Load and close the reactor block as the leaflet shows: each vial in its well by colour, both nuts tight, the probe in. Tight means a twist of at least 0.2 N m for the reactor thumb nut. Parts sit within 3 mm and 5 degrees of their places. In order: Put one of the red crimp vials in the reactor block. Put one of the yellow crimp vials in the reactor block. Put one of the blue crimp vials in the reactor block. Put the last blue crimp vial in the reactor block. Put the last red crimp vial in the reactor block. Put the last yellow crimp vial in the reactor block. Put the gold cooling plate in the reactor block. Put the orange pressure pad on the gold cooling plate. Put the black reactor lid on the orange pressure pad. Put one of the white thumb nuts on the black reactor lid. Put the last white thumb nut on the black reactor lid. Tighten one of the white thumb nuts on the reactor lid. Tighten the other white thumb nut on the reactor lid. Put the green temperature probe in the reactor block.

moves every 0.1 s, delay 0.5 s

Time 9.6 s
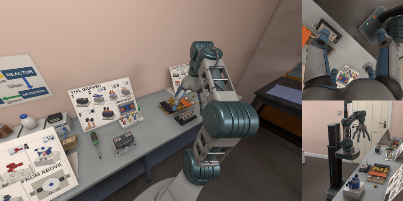C536 R550595367500600500412500452160t500407658i593500658m500593658r407500658e550559301 E471536

hold
R500497500
R500491500e500491500
R500483500e500482500
R500476500e500477501
R500474500e500478502
R500475500e499479502
R500479500e500479500
R500480500e500479499
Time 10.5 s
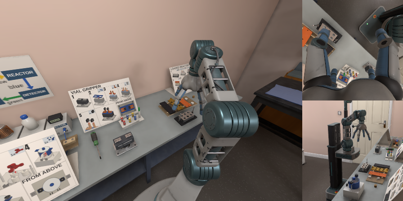C536 R550594367500600500412500452160t500407658i593500658m500593658r407500658e550560302 E471536

R500483500e501479498
R500490500e501484497
hold
hold
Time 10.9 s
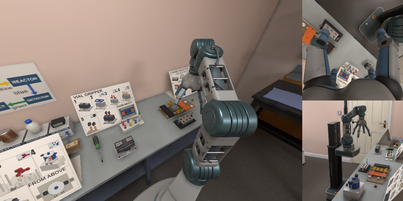C536 R550593367500600500412500452160t500407658i593500658m500593658r407500658e550560302 E471536

hold
hold
hold
B499500497
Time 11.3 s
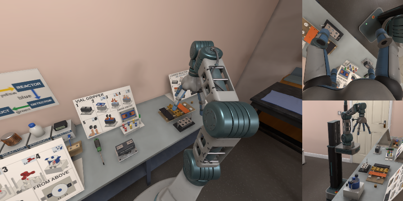C536 R550595367500600500412500452160t500407658i593500658m500593658r407500658e550559302 E471536

B496500489
R500500500 B492500478
R501500499 B488500468
B484501460
B481501451
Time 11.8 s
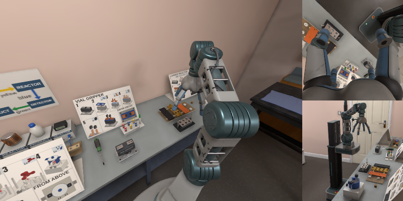C536 R550595367500600500412500452160t500407658i593500658m500593658r407500658e550559301 E471536

R501499499 B478501444
B476501438
B474502431
R501500500 B472502426
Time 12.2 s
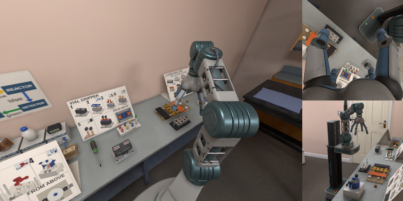C536 R550595367500600500412500452160t500407658i593500658m500593658r407500658e551559301 E471536

B470502424
B469502423
B469502421
B469502421
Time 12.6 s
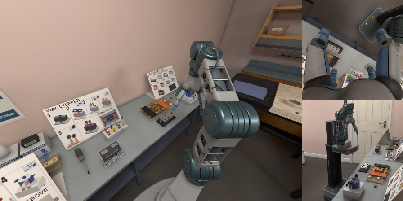C536 R550595367500600500412500452160t500407658i593500658m500593658r407500658e551559301 E471536

B470502422
B471502425
B472502429
B474502435
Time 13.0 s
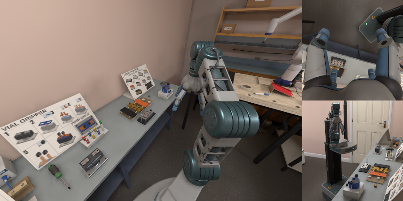C536 R551595367500600500412500452160t500407658i593500658m500593658r407500658e551559301 E471536

B477502442
R499500500 B480501449
B483501457
R499500500 B486501465
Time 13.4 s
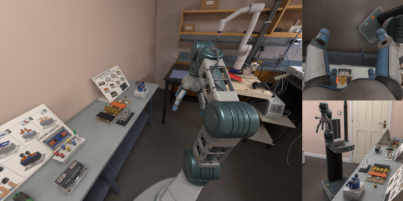C536 R551595367500600500412500452160t500407658i593500658m500593658r407500658e550559301 E471536

B490501475
R498500501 B494501485
B498501494
B505501499
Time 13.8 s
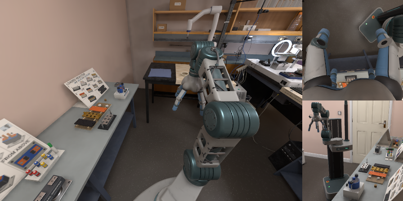C536 R551595367500600500412500452160t500407658i593500658m500593658r407500658e550559301 E471536

B515501500
B526501498
B536500496
B545500495
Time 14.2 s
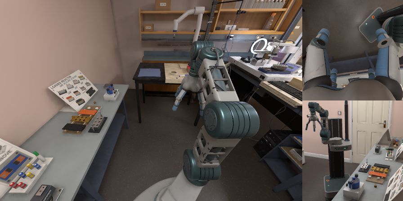C536 R550595367500600500412500452160t500407658i593500658m500593658r407500658e550559301 E471536

B553500497
B559500498
B563500498
B565500498
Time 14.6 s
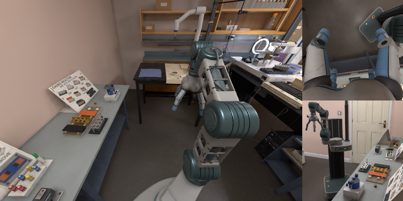C536 R550595367500600500412500452160t500407658i593500658m500593658r407500658e550559302 E471536

B566500499
B566500499
B563500499
B558500499
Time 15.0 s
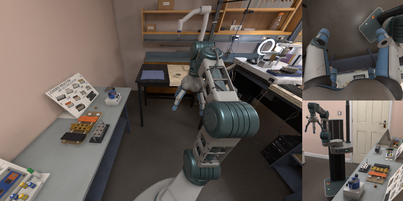C536 R550595367500600500412500452160t500407658i593500658m500593658r407500658e550559301 E471536

B551500499
B544500499
B535500499
B525500499
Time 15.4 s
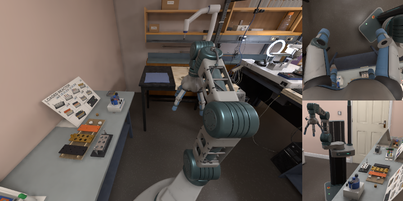C536 R550595367500600500412500452160t500407658i593500658m500593658r407500658e551559301 E471536

B514500499
hold
hold
hold
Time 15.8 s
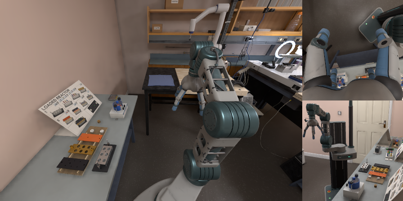C536 R550595367500600500412500452160t500407658i593500658m500593658r407500658e551559301 E471536

hold
hold
hold
hold
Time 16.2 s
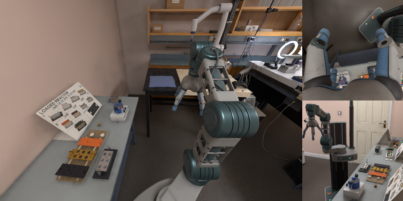C536 R550595367500600500412500452160t500407658i593500658m500593658r407500658e551559301 E471536

hold
E504501
E520507
E546516
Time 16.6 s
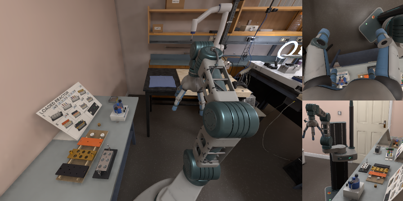C536 R550595367500600500412500452160t500407658i593500658m500593658r407500658e550559301 E471536

E578527
E608537
E632545
E649551
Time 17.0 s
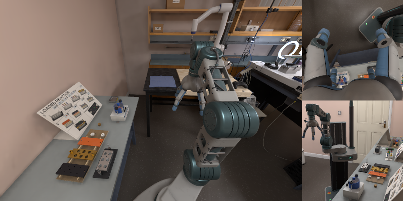C536 R551595367500600500412500452160t500407658i593500658m500593658r407500658e551559301 E471536

E658554
E657554
E648551
E630545
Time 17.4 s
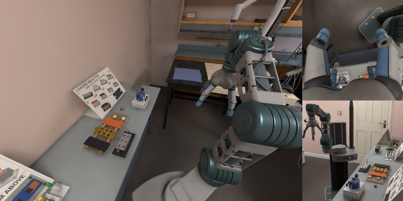C542 R587592347500600500402500479160t500407658i593500658m500593658r407500658e569557284 E487542

E605537
E574526
hold
hold
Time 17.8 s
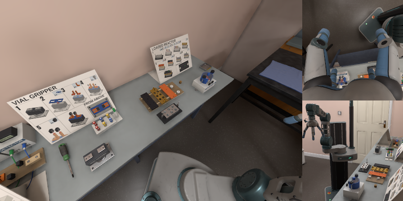C555 R642588269500600500410500544160t500407658i593500658m500593658r407500658e589552231 E525555

hold
hold
hold
hold
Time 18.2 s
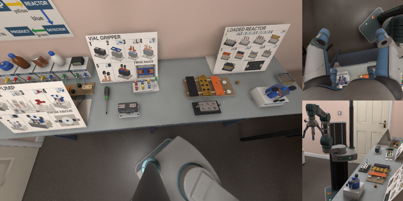C565 R643584197500600500442500582160t500407658i593500658m500593658r407500658e578549189 E554565

hold
R499497509t500508500i492500500m500492500r508500500
R499495521t500512500i488500500m500488500r512500500
R498498537t500511500i489500500m500489500r511500500
R496504548t500511499i490500499m500490499r510500499
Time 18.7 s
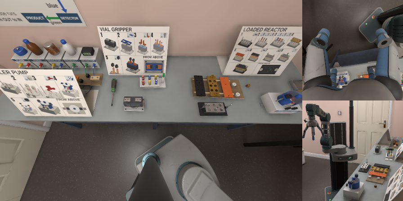C566 R641584188500600500447500585160t500407658i593500658m500593658r407500658e575548185 E558566

R494508553500499500500t500511500i489500500m500489500r511500500
R493509556t500511500i489500500m500489500r511500500
R493509557t500512500i489500500m500489500r511500500
R492509557501499501500t500511500i489500500m500489500r511500500
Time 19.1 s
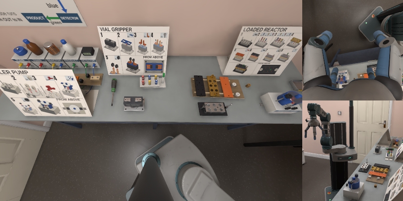C566 R641583194500600500448500585149t500416658i584500658m500584658r416500658e576548186 E558566

R490510556t500511500i489500500m500489500r511500500
R488510555501499500500t500512500i489500500m500489500r511500500
R487510555501498500500t500512500i489500500m500489500r511500500
R486510556501498500500t500512500i488500500m500488500r512500500
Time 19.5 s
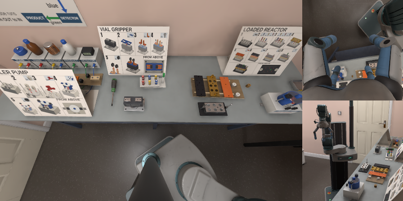C566 R638586217500600499447501585123t500430658i572500658m500572658r428500658e577549190 E558566

R485511555501498500500t500512500i488500500m500488500r512500500
R483511554500498500500t500512500i488500500m500488500r512500500
R480511553500498500500t500513500i487500500m500487500r513500500
R478511553501498500500t500513500i487500500m500487500r513500500
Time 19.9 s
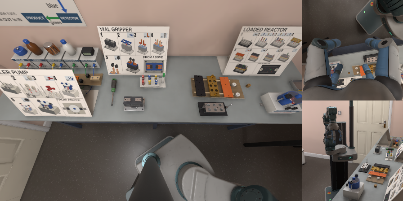C566 R634590241500600499446501584095t500445658i559500658m500559658r441500658e581549197 E558566

R477511552501497500500t500513500i487500500m500487500r513500500
R476511551t500506500i487500500m500487500r513500500
R473512550501497501500t500506500i488500500m500488500r512500500
R470513547501497501500t500508497i490500496m500490496r510500496
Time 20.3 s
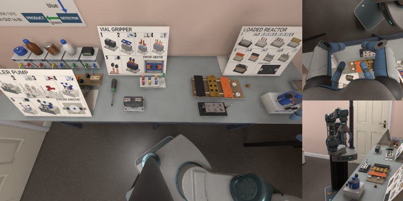C566 R628595264500600499444501583066t500460658i545500658m500545658r455500658e586548207 E558566

R468512546501497500500t500503499i496500499m500496499r504500499
R467511545501497500500i499500500m500499500r501500500
R464512543501497500500t500498501
R461512540500497500500e495506533
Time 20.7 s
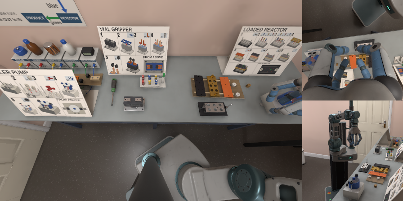C566 R618599286500600499441501581038t500473658i530500658m500530658r470500658e589548220 E558566

R460512539500497500500e496509534
R459512538501497500500e493512534
R456511535501497500500
R453511531501497500500
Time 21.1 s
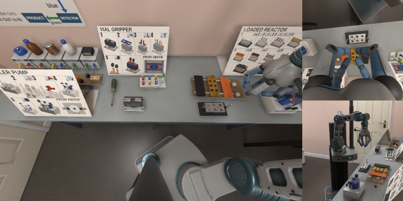C566 R604605305500600500437500578028t500477657i524500657m500524657r476500657e589549234 E558566

R453512529501497500500
R452512528
R450512525501498500500e477520531
R448512522500497500500e475521529
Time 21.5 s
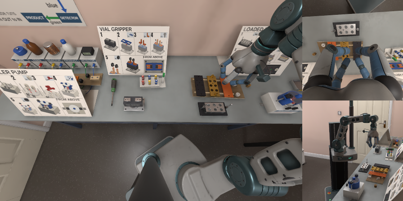C566 R587610322500600499434500575028t500477657i524500657m500524657r476500657e586552249 E558566

R448512518500497500500e475516526
R448511520501498500500
R446511517501498500500
R445510512
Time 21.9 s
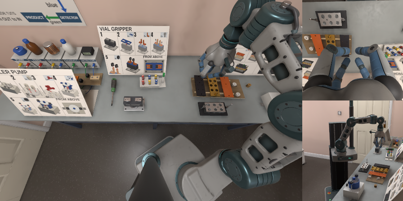C566 R566615335500600500432500573028t500477657i524500657m500524657r476500657e578555262 E558566

R445510510
R446510510500498501500
R449510508
R453509505
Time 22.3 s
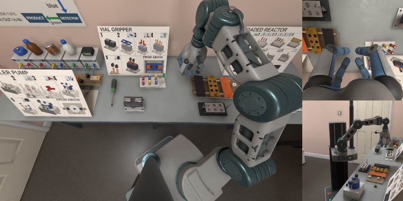C566 R544621343500600500429501571028t500477657i524500657m500524657r476500657e567563274 E558566

R455507503501500500500
R456507502
R457508502
R458508502
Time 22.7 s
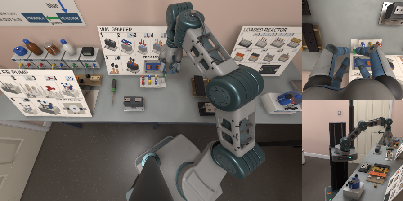C566 R521625348500600499427501569028t500477657i524500657m500524657r476500657e554568283 E558566

R463507501501499500500
R470507500
R483504500
hold
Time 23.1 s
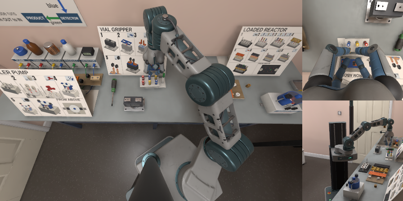C566 R502629349500600500427500569028t500477657i524500657m500524657r476500657e541572289 E558566

R501499500
hold
hold
hold
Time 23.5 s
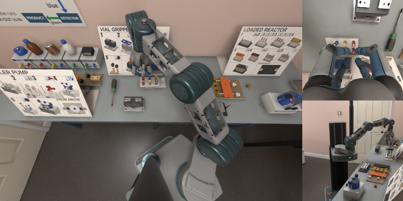C566 R487632350501600500427500568028t500477657i524500657m500524657r476500657e529574292 E558566

R500509499
R500520499
R500529499
R500532499500499500500
R500529498
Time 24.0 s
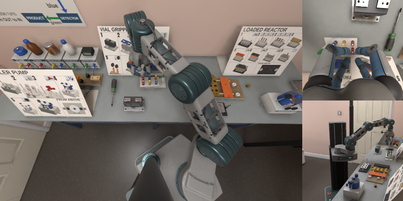C566 R487632350500600500427500568028t500477657i524500657m500524657r476500657e528575292 E558566

R500522499e498529500
R500511500
R500504500
hold
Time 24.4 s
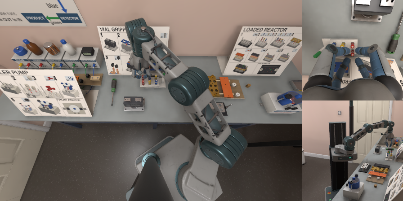C566 R487639350500600500427500568028t500477657i524500657m500524657r476500657e529581292 E558566

hold
hold
hold
R500508500
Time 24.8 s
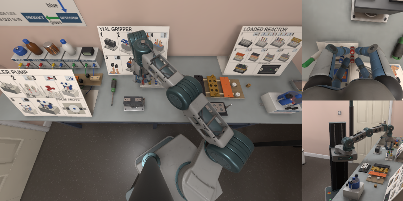C566 R487648349500600500426500567028t500477657i524500657m500524657r476500657e529591292 E558566

R500516500
R501518500
R500513499
R501507499
hold
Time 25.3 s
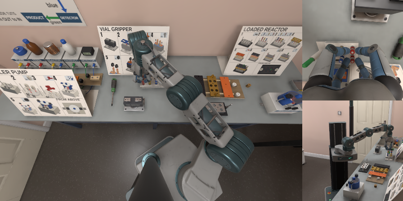C566 R487648349500600500426500567028t500477657i524500657m500524657r476500657e529591292 E558566

R500500500
hold
Rt500504500i495500500m500495500r505500500
hold
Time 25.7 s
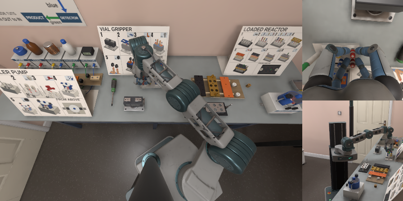C566 R487655349501600500426500568028t500477657i524500657m500524657r476500657e529597292 E558566

Rt500504500i495500500m500495500r505500500
Rt500504500i495500500m500495500r505500500
Rt500504500i495500500m500495500r505500500
Rt500504500i495500500m500495500r505500500
Rt500501500i499500500m500499500r501500500
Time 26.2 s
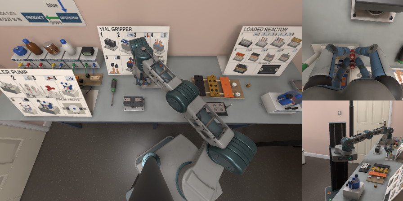C566 R487655349500600500426500567027t500477657i523500657m500523657r477500657e529598292 E558566

Rt500503498i494500497m500494497r506500497
Rt500507496i488500493m500488493r512500493
Rt500509495i485500491m500485491r516500491
R500499500r515500492
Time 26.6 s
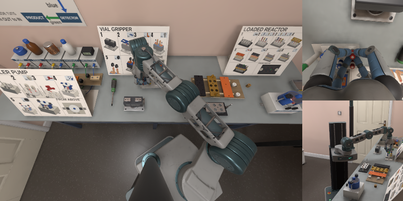C566 R487655349500600500426500567015t500483657i517500658m500517658r483500658e529598292 E558566

R500494500m500486493
R500489500i486500493
R500485500
R501482500
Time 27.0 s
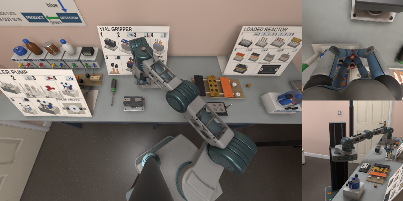C566 R487655349500600500426500567012t500484657i515500657m500515657r485500657e529598292 E558566

R505475498
R510470495
R522472491
R535480487
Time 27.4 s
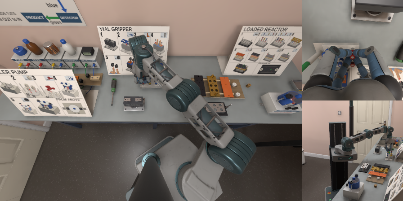C566 R487652349500600500426500567011t500485656i515500657m500515657r485500657e529596292 E558566

R546489483499500500500
R551497480499499500500
R552501480
R552501479499499500500
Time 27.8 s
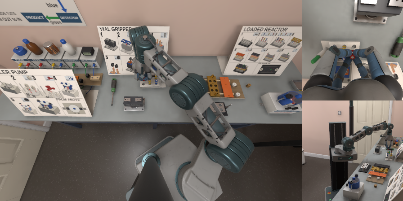C566 R490641348500600501426500567011t500485656i515500657m500515657r485500657e531586291 E558566

R551501479499499500500
R552502479499499500500
R553502480499499500500
R553502480500499500500
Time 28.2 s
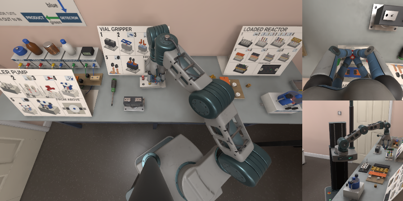C566 R509638341500600501426500567011t500485656i515500657m500515657r485500657e545581282 E558566

R553502480500499500500
R553501479499499500500
R553502480
R553502480499499500500
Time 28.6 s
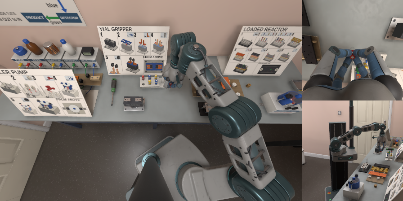C566 R531639332500600500424500565011t500485656i515500657m500515657r485500657e559582268 E558566

R553502480
R553502480e520487475
R551505480e522476476
R547507481500500500500e519474480
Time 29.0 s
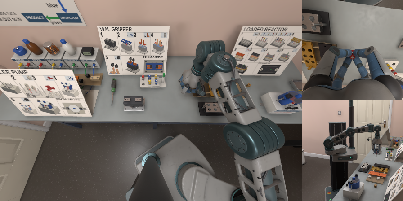C566 R553639323500600500423499564011t500485656i515500657m500515657r485500657e568584255 E558566

R535512486e514482487
R522514492e509490493
R510509497e504495498
hold
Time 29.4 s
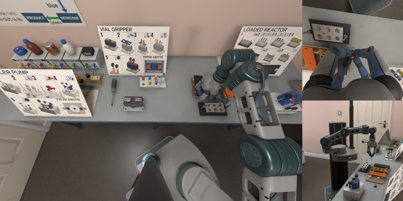C566 R575641314500600500423500563011t500485656i515500657m500515657r485500657e575584244 E558566

hold
R500502500
R501505500
R501507500e502497501
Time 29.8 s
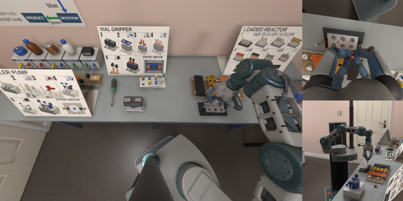C566 R588646309500600500423500563011t500485656i515500657m500515657r485500657e581576237 E558566

R500507500e502496502
R500509500e502496502
R500512500e501499501
R500512500e501499502
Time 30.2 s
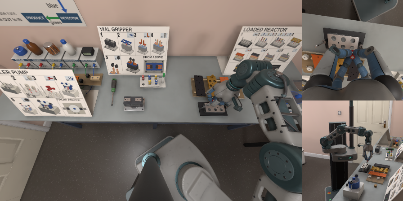C566 R589647309500600500422500563011t500485656i515500657m500515657r485500657e581575237 E558566

R500509500e501499502
R500504500
hold
R500500500
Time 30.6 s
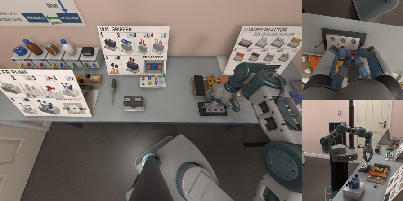C566 R589650309500600500423500563011t500485656i515500657m500515657r485500657e582574238 E558566

hold
Rt500506497i490499495m500490495r511499494
R500499500t500502499i497500498m500497498r504500498
R500497500t500499500i501500500m500501500r499500500e502495500
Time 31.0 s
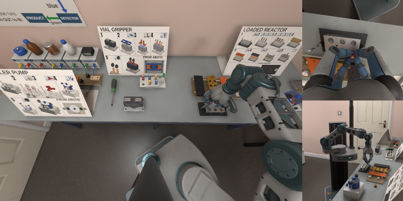C566 R589654309500600500423500563011t500485656i515500657m500515657r485500657e582574239 E558566

R500492500t500497500i503500500m500503500r497500500e504489501
R499485501t500495500i505500500m500505500r495500500e504487500
R494476504t500493500i507500500m500508500r493500500e502487502
R486470508t500495500m500506500
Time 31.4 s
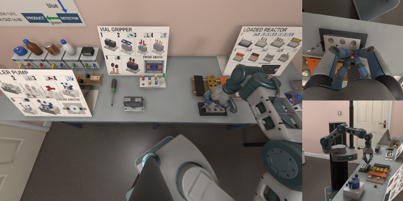C566 R589654309500600500423500563012t500484656i515500657m500515657r485500657e582574239 E558566

R474471516t500498501
R463476523r499500500
R456482528500501500500
R453487529500502500500
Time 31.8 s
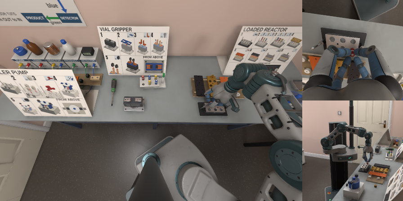C566 R588649309500600500423500563020t500480657i519500657m500519657r481500657e584570239 E558566

R453491529500503500500
R453493530500503500500
R453495530500503500500t500499500e483504538
R452497530500503500500
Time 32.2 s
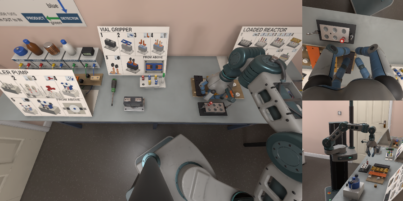C566 R576638317500600500423500563028t500477657i524500657m500524657r476500657e582568244 E558566

R452498530500503500500
R451499530501503500500
R452501530501503500500
R452503530501503500500
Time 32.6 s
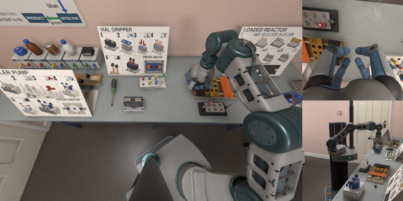C566 R556634330500600500426500567028t500477658i524500657m500524657r476500657e575572258 E558566

R452508529501503500500
R454513527e467492529
R459522525501501500500e470496526
R465528521
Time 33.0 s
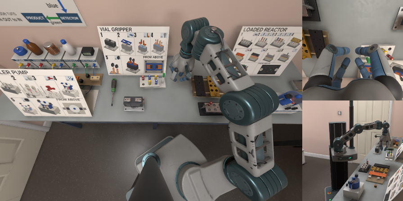C566 R536633343500600500429501570029t500476658i524500657m500524657r476500657e565575275 E558566

R478529513
R490525506501500501500
R499515502
hold
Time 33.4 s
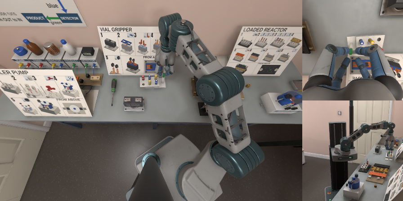C566 R517637355501600499431501573029t500476658i524500657m500524657r476500657e551576290 E558566

hold
hold
R500500500
R500501500
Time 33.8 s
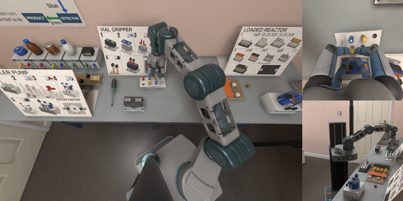C566 R508648360500600499432501573029t500476658i524500657m500524657r476500657e543581297 E558566

R500508499
R501515499
R501516500
R500513500
R500508499
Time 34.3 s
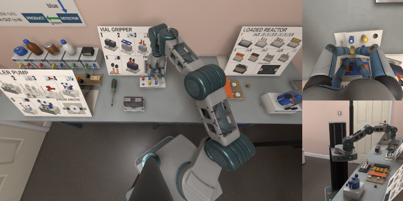C566 R508649360500600500432500573029t500476658i524500657m500524657r476500657e543581297 E558566

hold
hold
hold
Rt500505500i496500500m500496500r505500500
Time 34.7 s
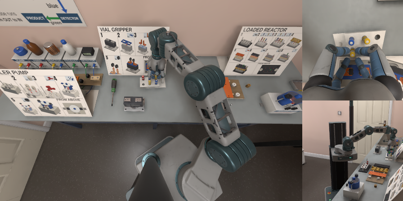C566 R509654360500600500432500573029t500476658i524500657m500524657r476500657e543582297 E558566

hold
Rt500505500i496500500m500496500r505500500
Rt500505500i496500500m500496500r505500500
Rt500505500i496500500m500496500r505500500
Rt500505500i496500500m500496500r505500500
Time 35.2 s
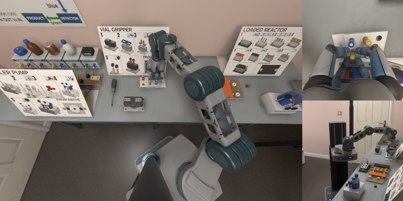C566 R509656360500600500432500573029t500476658i524500657m500524657r476500657e543583297 E558566

Rt500506500i496500500m500496500r505500500
Rt500503498i497500498m500497498r504500498
Rt500506496i492500495m500491495r509500494
Rt500509494i486500492m500485492r515500491
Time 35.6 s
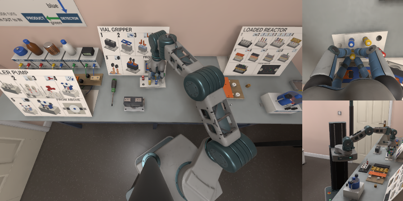C566 R509656360500600500432500573019t500482658i519500657m500519657r482500657e543583297 E558566

R500499500i486500492m500485492
R500494500t500509495i486500493
R500488500
R500485500
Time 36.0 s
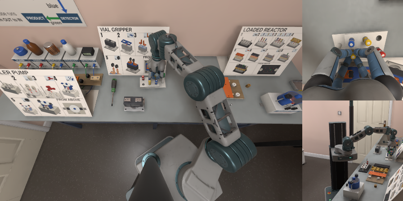C566 R509656360500600500432500573013t500486659i517500658m500518658r485500658e543583297 E558566

R500482500
R501473500
R503462499
R507454496e501480494
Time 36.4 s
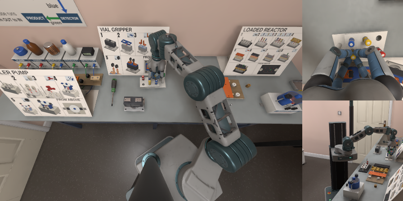C566 R509655360500600500432500573011t500486657i516500656m500516657r486500657e543583297 E558566

R512452492e503472490
R520462488e509470484
R528475484e517473479
R537491479
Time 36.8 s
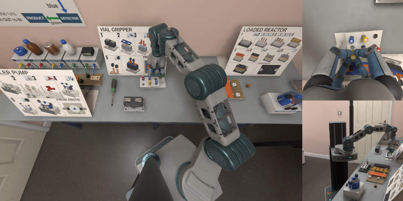C566 R509646360500600500432500573011t500486657i516500656m500516657r486500657e543580296 E558566

R544501476
R547506473
R548507472
R547507472499499500500
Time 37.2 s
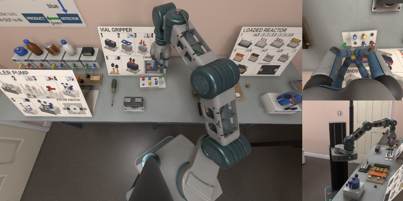C566 R514628357500600501432499573011t500486657i516500656m500516657r486500657e546569292 E558566

R548507473
R549507473
R549507472
R548507472
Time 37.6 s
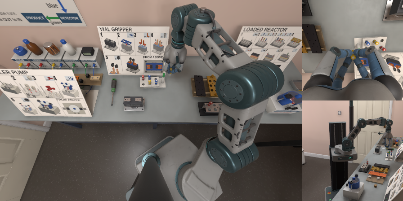C566 R531627347500600501432499573011t500486657i516500656m500516657r486500657e558561280 E558566

R548507473
R548507473
R548508472
R549508472
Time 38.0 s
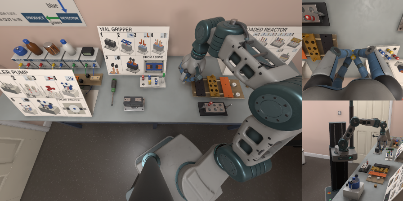C566 R551630335500600500431500573011t500486657i516500656m500516657r486500657e572556266 E558566

R548508473500499499500
R543513476
R535519480
R522523487
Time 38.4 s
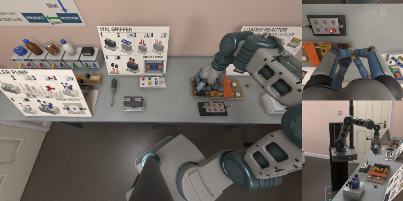C566 R572633324500600500431500572011t500486657i516500656m500516657r486500657e581553253 E558566

R511522494t500508496i487501494m500485492r514501492
R503514498
hold
R500500500
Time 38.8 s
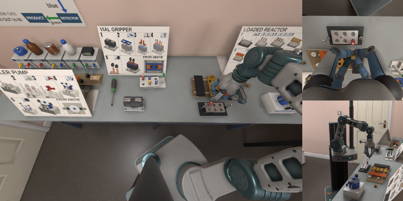C566 R592637312500600500430500572011t500486657i516500656m500516657r486500657e588551243 E558566

hold
hold
R500502500
R500505500
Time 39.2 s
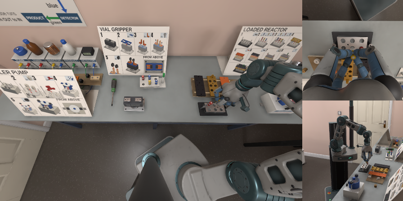C566 R598646308500600500430500572011t500486657i516500657m500516657r486500657e590552243 E558566

R500507500i487501493r514501493
R500507500
R500509500
R500512500i487501493r514501492
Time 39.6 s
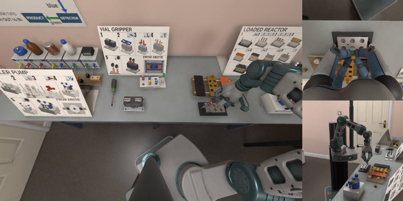C566 R598646309500600500430500572011t500486657i516500657m500516657r486500657e590552243 E558566

R500512500i487501493r514501492
R500509500i487501493r514501492
R500504500i487501493r514501492
Ri487501493r514501492
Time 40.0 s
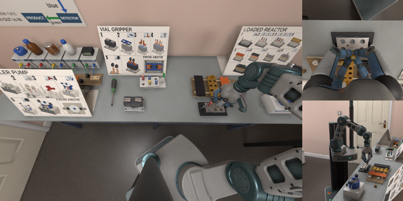C566 R598649309500600500430500572011t500486657i516500657m500516657r486500657e590552244 E558566

Ri487501493r514501493
Ri487501493r514501493
Rt500506497i490501495m500488494r511501495
Rt500502499i497500498m500496498r504500498
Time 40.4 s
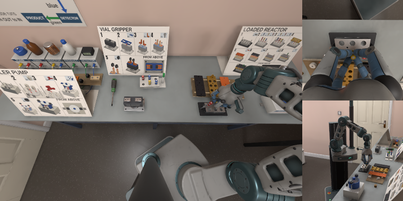C566 R598654309500600500430500572011t500486657i516500657m500516657r486500657e590553246 E558566

R500498500t500499500i501500500m500501500r499500500
R500492500t500497500i503500500m500503500r497500500
R498486500t500495500i505500500m500505500r495500500
R491480504t500491500i508500500m500508500r492500500
R482477508t500494500i504500500m500504500
R468480515r496500500
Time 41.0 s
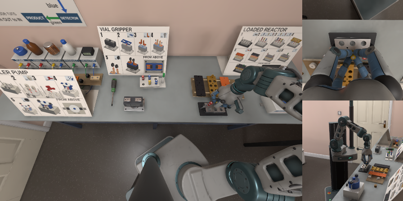C566 R598654309500600500430500572012t500486657i516500657m500517657r486500657e590553246 E558566

R456486520499499500500
R450491524500498500500
R448494524500497501500
R448496523500497501500
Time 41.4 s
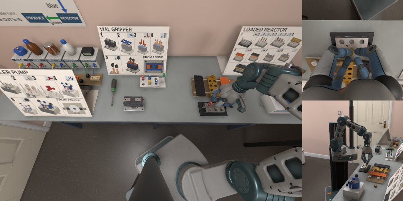C566 R596648309500600500431500572023t500480657i522500657m500522657r480500657e589552244 E558566

R448497524500497500500e481508525
R448497524500497500500
R449496523500496501500
R448496524500496501500
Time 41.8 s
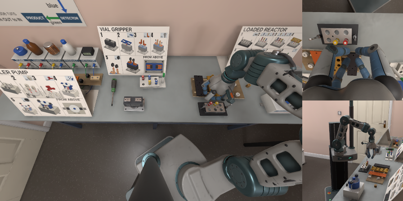C566 R580641317501600500429500571028t500477657i523500657m500524657r477500657e584552249 E558566

R447497524500497500500
R447497524501497500500
R448497524501497500500
R449498524501497500500
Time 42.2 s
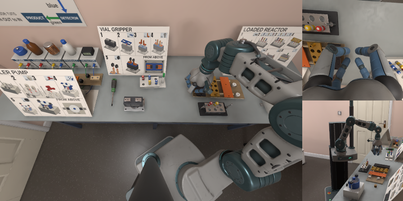C566 R558640327501600500426501568028t500477657i523500657m500524657r477500657e575555261 E558566

R450501523
R456510520
R466519515500499501500
R480525509
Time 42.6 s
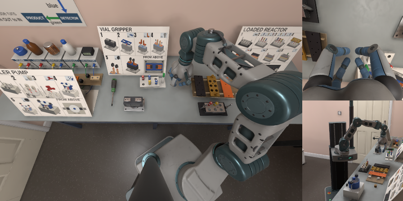C566 R535638338500600499423501564028t500477657i523500657m500524657r477500657e563559273 E558566

R492525505
R498516501501500500500
hold
hold
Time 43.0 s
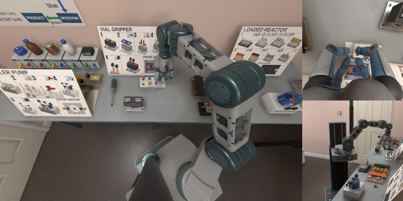C566 R515639347501600500421501562028t500477657i523500657m500524657r477500657e549565285 E558566

R500499500
R500501500
R500508500
R500515500
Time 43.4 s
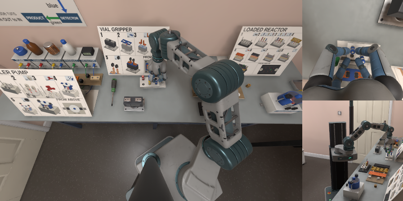C566 R509649350500600499421501561028t500477657i523500657m500524657r477500657e544569290 E558566

R500517500
R500514499
R501508500
R501502500
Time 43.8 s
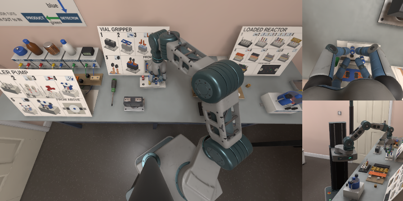C566 R509649350500600500421500561028t500477657i523500657m500524657r477500657e545569289 E558566

hold
hold
Rt500504500i497500500m500496500r505500500
hold
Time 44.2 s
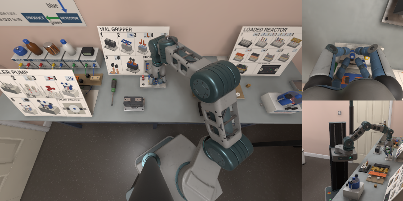C566 R509655350500600500421500561028t500477657i523500657m500524657r477500657e544571290 E558566

Rt500504500i497500500m500496500
Rt500504500i497500500m500496500r505500500
Rt500504500i497500500m500496500r505500500
Rt500504500i497500500m500496500r505500500
Rt500504500i497500501m500496500r505500500
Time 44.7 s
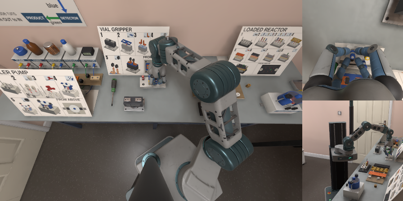C566 R509656350500600500421500561024t500479657i522500657m500522657r479500657e544571290 E558566

Rt500499500i496500501m500501500r500500499
Rt500502499i497500499m500496498r504500498
Rt500506497i492500495m500490495r510500495
R500499500t500507496i491500494m500489494r512500494
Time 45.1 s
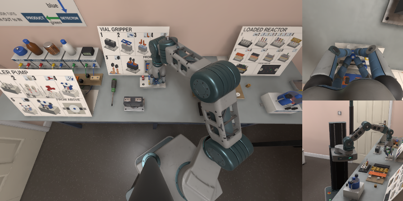C566 R509656350500600500421500561015t500484657i519500657m500518657r484500658e544571290 E558566

R500494500m500490495
R500489500t500506497
R500485500r510500495
R501483499
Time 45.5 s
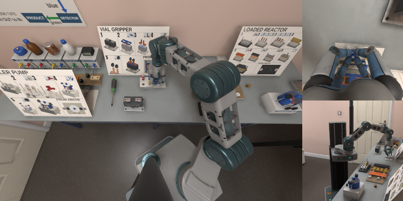C566 R509656350500600500421500561014t500484657i517500658m500517657r485500658e544571290 E558566

R506477497
R515471493
R529472488500501500500
R540476483
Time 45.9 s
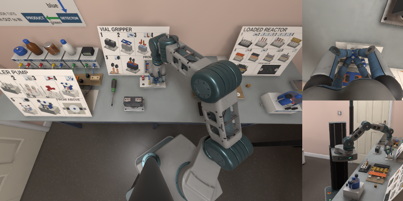C566 R509653350500600500421500561012t500485656i517500657m500516657r486500657e544570290 E558566

R548482480500502500500
R550488479499503500500t500507497i490500495m500489495r512500494
R550492479499504500500t500508496i488500494m500488494r513500493
R550494479499505500500t500509496i487500493m500486493r514500492
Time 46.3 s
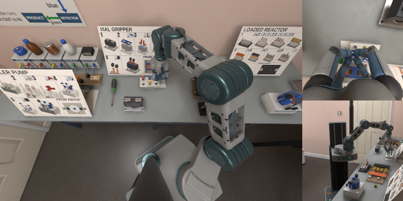C566 R513642348500600500421500561012t500485657i517500657m500516657r486500657e547566287 E558566

R550495479499506500500
R551496479500506500500t500507497i489500494m500488494r512500494
R551497479500505499500t500506497i491500495m500490495r510500495
R551497478499505499500t500505498i491500496m500491496
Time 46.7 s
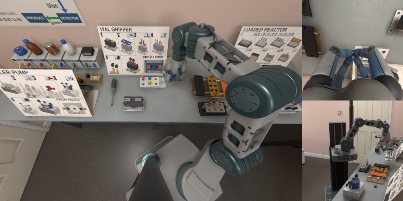C566 R533636340500600500423500564012t500485657i517500657m500516657r486500657e560559276 E558566

R551497479499506500500t500506497i490500495m500489495r511500494
R551498479499506500500i491500495m500491495r510500495e522499476
R551500479500505500500
R550502479500505500500
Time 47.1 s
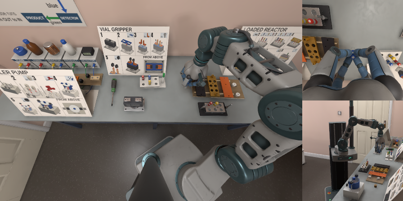C566 R555634331500600501429499570011t500485657i517500656m500516657r486500657e572554264 E558566

R550505480500504499500i491500496
R549510480499503499500
R545517480
R539522483500502500500t500507497i489500495m500488495r512500494
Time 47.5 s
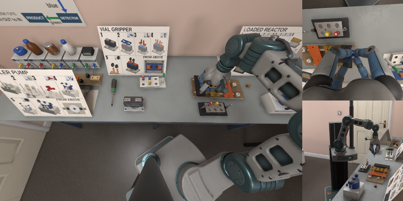C566 R576633321500600500435500576012t500485657i517500656m500516657r486500657e582552252 E558566

R526524489t500508496i487500493m500487494r513500493
R514522494i486500493m500486493r514500492
R505514499
R501505500t500507497i489500495m500489495r512500494
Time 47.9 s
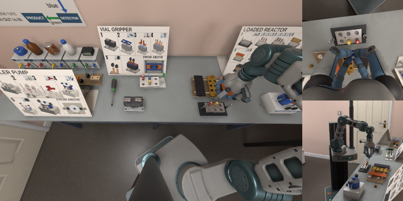C566 R597636313500600500439500579012t500485657i517500656m500516656r486500657e589552244 E558566

Rt500506497i491500495m500490495r510500495
Ri491500496m500491496
R500500500
R500502501
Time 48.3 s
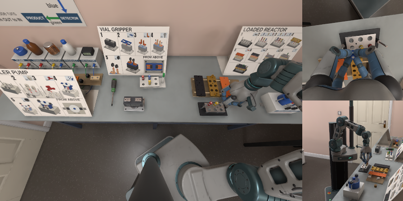C566 R607646308500600500440500580011t500486657i517500656m500516657r486500657e593553243 E558566

R501505501
R501507501
R501507500
R500510499
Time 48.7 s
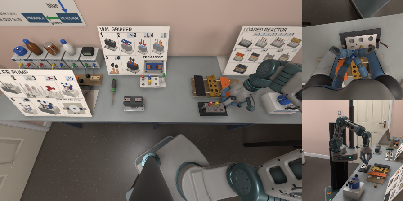C566 R607646308500600500440500580012t500485657i517500656m500516657r486500657e593553243 E558566

R500512500
R500512500
R500509500
hold
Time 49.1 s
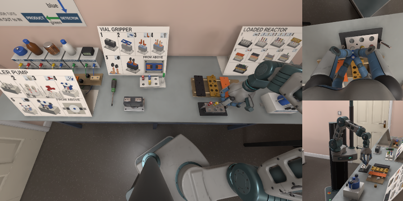C566 R607648309500600500440500580012t500485657i517500657m500516657r486500657e593554244 E558566

R500501500
hold
hold
R500499500t500503499i495500498m500495498r505500498
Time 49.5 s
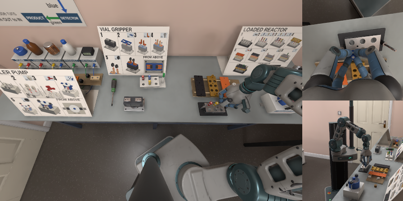C566 R607653309500600500440500580012t500485657i517500657m500516657r486500657e593554246 E558566

R500497500t500500501i501500500m500501500r499500500
R500492500t500498500i502500500m500502500r498500500
R498486501t500496500i504500500m500504500r496500500
R491481504t500493499i507500500m500506500r492500500
R482480508t500493500i505500500
R469483514500499500500i502500500
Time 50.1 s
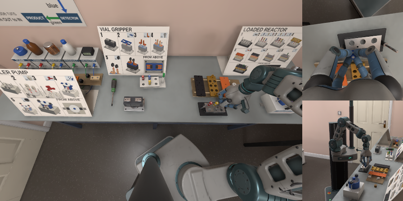C566 R607654309500600500440500580012t500485657i517500657m500516657r486500657e593555246 E558566

R457486520
R450489523499498500500
R449491523
R449492523500498500500
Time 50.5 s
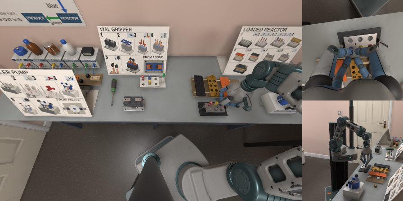C566 R605647310500600500440500580023t500479657i523500657m500521657r480500657e592554245 E558566

R449492523500497500500i500500501
R449492523500496501500
R449492523500496501500
R450492523501496500500
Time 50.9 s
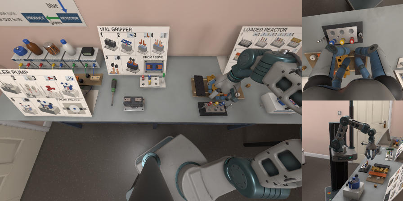C566 R587641318500600500438500579028t500476657i523500657m500524657r477500658e587553249 E558566

R449493523501497500500
R449493523500497500500
R449493523500496501500
R449495523500496501500e473514528
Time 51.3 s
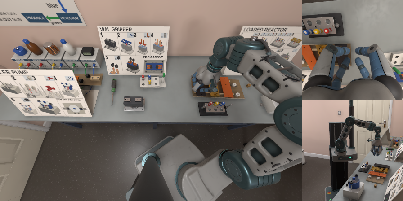C566 R565638328500600500435500576029t500476657i524500658m500524657r477500658e579554259 E558566

R449497523500497500500
R449499523501497500500
R448501523501497500500
R449506522
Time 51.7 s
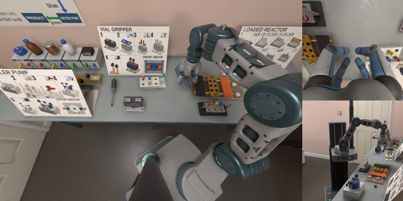C566 R544635338500600500431501573029t500476657i523500658m500524657r477500658e568557270 E558566

R451511522501498500500
R456520520
R464527517
R478530511
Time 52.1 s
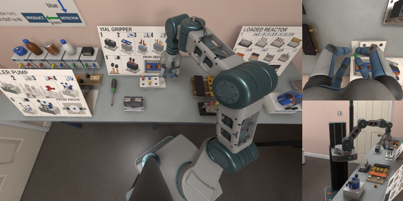C566 R522633348500600500428500569029t500476657i523500658m500524657r477500658e555563282 E558566

R490526505
R498515501
R500505500
hold
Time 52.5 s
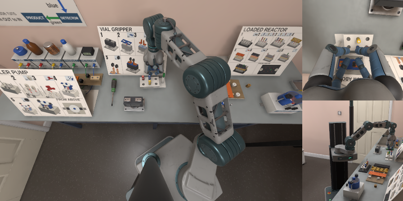C566 R502640357501600499426501567029t500476657i523500658m500524657r477500658e539571294 E558566

hold
hold
hold
hold
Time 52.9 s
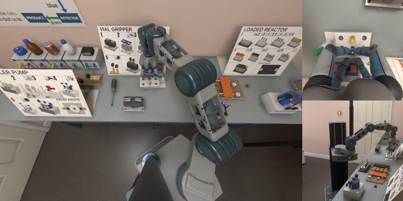C566 R498649360501600500426500568029t500476657i523500658m500524657r477500658e534576298 E558566

hold
R501499500
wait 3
R500508500
R500516499
R500518499
R500513500
R500507500
hold
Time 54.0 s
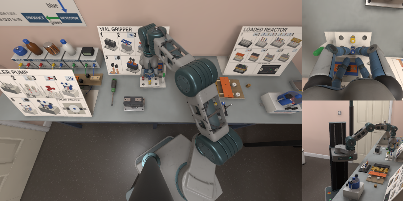C566 R498648360500600500426500567029t500476657i523500658m500524657r477500658e534576298 E558566

R500500499
hold
Rt500504500i494500500m500495500r505500500
hold
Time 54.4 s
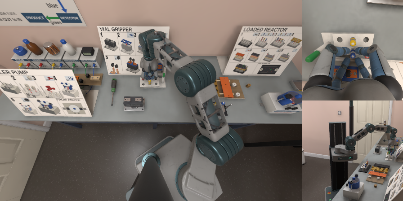C566 R498655360500600500426500568029t500476657i523500658m500524657r477500658e534578298 E558566

Rt500504500i494500500m500495500r505500500
Rt500505500i494500500m500495500r505500500
Ri494500500m500495500r505500500
Rt500505500i494500499m500495500r505500500
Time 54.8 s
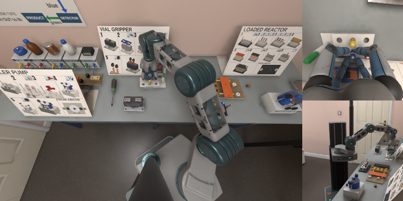C566 R498655360500600500426500567029t500476657i523500658m500524657r477500658e534578298 E558566

R500500500t500505500i499500499m500500499r500500499
Rt500502499i494500497m500495498r505500497
Rt500505497i488500494m500489494r512500494
Rt500508495i483500491m500483492r517500492
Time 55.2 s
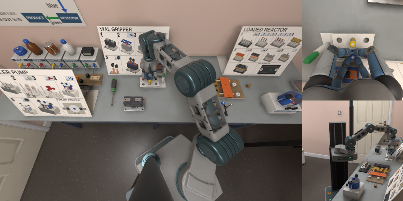C566 R498655360500600500426500567018t500481657i517500658m500518658r482500658e534578298 E558566

R500499500t500509495i482500490m500483491r517500491
R500494500
R500488500t500508496i483500491
R500485500
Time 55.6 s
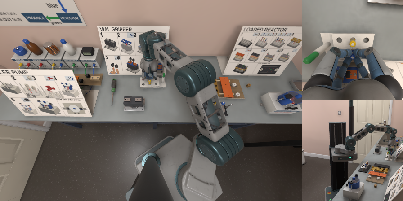C566 R498655360500600500426500567014t500485658i516500658m500517658r483500658e534578298 E558566

R501483499
R505476497
R511468493
R523467486
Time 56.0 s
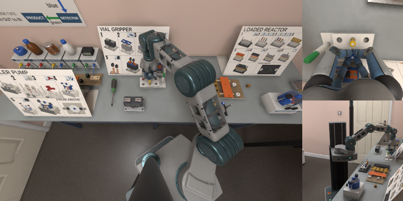C566 R498655360500600500426500567011t500486657i514500658m500516657r484500658e534577298 E558566

R533471479e529481478
R541477475
R544482473
R545488472
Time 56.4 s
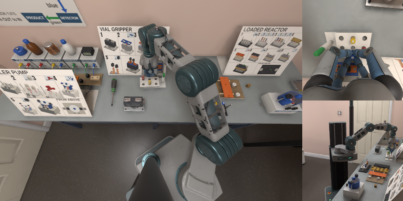C566 R498647359500600500426500567011t500486657i514500658m500516657r484500658e535575297 E558566

R545491471499499500500
R546494471
R545495471
R545497471
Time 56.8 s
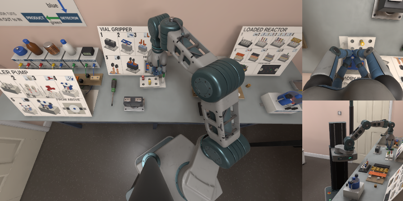C566 R511634351500600501426499568011t500486657i514500658m500516657r484500658e546566288 E558566

R546498472
R546498472
R546498472i484501491r516501492
R546499471i484501491r516501492
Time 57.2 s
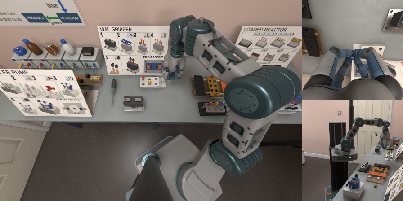C566 R530630339500600501426499567011t500486657i514500658m500516657r484500658e561558274 E558566

R546499471499499500500i483501491r516501492
R546499471i483501491r516501492
R545501472i484501492r516501492
R544507473i484502492r516502492
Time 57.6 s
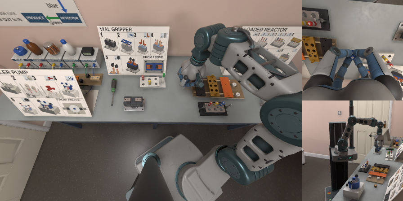C566 R549629327500600501426499567011t500486657i514500658m500516657r484500658e573553259 E558566

R541514474i483502491r516502491
R534524479i483502491r516502491
R524532485i483502491r516502492
R513532492i484502491r516502492
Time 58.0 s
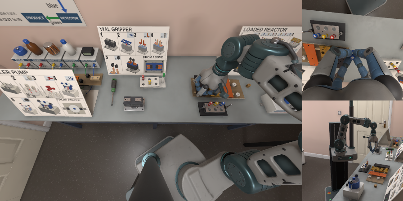C566 R569629315500600501425499566011t500486657i514500658m500516657r484500658e582550244 E558566

R506525496i484502491r516502492
R502514499i483502491r516502492
Ri484502492r516502492
R500500500i484502492r516502492
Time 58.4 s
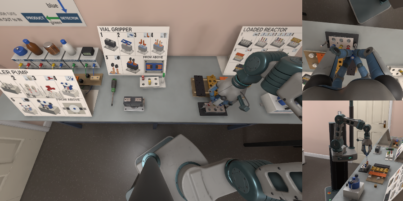C566 R586635304499600500425499566011t500486657i514500658m500516657r484500657e587549235 E558566

Ri484502492r516502492
Ri483502491r516502491
R499502500i483502491r516502492
R498505500i484502491r516502492
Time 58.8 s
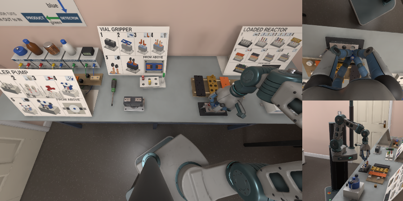C566 R589646301500600500425500566011t500486657i514500658m500516657r484500658e588550236 E558566

R498507500i484502491r516502492
R499508500i484502491r516502492
R500510500i484502491r516502492
R500512500i484502491r516502492
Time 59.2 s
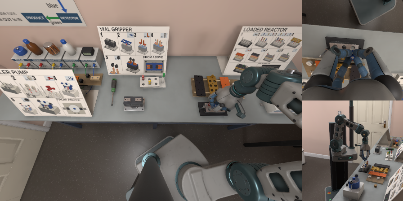C566 R589646301500600500425500566011t500486657i514500658m500516657r484500658e588550236 E558566

R500511500t500507496i484502492r516502492
R500509499i484502491r516502491
R499506499i484502491r516502491
R499503499i484502491m499484491r516502491
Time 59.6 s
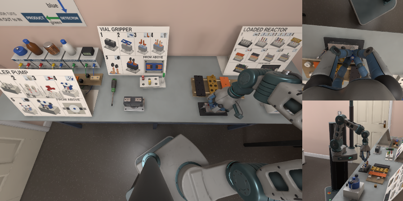C566 R589649301500600500425500566011t500486657i514500658m500516657r484500658e587550237 E558566

Ri484502491m499484491r516502491
Ri484502491m499484491r516502491
Rt500506497i488502494m500488494r512502494
R499500499t500502499i496501498m500496498r504501498
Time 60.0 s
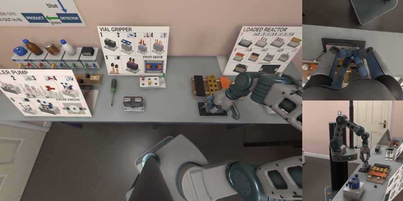C566 R589653302500600500425500566011t500485657i514500658m500516657r484500658e587551239 E558566

R499498499t500499500i501500500m500501500r499500500
R499492499t500497500i503500500m500503500r497500500
R498485500t500495500i505500500m500505500r495500500
R496474501t500492500i510500499m500508499r493500499
R493468503t500495501i507500500m500507500r495500500
R485474508m500504500
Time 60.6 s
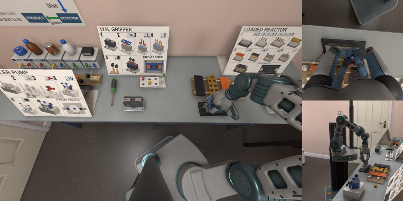C566 R589653302500600500425500567012t500485657i514500658m500516657r484500658e588551240 E558566

R477484513i501500500m500501500
R467492520
R459496524
R453498526
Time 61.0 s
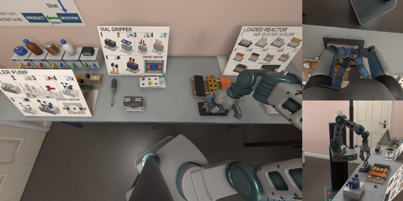C566 R588647302500600500425500566022t500479657i520500658m500521657r479500658e587550237 E558566

R450498527
R449498528
R449498528e479510533
R450498528
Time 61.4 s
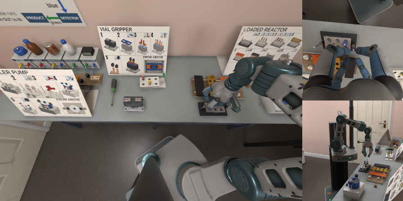C566 R579639307500600500425500566029t500477658i524500658m500524657r476500658e585550239 E558566

R451498527501501500500
R449498529
R448498529
R449498528
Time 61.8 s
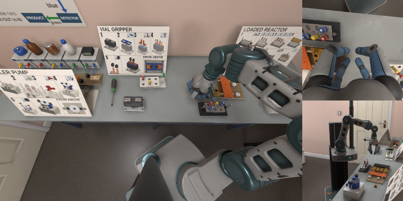C566 R559638319500600500425500566028t500477658i524500658m500524657r476500658e577551253 E558566

R450498527
R450499528
R450501528
R450504528
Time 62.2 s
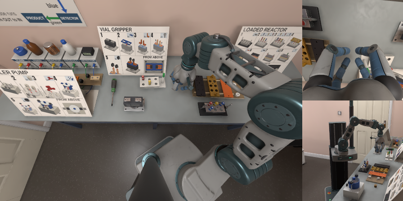C566 R537637331501600500426501567028t500477658i524500658m500524657r476500658e566556267 E558566

R450507527
R453514525501501501500
R459520523
R472524516
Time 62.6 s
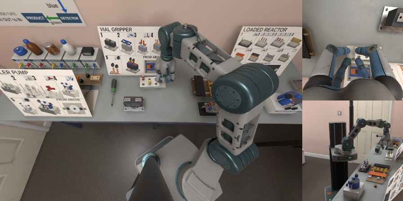C566 R516636343501600500426501567028t500477658i524500658m500524657r476500658e551562281 E558566

R485523509
R496514503
hold
hold
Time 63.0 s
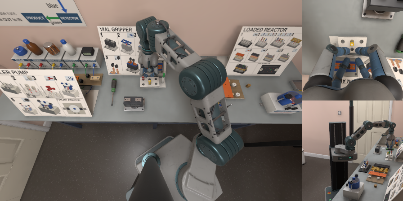C566 R495640354500600499426501567028t500477658i524500658m500524657r476500658e534572294 E558566

R501500500
R500500500
hold
R500504500
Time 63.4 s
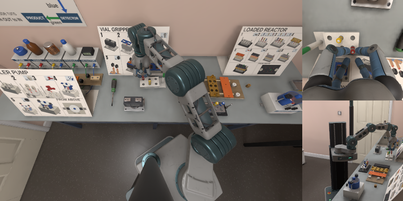C566 R487648359500600500426500568028t500477658i524500658m500524657r476500658e527578299 E558566

R500512500
R500517500
R500516499
R501511500500500500500
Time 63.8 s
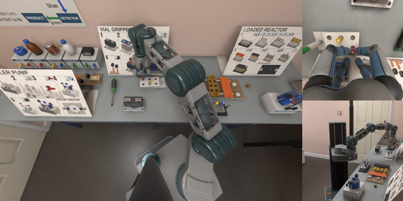C566 R487648359500600500426500568028t500477658i524500658m500524657r476500658e527578299 E558566

hold
R500501500
hold
hold
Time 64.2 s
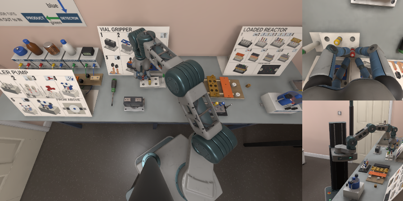C566 R487654359500600500426500567028t500477658i524500658m500524657r476500658e527579299 E558566

Rt500505500i494500500m500496501r505500500
hold
Rt500506500i494500500m500496500r505500500
Rt500506500i494500500m500494500r505500500
Rt500506500i494500500m500494500r505500500
Rt500506500i494500500m500495500r505500500
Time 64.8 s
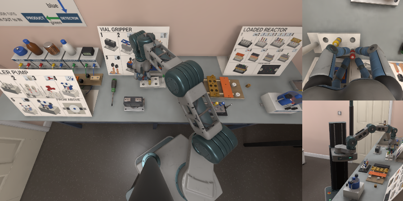C566 R487656359500600500426500567028t500477658i524500658m500524657r476500658e527580300 E558566

Rt500502498i497500498m500497498r503500498
Rt500506496i491500495m500491495r509500495
Rt500509494i486500491m500485491r514500492
Rt500510495i484500491m500484491r515500492
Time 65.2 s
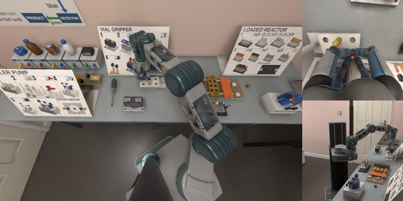C566 R487656359500600500426500567017t500484658i517500658m500519658r482500658e527580300 E558566

R500497500
R500491500i486500492
R500486500r515500492
R500484499
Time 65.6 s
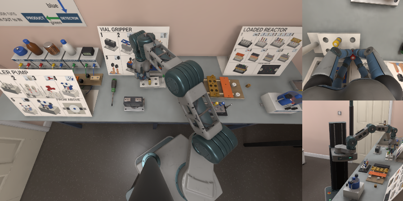C566 R487656359500600500426500567013t500486657i515500658m500518658r484500658e527580300 E558566

R503479498
R509472495e508491494
R520468490e518486489
R533470484
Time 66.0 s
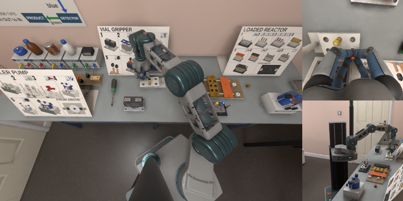C566 R487654359500600500426500567011t500487657i514500657m500517657r484500657e527580300 E558566

R543476479
R548483476
R549488475
R548491474499501500500
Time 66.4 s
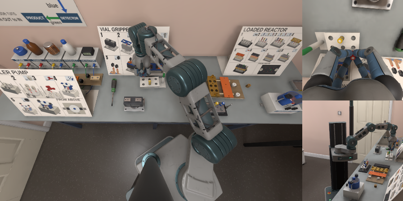C566 R488645358500600500426500567011t500487657i514500657m500517657r484500657e528576298 E558566

R549493474
R550495475
R550497475
R549498475499501499500
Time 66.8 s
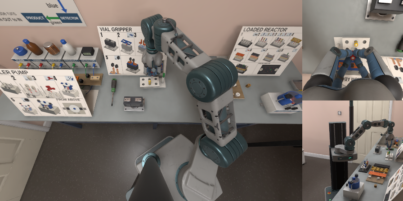C566 R505635350500600501426499568011t500487657i514500657m500517657r484500657e542567288 E558566

R549498474
R550497475499501500500
R550497475499501500500
R550498475
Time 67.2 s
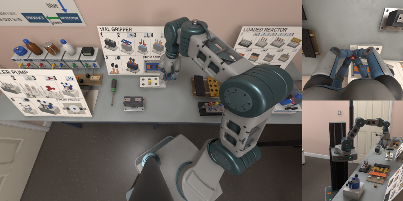C566 R525632339500600501427499568011t500487657i514500657m500517657r484500657e558559275 E558566

R549498475
R550498475500501500500
R550498475
R549498475499501499500
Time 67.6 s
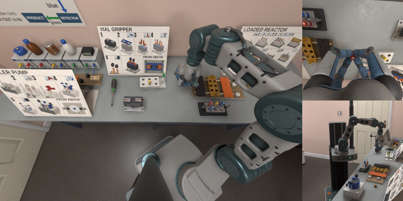C566 R546631328500600501428500569011t500487657i514500657m500517657r484500657e571554261 E558566

R548501475
R547507476
R542518479
R533528483
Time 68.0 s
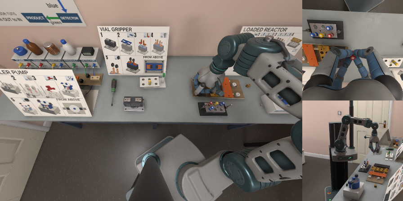C566 R567630318500600501428499570011t500487657i514500657m500517657r484500657e581551248 E558566

R521533489
R511530494
R504521498
hold
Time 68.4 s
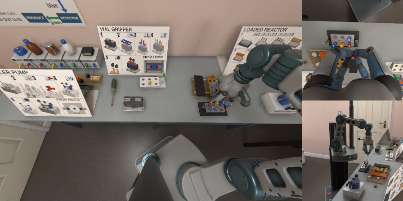C566 R588631307500600500429500570011t500487657i514500657m500517657r484500657e587550236 E558566

hold
R500500500
hold
R500500500
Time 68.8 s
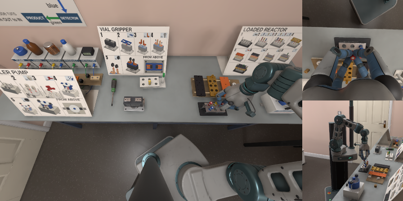C566 R598644302500600500429500570011t500487657i514500657m500517657r484500657e589550236 E558566

R499501500
R499503500
R499506500
R500507500
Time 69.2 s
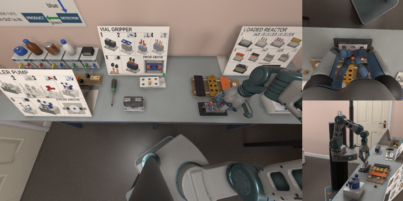C566 R598646301500600500429500570011t500487657i514500657m500517657r484500657e589551237 E558566

R500510500
R500513500
R500513500
R500511500
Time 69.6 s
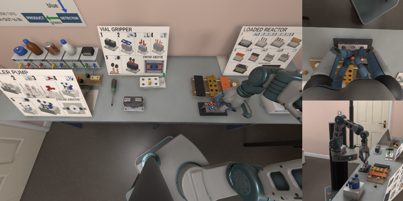C566 R598647302500600500429500570011t500487657i514500657m500517657r484500657e589551237 E558566

R500507500
R500503500
hold
hold
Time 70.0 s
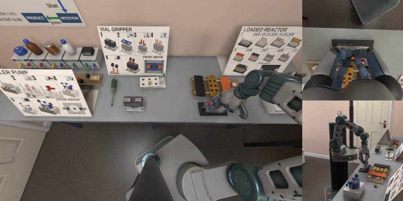C566 R598652302500600500429501570011t500487657i514500657m500517657r484500657e590551239 E558566

Rt500504498i493500497m500492496r508500496
R500499500t500499500i500500501m500500501r501500500
R500493500t500498500i502500500m500502500r498500500
R499486501t500496500i504500500m500504500r496500500
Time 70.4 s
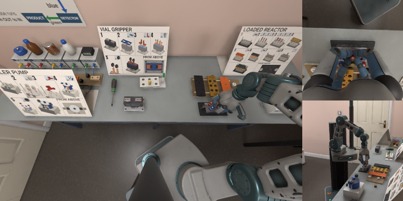C566 R598654302500600500429500570011t500487657i514500657m500517657r484500657e590552240 E558566

R494477504t500492500i508500499m500507499r492500499
R486472507t500492500m500507499
R472474513i505500500m500503500r496500500
R460480519
R453487523
R450492524500499501500m500499500
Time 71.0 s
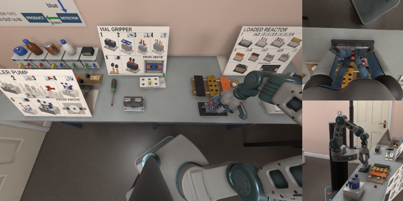C566 R598651302500600500429500570016t500484657i517500658m500519658r482500658e589551239 E558566

R450497523
R450499523e485507527
R450501524500499500500
R451502523
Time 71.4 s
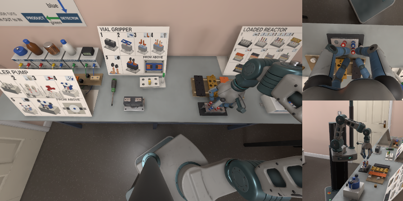C566 R587640307501600500429500570029t500476657i523500657m500525657r476500657e586550239 E558566

R450503524
R449503524501499501500
R449502524
R450502524501499500500
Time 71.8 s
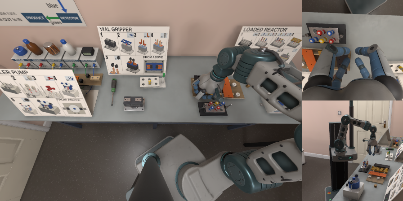C566 R566638317500600500428500570029t500476657i523500657m500524657r476500657e580552250 E558566

R450503523500499500500
R450503523
R450503523501499500500
R450504524
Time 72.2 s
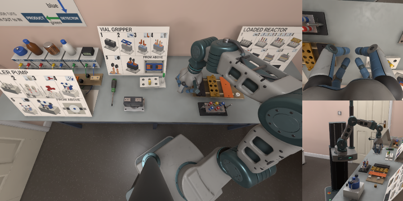C566 R544639327500600500428501569029t500476657i523500657m500524657r476500657e570555263 E558566

R452507523
R457512520
R469516514
R482518509
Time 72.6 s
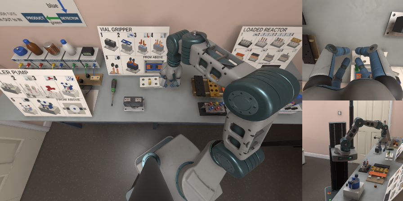C566 R523640338500600499427501568029t500476657i523500657m500524657r476500657e557560276 E558566

R493512504
hold
hold
R501499500
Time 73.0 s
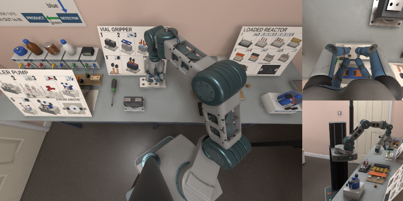C566 R503644347501600499426501568029t500476657i523500657m500524657r476500657e542567288 E558566

R500501500
R500508500
R500515500
R501517500
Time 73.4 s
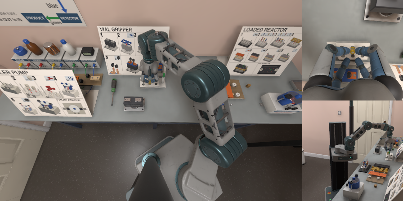C566 R498649350501600500426501568029t500476657i523500657m500524657r476500657e537571291 E558566

R500514500
R500508499
hold
hold
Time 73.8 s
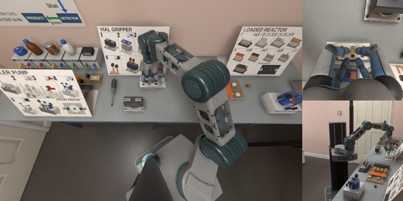C566 R498650350500600500426500568029t500476657i523500657m500524657r476500657e537571291 E558566

hold
Rt500504500i495500500m500495500r504500500
hold
Rt500504500i495500500r504500500
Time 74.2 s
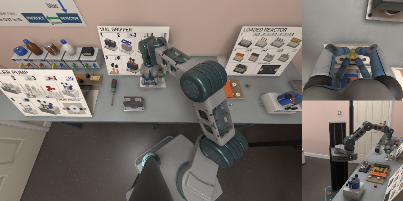C566 R498656350501600500426500568029t500476657i523500657m500524657r476500657e537573292 E558566

Rt500504500i495500500m500495500r504500500
Rt500504500i495500500m500495500r504500500
Rt500504500i495500500m500495500r504500500
Rt500505500i495500500m500495500r505500500
Rt500502499i497500498m500497498r503500498
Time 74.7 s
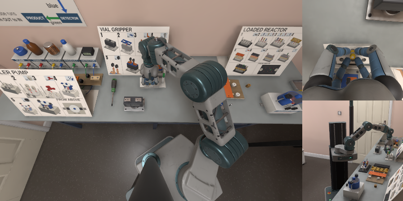C566 R498656350500600500426500568023t500479657i520500657m500521657r478500657e537572292 E558566

Rt500505497i491500495m500491495r509500495
Rt500508495i486500491m500485491r514500492
R500497500t500509495i485500492
R500491500
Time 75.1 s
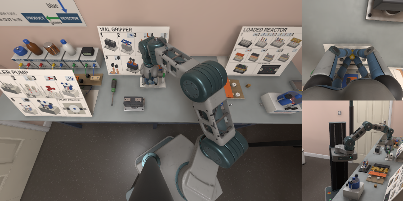C566 R498656350500600500426500568014t500483658i515500658m500516658r482500658e537572292 E558566

R500486500r514500493
R500484500
R505482498
R513479495
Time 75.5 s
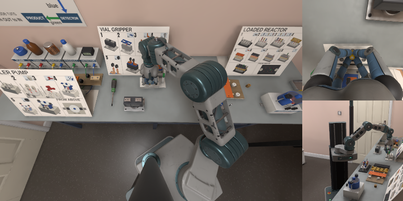C566 R498656350500600500426500568011t500484657i514500657m500515657r483500657e537572292 E558566

R525480489
R538483483
R547487480499501500500
R551489478e539486472
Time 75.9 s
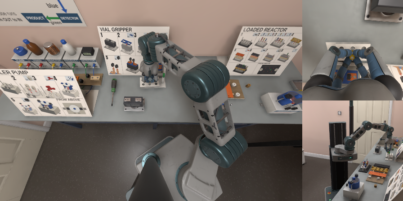C566 R498650350500600500426500568011t500485657i514500657m500515657r483500657e538571291 E558566

R551490478499501500500
R550490477
R550491478499502500500
R550491478
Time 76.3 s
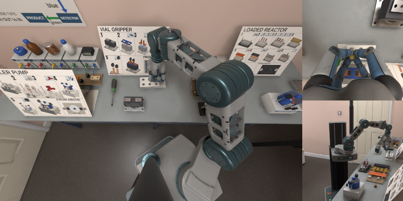C566 R511642344500600501426500568011t500485657i514500657m500515657r483500657e546565285 E558566

R551491478500502500500
R550491477500502500500
R551491478499503499500
R551491478
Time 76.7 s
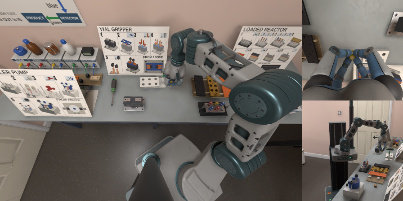C566 R532638335500600500427500569011t500485657i514500657m500515657r483500657e561558273 E558566

R551493478499502500500
R551494477500502500500
R551496478500502500500
R550499478
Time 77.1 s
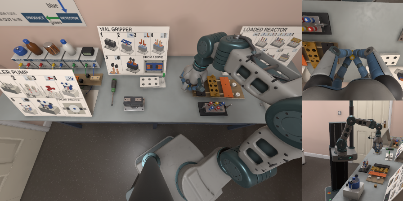C566 R553634325500600501430499571011t500485657i514500657m500515657r483500657e573553259 E558566

R551503478499501499500
R551507478499502499500
R546515480
R540523483
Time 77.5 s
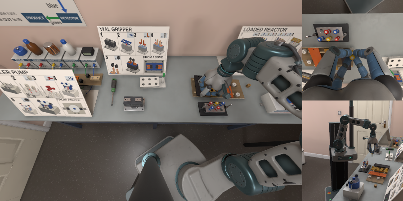C566 R575631315500600501432499573011t500485657i514500657m500515657r483500657e582551247 E558566

R529528487
R516528492
R507520497
R502509499
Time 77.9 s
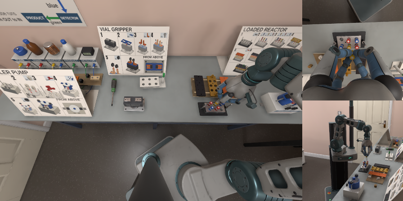C566 R596633306500600500433500575011t500485657i514500657m500515657r483500657e588550237 E558566

hold
hold
hold
hold
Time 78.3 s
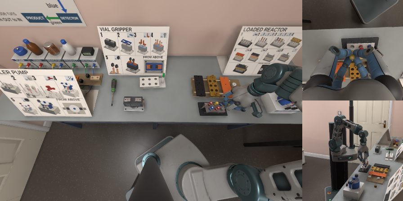C566 R607645301500600499433500575011t500485657i514500657m500515657r483500657e592551236 E558566

hold
R499500500
hold
hold
hold
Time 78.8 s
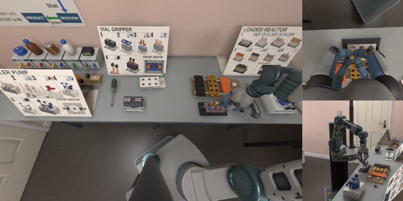C566 R607646301500600500433500575011t500485657i514500657m500515657r483500657e592551237 E558566

R500503500
R500505501
R500507501
R500508500
R500510500
R500512500
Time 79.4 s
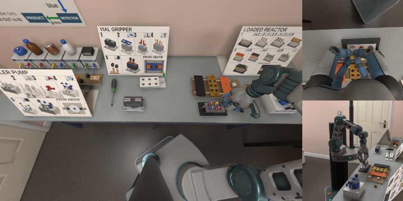C566 R607646301500600500433500575011t500485657i514500657m500515657r483500657e592551237 E558566

R500512500
R500509499
R500505500t500508496i487500493m499486492r515500492
hold
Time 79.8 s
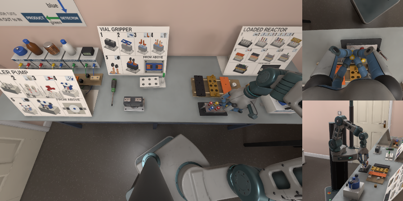C566 R607649301500600500433500575011t500485657i514500657m500515657r483500657e592552238 E558566

Rm499486493
hold
Rt500506497i490500495m499490495r511500494
R500500500t500502499i497500498m500496498r504500498
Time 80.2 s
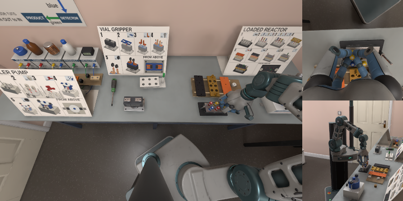C566 R607654301500600500433500575011t500485657i514500657m500515657r483500657e593552240 E558566

R500498500t500499500i501500500m500501500r499500500
R500492500t500497500i503500500m500503500r497500500
R500486500t500495500i505500500m500505500r495500500
R500481500t500493500i509500500m500507500r493500500
R500480500t500495500i507500500r496500500
R500481500
R500484500
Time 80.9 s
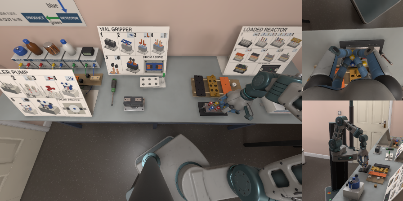C566 R607654301500600500433500575013t500483657i515500657m500516657r483500657e593552240 E558566

R500490500
hold
hold
R500500500
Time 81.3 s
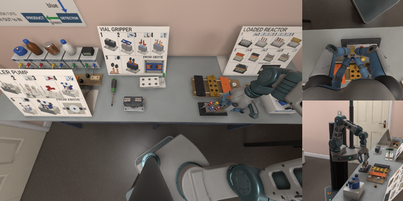C566 R607646301500600500433500575026t500477657i522500657m500522657r476500657e592551237 E558566

Rt500496499i503500499m500503499r497500499
Ri504500500r496500500
Rt500495500i507500502r493500502
Rt500493501i507500502m500503500r493500502
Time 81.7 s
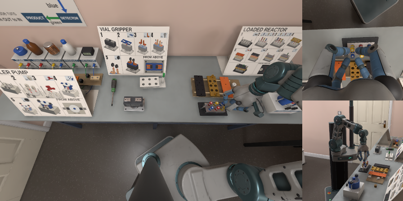C566 R607642301500600500433500575028t500476657i524500657m500524657r476500657e591551236 E558566

Rt500493501i507500502m500503500r493500502
Rt500493501i507500502m500503500r493500502
Rt500493501i507500502m500504500r493500502
Rt500493500i507500501m500504500r493500501
Rt500493500i507500501m500504500r493500501
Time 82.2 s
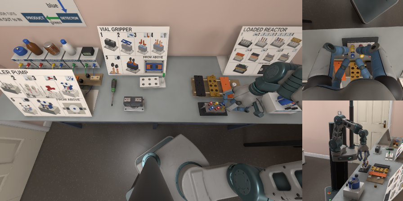C566 R607642301500600500433500575035t500472656i528500657m500526656r473500657e591551236 E558566

Rt500496500i507500501m500504500r493500501
Ri507500501m500505501r493500501
Ri507500501m500505501r493500501
Ri507500501m500505501r493500501
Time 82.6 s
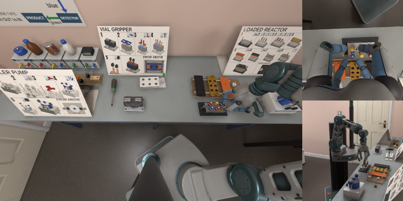C566 R607642301500600500433500575047t500463657i536500660m500530657r464500660e591551236 E558566

R500499501500499500500i507500500m500504500r493500500
R500497509500495500500i507500500m500504500r493500500
R499495519500490500500i507500500m500504500r493500500
R498500533500483500500i507500500r493500500
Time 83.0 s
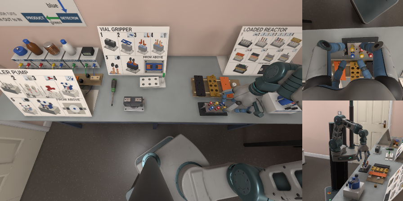C566 R607642301500600500433500575058t500457657i544500661m500534657r456500661e591551236 E558566

R498506546501476500500i507500500m500502500r493500500
R497510554501472500500i507500500r493500500
R497511556501470500500i507500500m500501500r493500500e503522550
R497513555501470499500i507500500r493500500
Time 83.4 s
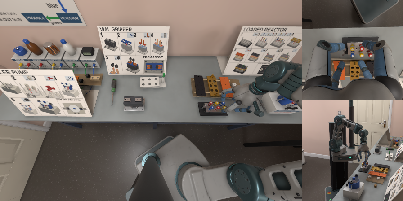C566 R607641303500600500431500573063t500457658i552500662m500540657r448500661e591551237 E558566

R498516550501473499500i507500499r493500499
R498518538501480499500i507500499r493500499
R498518524501487500500i507500499r493500499
R500511510i507500499r493500499
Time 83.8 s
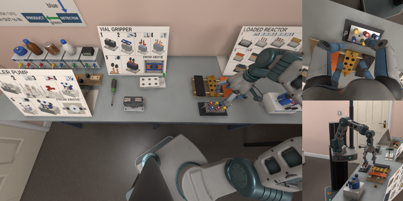C566 R606643320500600500412500547066t500457658i560500662m500542658r440500662e592555253 E558566

R501504503i507500499r493500499
R500500500501500499500i507500499r493500499
Ri507500499r494500499
Ri506500499r495500499
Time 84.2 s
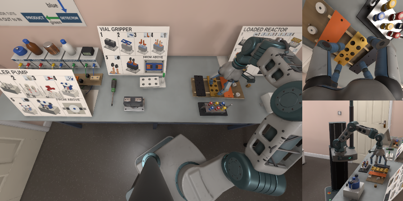C566 R605649341500600500401500510067t500457658i568500661m500543658r432500661e593565272 E558566

Ri505500499r496500499
R500500500i504500499r496500499
R500505500i503500500
R501513501499500501500i503500500r498500500
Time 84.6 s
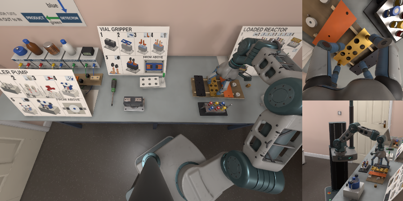C566 R605652344500600501400500505067t500457658i576500660m500543658r424500660e593567275 E558566

R502518501i503500500
R501519501i503500499r499500500
R500517500500501500500i503500499r502500501
R500513499i503500499
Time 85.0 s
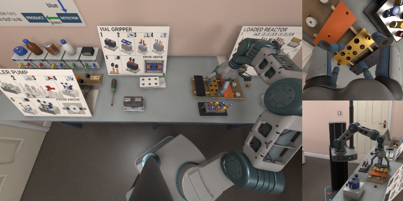C566 R605652344500600501400500505067t500457658i582500659m500543658r419500659e592567275 E558566

R500509499i500500501r502500502
hold
Ri498500502r502500502
Rr502500502
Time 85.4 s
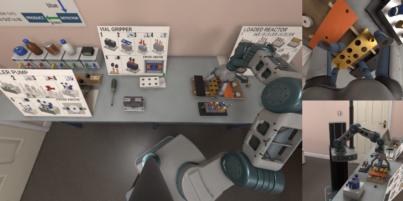C566 R605658344499600500400499505067t500457658i588500658m500543658r413500658e593569277 E558566

R501501499
R500501500t500505500i498500501m500495500r501500501
hold
Rt500505500m500495500r501500501
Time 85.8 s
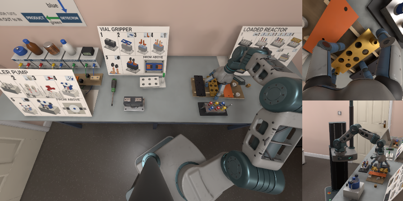C566 R605662344500600500400500506067t500457658i594500656m500543658r409500657e593570278 E558566

Rt500505500m500495500
Rt500502499i495500502m500497499r505500502
Rt500510496i478500506m500483494r523500506
Rt500519492i460500508m500470487r540500508
Rt500524490i451500507m500464482r548500507
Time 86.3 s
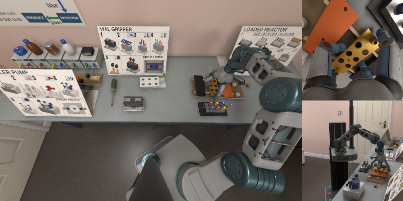C566 R605662344500600500400500506059t500461657i595500657m500539657r406500657e594570278 E558566

hold
hold
Rm500464482
Ri454500506
hold
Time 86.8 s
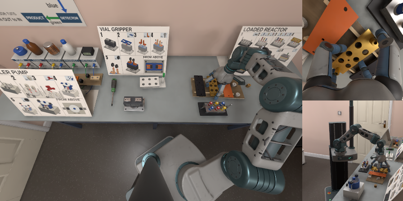C566 R605662344499600500400499506052t500465656i592500658m500536657r409500658e594570278 E558566

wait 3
R500498500
R500492500
R500482498500502500500t500522491i455500506r545500506
R499471493500507500500
R498465484500517500500
R496466475500528500500
R495471468500535500500
R494477465499538500500t500521491m500465482r543500506
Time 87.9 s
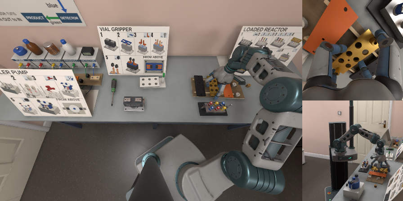C566 R605661344499600500400499506051t500465656i591500658m500536657r409500658e593570278 E558566

R494483465499539500500
R494487466499539500500
R495489465499539500500i456500506
R494490465499538501500
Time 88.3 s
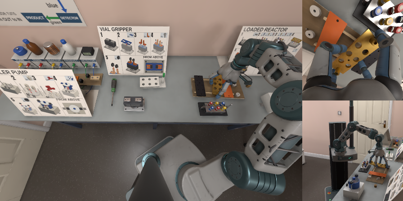C566 R604648338500600501404499530051t500465656i591500658m500536657r409500658e592563269 E558566

R494494467500537501500
R494498470500534500500
R495504476499527500500
R497510484499518501500
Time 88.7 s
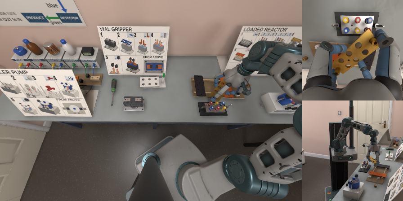C566 R602640323501600501435500576052t500465656i591500658m500536657r410500658e590555255 E558566

R499513491499509501500
R500511496500503500500t500521492i457501507m500465483r542501507
R500507499500501500500
R500503500
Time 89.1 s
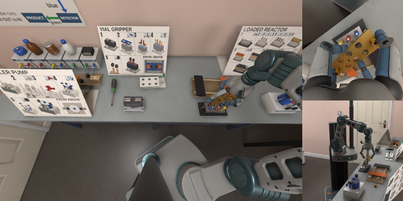C566 R599638310501600501484499599052t500465656i591500658m500536657r410500658e588550241 E558566

hold
hold
hold
R499503500
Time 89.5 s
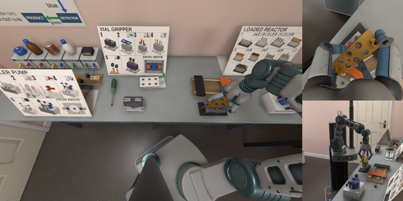C566 R598643305501600500502500600052t500465656i591500658m500536657r410500658e588550238 E558566

R499507499501500500500t500520492i458501507m501465483r541501507
R499508499
R500506499
R500503500
hold
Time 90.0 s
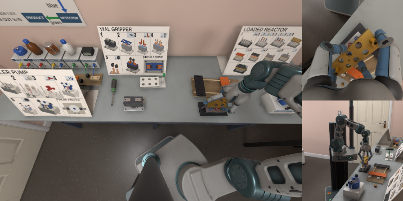C566 R598643305500600500502500600052t500465656i591500658m500536657r409500658e589550239 E558566

hold
R500501500
R500503500500500501500i458501506m501465483r541501506
R500504500i458501506m501465483r540501506
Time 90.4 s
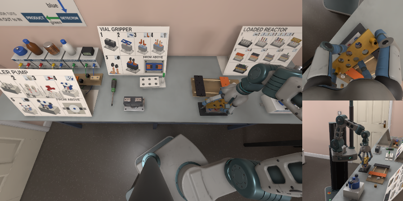C566 R598646305500600501502499600052t500465656i591500658m500536657r409500658e589550240 E558566

Ri459501507m501465484r540501507
R500501500
hold
R500500499i459501507m501465483r540501507
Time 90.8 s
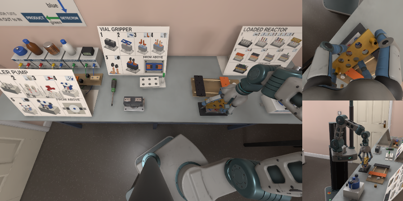C566 R598647305500600501502499600052t500465656i591500658m500536657r409500658e589550240 E558566

Ri459501507m501465483r540501507
R500500500i459501507m501465483r540501507
R500502500t500520493i459501507m501465483r540501507
R500505500501500499500i459501507m501465483r539501507
R500507499i459501507m501466483r539501507e503503500
R500507499i460501507m501466483r539501507
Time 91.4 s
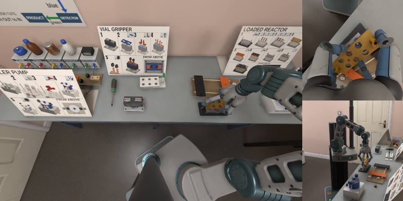C566 R598648305499600501502499600051t500465656i591500658m500536657r409500658e589551241 E558566

R500508499i460501507m501466483r539501507
R500510501i460501507m501465483r539501507
R500511500i460501507m501466484r539501507
R500511499i460501507m501466484r539501507
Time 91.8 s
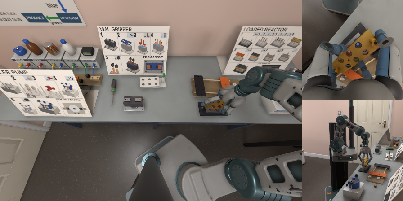C566 R598650305500600502502498600052t500465657i591500658m500536657r409500658e589551241 E558566

R500508500i460501507m501466484r539501507
R500506500i460502507m501466484r539502507
R500503500i460502507m501466484r539502507
Rt500519493i460502507m501466484r539502507
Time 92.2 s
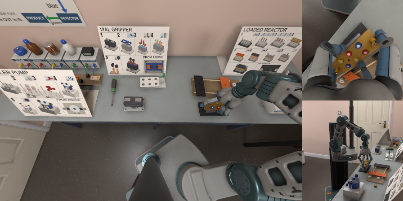C566 R598654305500600502502498600052t500465657i591500658m500536657r409500658e590552242 E558566

Ri460502507m501466484r539502507
Ri460502507m501466484r538502507
Rt500498500i495500502m501490496r503500502
Rt500491500i507500498m500509500r493500498
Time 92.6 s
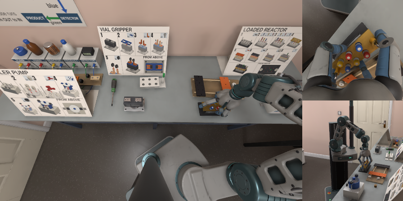C566 R598658305500600502502498600052t500465657i591500658m500536657r409500658e590553244 E558566

Rt500488500i507500497m500508499r493500497
Ri507500497m500508499r492500496
Rt500501500i506500497m500505500r493500496
Ri501500500m500501501r499500500
Ri498500501m500499501r503500502
Rt500501501
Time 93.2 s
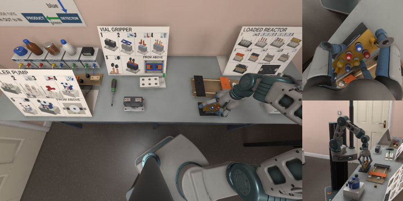C566 R598658305500600502502498600056t500462657i594500657m500537657r405500657e590553244 E558566

Ri498500501
Rt500499500r502500501
hold
hold
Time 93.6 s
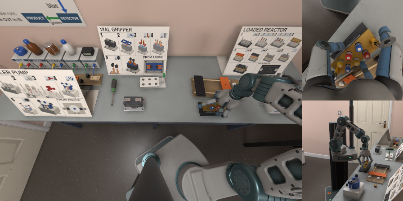C566 R598658305500600502502498600069t500457657i601500654m500545657r398500653e590553244 E558566

hold
Rr502500500
R500498500
R500495500
R500491500r499500500
R500486500
R501481501500499500500
R503475504500496500500
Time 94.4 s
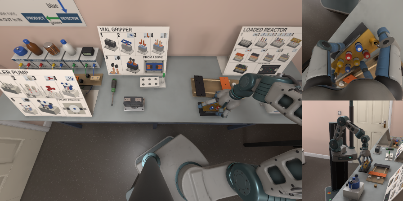C566 R598658305500600502502498600067t500457657i598500655m500543657r403500656e590553244 E558566

R506472508499490500500
R513475517499480500500
R520482526499471500500
R524492532500465499500
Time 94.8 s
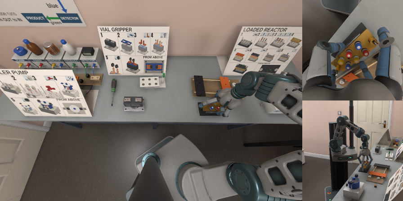C566 R598654305500600502502498600067t500457657i598500655m500543657r403500656e590552242 E558566

R525498533500462499500
R526503533500461499500
R527506534500461499500
R526509535500461499500
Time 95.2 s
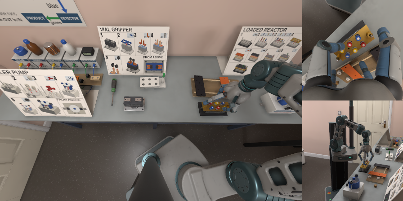C566 R601643309500600501486499599067t500457657i598500655m500543657r403500656e590552242 E558566

R526511535501461499500
R525515533501462499500
R523518530501465499500
R517521522501475499500
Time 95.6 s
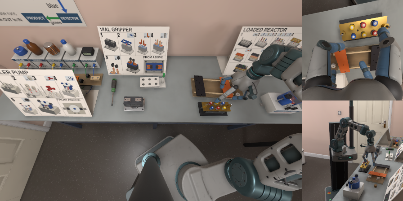C566 R612641322500600501437499578067t500457657i598500655m500543657r403500656e594556254 E558566

R510520513501486499500
R504512506501494499500
R501504502
R500501500500500500500
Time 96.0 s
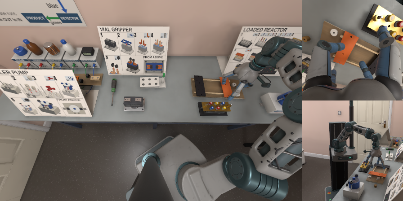C566 R623646336499600500405499531067t500457657i598500655m500543657r403500656e600565269 E558566

hold
hold
R500508500
R500516500
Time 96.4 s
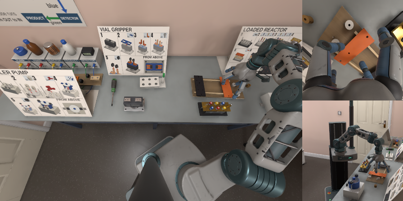C566 R628653343500600500400500506067t500457657i598500655m500543657r403500656e603572277 E558566

R500519500
R500518500
R500514500
R500510500
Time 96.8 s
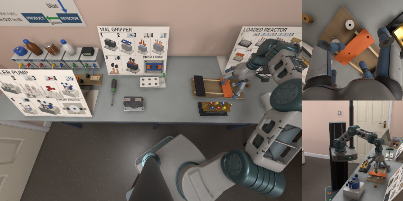C566 R628653343500600500400500506067t500457657i598500655m500543657r403500656e603572277 E558566

R500505500
hold
R500500500
hold
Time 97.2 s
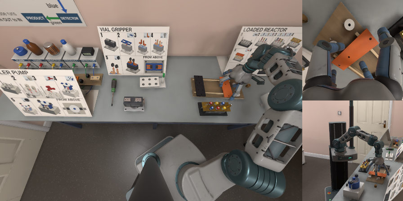C566 R628660343500600500400500506067t500457657i598500655m500543657r403500656e604574278 E558566

Rt500504500i490500502m500495500r510500502
Ri484500502r516500502
Rt500504500i485500501m500495500r515500501
Rt500504500i494500500m500496500
Rt500503499i493500503m500494498r507500503
Rt500509497i481500506m500485495r518500506
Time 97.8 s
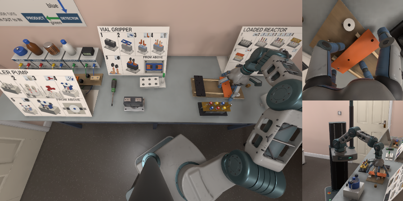C566 R628663343500600500400500506067t500457657i598500655m500543657r403500656e604575278 E558566

Rt500515494i468500506m500476490r530500506
Rt500515494i466500505m500475489r534500505
Rm500475490r533500505
Rt500514495i467500505
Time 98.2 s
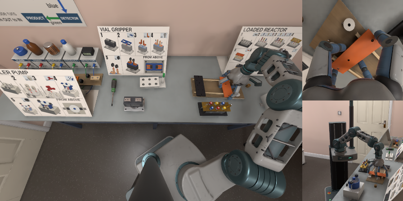C566 R628663343500600500400500506057t500462657i588500656m500538657r412500656e604575278 E558566

Rm500476490
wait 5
R500499500
R500494500
R499487499500501500500
R497478496500505500500t500513496i468500505r531500505e498493493
R493470491500511500500e495487486
R486468481500521500500e491478476
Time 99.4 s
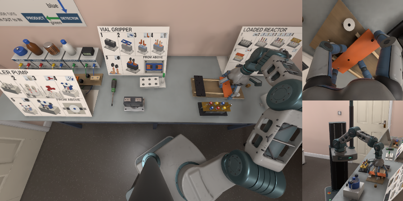C566 R628663343500600500400500506052t500464656i587500657m500536657r413500658e604575278 E558566

R479471472500531500500e488473469
R475477467500536500500i469500505m500477491
R474483466499538501500
R474487467499539501500
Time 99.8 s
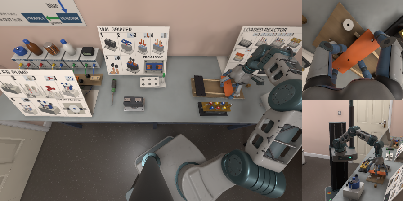C566 R627658342500600500400500509052t500464656i587500657m500536657r413500658e603573277 E558566

R475489467500539501500
R474490466500538501500
R474492466500538501500
R476495468499536501500
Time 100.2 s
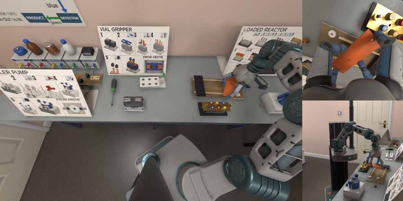C566 R619646332501600501412500547052t500464656i587500657m500536657r413500658e598563265 E558566

R479499472499532501500r530500505
R484505479500524501500
R490510487500515501500
R495511494499507501500
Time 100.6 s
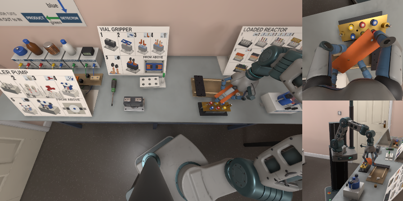C566 R608641318501600502451499587052t500464656i587500657m500536657r413500658e593554250 E558566

R498510498
hold
Rt500512496i470500505m499478492r529500505
hold
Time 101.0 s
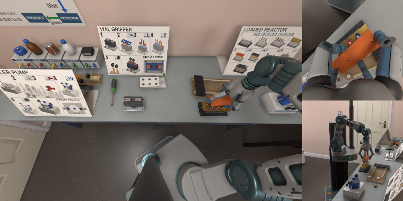C566 R599640307501600502496498600052t500464656i587500657m500536657r413500658e589550238 E558566

hold
R500504500502500500500
R500508500503500501500
R500509500
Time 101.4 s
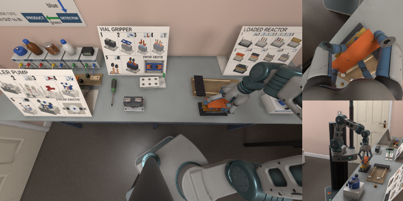C566 R598644305501600501502499600052t500464656i587500657m500536657r413500658e589550238 E558566

R500507500501500500500
R500504500i471499505m499478492r528499505
hold
hold
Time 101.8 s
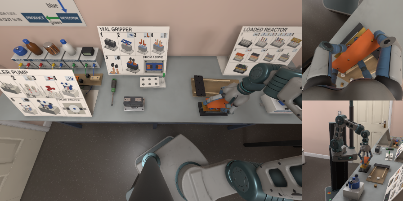C566 R598645305500600503502497600052t500464656i587500657m500536657r413500658e589550238 E558566

hold
R500501500
R500503500501500500500
R500504500
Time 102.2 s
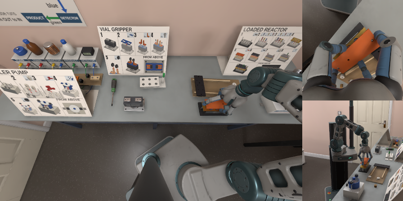C566 R598648305500600504502496600052t500464656i587500657m500536657r413500658e589551238 E558566

R500503500t500511497i472499505m499478492r527499505
hold
hold
Ri472499505m499479492
hold
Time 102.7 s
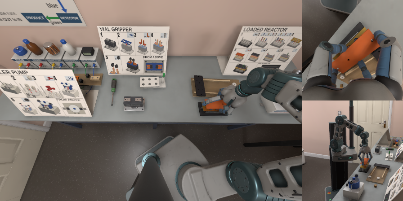C566 R598649305500600505502495600052t500464656i587500657m500536657r413500658e589551238 E558566

R500501500i473499505m499479492r526499504
R500503500500500499500
R500505499
R500505499
R500504500499500500500
Ri473499505m499479493r526499505
Ri473499505m499479493r526499505
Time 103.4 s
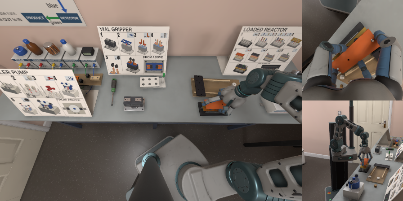C566 R598650305500600505502495600052t500464657i587500657m500535657r413500658e589551239 E558566

Ri473499505m499479493r526499505
Ri473499505m499479492r526499505
Rt500495500i502500500m500505500r499500501
Rt500491500i501500501m500506500r501500502
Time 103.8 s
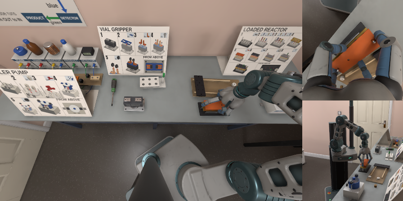C566 R598652305501600504502496600052t500464657i587500657m500535657r413500658e589551240 E558566

Rt500489500m500505499r503500502
Rt500495500i500500501m500506499r502500501
Rt500502500i502500500m500503500r499500500
Rt500505500i504500499m500501501r497500500
Ri506500498r496500499
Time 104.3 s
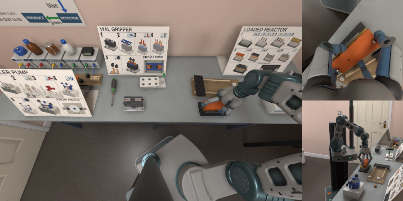C566 R598652305501600504502496600054t500463657i588500657m500536658r412500658e589551240 E558566

Rt500503500r494500498
R500500500t500500501r494500497
Rt500499501r495500498
Rt500498501m500501500
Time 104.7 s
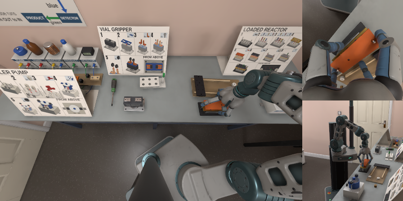C566 R598652305501600504502496600069t500455657i591500658m500543657r411500659e589551240 E558566

Ri501500500
Rt500499500
hold
hold
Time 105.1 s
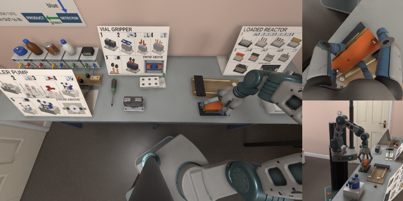C566 R598652305501600504502496600064t500459657i596500656m500542658r405500657e589551240 E558566

R500498500
R500495500
R500491500
R500486500
R500482501500499500500
R498482505500494500500
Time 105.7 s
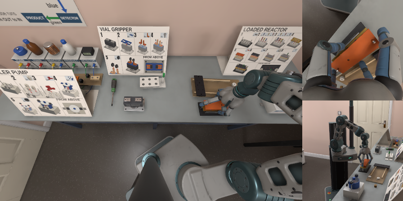C566 R598652305501600504502496600067t500457658i597500656m500543658r402500656e589551240 E558566

R495485511500487500500
R492492520499478499500
R489498527499471499500
R487502531499466499500
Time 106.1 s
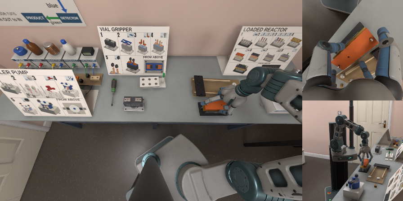C566 R598647305501600504502496600067t500457658i597500656m500543658r402500656e589551238 E558566

R487504533499463499500
R487505533499463499500
R486506534500463499500
R486507534500463499500
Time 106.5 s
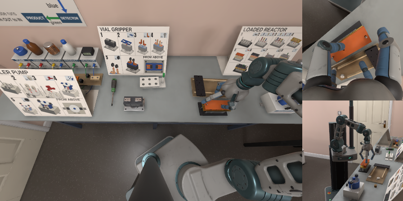C566 R596642311501600504477497597067t500457658i597500656m500543658r402500656e588551241 E558566

R486507533500463499500
R487509532500464499500e494516530
R488511530500467499500
R491514522500475500500
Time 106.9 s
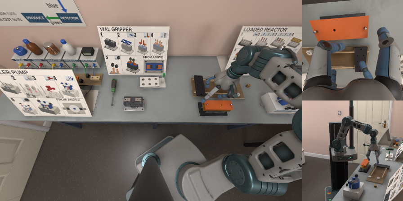C566 R590643325500600502431499572067t500457658i597500656m500543658r402500656e587554254 E558566

R494515515501484500500
R497510506501492500500
hold
R500500500
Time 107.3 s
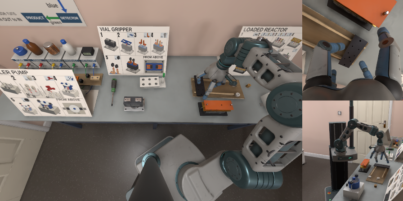C566 R585647339500600501403500526067t500457658i597500656m500543658r402500656e584560268 E558566

hold
hold
R501503501
R502506502500501500500
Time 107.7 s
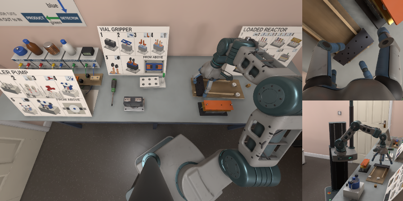C566 R582652345500600501400500505067t500457658i597500656m500543658r402500656e583564276 E558566

R502510502
R501513501
R501516500
R500517500
R500515500
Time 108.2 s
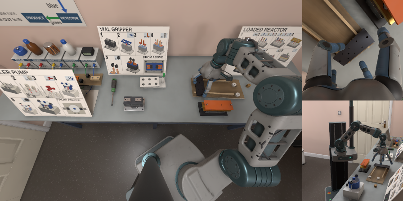C566 R583653345500600501400500506067t500457658i597500656m500543658r402500656e583564276 E558566

R500511500500500500500
hold
R500502500
R500500500
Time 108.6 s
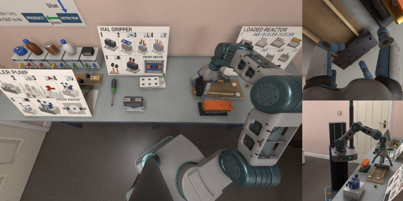C566 R583659345500600501400500506067t500457658i597500656m500543658r402500656e583566278 E558566

hold
Rt500506500i490500502m500494500r510500502
Ri484500502r516500502
Rt500506500m500494499
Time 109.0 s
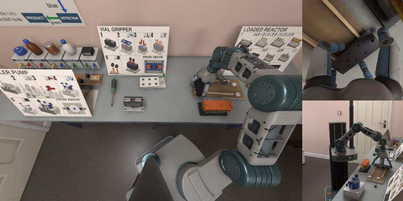C566 R583663345500600500400500506067t500457658i597500656m500543658r402500656e583568279 E558566

Rt500502499i494500500m500498499r506500500
Rt500507497i489500504m500488496r511500504
Rt500516494i471500507m500474490r529500507
Rt500524490i454500506m500462482r546500506
Ri453500504r547500504
hold
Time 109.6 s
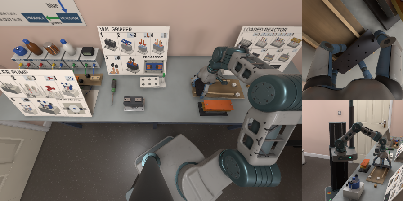C566 R583663345500600500400500506057t500463658i588500657m500538658r412500657e583568279 E558566

Rr546500504
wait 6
R500499500
R500494500
R500487499t500522491i455500504r545500504
R501476497500504500500
R503467492500509500500
R507464482500519500500
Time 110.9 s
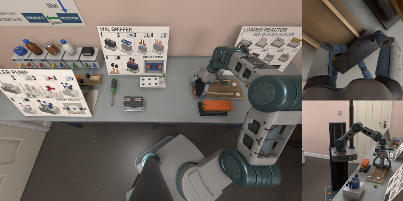C566 R583663345500600501400500506051t500465656i587500658m500536657r413500658e583568279 E558566

R511467473499529500500
R513475467499535500500
R513483465499538500500
R513489464499539501500
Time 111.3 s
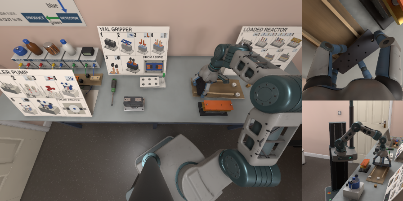C566 R583657345500600501400500508051t500465656i587500658m500536657r413500658e583566277 E558566

R514493464500539501500
R515495464500539500500t500521491i456500504m500465483r544500504
R514495464499538500500
R513496466499536500500
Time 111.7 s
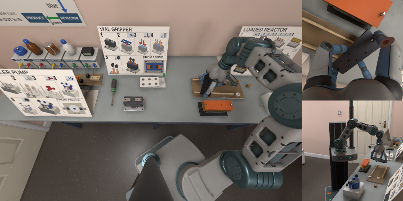C566 R587644335500600501411500545051t500465657i587500658m500536657r413500658e585558265 E558566

R511499469499533500500
R509503476499525501500
R506507485499516501500
R503509493499508500500
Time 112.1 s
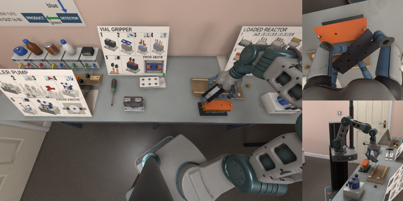C566 R593641320500600501450499586052t500465656i587500658m500536657r413500658e587553251 E558566

R501508498
R500505499
R500502500t500521492i457500504r543500504
hold
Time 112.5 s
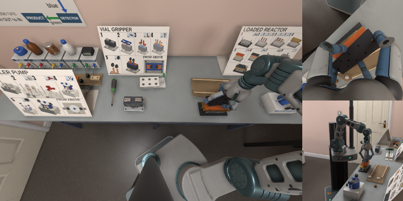C566 R597641307500600500495500600052t500465656i587500658m500536657r413500658e588550240 E558566

hold
R499503500501500500500
R499506500
R499507500
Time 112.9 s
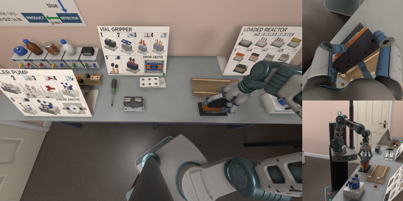C566 R598644305500600499502501600052t500465656i587500658m500536657r413500658e589550239 E558566

R500505500
R500503500
Rt500520492i458500504m500466484r542500504
hold
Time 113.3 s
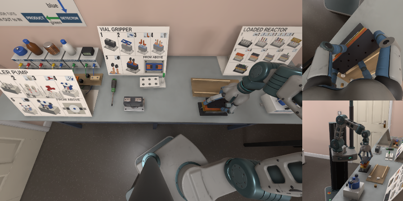C566 R598645305500600500502500600052t500465657i587500658m500536657r413500658e589550240 E558566

hold
R500501500
R500503500
R500503500
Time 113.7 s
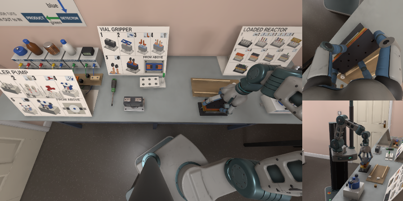C566 R598647305500600500502500600052t500465657i587500658m500536657r413500658e589551241 E558566

R500502500
hold
Ri459500504r541500504
hold
hold
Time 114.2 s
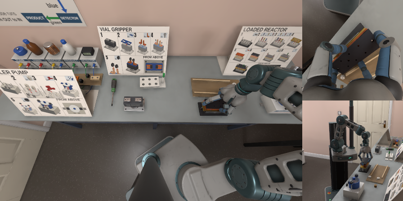C566 R598648305500600500502500600052t500465657i587500658m500536657r413500658e589551241 E558566

R501501500
R501499500
R501498500
R500497500
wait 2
Rt500519493i460500504m500466485r540500504
hold
R500500500
R500501500
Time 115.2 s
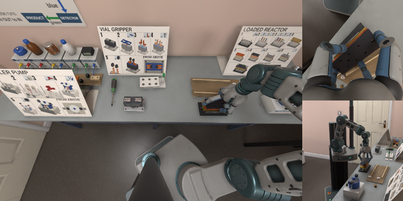C566 R598648305500600500502500600052t500465657i587500658m500536657r413500658e589551241 E558566

R500503500499500500500
R500503500
R500502500
Ri461500504r539500504
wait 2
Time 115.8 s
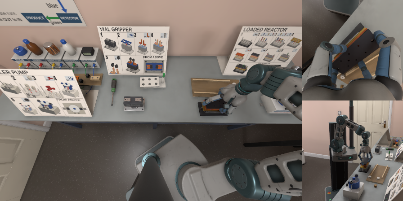C566 R598648305500600500502500600052t500465657i587500658m500536658r413500658e589551241 E558566

R500501500501500500500
R500502500502500500500
R500503499
R500502500
R500501500
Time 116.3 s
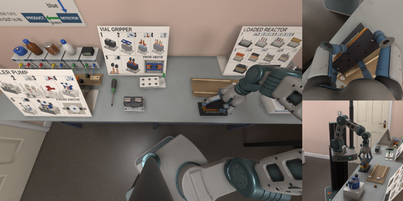C566 R598649305500600499502501600052t500465657i587500658m500536658r413500658e589551242 E558566

hold
Rt500519494i462499504m500467485r538499504
hold
Rt500498500i501500501m500491497r499500501
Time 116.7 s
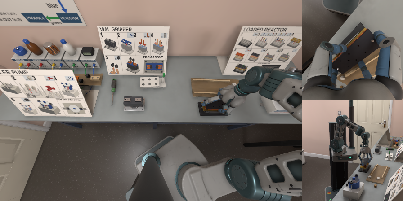C566 R598650305500600501502499600052t500465657i587500658m500536658r413500658e589551241 E558566

Rt500491499i500500501m500509499r500500501
Rt500488498i497500502m500508499r503500502
Rt500490498i497500502m500508499r503500502
Rt500501500m500505500
Rt500506501i498500502m500500501r502500502
Rt500507501i501500500r499500500
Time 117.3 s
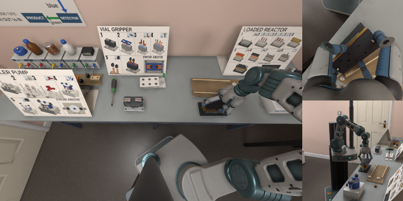C566 R598650305500600501502499600052t500465657i588500658m500536658r412500658e589551241 E558566

hold
hold
Ri512500494m500499500r488500494
R500501500i510500495r491500496
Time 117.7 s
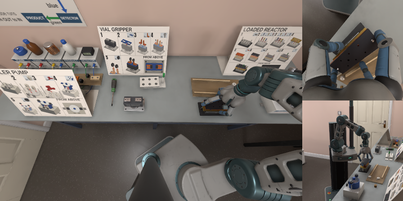C566 R598650305500600501502499600071t500454655i589500659m500544657r410500659e589551241 E558566

Rt500499501i506500498r495500498
Rt500498501i500500501
Rt500497501i498500501
R500499500
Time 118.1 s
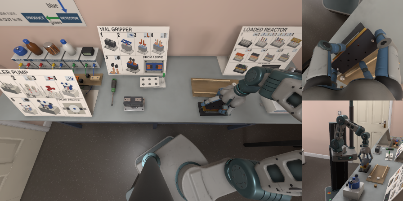C566 R598650305500600501502499600064t500461656i591500659m500543658r409500659e589551241 E558566

R500497500m500501500
R500495500t500499500
R500491500
R500486500
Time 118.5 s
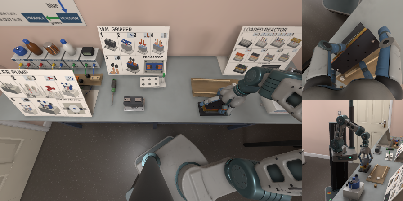C566 R598650305500600501502499600064t500460657i599500655m500543658r401500655e589551241 E558566

R500483500
R500488500
R500495500
hold
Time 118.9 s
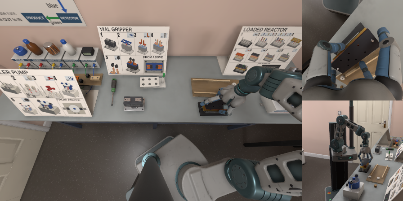C566 R598649305500600501502499600067t500458658i598500656m500543658r402500656e589551241 E558566

hold
hold
Rt500492502i504500498m500507502r496500498
Rt500476504i512500493m500522504r487500493
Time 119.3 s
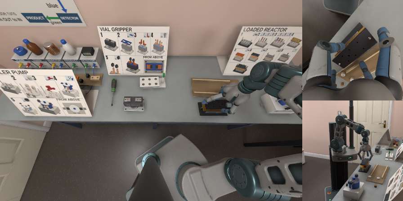C566 R598643305500600501502499600067t500457658i598500656m500543658r402500656e588550239 E558566

Rt500464503i518500489m500539502r485500491
Rt500460497i520500487m500540498r486500491
Rt500473496i516500488m500526497r486500490
Ri510500492m500516496r488500491
hold
Rr496500496
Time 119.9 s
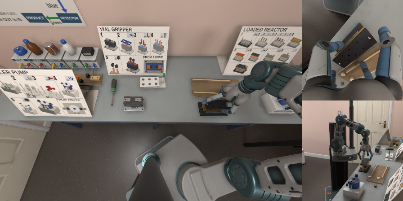C566 R598643305500600501502499600084t500447660i601500653m500551660r398500654e588550238 E558566

R501499500t500505500m500495500
R504495502t500511500m500488500
R509491505t500511500m500488500
R513490507500498500500t500510499m500489499e505503503
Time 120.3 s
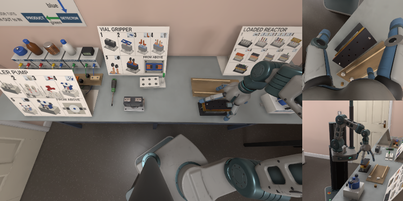C566 R598643305500600501502499600160t500408658i622500640m500589659r380500642e588550238 E558566

R516492508500497500500t500510499m500489499e507504505
R522495510500496500500t500511500m500489500
R526498514500495499500t500512500m500488500
R529502516500493499500t500512500m500487500
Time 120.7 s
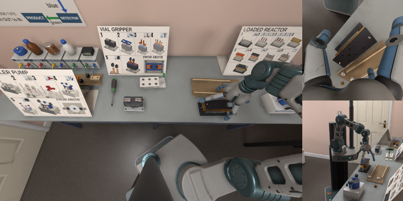C566 R599642305500600501502499600155t500413658i624500638m500587658r376500639e589550238 E558566

R530503516500491500500t500512500m500488500
R530504515500490500500t500512500m500488500
R530505516500490500500t500512500m500488500
R530506516500490499500t500512500m500488500
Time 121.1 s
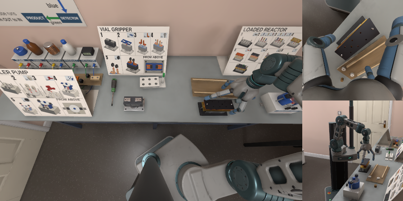C566 R606639309500600501498499600127t500427657i624500638m500573657r376500638e591551241 E558566

R530508516500490499500t500512500m500488500
R528510515500491500500t500512500m500488500
R527512514500492500500t500512500m500488500
R526514514501494499500t500512500m500488500
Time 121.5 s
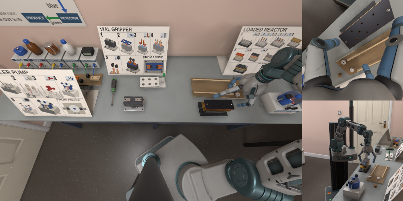C566 R618640315500600500485500599097t500442658i624500638m500558657r376500638e596555249 E558566

R524516513501496499500t500511500m500488500
R519517509500497499500t500504499i499500501m500494499
R513517507t500512495i495500504m500482493r502500502
R508516505t500503499i500500501m500495499r500500499
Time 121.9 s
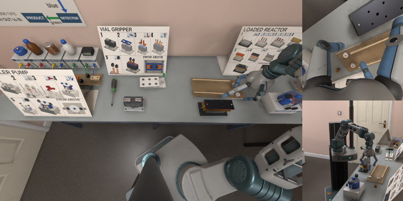C566 R631643322499600500471500596068t500457658i624500638m500544658r376500638e602560258 E558566

R505514503501500500500t500509497i497500503m500487495r502500502
R503509501t500495503i503500498m500506503r499500499
Rt500501500i499500501m500497499r501500500
Rt500495503i502500498m500507504r499500499
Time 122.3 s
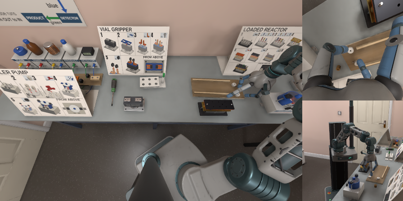C566 R641650327500600499464500593042t500470657i624500638m500531657r376500638e608567266 E558566

Rt500497501r499500499
R500501499i502500498
R500507499
R499513499m500501500
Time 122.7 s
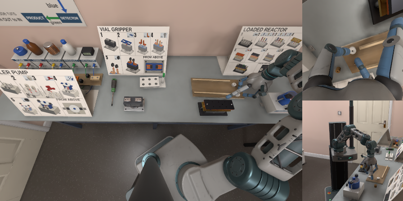C566 R643655329500600500463500593025t500477655i622500640m500521654r377500639e610570268 E558566

R499516500
R500515500
R500512500
R500509499
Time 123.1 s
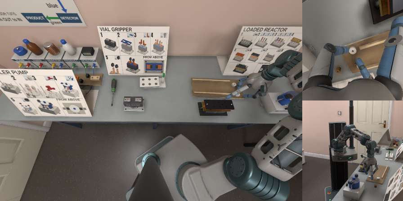C566 R644656328500600500463500593036t500472657i623500639m500527657r376500638e610570268 E558566

R500505500
hold
hold
Rt500505500m500496500
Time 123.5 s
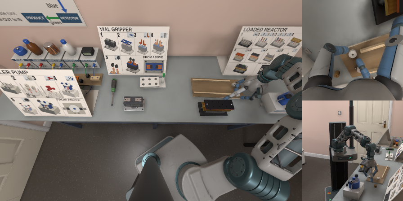C566 R643662328500600500463500593037t500472657i624500638m500528657r376500638e611571269 E558566

Rt500510500
Rt500505500m500495500
Rt500499500m500495500
R499501501t500498499m500495500
Rm500495500
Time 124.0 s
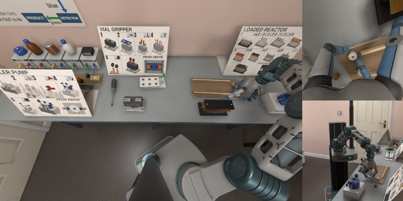C566 R644664328500600500463500593037t500472657i624500638m500527657r376500638e611572270 E558566

Rt500507498i498500502m500493497r502500502
Rt500508498i495500504m500493496r505500504
Rt500508498i494500505m500493496r506500505
Rt500507497i494500505m500491495r505500504
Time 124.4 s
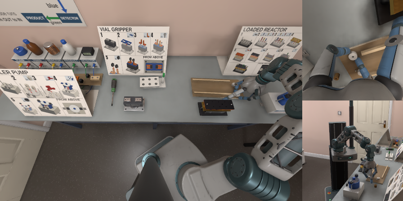C566 R644664328500600500464500593027t500476658i624500638m500523657r376500638e611572270 E558566

R500499500t500508497i494500505m500490495r507500505
R500491500i494500505m500488494r506500505
R500482500t500509497i495500504m500487494r506500504
R498471499500498500500t500509496m500486493r505500503
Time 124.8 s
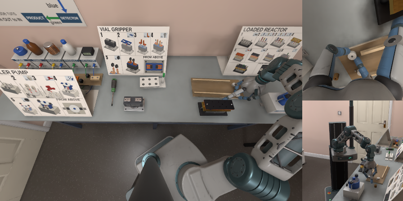C566 R643664328500600500464500593022t500478657i622500640m500519657r378500640e611572270 E558566

R494464497500494500500t500510495m500485492
R485460493500484500500t500511495m500483492r503500502
R474462490499475500500t500511495m500482491r503500502
R465470488499467500500t500512494i499500501m500481490r504500503
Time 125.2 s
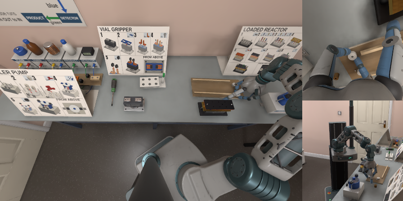C566 R643663328500600500463500593020t500479657i615500646m500519656r385500646e611572269 E558566

R460481486500462500500t500513494i498500501m500480489r504500503e483486476
R460490484500460500500m500479488r504500502
R460496483499460500500t500514493m500478487r504500502
R459500485499460501500i496500503m500477486r504500502
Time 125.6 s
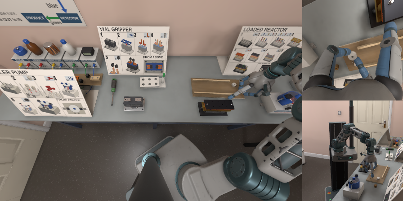C566 R640649327500600501453499588020t500480657i612500648m500519656r390500649e607566265 E558566

R459501486499460501500t500515492i494500504m500476486r504500502
R459501485499460501500t500516491i495500503m500475485r504500502
R459501485500460500500t500517491i499500500m500474485
R459502485500460500500i499500500m500474484r503500501
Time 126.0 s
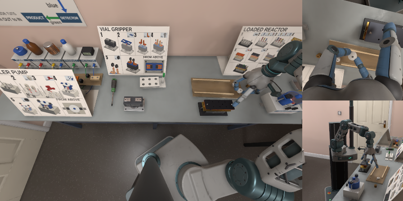C566 R625639321501600501415500552019t500480657i610500649m500519657r395500652e599559255 E558566

R460501484499460500500i497500501m500473483r502500501
R462501485499462501500i495500503
R465502487499465501500i494500503
R472502489500472501500
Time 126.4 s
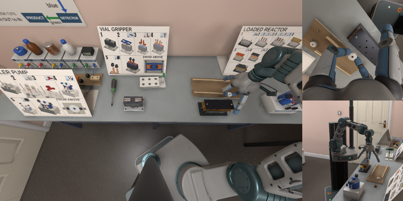C566 R607639315500600500400500496019t500481656i605500652m500518656r399500654e593555247 E558566

R479503492500480500500
R489506496500489500500
R496508499
hold
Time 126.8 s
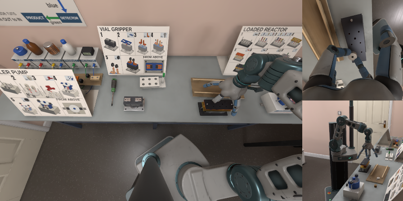C566 R590640309501600500419501441019t500481656i603500653m500519656r402500655e588552240 E558566

hold
hold
hold
R500501500500480500500
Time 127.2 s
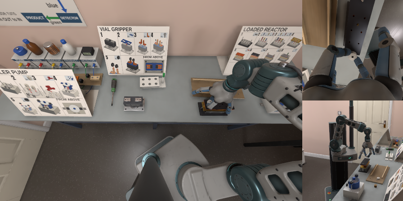C566 R581642305501600500442501419019t500481656i598500656m500519656r402500655e586551238 E558566

R500502500500463500500
R499504500500468500500
R500505500500483500500
R500505500500494500500
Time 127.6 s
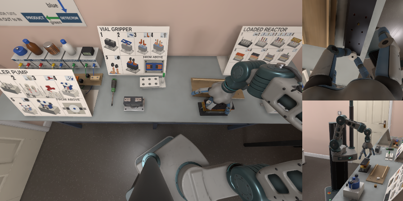C566 R581643305500600500442500419019t500481656i598500656m500519656r402500655e586551238 E558566

R500504500
R500502499500500500500
hold
hold
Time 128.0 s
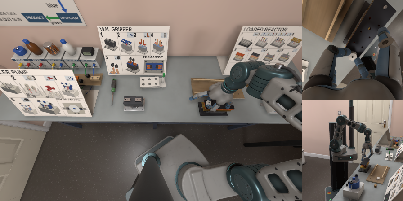C566 R580644305500600500478500403019t500481656i598500656m500519656r402500655e586551239 E558566

hold
R500502500500525500500
R500502500500549500500
R500502500500560500500
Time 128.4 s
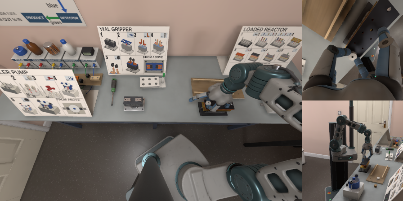C566 R581645305500600500481500402019t500481656i598500656m500518656r402500655e586551239 E558566

R500502500500561500500
R500501500500561501500t500517491i499500500m500474484r501500500
R500501500500561501500
R500502499499561500500
R500502499499561500500e501503501
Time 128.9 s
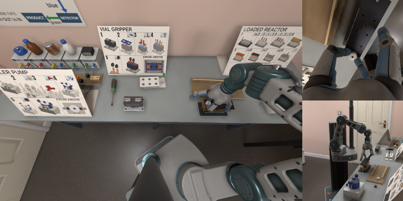C566 R581645305500600501449501414019t500481656i598500656m500518656r402500655e586551239 E558566

R500501499499561500500
R500501499500561500500
R500502499500561500500
R500501499500561501500
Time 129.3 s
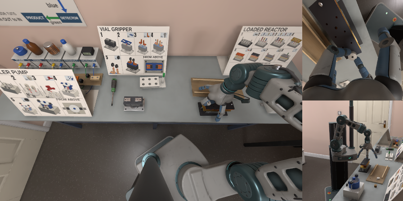C566 R580645305500600501401500485019t500481656i597500656m500518656r403500656e586551239 E558566

R500501499500561501500
R500501499500561500500
R500501499500560500500
R500501499500560501500
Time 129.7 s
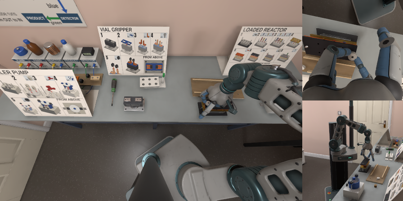C566 R580646305500600500426500567019t500481656i597500656m500518656r403500656e586552240 E558566

R500501499500560501500
R500501499499560500500
R500501499499560500500
R500501499500560500500
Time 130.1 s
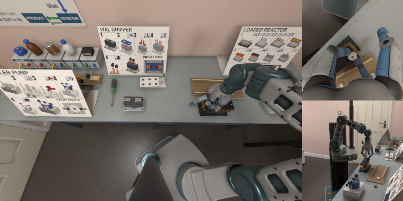C566 R580646305500600501505499600019t500481656i597500656m500519656r403500656e586551239 E558566

R499501499500560500500
R499501499500560500500e501504498
R500501499500560500500
R500501499501560500500
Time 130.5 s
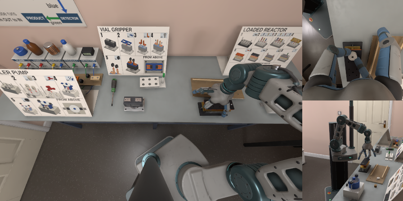C566 R581646305500600500580500560019t500481656i597500656m500519656r403500656e586551240 E558566

R500501499500560500500
R499501499500556500500
R499501499500535500500
R500501499500513500500
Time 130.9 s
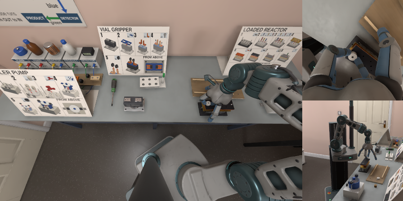C566 R581646305500600500597500476019t500481656i597500656m500519656r403500656e586551239 E558566

hold
hold
hold
hold
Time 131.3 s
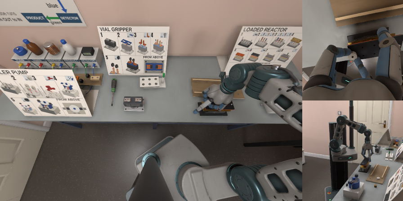C566 R580646305500600500544500410019t500481656i597500656m500519656r403500656e586551239 E558566

R500500499t500512494m500480489
R500498499t500504498m500494497
R499490499t500499500m500501500
R500482500500498500500t500497500m500504500
R503481503500492500500t500496500i502500499m500506500r498500499
R508488505500484500500t500494501i513500493m500507501r486500493
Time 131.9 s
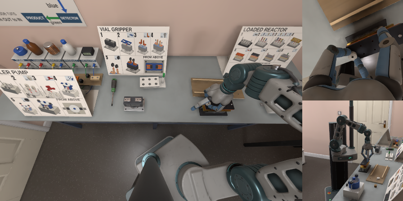C566 R581646305500600500533500406019t500481656i597500656m500519656r403500656e586551239 E558566

R512495509500473500500i515500492r483500491
R516499511500464500500t500497501i518500489m500503501r481500488
R518501512500460500500i513500491r486500490
R518502513500459500500i512500491m500502500r490500492
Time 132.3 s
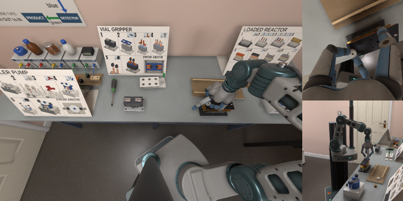C566 R581641305500600500536500407023t500478656i597500656m500521656r403500656e586551238 E558566

R518502513500458500500r494500494
R519502513500457500500i505500496m500501500r496500497
R519502513500457500500
R519502512500458500500i501500499
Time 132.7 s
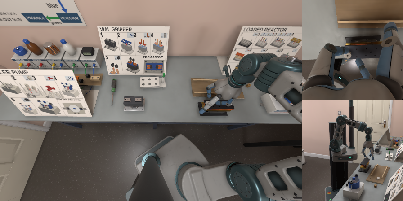C566 R586639309500600500571500430034t500473657i614500646m500526657r385500646e587551240 E558566

R519502512501458500500
R519502513501458500500
R519502513501458499500
R519502513500458499500
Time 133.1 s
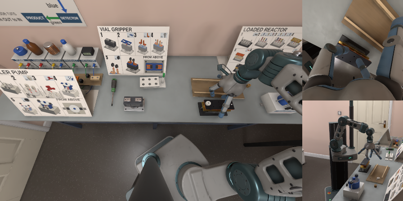C566 R594640314500600500599500485036t500473658i623500639m500528657r377500639e589553245 E558566

R519502513500458499500
R518502513500458500500
R518502513500457500500e508510512
R519502513501457500500e510513511
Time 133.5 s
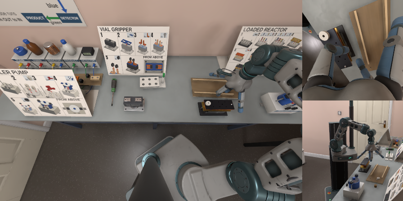C566 R602640320499600500589501546036t500473658i624500639m500528657r376500638e592555251 E558566

R519502512501458500500
R519502512500458499500
R518502513500458499500
R518502513501458500500
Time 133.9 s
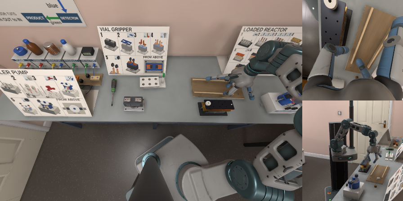C566 R610641325499600499545501589036t500473658i624500639m500528657r376500638e595559256 E558566

R519502513501458500500
R519502513500458499500
R519503513500458499500
R518504513500458500500
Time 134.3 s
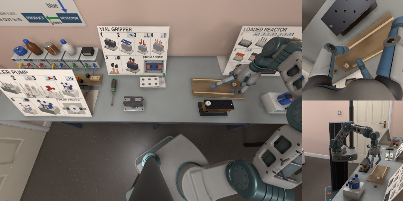C566 R618642331500600499484501599036t500473658i624500638m500528657r376500638e599564262 E558566

R519505513501458500500
R519505513501458499500
R518507513501458499500
R518509513500458499500
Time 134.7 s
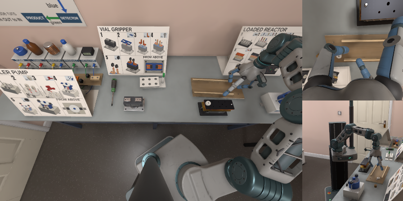C566 R626643336500600500429500571036t500473658i624500638m500528657r376500638e602568268 E558566

R518513513500458500500e509522515
R517516512501461500500e510522514
R514519508501471499500e506518509
R508520505501482499500
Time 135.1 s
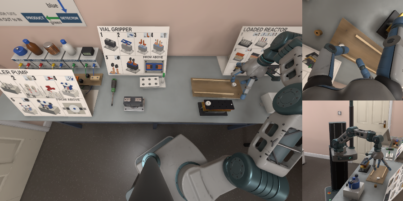C566 R635645341500600500401500516036t500473658i624500638m500528657r376500638e606574275 E558566

R504513503500491499500
hold
hold
R499500499
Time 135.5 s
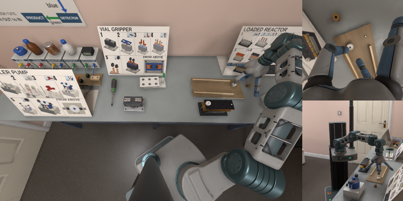C566 R642651346499600500409499459037t500473658i624500638m500528657r376500638e610583281 E558566

R500500499
hold
R500502500500503500500
R500505500500506500500
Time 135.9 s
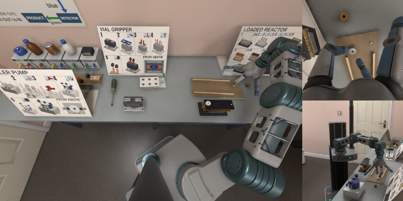C566 R644656348500600500415500448037t500473658i624500638m500528657r376500638e611587283 E558566

R500508500500505500500
R500511500
R500513500
R500514500
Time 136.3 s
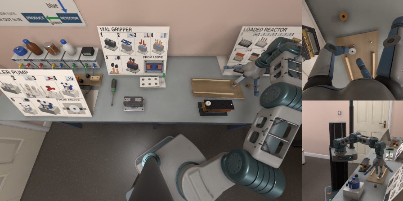C566 R644656347500600500414500449037t500473658i624500638m500528657r376500638e611587283 E558566

R499512500
R499509500
R500505500501501500500
hold
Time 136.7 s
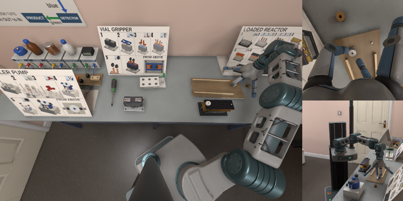C566 R644660347500600499412500453037t500473658i624500638m500528657r376500638e611588283 E558566

Rt500499500
hold
Rt500505500m500495500
Rt500506500m500490500
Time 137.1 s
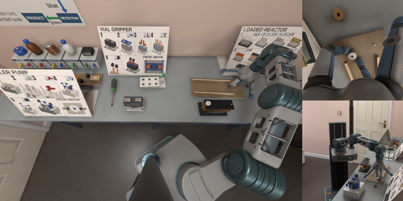C566 R644664348500600500412500453036t500473657i624500638m500528657r376500638e612589284 E558566

Rt500503499m500495498
R501501500500500500500t500511495i498500502m500482492r503500502
R502501500t500518491i494500505m500473485r506500505
Rt500519491i493500506m500473485r507500506
R500498499i493500506m500475486r507500505
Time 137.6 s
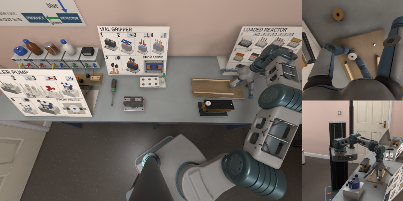C566 R644664348500600500411500454036t500473657i624500638m500528657r376500638e612589283 E558566

R499491500t500516492i493500505r507500505
R499483499i493500505m500474485r507500505
R494482492i493500505r507500505
R489483482500499500500i493500505r507500505
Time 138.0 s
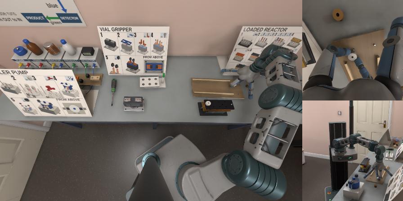C566 R644664347500600500411500454020t500480656i622500640m500519655r379500640e612589283 E558566

R482481470500497500500i493500505r507500504
R476477462500496500500i496500502r507500504
R472475458499494501500i500500499r507500504
R471475456499493501500i503500498r507500504
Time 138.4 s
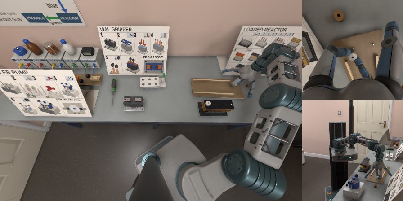C566 R643661347500600500411500454019t500481655i613500647m500519656r387500647e612588283 E558566

R471475456499492501500e485473453
R471476455499492501500
R473480457499494501500
R475487461499496501500
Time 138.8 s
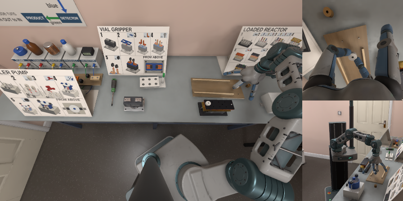C566 R636653336501600501413501451019t500481655i606500653m500519656r395500652e608576270 E558566

R481498471499497501500
R488507482
R495511493
R499509498
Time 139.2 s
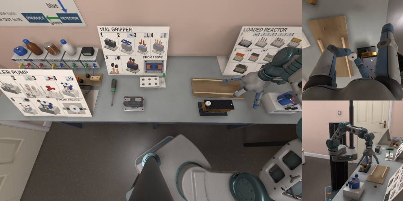C566 R624642318501600501419501442019t500481655i608500651m500519656r402500656e601564250 E558566

R500505500
hold
hold
R500500500
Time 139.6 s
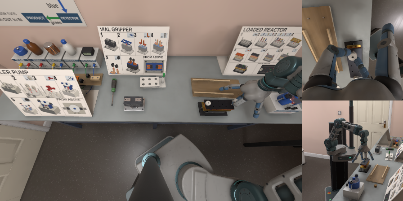C566 R616641305500600500421501438019t500481655i608500651m500519656r402500656e596558238 E558566

R500501500
R500503500
R500506500
R499507500
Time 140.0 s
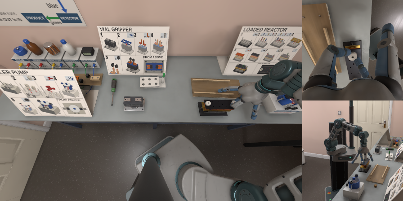C566 R616643305500600500421500438019t500481655i608500651m500519656r402500656e596558238 E558566

R499506500
hold
hold
hold
R500502500500524500500
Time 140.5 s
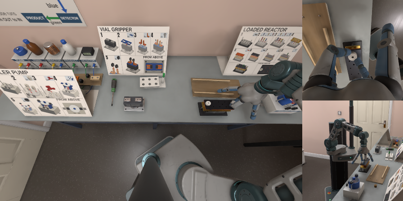C566 R616645305500600500421500438019t500481655i608500651m500519656r402500656e597559238 E558566

R500502500500549500500
R500502500500560500500
R500502500500561500500e500503499
R500502500500561500500
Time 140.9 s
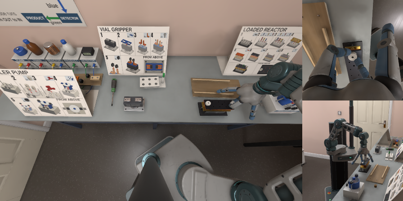C566 R615646305500600500421500438019t500481656i608500651m500519656r402500656e597559239 E558566

R500502500500560500500
R500502500500560501500
R500501500500561501500
R500502500500561500500
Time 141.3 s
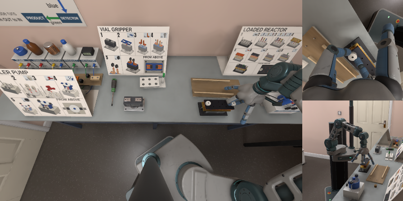C566 R616646305500600500400500501019t500481656i608500651m500519656r402500656e597558239 E558566

R500502500499560500500
R500501499500560501500e501502499
R500502499500561501500
R500501499500561500500
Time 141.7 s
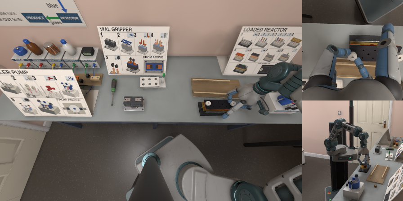C566 R616646305500600501437500578019t500481656i608500651m500519656r402500656e597558238 E558566

R500502500499561500500
R500502499500560500500
R500501499500560500500
R500501499500561501500e502502500
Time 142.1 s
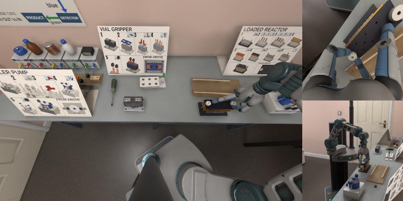C566 R615645305500600500520500598019t500481655i608500651m500519656r402500656e596558238 E558566

R500502499500561501500
R500501499500560500500
R500501500500560500500
R500501499500560500500
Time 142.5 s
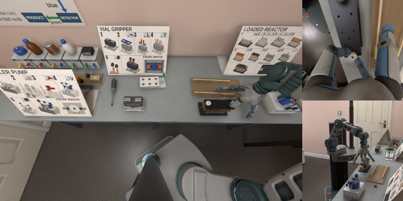C566 R615645305501600500588499547019t500481655i608500651m500519656r402500656e596558239 E558566

R500501499500561500500e500502499
R500501500500561500500
R499501499500556500500
R499501500500538500500
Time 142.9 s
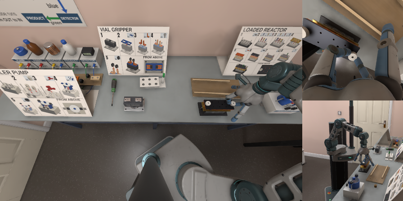C566 R616646305500600500592500461019t500481656i608500651m500519656r402500656e597558239 E558566

R500501500500518500500
R500501500500508500500
R499501500500506500500
R499501500500506500500
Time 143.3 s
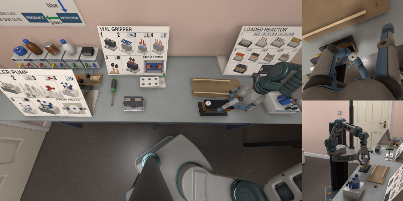C566 R616646305500600500528500404019t500481656i608500651m500519656r402500656e597558239 E558566

R500501500500506500500
R500501500500506500500
R500501500500506500500
R501500500500506500500e499491504
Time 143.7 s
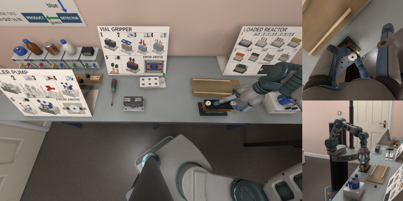C566 R616646305500600500500500400019t500481656i608500651m500519656r402500656e597558239 E558566

R501501500500506500500e497486507
R503501501500507500500e493484511
R503500501500507500500e486486514
R500501500500507500500e479489514
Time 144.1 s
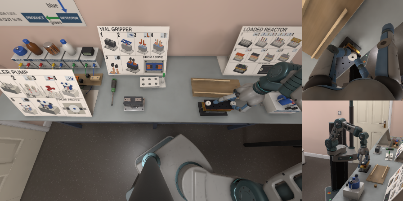C566 R616646305500600500490500400019t500481656i608500651m500519656r402500656e597558239 E558566

R498501499500506500500
R499501499499506499500e489498506
R500501500499506499500e491498507
R500501500499507500500e489498508
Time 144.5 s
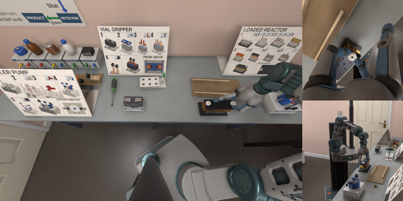C566 R616646305500600500481500402019t500481656i608500651m500519656r402500656e595553242 E558566

R499501500500506500500e488498508
hold
hold
hold
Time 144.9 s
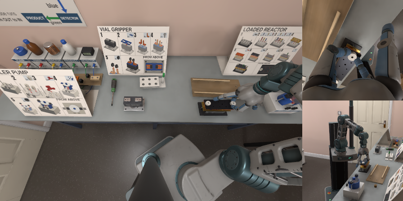C566 R615646305500600500471500404019t500481656i608500651m500519656r402500656e589550245 E558566

Rt500511495m500480489
Rt500491504i496500502m500500501r501500500
Rt500465509i491500505m500532509r503500501
Rt500440505i488500506m500563506r504500501
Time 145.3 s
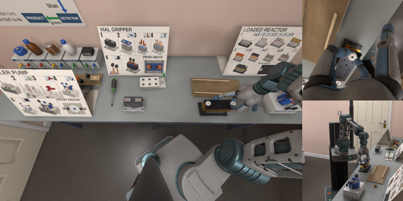C566 R616646305500600500464500407019t500481656i608500651m500519656r402500656e585549247 E558566

Rt500443501i489500504m500560503r503500501
Rt500466495m500541497
Rt500480494m500527493
R501499500
hold
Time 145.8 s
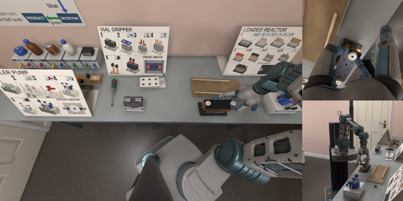C566 R615646305500600500464501407049t500461663i603500654m500529660r404500657e585549247 E558566

hold
R500498499500477500500t500506500i493500500m500495499r506500500
R500497500500454500500t500512500i487500500m500488500r512500500
R501498500500444500500t500512500i487500500m500488500r512500500
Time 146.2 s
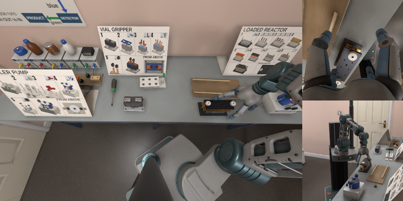C566 R615646305500600500465500406157t500411659i593500657m500587660r406500657e585549248 E558566

R500499500500443500500t500511500i488500500m500489500r511500500
R500500500500442500500t500511500i488500500m500489500r511500500
R500499499500443500500t500511500i488500500m500489500r511500500
R500499500500443500500t500511500i488500500m500489500r511500500
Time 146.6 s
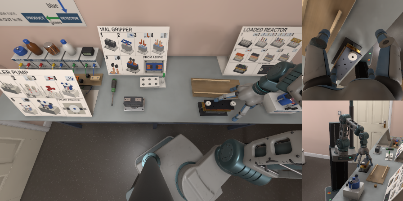C566 R616646304500600500486500401160t500411658i590500657m500590658r410500658e585549247 E558566

R499499500500443500500t500511500i488500500m500489500r511500500
R500500500500443500500t500511500i488500500m500489500r511500500
R500500500500443500500t500511500i488500500m500489500r511500500
R500499500500443500500t500512500i488500500m500489500r511500500
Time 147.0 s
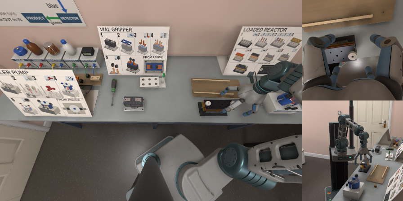C566 R616645305500600500565500424130t500426658i574500657m500575658r424500658e588550246 E558566

R500499500500443500500t500512500i488500500m500488500r512500500
R500499500500443500500t500512500i488500500m500488500r512500500
R500500500500443500500t500512500i488500500m500488500r512500500
R500499500500443500500t500513500i488500500m500487500r513500500
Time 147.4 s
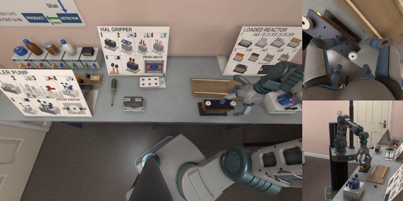C566 R615645305500600500600500498103t500440658i560500657m500562658r437500658e590550244 E558566

R500499500500443500500t500513500i488500500m500487500r513500500
R500499500500443500500t500512500i488500500m500487500r513500500
R500499500500443500500t500506500i495500500m500488500r513500500
R500499500500443500500t500504500i495500500m500494500r506500500
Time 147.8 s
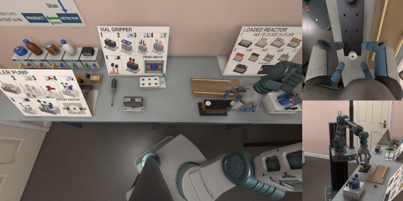C566 R615645305500600500568500574075t500455658i546500658m500549658r451500658e591550243 E558566

R500500500500443499500t500502499i498500499m500498499r502500499
R500500500500443499500t500505498i493500498m500494498r505500498
R500499500500443500500t500500499i497500500m500498500r503500500
R500499500500443500500t500499500r502500500
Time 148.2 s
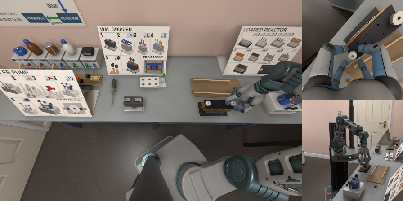C566 R615644305500600500490500599044t500471658i532500658m500534658r466500658e592551242 E558566

R500499500500443500500t500498501i501500501
R500499500500443500500
R500499500500442500500
R500500499500442500500
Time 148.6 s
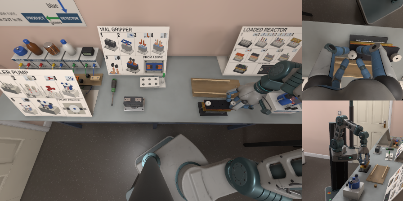C566 R616644305500600500419500559033t500475657i527500657m500527657r472500657e593551242 E558566

R500501500500446500500
R500501500500467500500
R500501500501488500500
hold
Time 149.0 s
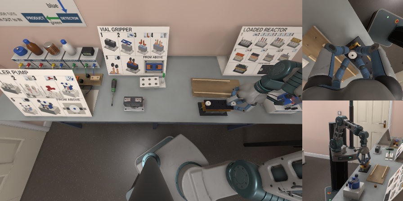C566 R615644305500600500402500479036t500473657i527500657m500528658r473500657e594552241 E558566

R500500500500500500500
hold
hold
R500500499t500505500i495500500m500494500r504500500
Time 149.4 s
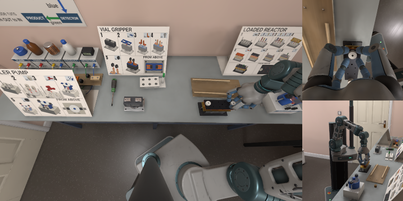C566 R615644305500600500433499426036t500473657i527500657m500528658r473500657e595553241 E558566

R501501499
Rt500505500i495500500m500494499r504500500
Rt500505500i495500500m500494499r504500500
Rt500504500i495500500m500496500r504500500
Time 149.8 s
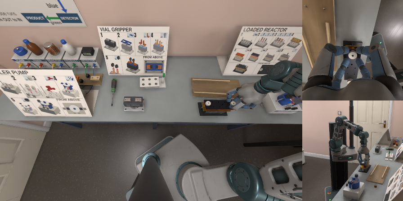C566 R615644305500600500433500426036t500473657i527500657m500528658r473500657e595552241 E558566

R500500500500504500500t500501500m500499500r505500500
R500500500500523500500t500504498i494500497m500494497r506500497e501502499
R499501500500545500500t500509495i488500493m500487493r512500493
R500501500500555500500t500511495i485500492m500484492r515500492
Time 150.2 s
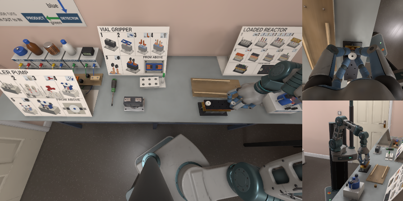C566 R616645305500600500433500426024t500478657i522500657m500522658r477500657e595553241 E558566

R500500500500557500500t500511495i484500492m500484492r515500492
R500500500500558500500i484500491m500483491r516500492
R500500500500558500500t500511494
R500500500499558500500
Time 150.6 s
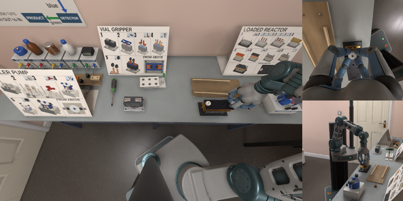C566 R616644305500600500418500443021t500480658i520500658m500520657r479500658e595553241 E558566

R500500500500558500500
R500499500500557500500
R500499500500557500500
R501500500500558500500
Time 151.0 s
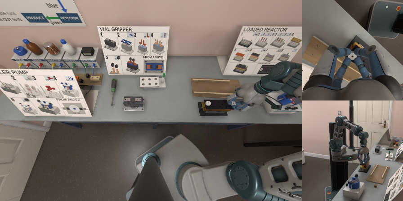C566 R616645305500600500403500523019t500481657i519500657m500519657r480500657e594552241 E558566

R501499499500558500500e500500500
R501499499500558500500
R501500499500558501500
R501500499500558501500
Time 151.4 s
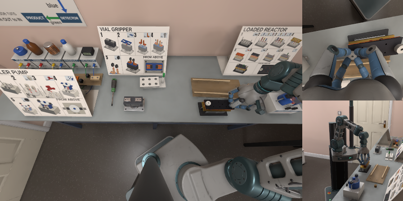C566 R615645305500600500453500588019t500481656i519500657m500519657r480500657e593551242 E558566

R501499499500557500500
R501500499500557500500
R501500499500558500500
R501500499500558500500
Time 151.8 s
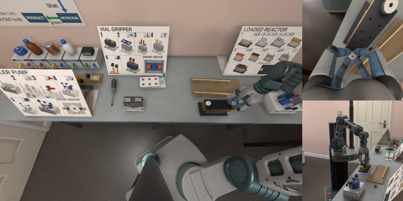C566 R615645305500600500535500594019t500481656i519500657m500519657r480500657e592551242 E558566

R501500499500558500500
R500499499500557500500
R500500499500557500500e498499501
R500500499500558500500
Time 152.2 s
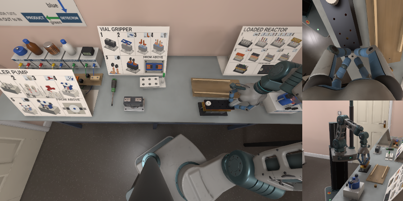C566 R616645305500600500593500536019t500481656i519500657m500519657r480500656e591550243 E558566

R500499499500558500500
R500500499500557500500
R500500499500557500500
R500500499500558500500
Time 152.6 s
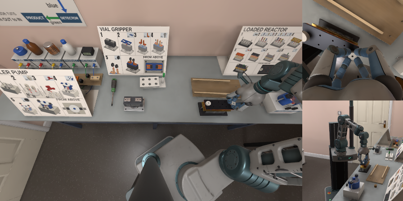C566 R616645305500600500589500454019t500481657i519500657m500519657r480500656e589550244 E558566

R500500499500554500500
R500499499500534500500
hold
hold
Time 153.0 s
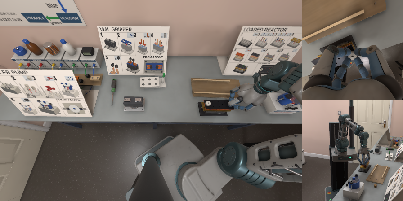C566 R616645305500600500525500403019t500481657i519500656m500519657r480500657e587549246 E558566

R500500500500500500500
hold
hold
R500499500t500508496i488500494m500487493r512500494
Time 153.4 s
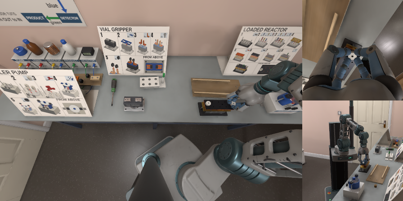C566 R616645304500600500464500407019t500481657i519500656m500519657r480500657e584549247 E558566

R500498500t500503499i496500498m500496498r504500498
Rt500499500i501500500m500501500r499500500
R500498500500496500500t500497500i503500500m500503500r497500500
R500498499500477500500t500495500i504500500m500504500r496500500
R500499499500455500500
R500500500500444500500i503500500m500503500
R500500500500443500500t500498500i503500500m500503500r498500500
R500500500500443500500
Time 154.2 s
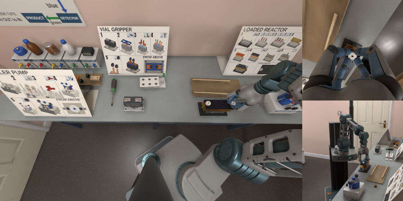C566 R616645305500600500463500407022t500480657i520500657m500520657r479500657e584549247 E558566

R500500500500443500500i502500501
R500500500500442500500r499500501
R500500500500442500500t500499501m500501501
R500499500500443501500
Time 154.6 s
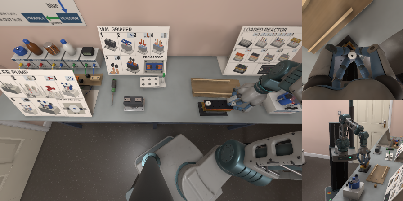C566 R616644304500600500517500401030t500475657i524500657m500524657r475500657e586549246 E558566

R500500500500443501500
R500500500500443500500
R500500500500443500500
R500499500500442500500
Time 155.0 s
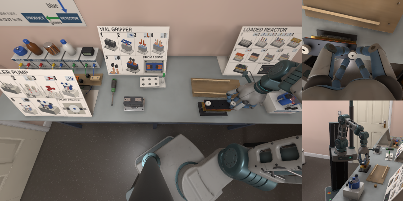C566 R616644304500600500585499447034t500474657i527500657m500526657r474500657e588550245 E558566

R500500500500442500500
R500500500500443500500
R500500500500443500500
R500500500500443500500
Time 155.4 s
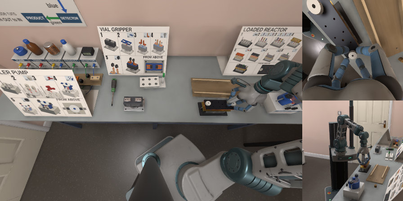C566 R616644305500600500596500528036t500473658i527500658m500527658r473500658e590550244 E558566

R500500500500443500500
R500500500500443500500
R500500500500442500500
R500499500500442500500
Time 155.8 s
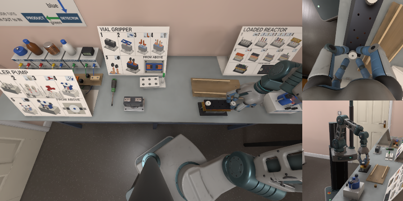C566 R616644305500600500542500591036t500473658i527500658m500527658r473500658e591550243 E558566

R500499500500443500500
R500500499500443500500
R500500500500443500500
R500500500500443500500
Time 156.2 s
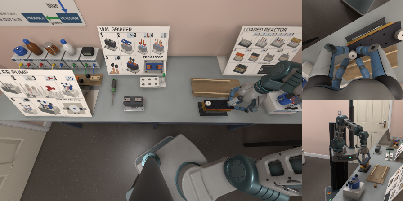C566 R616644305500600500460500592036t500473658i527500658m500527658r473500658e593551242 E558566

R500500500500442500500
R500501500500442500500
R500501500500447500500
R500501500501466500500
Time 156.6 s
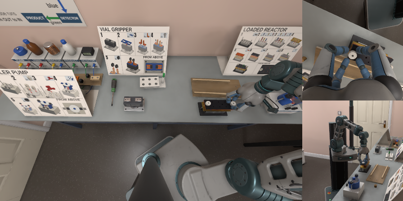C566 R616644304500600500405500531036t500473658i527500658m500527658r473500658e594552241 E558566

hold
R500500499500498500500
hold
hold
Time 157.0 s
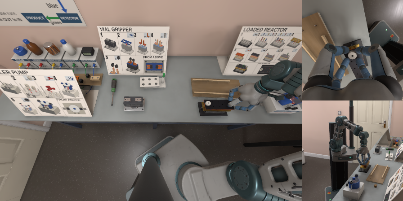C566 R616644305500600500414499449036t500473658i527500658m500527658r473500658e595552241 E558566

Rt500506500i494500500m500494500r506500500
R500501500
Rt500506500i494500500m500494500r506500500
Rt500503499m500497499
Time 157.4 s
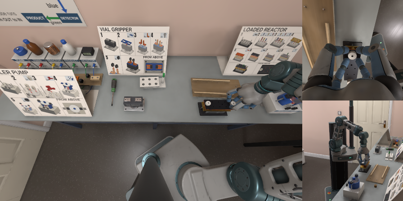C566 R616645305500600500433500426036t500473658i527500658m500527658r473500658e595552241 E558566

Rt500505498i494500497m500494497r506500497
R500500500500504500500t500508496i489500494m500488494r512500494
R500500500500523500500t500511495i485500492m500484492r516500492e501502498
R500500500500545500500
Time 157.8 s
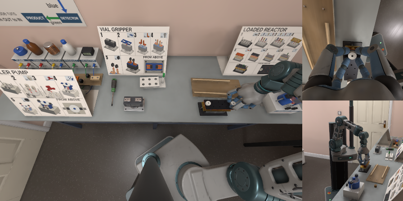C566 R616645305500600500433500426027t500477658i523500658m500523658r477500658e595552241 E558566

R500499500500555500500t500510495i486500493m500484492r515500492
R500499500500557500500t500511494i485500492m500483491r517500491
R500500500500558500500
R500499500500558500500
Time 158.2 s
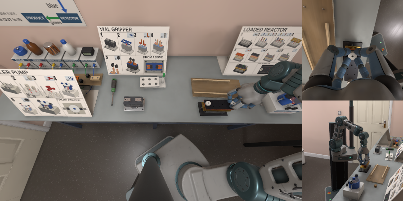C566 R616645305500600500431500427022t500479657i520500657m500520657r480500657e595553241 E558566

R500499500500558500500t500510495
R500499500500558500500
R500499500499558500500
R500499500499557500500
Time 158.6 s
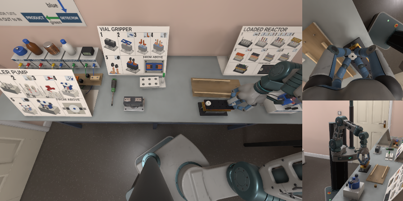C566 R616645304500600500400500491021t500480657i519500656m500520657r481500657e594552241 E558566

R500499500500557500500
R500499499500558500500e500499500
R500499499500558500500
R500499499500557500500
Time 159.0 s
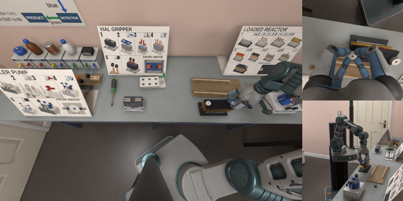C566 R615645305500600501428500569021t500480656i519500656m500520657r481500657e593551242 E558566

R500499499500558500500
R501499499500558500500
R500499499500558500500
R500499499500558500500
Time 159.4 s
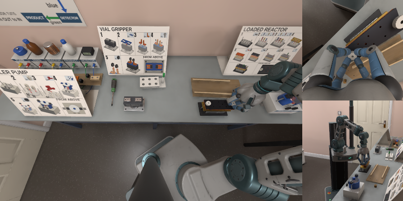C566 R616645305500600500504500600021t500480656i519500656m500520657r481500657e593551242 E558566

R500500499500557500500
R500500499500557500500
R500499499500558500500
R500499499500558500500e497499500
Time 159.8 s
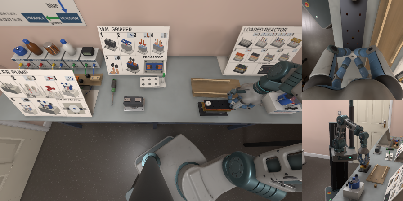C566 R616645305500600500578500563021t500480656i519500656m500520657r481500657e591550243 E558566

R500500499500557500500
R500499499500557500500
R500499500500558500500
R500500500500558500500
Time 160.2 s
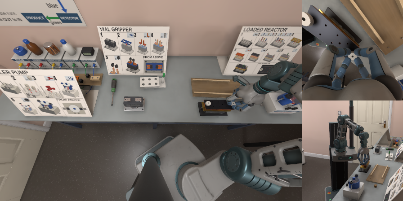C566 R616645305500600500599500484021t500480656i519500656m500520657r481500657e589550245 E558566

R500499500500557500500
R500499500500553499500
R500500500500534499500
R500499500500513500500
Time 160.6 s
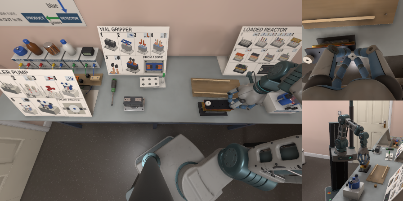C566 R616645305500600500553500415021t500480657i519500656m500519657r481500657e587550246 E558566

hold
hold
hold
hold
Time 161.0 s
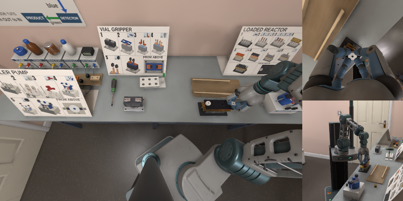C566 R616645305500600500474500403021t500480656i519500656m500520657r481500657e584549247 E558566

hold
hold
hold
R500498500t500509496i487499494m500486493r514500493
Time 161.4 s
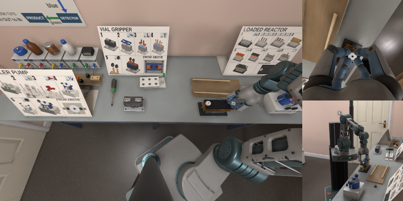C566 R616645305500600500463500407021t500480656i519500656m500520657r481500657e584549248 E558566

R500497500t500504499i495500498m500494498r506500498
Rt500499500i501500500m500501500r499500500
R500498500500496500500t500497500i503500500m500503500r497500500
R500498500500477500500t500496499i504500499m500504499r496500499
R500499499500456500500
R500500499500445500500t500498500i502500500
R500500499500443500500t500498501i503500501m500502501r497500501
R500500500500442500500m500502501
R500500500500442500500t500498501i503500501m500502501
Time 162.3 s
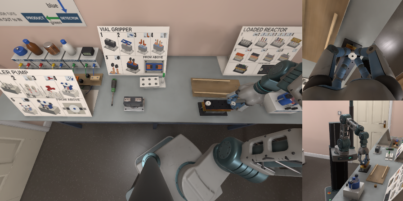C566 R616645305500600500465500406025t500478657i521500657m500522657r479500657e584549248 E558566

R500500500500443500500
R500500500500443501500r499500500
R501499500500442501500m500501500
R501499500500442500500
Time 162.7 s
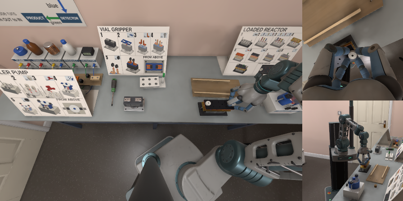C566 R616645305500600500536500407031t500475657i524500656m500525656r475500657e586549246 E558566

R500500499500443500500
R499500500500443500500
R500500500500443500500
R500500500500443500500
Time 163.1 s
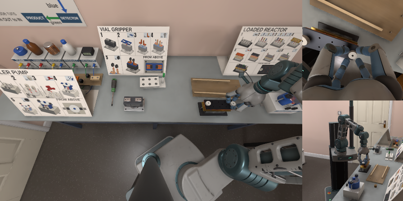C566 R615645305500600500594500466034t500473658i527500657m500526657r474500657e588550245 E558566

R500500500500443500500
R500500500500442500500
R500500500500442500500
R500500500500443500500
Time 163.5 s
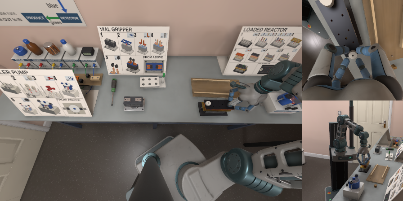C566 R616644305500600500588500548035t500473658i527500657m500527657r473500657e590550244 E558566

R500499500500443500500
R500499500500443500500
R500500500500443500500
R500500500500442500500
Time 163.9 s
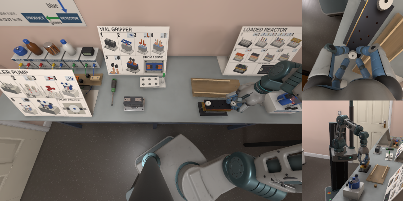C566 R616644305500600500523500597035t500473658i527500657m500527657r473500657e592551243 E558566

R500500500500442500500
R500500500500443500500
R500500500500443499500
R500500499500443499500
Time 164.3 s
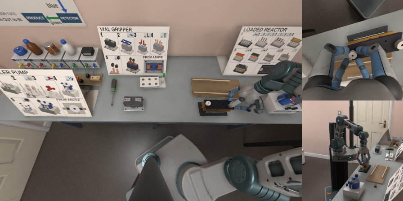C566 R616644305500600500442500582035t500473658i527500657m500527657r473500657e593551242 E558566

R500501499500443500500
R500501500500446500500
R500501500500466500500
R500500500500487500500
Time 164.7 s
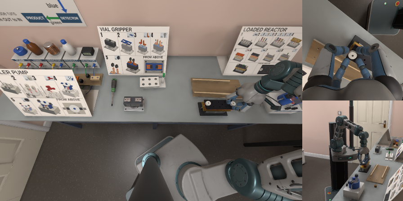C566 R616644305499600500401499511035t500473658i527500657m500527657r473500657e594552242 E558566

hold
hold
hold
hold
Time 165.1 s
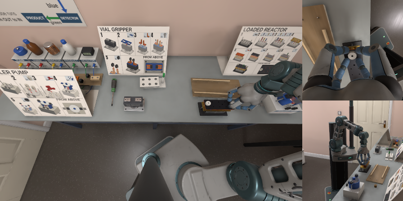C566 R616645305500600500425500434035t500473658i527500657m500527657r473500657e594552241 E558566

hold
R500501500
hold
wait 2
Rt500505500i495500500m500495500r505500500
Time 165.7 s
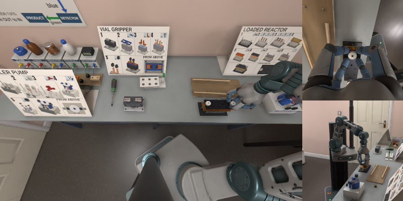C566 R616645305500600500433500426035t500473658i527500657m500527657r473500657e594552241 E558566

R500501499
Rt500505500i495500500m500495500r505500500
R500500500t500505500i495500500m500495500r505500500
Rt500501500i499500500m500499500r501500500
R500500500500504500500t500504498i495500498m500495498r506500497
R500500500500524500500t500506496i491500495m500491495r511500494e502502498
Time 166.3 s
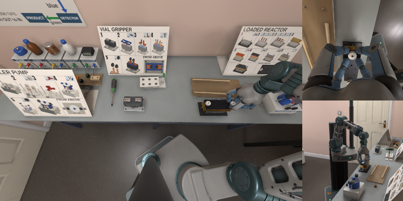C566 R616645305500600500433500426033t500474658i526500657m500526657r474500657e595552241 E558566

R500500500500545500500t500508495i489500494m500489494r513500493
R500499499500555500500t500508496i488500494m500489494
R500499500500557500500t500509496i488500494m500488494r514500493
R501499499500558500500t500510496i486500493m500486493r516500492
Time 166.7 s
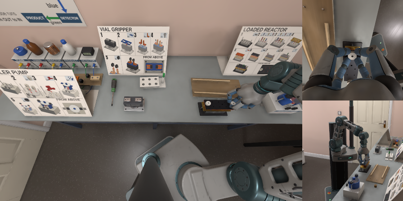C566 R616645304500600500433500426023t500479658i521500658m500521658r478500658e595552241 E558566

R501499499500558500500i485500493r517500492
R501499499500558500500
R501499499500558500500i485500492
R501499499500558500500
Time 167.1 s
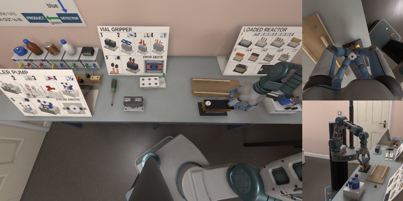C566 R615646304500600500404500471020t500480656i519500656m500519656r479500657e595553241 E558566

R501499499500558500500
R501499499500558500500
R501499499499557500500
R501499499499557500500
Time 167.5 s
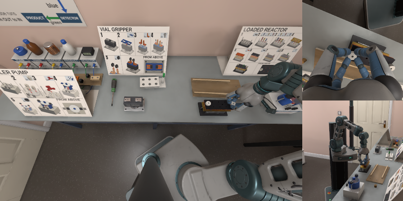C566 R616646304500600500415500553020t500481657i519500656m500519656r480500657e594552241 E558566

R501499498500558500500
R501499498500558500500
R501499498500558500500
R501499498500558500500e499500500
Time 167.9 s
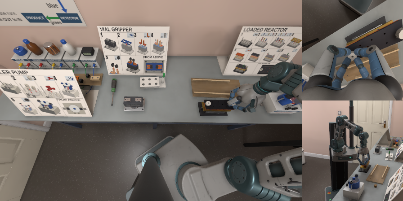C566 R616646304500600501484499599020t500481657i519500656m500519656r480500657e593551242 E558566

R501499498500558500500
R500499498500557500500
R500499499500557500500
R500499499500558500500
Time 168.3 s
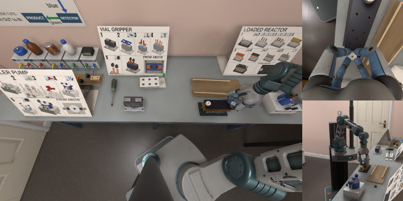C566 R616646305500600500563500578020t500481657i519500656m500519656r480500657e591550243 E558566

R500499499500558500500
R500499499500558500500
R500499499500557500500
R500499499500557500500
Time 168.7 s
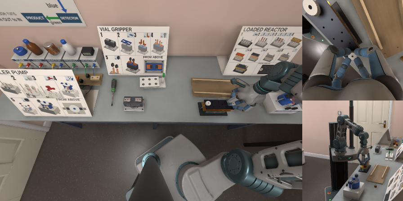C566 R616646304500600500600500505020t500480657i520500656m500519656r480500657e590550244 E558566

R500499499500558500500e495499502
R500499499500558500500
R500499499500553500500
R500499500499534500500
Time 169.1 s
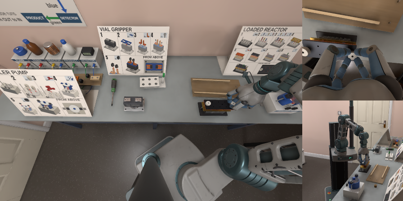C566 R616646305500600500570500428020t500480657i519500656m500519656r480500657e588550245 E558566

hold
R500499499500502500500t500508496i488500494m500489495r514500493
Rt500506497i491500496m500492496r511500494
hold
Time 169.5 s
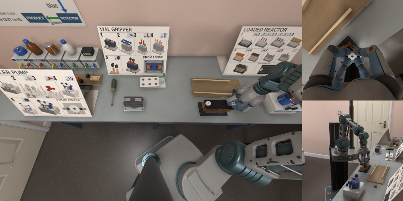C566 R616646304500600501492501400020t500480657i519500656m500519656r480500657e585549247 E558566

Ri492500497m500493497r509500496
R500498500t500502499i497500499m500498499r503500499
Rt500499500i501500500m500501500r499500500
Rt500497500i503500500m500503500r497500500
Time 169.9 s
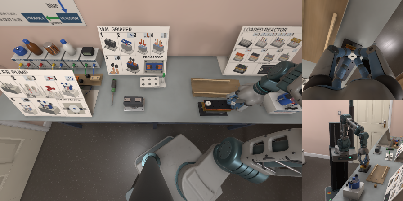C566 R616646304500600500463500407020t500480657i519500656m500519656r480500657e584549248 E558566

R500498500500496500500t500496500i504500500m500504500r496500500
R500499500500477500500
R500500500500455500500t500497500i503500500m500503500r497500500
R500500499500444500500i503500500m500503500
R500499499500443500500t500498500
R500499500500443500500m500502500r499500500
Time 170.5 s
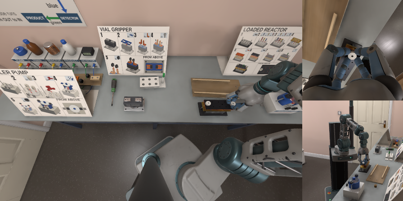C566 R616645304500600500463500407025t500477657i522500657m500521657r477500657e584549248 E558566

R500500500500443500500m500502501
R500500500500442500500i501500501m500501501
R500500500500442500500
R500500500500443501500
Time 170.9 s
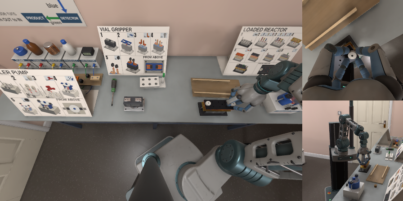C566 R616645304500600500527500404032t500474657i525500657m500525657r474500657e586549247 E558566

R500500500500443501500
R500500500500443500500
R500500500500443500500
R500499500500443500500
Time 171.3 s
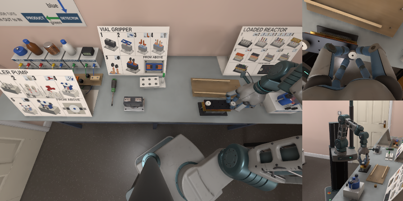C566 R616645304500600500590499456035t500473657i527500657m500527657r473500657e588550245 E558566

R500500500500442500500
R500500500500442500500
R500500500500443501500
R500499500500443501500
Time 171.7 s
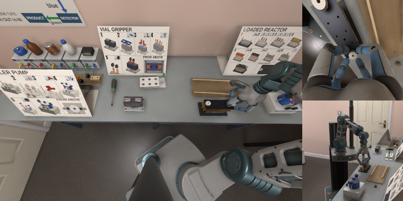C566 R616645304500600500593500538035t500473657i527500658m500527658r473500657e590550244 E558566

R500500499500443500500
R500500500500442500500
R500500500500442500500
R501500500500443500500
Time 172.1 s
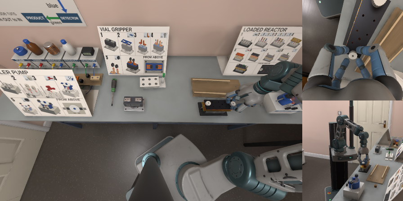C566 R616645305500600500533500594035t500473657i527500658m500527658r473500657e591550243 E558566

R500500500500443500500
R500500500500443500500
R500499500501443500500
R500499500501443500500
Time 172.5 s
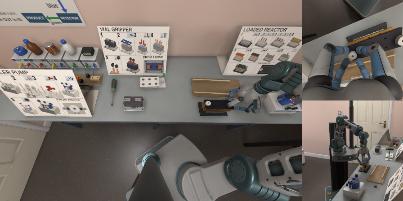C566 R616645304500600500451500587035t500473657i527500658m500527658r473500657e593551242 E558566

R500500500500442500500
R500501500500442499500
R500502500500447500500
R500501500500466500500
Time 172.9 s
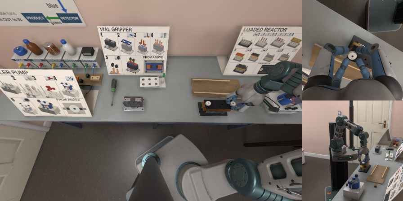C566 R616645304500600500402500521035t500473657i527500658m500527658r473500657e594552242 E558566

R500500500
hold
hold
R500501500500500500500t500505500i494500499m500495500r504500500
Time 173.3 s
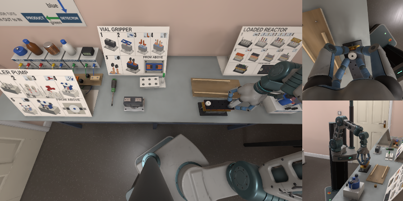C566 R616645304500600500419500441035t500473657i527500658m500527658r473500657e594552241 E558566

Rt500509500
Rt500504500m500495500r504500500
Rt500504500i496500500m500495500r505500500
Rt500499500i496500500m500495500
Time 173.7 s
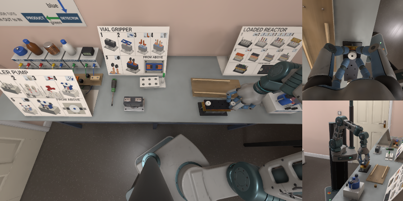C566 R616645304500600500432500426035t500473657i527500658m500527658r473500657e595552241 E558566

R500500499500504500500r505500500
R500500499500523500500t500506497i493500496m500491495r508500496
R500500500500543500500t500513494i484500491m500483490r517500491e501501498
R500500500500553500500t500516493i480500489m500480489r521500488
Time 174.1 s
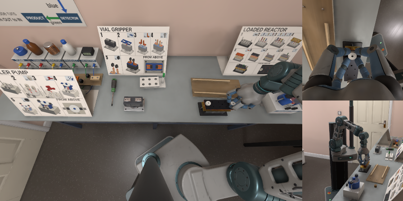C566 R616645304500600500432500426025t500478657i522500657m500522658r477500657e595553241 E558566

R501500500500555500500t500516492i478500487m500478487r523500486
R501500500500556500500
R501499499500556500500
R501499499500556500500m500478487
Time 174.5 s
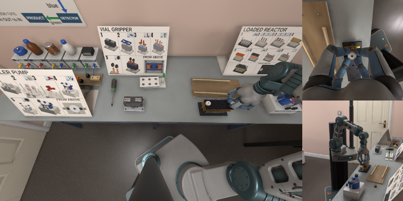C566 R615645304500600500418500443021t500479657i520500657m500519657r479500658e594552241 E558566

R501499499500556500500
R501499499500556500500
R501499499500555500500
R501499499499555500500
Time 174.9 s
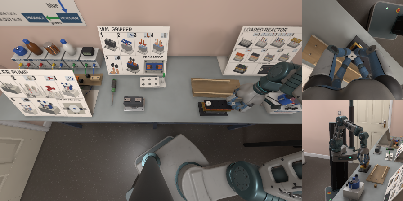C566 R615646304500600500402500520019t500480656i519500656m500518657r480500657e595552241 E558566

R501499498499556500500
R501499498500556500500
R501499498500556500500
R501499498500556500500
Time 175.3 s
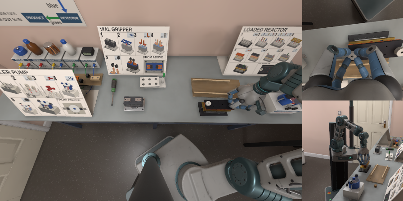C566 R615646305500600501448500585019t500480656i519500656m500518657r480500657e593551242 E558566

R501499498500556500500e500500500
R501499498500556500500
R500499498500555501500
R500499498500555500500
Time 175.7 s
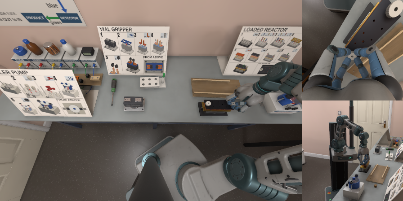C566 R615646305500600500526500597019t500480656i519500656m500518657r480500657e592551243 E558566

R499499498500556500500
R499499498500556500500i478499487r523499487
R499499499500552500500i478499487r523499487
R499499499500534500500i478499487r523499487
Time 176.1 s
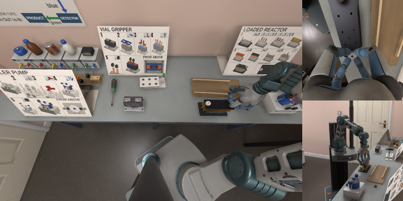C566 R616646305500600500588500547019t500480656i519500656m500518657r480500656e591551243 E558566

Ri478499487r523499487
Ri478498487r522498487
Ri478498487r522498487
R500499500499505500500i478498487r522498487
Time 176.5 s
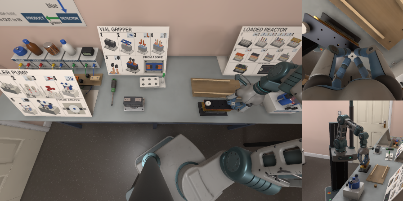C566 R616646304500600500595500470019t500480657i519500656m500518656r480500656e589550244 E558566

R500499500500526500500i478498487r522498487
R500499500500548500500i478498487r522498487
R500499499500559500500i478498487r522498487
R500499500500557500500i478498487r522498487
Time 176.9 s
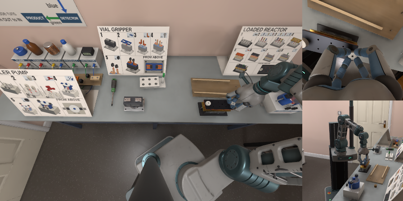C566 R616646304500600500587500452019t500480656i519500656m500519657r481500656e588550245 E558566

R500499500500537500500i478498487r521498488
R500499499500515500500i477498487r522498488
Ri477498487r522498487
Ri477498487r522498487
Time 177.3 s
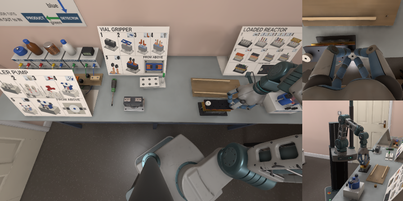C566 R616646305500600500557500418020t500480656i519500656m500519657r481500656e587550246 E558566

R500499499500505500500i477498487r522498487
R500499499500525500500i477498487r522498487e500500500
R500499499500544500500i477498487r522498488
R501499499500535500500i477498487m501477487r521498488
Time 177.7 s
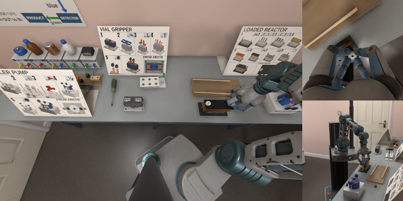C566 R616646304500600500517500402019t500481656i519500656m500519657r481500656e585549247 E558566

Ri477498487m501478487r521498488
R500500500i477498487m501478488r522498488
Ri477498487m501479488r522498488
Rt500512495i482498491m501484492r517498492
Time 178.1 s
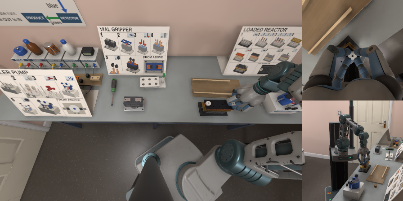C566 R616646304500600500495500400020t500480656i519500656m500519657r481500656e585549247 E558566

R500499500t500504498i494499497m500494497r506499497
R500497500t500499500i501500500m500501500r499500500
R500489500t500497500i503500500m500503500r497500500
R500481501500500500500t500496500i504500500m500504500r496500500
R498480500500494500500m500506500
R497484500500486500500t500497500i504500500r496500500
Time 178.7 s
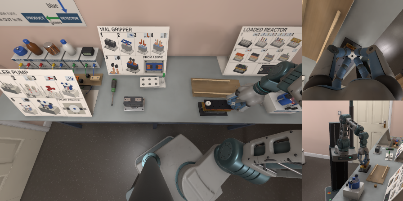C566 R616646304500600500474500403019t500480657i519500656m500518656r481500656e584549247 E558566

R496489500500476500500i503500501m500504501r497500501
R494492500500468500500m500503501
R493495500499462500500t500499501
R492498500499459500500i501500500r499500500
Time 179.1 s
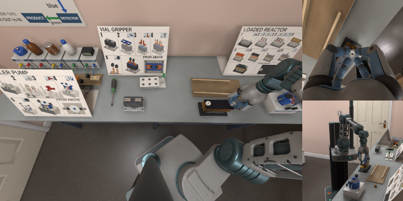C566 R616641304500600500474500404025t500477657i522500657m500520656r478500656e583549246 E558566

R492500500500458500500t500499500
R492500500500458500500
R492500500500457500500
R492500501500457501500
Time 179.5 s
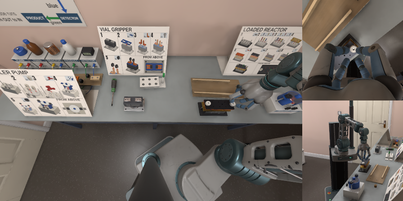C566 R614636304500600500506500400033t500474657i526500657m500526657r474500657e583549243 E558566

R492500500500458501500
R492500500500458500500
R492500500500457500500
R492500500500457500500
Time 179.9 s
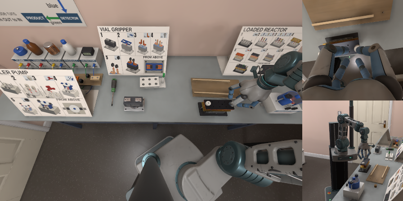C566 R610635304501600500562500422035t500473657i527500657m500526657r473500657e583549241 E558566

R492500500500458500500
R492500500500458500500
R493500500500458501500
R492500500499457501500
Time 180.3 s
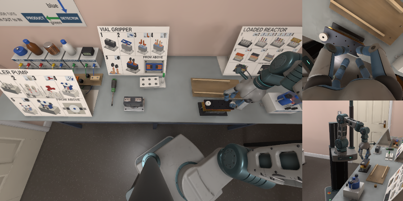C566 R607635305500600500596500474035t500473657i527500657m500527657r473500657e584549240 E558566

R492500500500457500500
R491500501500458500500
R492500500500458500500
R492500500500458500500
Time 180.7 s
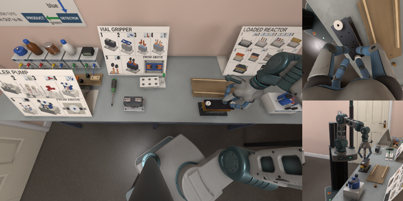C566 R603635305501600500593499536035t500473657i527500657m500527657r473500657e585549238 E558566

R492500500500458500500
R492500500500457500500
R492500500500457500500
R492500500500458500500
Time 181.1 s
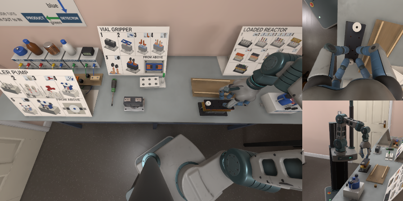C566 R600635305500600500555500584035t500473657i527500657m500527657r473500657e585549238 E558566

R492500500500458500500
R492500500500457500500
R492500500500457500500
R492500500500458500500
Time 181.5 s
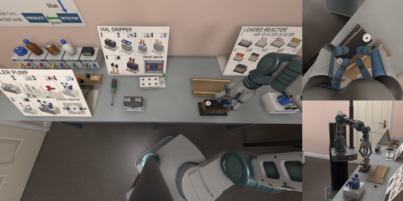C566 R596636305500600500495500600035t500473657i527500657m500527657r473500657e585549237 E558566

R492500500500458500500
R492500500500458500500
R492500500500457500500
R492500500500457500500
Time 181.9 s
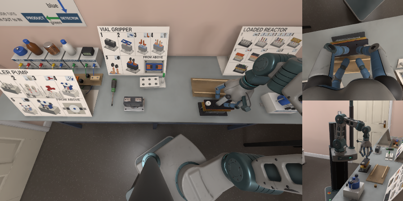C566 R593636305500600500437500578035t500473657i527500657m500527657r473500657e586549236 E558566

R492500500500457500500
R492500500500458500500
R492500501500458500500
R492501501500458500500
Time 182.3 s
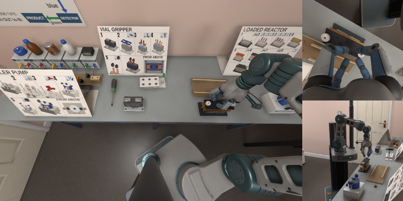C566 R590636305500600500403500526035t500473657i527500657m500527657r473500657e586549236 E558566

R492502500500457500500
R492504499500458500500
R493506500500461500500
R494509500500466500500
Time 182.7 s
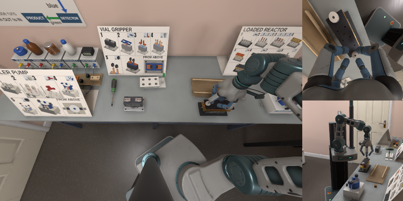C566 R586636305500600500407500464035t500473657i527500657m500527657r473500657e585549236 E558566

R495512500500475500500
R497513500501483500500
R499509499
R500503500500498500500
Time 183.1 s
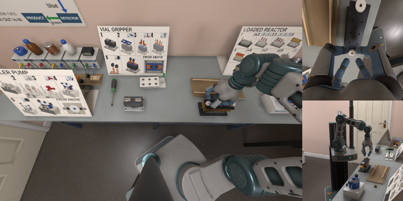C566 R583637305500600500446500416035t500473657i527500657m500527657r473500657e585549237 E558566

hold
hold
R500505500
R500509499
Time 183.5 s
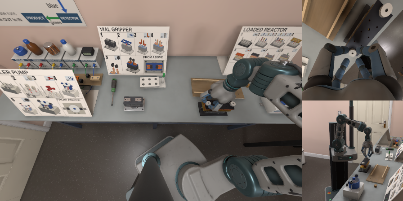C566 R581641305500600500482500402035t500473657i527500657m500527657r473500657e585549239 E558566

R500507500
hold
hold
R500501500t500505500i495500500m500495500r504500500
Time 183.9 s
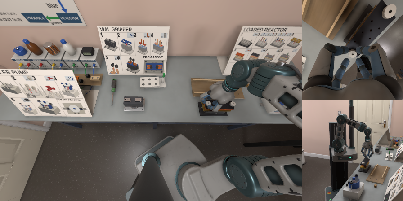C566 R581642305500600500484500401035t500473657i527500657m500527657r473500657e585549239 E558566

Rt500509500
Rt500504500m500495500r504500500
Rt500505500i495500500m500495500r504500500
Rt500499500i495500500m500496500r504500500
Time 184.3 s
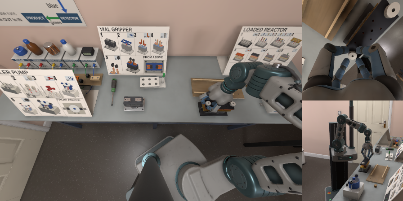C566 R581645305500600500484500401035t500473657i527500657m500527657r473500657e585550240 E558566

R500500500500504500500m500500499r504500500
R499500500500524500500t500505498i495500498m500493497r505500498
R499500500500547500500t500510496i488500494m500487494r511500494
R500500500500558500500t500513494i482500490m500481491r517500491
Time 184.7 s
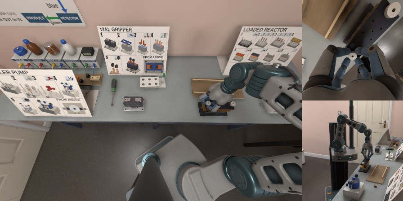C566 R581645305500600500484500401025t500478657i522500657m500522657r477500657e585550240 E558566

R500500500500560500500
R500500500500561500500e502502499
R500500500500561500500
R500500500501561500500
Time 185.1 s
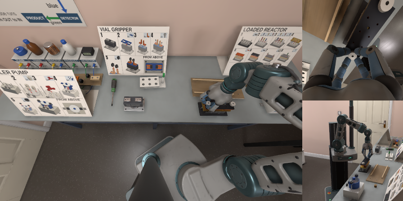C566 R580645305500600500461500408022t500479657i520500658m500520657r480500657e585550240 E558566

R500500500500561500500
R500500500500560500500
R500500500500560500500
R500500500500561500500
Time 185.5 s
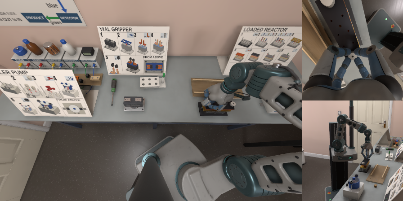C566 R581645305500600500404500472020t500480657i519500657m500519657r481500657e585550240 E558566

R500500500500561500500
R500500500500561500500
R500500500500560500500
R500500500500560501500
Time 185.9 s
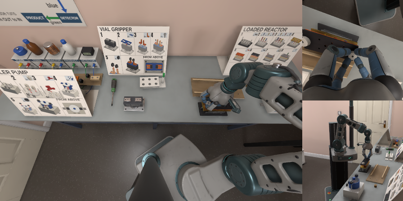C566 R580645305500600500417500556020t500480657i519500657m500519657r481500657e584549240 E558566

R500500500500561501500
R499500500500561500500
R499500500500560500500
R500500500500560500500
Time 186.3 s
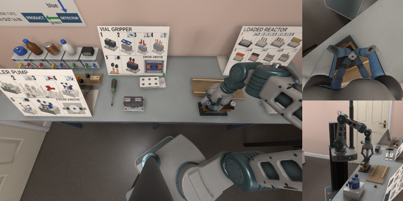C566 R581645305501600500493500600020t500480657i519500657m500519657r481500657e584549240 E558566

R500500500500561500500
R499500500500561500500e500499500
R499500500500561500500
R500500500500560500500
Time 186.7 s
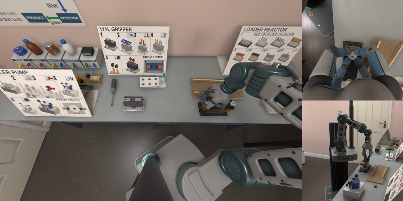C566 R580645305500600500573500569020t500481657i519500657m500519657r481500657e583549240 E558566

R500500500500560500500
R500500500500561500500
R499500500500557500500
R499500500500536500500
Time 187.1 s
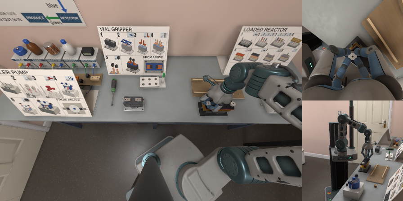C566 R580645305500600500599500486020t500481657i519500657m500519657r481500657e582549240 E558566

hold
hold
hold
R500499500500500500500t500505497i492500496m500491495r508500496
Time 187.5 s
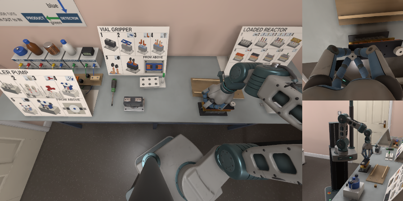C566 R581645305500600500552500415020t500481657i519500657m500519657r481500657e580548241 E558566

R500498500t500499500i499500500m500499500r499500500
Rt500498500i502500500m500502500r498500500
R500498500500496500500t500496500i504500500m500504500r496500500
R499499500500476500500t500495500i506500500m500506500r495500500
R500500500500455500500m500506500
R501500500500445500500m500504500r497500500
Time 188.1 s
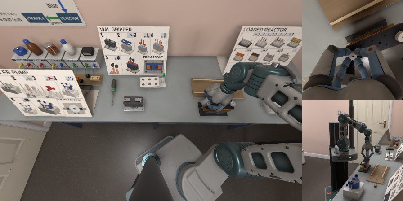C566 R580645305500600500533500406020t500480657i520500657m500519657r481500657e579548241 E558566

R501500499500444500500t500499501
R500500499500443500500
R500500500500443500500t500499500r499500500
R500500500500443500500
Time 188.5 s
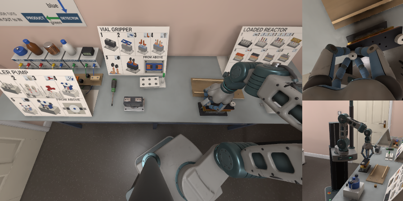C566 R580645305500600500546500411029t500476657i524500657m500524657r477500657e580548240 E558566

R500500500500443500500
R500499500500443501500
R500499500500444500500
R500500500500444500500
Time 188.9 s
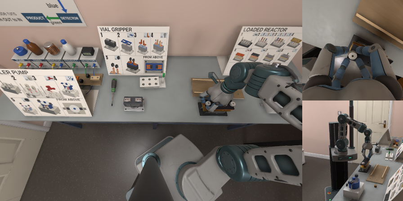C566 R581645305500600500596500472035t500473658i527500658m500527657r474500657e581548240 E558566

R500500500500443500500
R500500500500443500500
R500500500500443500500
R500500500500443500500
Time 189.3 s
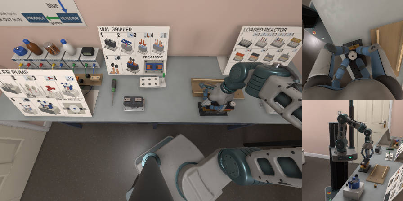C566 R581645305500600500585500553036t500473657i527500658m500527657r473500657e582549240 E558566

R500500500500443500500
R500500500500443500500
R499500500500443499500
R500500500500444499500
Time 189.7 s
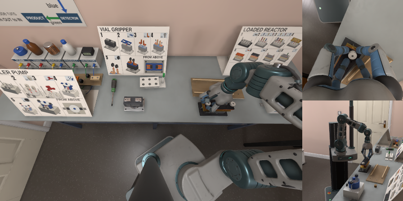C566 R580645305500600500517500598036t500473657i527500658m500528657r473500657e583549240 E558566

R500499500500444500500
R500499500500443500500
R500500500500443500500
R500500500500443500500
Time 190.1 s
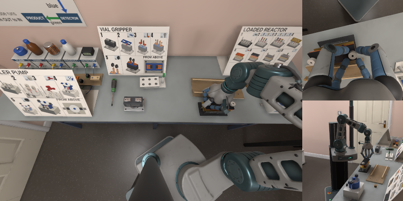C566 R580645305499600500438500579036t500473657i527500658m500528657r473500657e584549240 E558566

R500500500500443500500
R500500500500443500500
R500500500500444500500
R500500500501444500500
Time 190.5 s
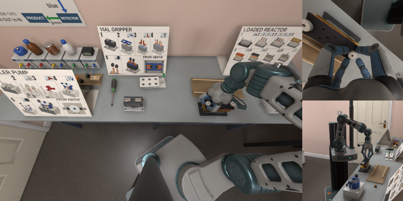C566 R580644305500600500400500507036t500473657i527500658m500528657r473500657e584549240 E558566

R500501499501447500500
R500501499500466500500
R500501500500487500500
hold
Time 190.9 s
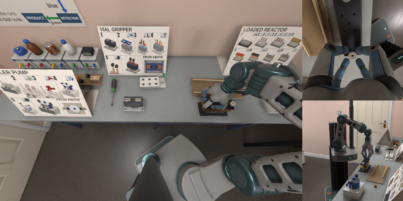C566 R580645305500600500428500430036t500473657i527500658m500528657r473500657e585550240 E558566

hold
Rt500505500i494500499m500495500r505500500
R501501500t500509500r509500500
Rt500504500i495500500m500495500r504500500
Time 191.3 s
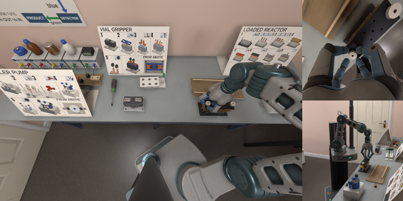C566 R580645305500600500490500401036t500473657i527500658m500528657r473500657e585550240 E558566

Rt500505500i496500500m500495500r504500500
Rt500499500i496500500m500495500r499500500
R500500500500504500500t500502499i497500499m500497499r503500499
R500500500500523500500t500507496i491500495m500491495r510500495
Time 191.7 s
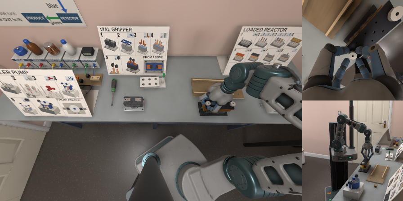C566 R580645305500600500492500400031t500475657i524500657m500525657r475500657e585550240 E558566

R499500500500544500500t500509496i489500494m500489494r513500494
R499500500500556500500i488500494m500488494r513500494
R500500500500558500500t500509496i487500493m500487493r514500493
R500500500500558500500t500510495i485500492m500485492r515500492
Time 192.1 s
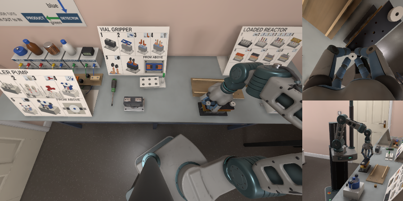C566 R581645305500600500491500400024t500479658i521500658m500521658r478500657e585550240 E558566

R500499500500557500500t500511495i484500492m500484492r516500492e502502500
R500499500500557500500
R500499500500558500500
R500500500500558501500
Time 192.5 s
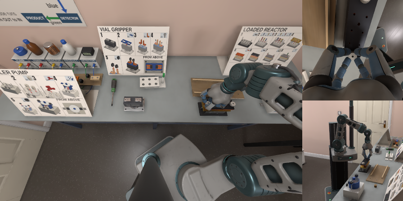C566 R580645305500600500433500426021t500480657i520500657m500520657r481500656e584550240 E558566

R500499500500558501500
R500499500500558500500
R499500500499558500500
R500499500500557500500
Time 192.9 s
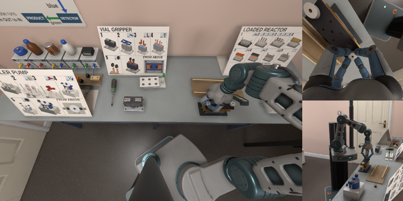C566 R580646306500600500400500501021t500481656i519500656m500520657r481500656e585550240 E558566

R500499500500557500500
R500500500500558500500
R500500500500558500500
R500499500500558500500
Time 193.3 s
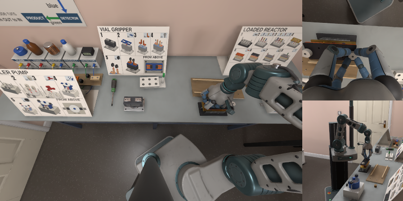C566 R581646305500600500435500576021t500480656i519500656m500520657r481500656e584550240 E558566

R500500500500557500500
R500500500500557500500
R500499500500558500500
R500500500500558500500
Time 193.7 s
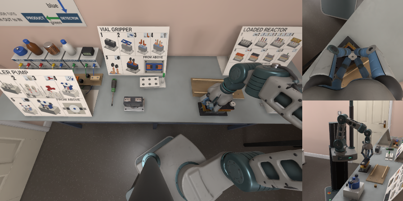C566 R581646305500600500513500599021t500481656i519500656m500520657r481500656e584549240 E558566

R500500500501558500500
R500500500501558500500
R500500500500557500500
R500500500500557500500e500500500
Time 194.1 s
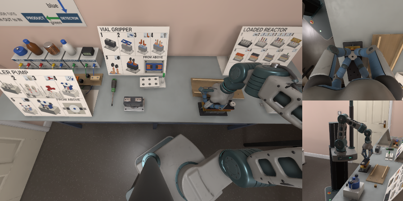C566 R581646305500600500583500556021t500481656i519500656m500520657r481500656e583549241 E558566

R500500500500558500500
R500500500500558500500
R500500500500554500500
R500500500500534500500
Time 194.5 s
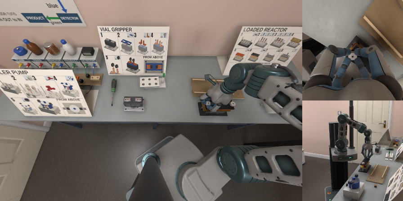C566 R581646305500600500597500474021t500481656i519500656m500520657r481500656e581549241 E558566

hold
hold
hold
R500499500500500500500t500505498i492500496m500492496r508500496
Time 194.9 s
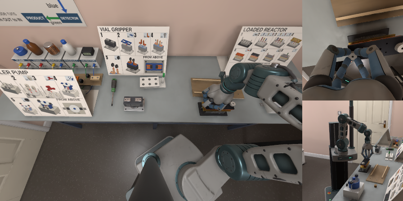C566 R581646305500600500545500411021t500481656i519500656m500520657r481500656e581548241 E558566

R500498500t500501500i499500500m500501500r499500500
Rt500498500i502500500m500502500r498500500
R500498499500496500500t500496500i504500500m500504500r496500500
R500499499500476500500t500496500i504500500
R500499500500455500500t500497500i503500500
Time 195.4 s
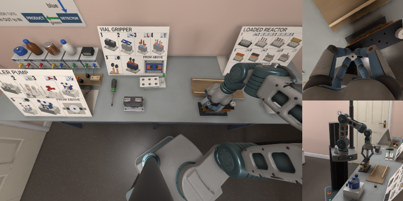C566 R581646305500600500527500404021t500481656i519500656m500520657r481500656e580548241 E558566

R500500500500445500500t500498500i503500500m500502500r497500500
R500500500500443500500t500498500m500502500
R500500500500443500500i502500500
R500500500500443500500r498500501
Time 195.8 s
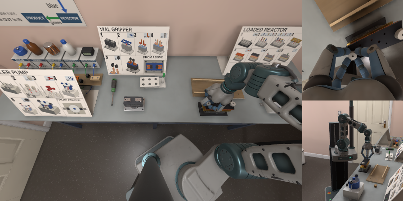C566 R581645305500600500532500405027t500477657i522500657m500523657r477500657e580548240 E558566

R500500499500443500500
R500500500500442500500t500499501
R500499500500442500500
R500500500500443500500
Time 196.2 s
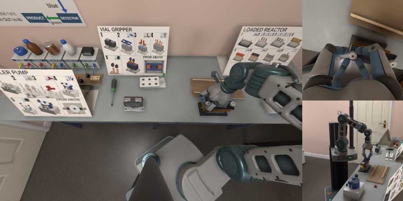C566 R581645306500600500590500457033t500474657i526500657m500526657r474500657e581549241 E558566

R500500500500443500500
R500500500500443500500
R500500500500442500500
R500500500500442500500
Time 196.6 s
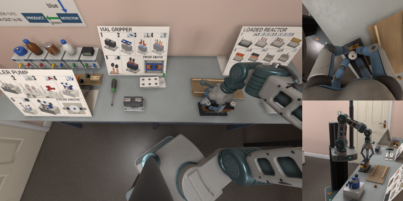C566 R580645305500600500592500539034t500473658i526500657m500526657r473500657e582549240 E558566

R500499500500443500500
R500499500500443500500
R500500500500443500500
R500500500500443500500
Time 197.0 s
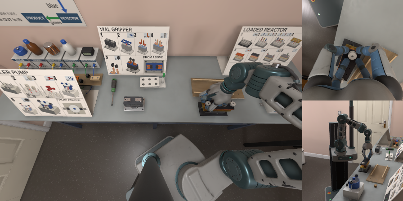C566 R580645305500600500532500595035t500473658i526500657m500526657r473500657e583549240 E558566

R500500500500442500500
R500500500500442499500
R500500500500443499500
R500500500500443500500
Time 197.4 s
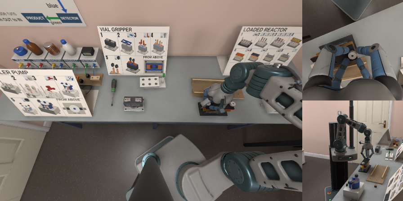C566 R580645306500600500450500587035t500473658i526500657m500526657r473500657e584549240 E558566

R500500499500443500500
R500500499500442500500
R500499500500442500500
R500499500500443500500
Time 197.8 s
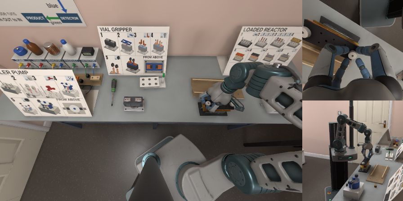C566 R580645306500600500402500520035t500473658i526500657m500527657r473500657e584549240 E558566

R500501500501443500500
R500502500500446500500
R500501500500466500500
hold
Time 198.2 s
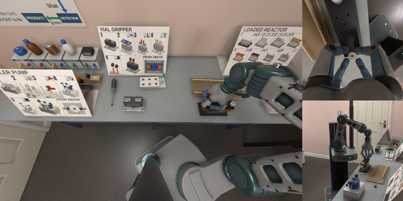C566 R580645305500600500420500440035t500473658i526500657m500527657r473500657e585550240 E558566

R500500500500498500500
R501500500500500500500
hold
hold
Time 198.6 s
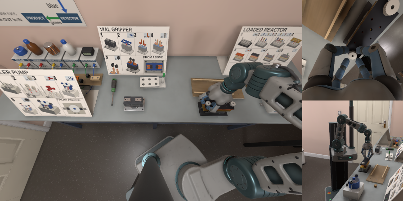C566 R580645305500600500486500401035t500473658i526500657m500527657r473500657e585550240 E558566

R500500499
Rt500506500i496500501m500496501r505500500
R500501500
R500501500t500506499i496500500m500496500r505500500
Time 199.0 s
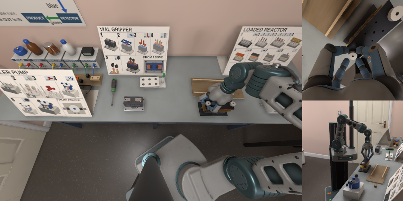C566 R581645305500600500491500400035t500473658i526500657m500526657r473500657e585550240 E558566

Rt500505500i494500500m500495500r505500500
Rt500502499i498500499m500498499r502500499
Rt500505498i492500497m500492497r507500497
R500500499500512500500t500509495i486500493m500487493r513500493
R500500499500535500500t500512494i483500491m500483491r517500491
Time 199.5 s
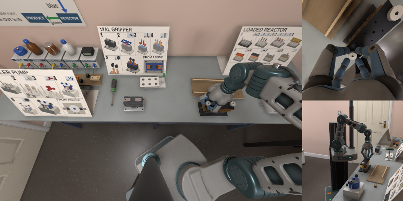C566 R581645305500600500490500400028t500477658i524500658m500524658r476500658e585550240 E558566

R500499500500552500500
R499499500500557500500
R499499500500557500500
R500499500500557500500
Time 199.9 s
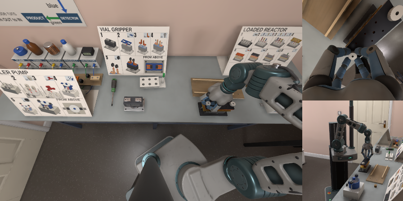C566 R581646305500600500490500400022t500480658i521500657m500521657r479500657e585550240 E558566

R500499500500558500500e502502499
R499499500500558500500
R500499499500558500500
R500499500500557500500
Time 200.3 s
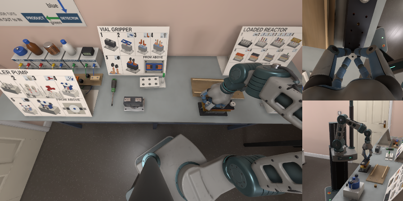C566 R581646305500600500432500426019t500481657i520500657m500519656r480500656e584550240 E558566

R500499500500557500500
R500499500500558501500
R499499500500558501500
R499499500500557500500
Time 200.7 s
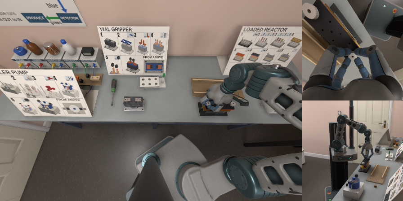C566 R580646306500600500400500502019t500481657i520500657m500519656r480500656e585550240 E558566

R500499500500557500500
R500499500500558500500
R500499500500558500500
R500499500500558500500
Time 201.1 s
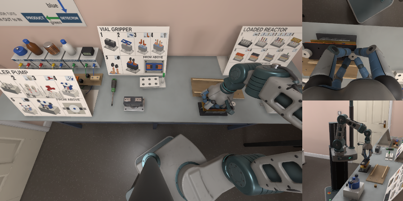C566 R581646305500600500435500576019t500481657i520500657m500519656r480500656e584549240 E558566

R500499500500557500500
R500499500500557500500
R500499500500558500500
R500499500500558500500
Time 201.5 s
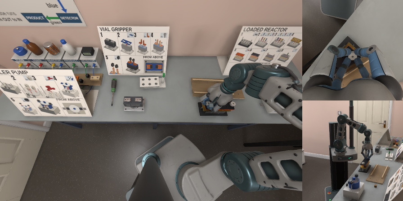C566 R581646305500600500514500599019t500481657i520500657m500519656r480500656e584549240 E558566

R500499499500558500500e501500499
R500499499500557500500
R500499499501557500500
R500499500500558500500i484499492m500485493r515499493
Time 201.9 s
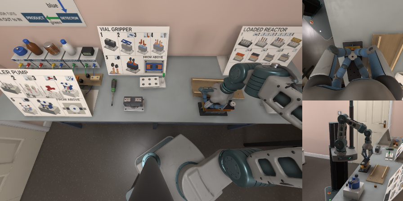C566 R581646305500600500583500555019t500481657i520500657m500519656r480500656e582549241 E558566

R500499499500558500500
R500499499500558500500i484499492r515499493
R500499499500545500500i484499491r515499492
R500499499500522500500i484499491r515499492
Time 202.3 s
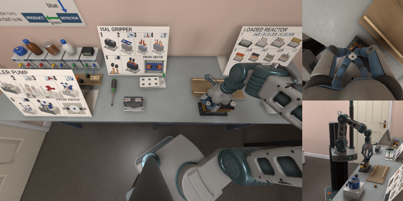C566 R580646305500600500597500474019t500481657i520500657m500519656r480500656e582549241 E558566

Ri484499491r515499492
Ri484499492r515499493
Ri484499492r515499493
Rt500506497i492499496m500493496r508499496
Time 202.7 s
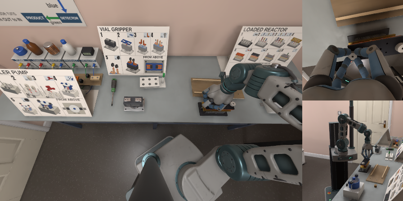C566 R581646305500600500544500410019t500481657i520500657m500519657r480500657e580548240 E558566

R500498500t500499500i500500499m500499500r500500499
Rt500498500i502500500m500502500r498500500
R500498500t500496500i504500500m500504500r496500500
R500498500500488500500t500496500i504500500m500505500r496500500
R500499500500465500500t500496500m500503500
R500500499500449500500t500497500m500503500
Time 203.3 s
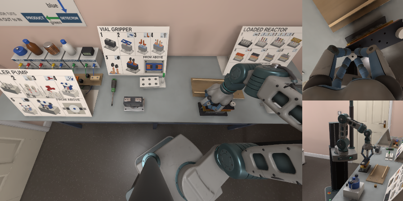C566 R581646305500600500526500403020t500481657i520500657m500520657r480500657e580548240 E558566

R500500499500443500500t500498500i502500500r498500500
R500500500500442500500i501500501r498500501
R500500500500442500500i501500501m500501501
R500500500500443500500
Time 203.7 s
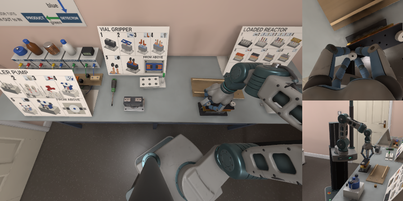C566 R581645305500600500539500408029t500476657i524500657m500524657r476500657e580548240 E558566

R500500500500443500500
R500500500500443500500
R500499500500442500500
R500499500500442500500
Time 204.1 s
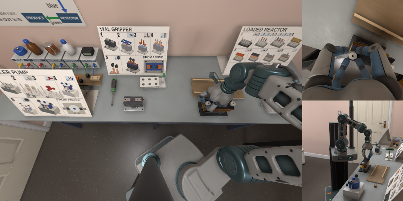C566 R580645305500600500594500467034t500473657i526500657m500526657r473500657e581549240 E558566

R500500500500443500500
R500500500500443500500
R500500500500443500500
R500500500500442500500
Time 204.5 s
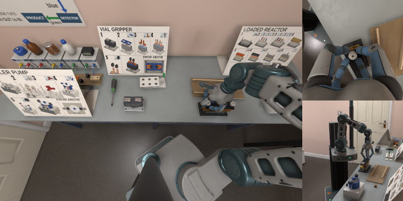C566 R580645305500600500588500548034t500473657i527500658m500527658r473500658e582549240 E558566

R500500500500442500500
R500500500500443500500
R500500500500443500500
R500500500500443500500
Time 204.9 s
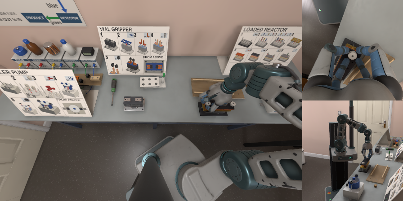C566 R581645305500600500522500598034t500473657i527500658m500527658r473500658e583549240 E558566

R500499500500443500500
R500499500500442500500
R500500500500442500500
R500500499500443500500
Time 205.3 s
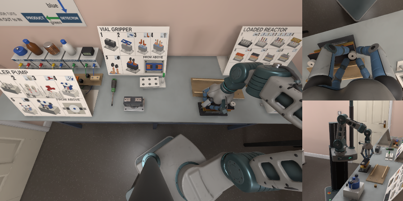C566 R580645305500600500441500581034t500473657i527500658m500527658r473500658e584549240 E558566

R500500500501443500500
R500500500501443500500
R500500500500443500500
R500500500500442500500
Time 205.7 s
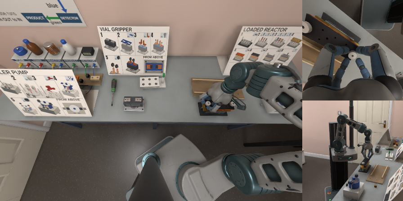C566 R581645305500600500400500510034t500473657i527500658m500527658r473500658e584549240 E558566

R500501500500442500500
R500501500501455500500
R500501500501478500500
hold
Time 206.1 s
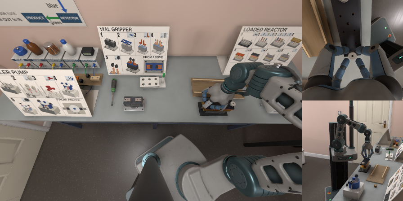C566 R580645305500600500426500432034t500473657i527500658m500527658r473500658e585550240 E558566

hold
hold
Rt500504501i495500500m500494500r506500500
R500501500
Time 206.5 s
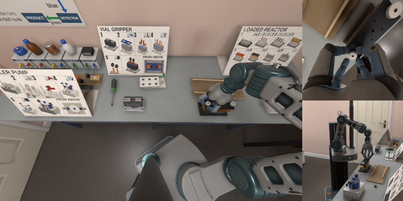C566 R580645305500600500489500401034t500473657i527500658m500527658r473500658e585550240 E558566

Rt500505500i494500500m500494500r506500500
R500500500t500506500i494500500m500495500r506500500
Rt500504498i496500498m500495498r504500498
R500499500500504500500t500508495i487500493m500486493r512500493
R500500500500524500500t500513492i480500488m500478487r520500488
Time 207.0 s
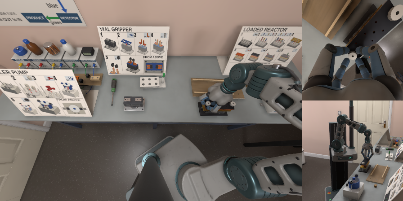C566 R580645305500600500490500400030t500475658i525500658m500524658r475500658e585550240 E558566

R500499500500546500500t500508496i488500494m500487493r512500494
R500498500500557500500t500510496i484500492m500483491r515500492
R500498500500559500500t500512494i481500490m500480489r519500490
R500498500500560500500t500514493i478500488m500477487r521500488
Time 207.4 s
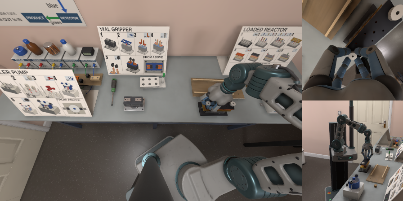C566 R580646305500600500489500401022t500479658i521500658m500521658r480500658e585550240 E558566

R500498500500560500500t500515492i477500487m500476486r522500487
R500498500500559500500e502501500
R500498500500559500500
R500498500500560500500
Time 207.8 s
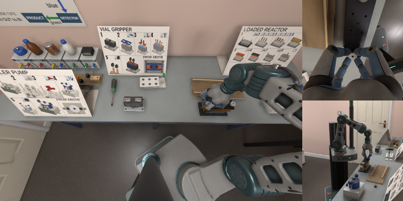C566 R580646305500600500431500428020t500480657i520500657m500519657r481500656e585550240 E558566

R500498500500560500500
R500498500500559500500
R500498500500559500500
R500498500500560500500
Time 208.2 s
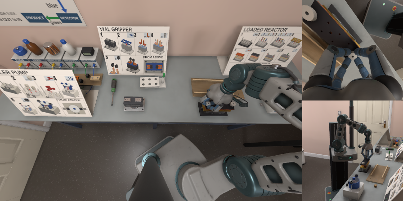C566 R581646305500600500400500507019t500481656i519500657m500519657r481500656e585550240 E558566

R500498500500560500500
R500498500500560500500
R500498500500560500500
R500498500500560500500t500512494i480500489m500480488r519500490
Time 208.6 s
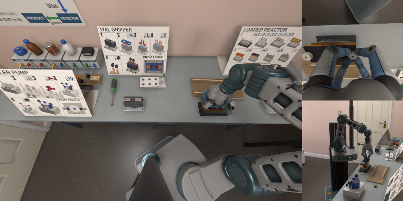C566 R581646305500600500441500581019t500481656i519500657m500519657r481500656e584550240 E558566

R499498500501560500500t500509496i484500492m500483491r515500493
R499498500501560500500
R500498500500560500500t500511495i482500490m500481490r518500490
R500498500500560500500t500513494i479500488m500479488r522500488
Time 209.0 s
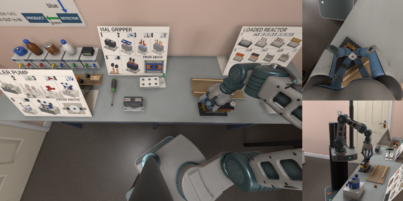C566 R581646305500600500524500597019t500481656i519500657m500519657r481500656e584549241 E558566

R500499500500557500500t500511495i482500491m500481490r519500490
R500499500500537500500t500513493i480500489m500479488r521500488
Rt500515492i479500488m500476486r524500486
R499499499
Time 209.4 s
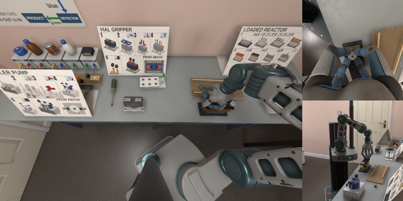C566 R581646305500600500590500544020t500480656i519500657m500519657r480500657e583549241 E558566

Rt500514493
R499499499500505500500
R499499499500526500500
R500499499500548500500e501501498
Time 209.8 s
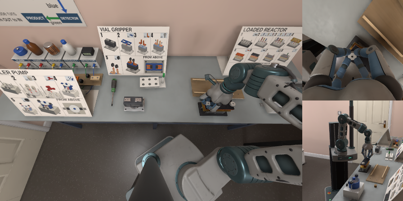C566 R581646306500600500598500481020t500481656i518500656m500519657r480500657e581549241 E558566

R500499500500559500500
R500499500500558500500
R500499500500537500500
R500499500500515500500
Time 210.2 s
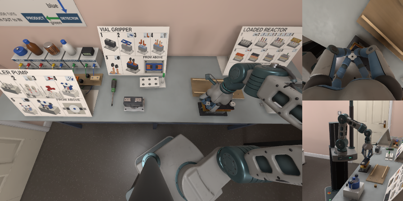C566 R580646305500600500597500475019t500481656i519500656m500519657r480500657e581549241 E558566

hold
hold
hold
hold
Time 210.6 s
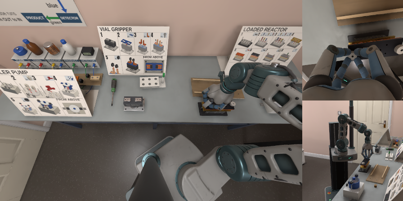C566 R581646305500600500552500414019t500481656i519500656m500519657r481500657e581549241 E558566

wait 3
R500498500t500507497i488500494m500487494r512500494
R500496500t500501500i501500500m500501500r501500500
R500488500t500498500i502500500m500502500r498500500
R499479501501500500500t500496500i504500500m500504500r496500500
R495479503500493500500m500504500
R490484508500484500500t500496500i504500500m500504500r496500500
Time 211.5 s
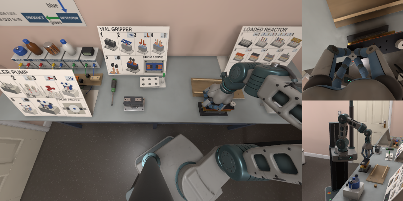C566 R581646305500600500547500412019t500481656i519500656m500519657r481500657e581548241 E558566

R484490514500474500500t500497500m500503500r497500500
R479493517500466500500t500498501i502500501
R477496519499461500500
R476499520500460500500t500499501
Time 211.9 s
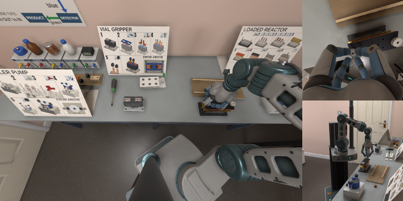C566 R580640306500600501548501412025t500478656i522500657m500522657r478500657e581548239 E558566

R475501521500460500500
R475501520500459500500
R476500520500459500500
R476500520500460501500
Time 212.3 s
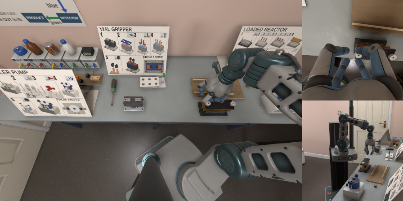C566 R573635312500600500579500439032t500474657i526500657m500526657r474500657e579548242 E558566

R476500520501460501500
R476501520501459500500
R475501520501459500500
R475501520500460500500
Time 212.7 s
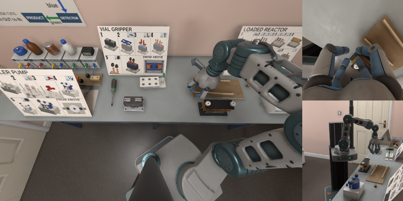C566 R563635320500600499600500495033t500474658i526500658m500526657r474500657e576549252 E558566

R476500520500460500500
R476500520500460500500
R476501520501459500500
R476501520501459500500
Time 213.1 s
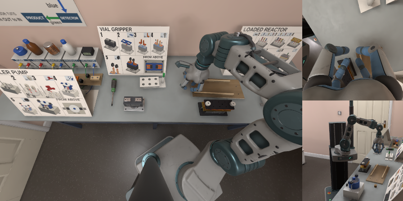C566 R552636329500600500585500552033t500474658i526500658m500526657r474500657e571551261 E558566

R476500520500460500500
R476500520500460500500
R476501520500459501500
R476501519501460501500
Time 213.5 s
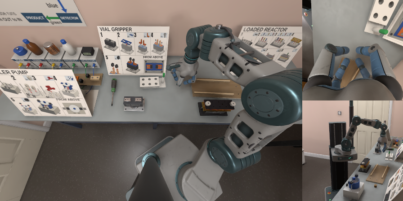C566 R542636338500600499541500591033t500474658i526500658m500526657r474500657e565554270 E558566

R479501517501465500500
R482501515501470500500
R485501513500474500500
R487501511500479500500
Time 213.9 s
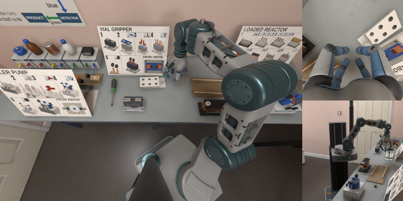C566 R532636347500600500483501598033t500474658i526500658m500526657r474500657e558558279 E558566

R492501506501487500500
hold
hold
hold
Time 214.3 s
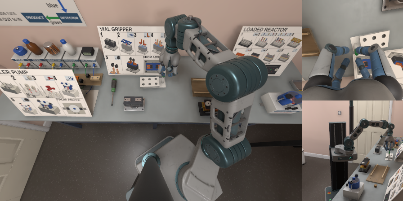C566 R523637354500600500437500578033t500474658i526500658m500526657r474500657e552563287 E558566

hold
hold
hold
R501501499
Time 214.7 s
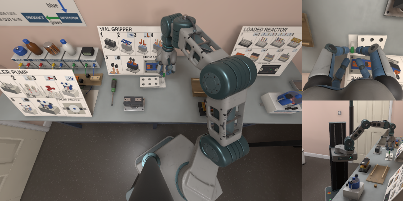C566 R521637356500600500426500567033t500474658i526500658m500526657r474500657e549565290 E558566

hold
hold
hold
R499508500
R499516500
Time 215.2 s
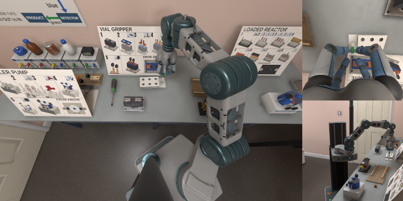C566 R521637356500600500426500567033t500474658i526500658m500526657r474500657e549565290 E558566

R500519500e502507503
R501517499
R501514499
R499510500
R500506500
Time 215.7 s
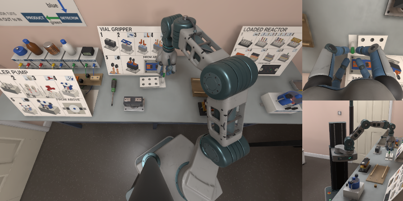C566 R521638356500600500426500567033t500474658i526500658m500526657r474500657e549565290 E558566

hold
hold
hold
Rt500505500i494500500m500496500r504500500
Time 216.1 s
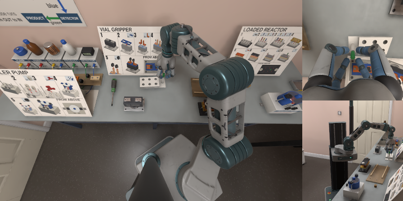C566 R521646356500600500426500567033t500474658i526500658m500526657r474500657e549568291 E558566

hold
Rt500505500i494500500m500496501
Rt500505500i494500500m500496501r504500501
Rt500505500i494500500m500495500r504500500
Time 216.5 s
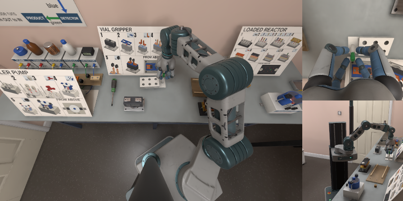C566 R521647356500600500426500567033t500474658i526500658m500526657r474500657e550568291 E558566

Rt500506500i494500500m500494500r505500500
Rt500506500i494500500m500494500r505500500
Rt500505500m500494500r505500500
Rt500501499i499500499m500495499r505500500
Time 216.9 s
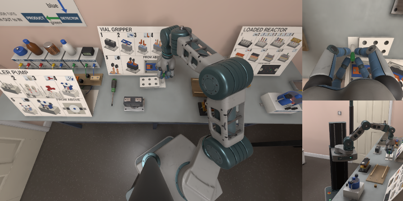C566 R521647356500600500426500567024t500479658i520500658m500522658r478500657e550568291 E558566

Rt500504498i494500497m500494497r504500498
Rt500508495i487500493m500488493r510500494
R500500500t500509495i486500493m500487493r511500493
R500498500t500509496m500487493r512500494
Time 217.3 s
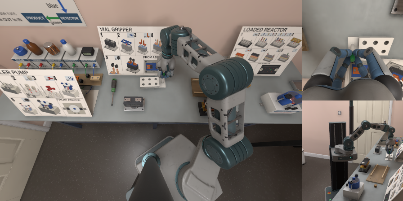C566 R521647356500600500426500567012t500486658i514500658m500516658r483500658e550568291 E558566

R500492500t500509496i487500493r512500494
R500484500
R500478500
R500476500m500487493
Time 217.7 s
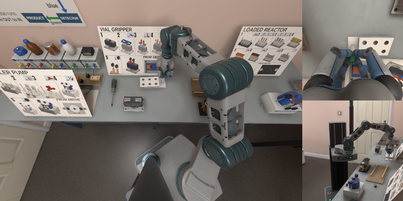C566 R521647356500600500426500567009t500487657i513500658m500515658r484500657e550568291 E558566

R500477500
R500481500
R500485500
R500489500
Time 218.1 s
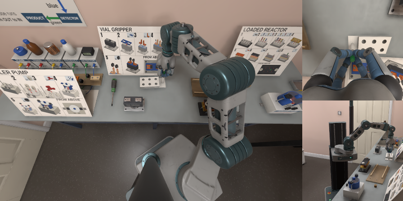C566 R521643356500600501426499567009t500487657i512500658m500514658r484500657e550567290 E558566

R500490500
R500490499
R500489499
R502488499
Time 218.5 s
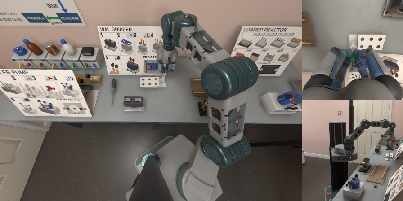C566 R521634356500600501426499567009t500487657i512500658m500514658r484500657e550565289 E558566

R509490495
R519494489
R528496482
R535497479499501500500
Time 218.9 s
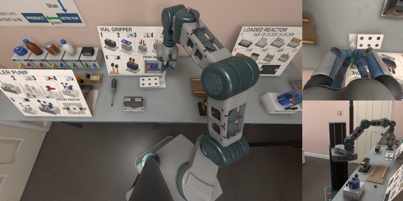C566 R521629356500600501426500567009t500487657i512500658m500514658r484500657e549564289 E558566

R540497476t500510495i485500492m500485492r514500493
R543497474t500511494i483500490m500483490r516500491
R545497472500501500500t500512493i482500489m500481489r518500490
R546497471t500512494
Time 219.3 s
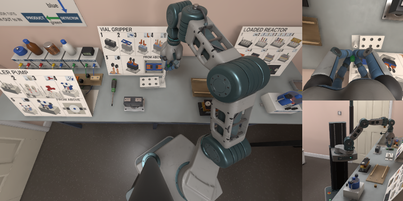C566 R526626352500600501426500567009t500487657i512500658m500514658r484500657e552562286 E558566

R546497472499502500500
R546497472i482500490
R546497472499502500500
R545496472
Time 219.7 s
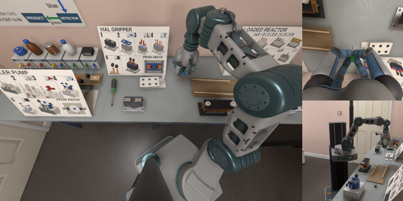C566 R543625342500600500427500568008t500487657i512500657m500514658r485500657e563557275 E558566

R545496472500501499500
R546497472500501499500
R546497472499502500500
R546497473
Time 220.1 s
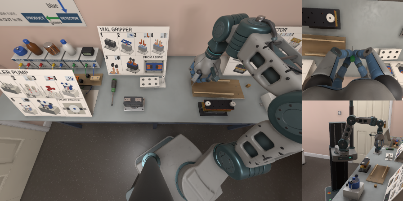C566 R563624330500600500428500570008t500487657i512500657m500514658r485500657e575552261 E558566

R543500474
R539504476
R529509482
R518512489
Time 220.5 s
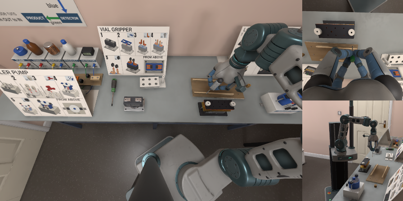C566 R582623318500600501430500571008t500487657i512500657m500514658r485500657e582550247 E558566

R508509495
hold
hold
hold
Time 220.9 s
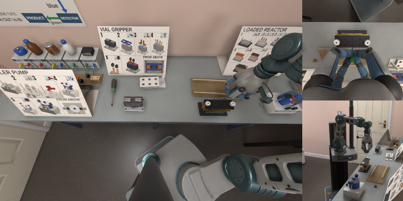C566 R599623307499600500430500572008t500487657i512500657m500514658r485500657e587549237 E558566

hold
hold
R499500501
hold
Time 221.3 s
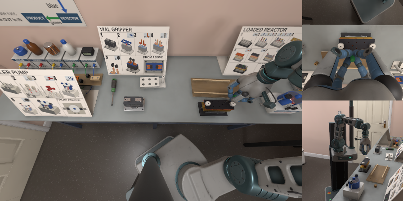C566 R603626305500600500430500572008t500487657i512500657m500514658r485500657e588549235 E558566

hold
hold
R501503499
R501506498
R501507498
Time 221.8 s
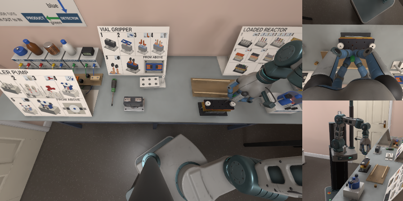C566 R602626305500600500430500572008t500487657i512500657m500514658r485500657e588549236 E558566

R500505499
R500504500
R500503500
R500502500
hold
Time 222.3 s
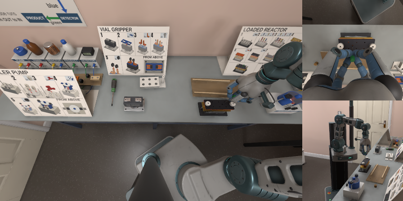C566 R603628305500600500430500572008t500487657i512500657m500514658r485500657e588549236 E558566

hold
R500504500
R500508500
R500512500
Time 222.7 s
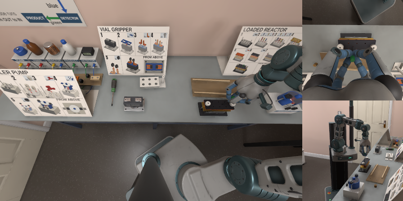C566 R603630305500600500430500572008t500487657i512500657m500514658r485500657e588549236 E558566

R500514500t500511494i483499490r518499490
R500515500
R500515500
R500514500
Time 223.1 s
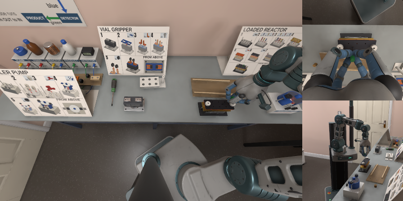C566 R603631305500600500430500572008t500487657i512500657m500514658r485500657e588549236 E558566

R500514500
R500514500
R500512499
R500510499
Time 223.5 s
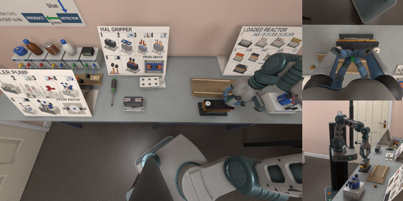C566 R602637305500600499430500572008t500487657i512500657m500514658r485500657e589550238 E558566

R500508500
hold
hold
hold
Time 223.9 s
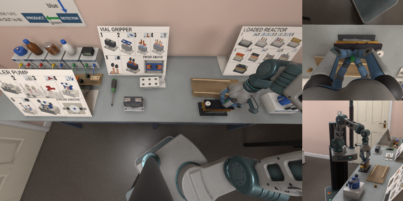C566 R602643305500600500430500572008t500487657i512500657m500514658r485500657e589550240 E558566

hold
Rt500507497i489499495m500488494r511499495
R500498500t500501499i498500499m500498499r502500499
R500495500t500498500i502500500m500502500r498500500
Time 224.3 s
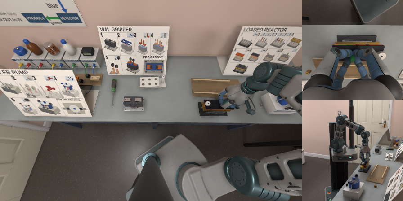C566 R602646305500600500430500572008t500487657i512500657m500514658r485500657e589550241 E558566

R500490500t500496500i504500500m500504500r496500500
R500482500t500492500i509500500m500507500r492500500
R501475500t500480499i521500499m500519499r480500499
R500472500t500477500i530500500m500528500r471500500
R500471500t500467500i536500499m500535499r464500500
R500468500500500500500t500465501i538500500m500538500r462500500
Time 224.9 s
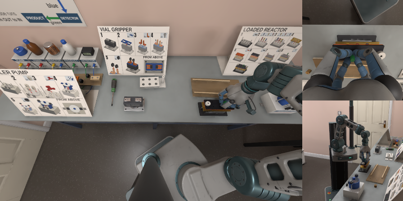C566 R602645305500600500430500572011t500486657i514500658m500516658r483500657e589550240 E558566

R500466500t500462500i539500500m500539500r461500500
R500469500t500462500i539500500m500534501r469500501e501501496
R500476500i527500499r480500500e502501498
R500487500m500516499r486500499
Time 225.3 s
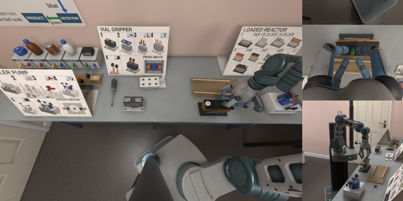C566 R603635305500600500430500572046t500467657i532500658m500532658r466500657e588549237 E558566

R500496500t500496499m500508498
hold
hold
hold
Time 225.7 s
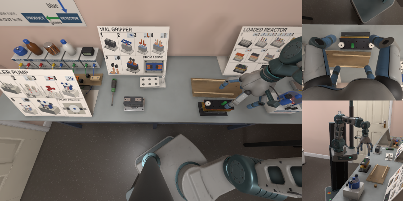C566 R603621305500600500430500572138t500420659i579500659m500578659r420500659e588549234 E558566

hold
hold
hold
hold
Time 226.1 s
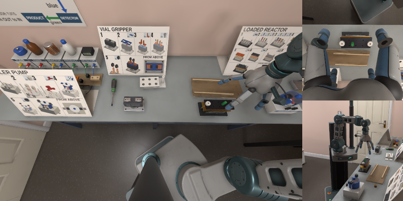C566 R602618305500600500430500572160t500407658i593500658m500593658r407500658e588549234 E558566

hold
hold
hold
hold
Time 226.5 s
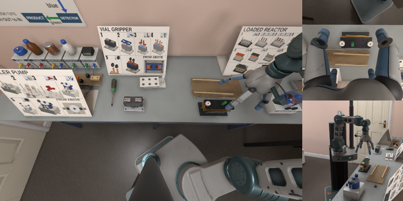C566 R603618305500600500430500572160t500407658i593500657m500593657r406500658e588549234 E558566

hold
hold
hold
hold
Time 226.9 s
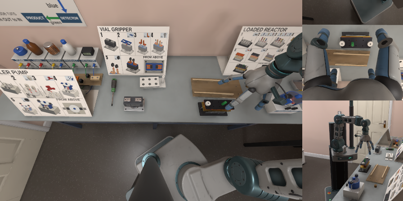C566 R603618305500600500430500572160t500407658i593500657m500593657r406500658e588549234 E558566

done
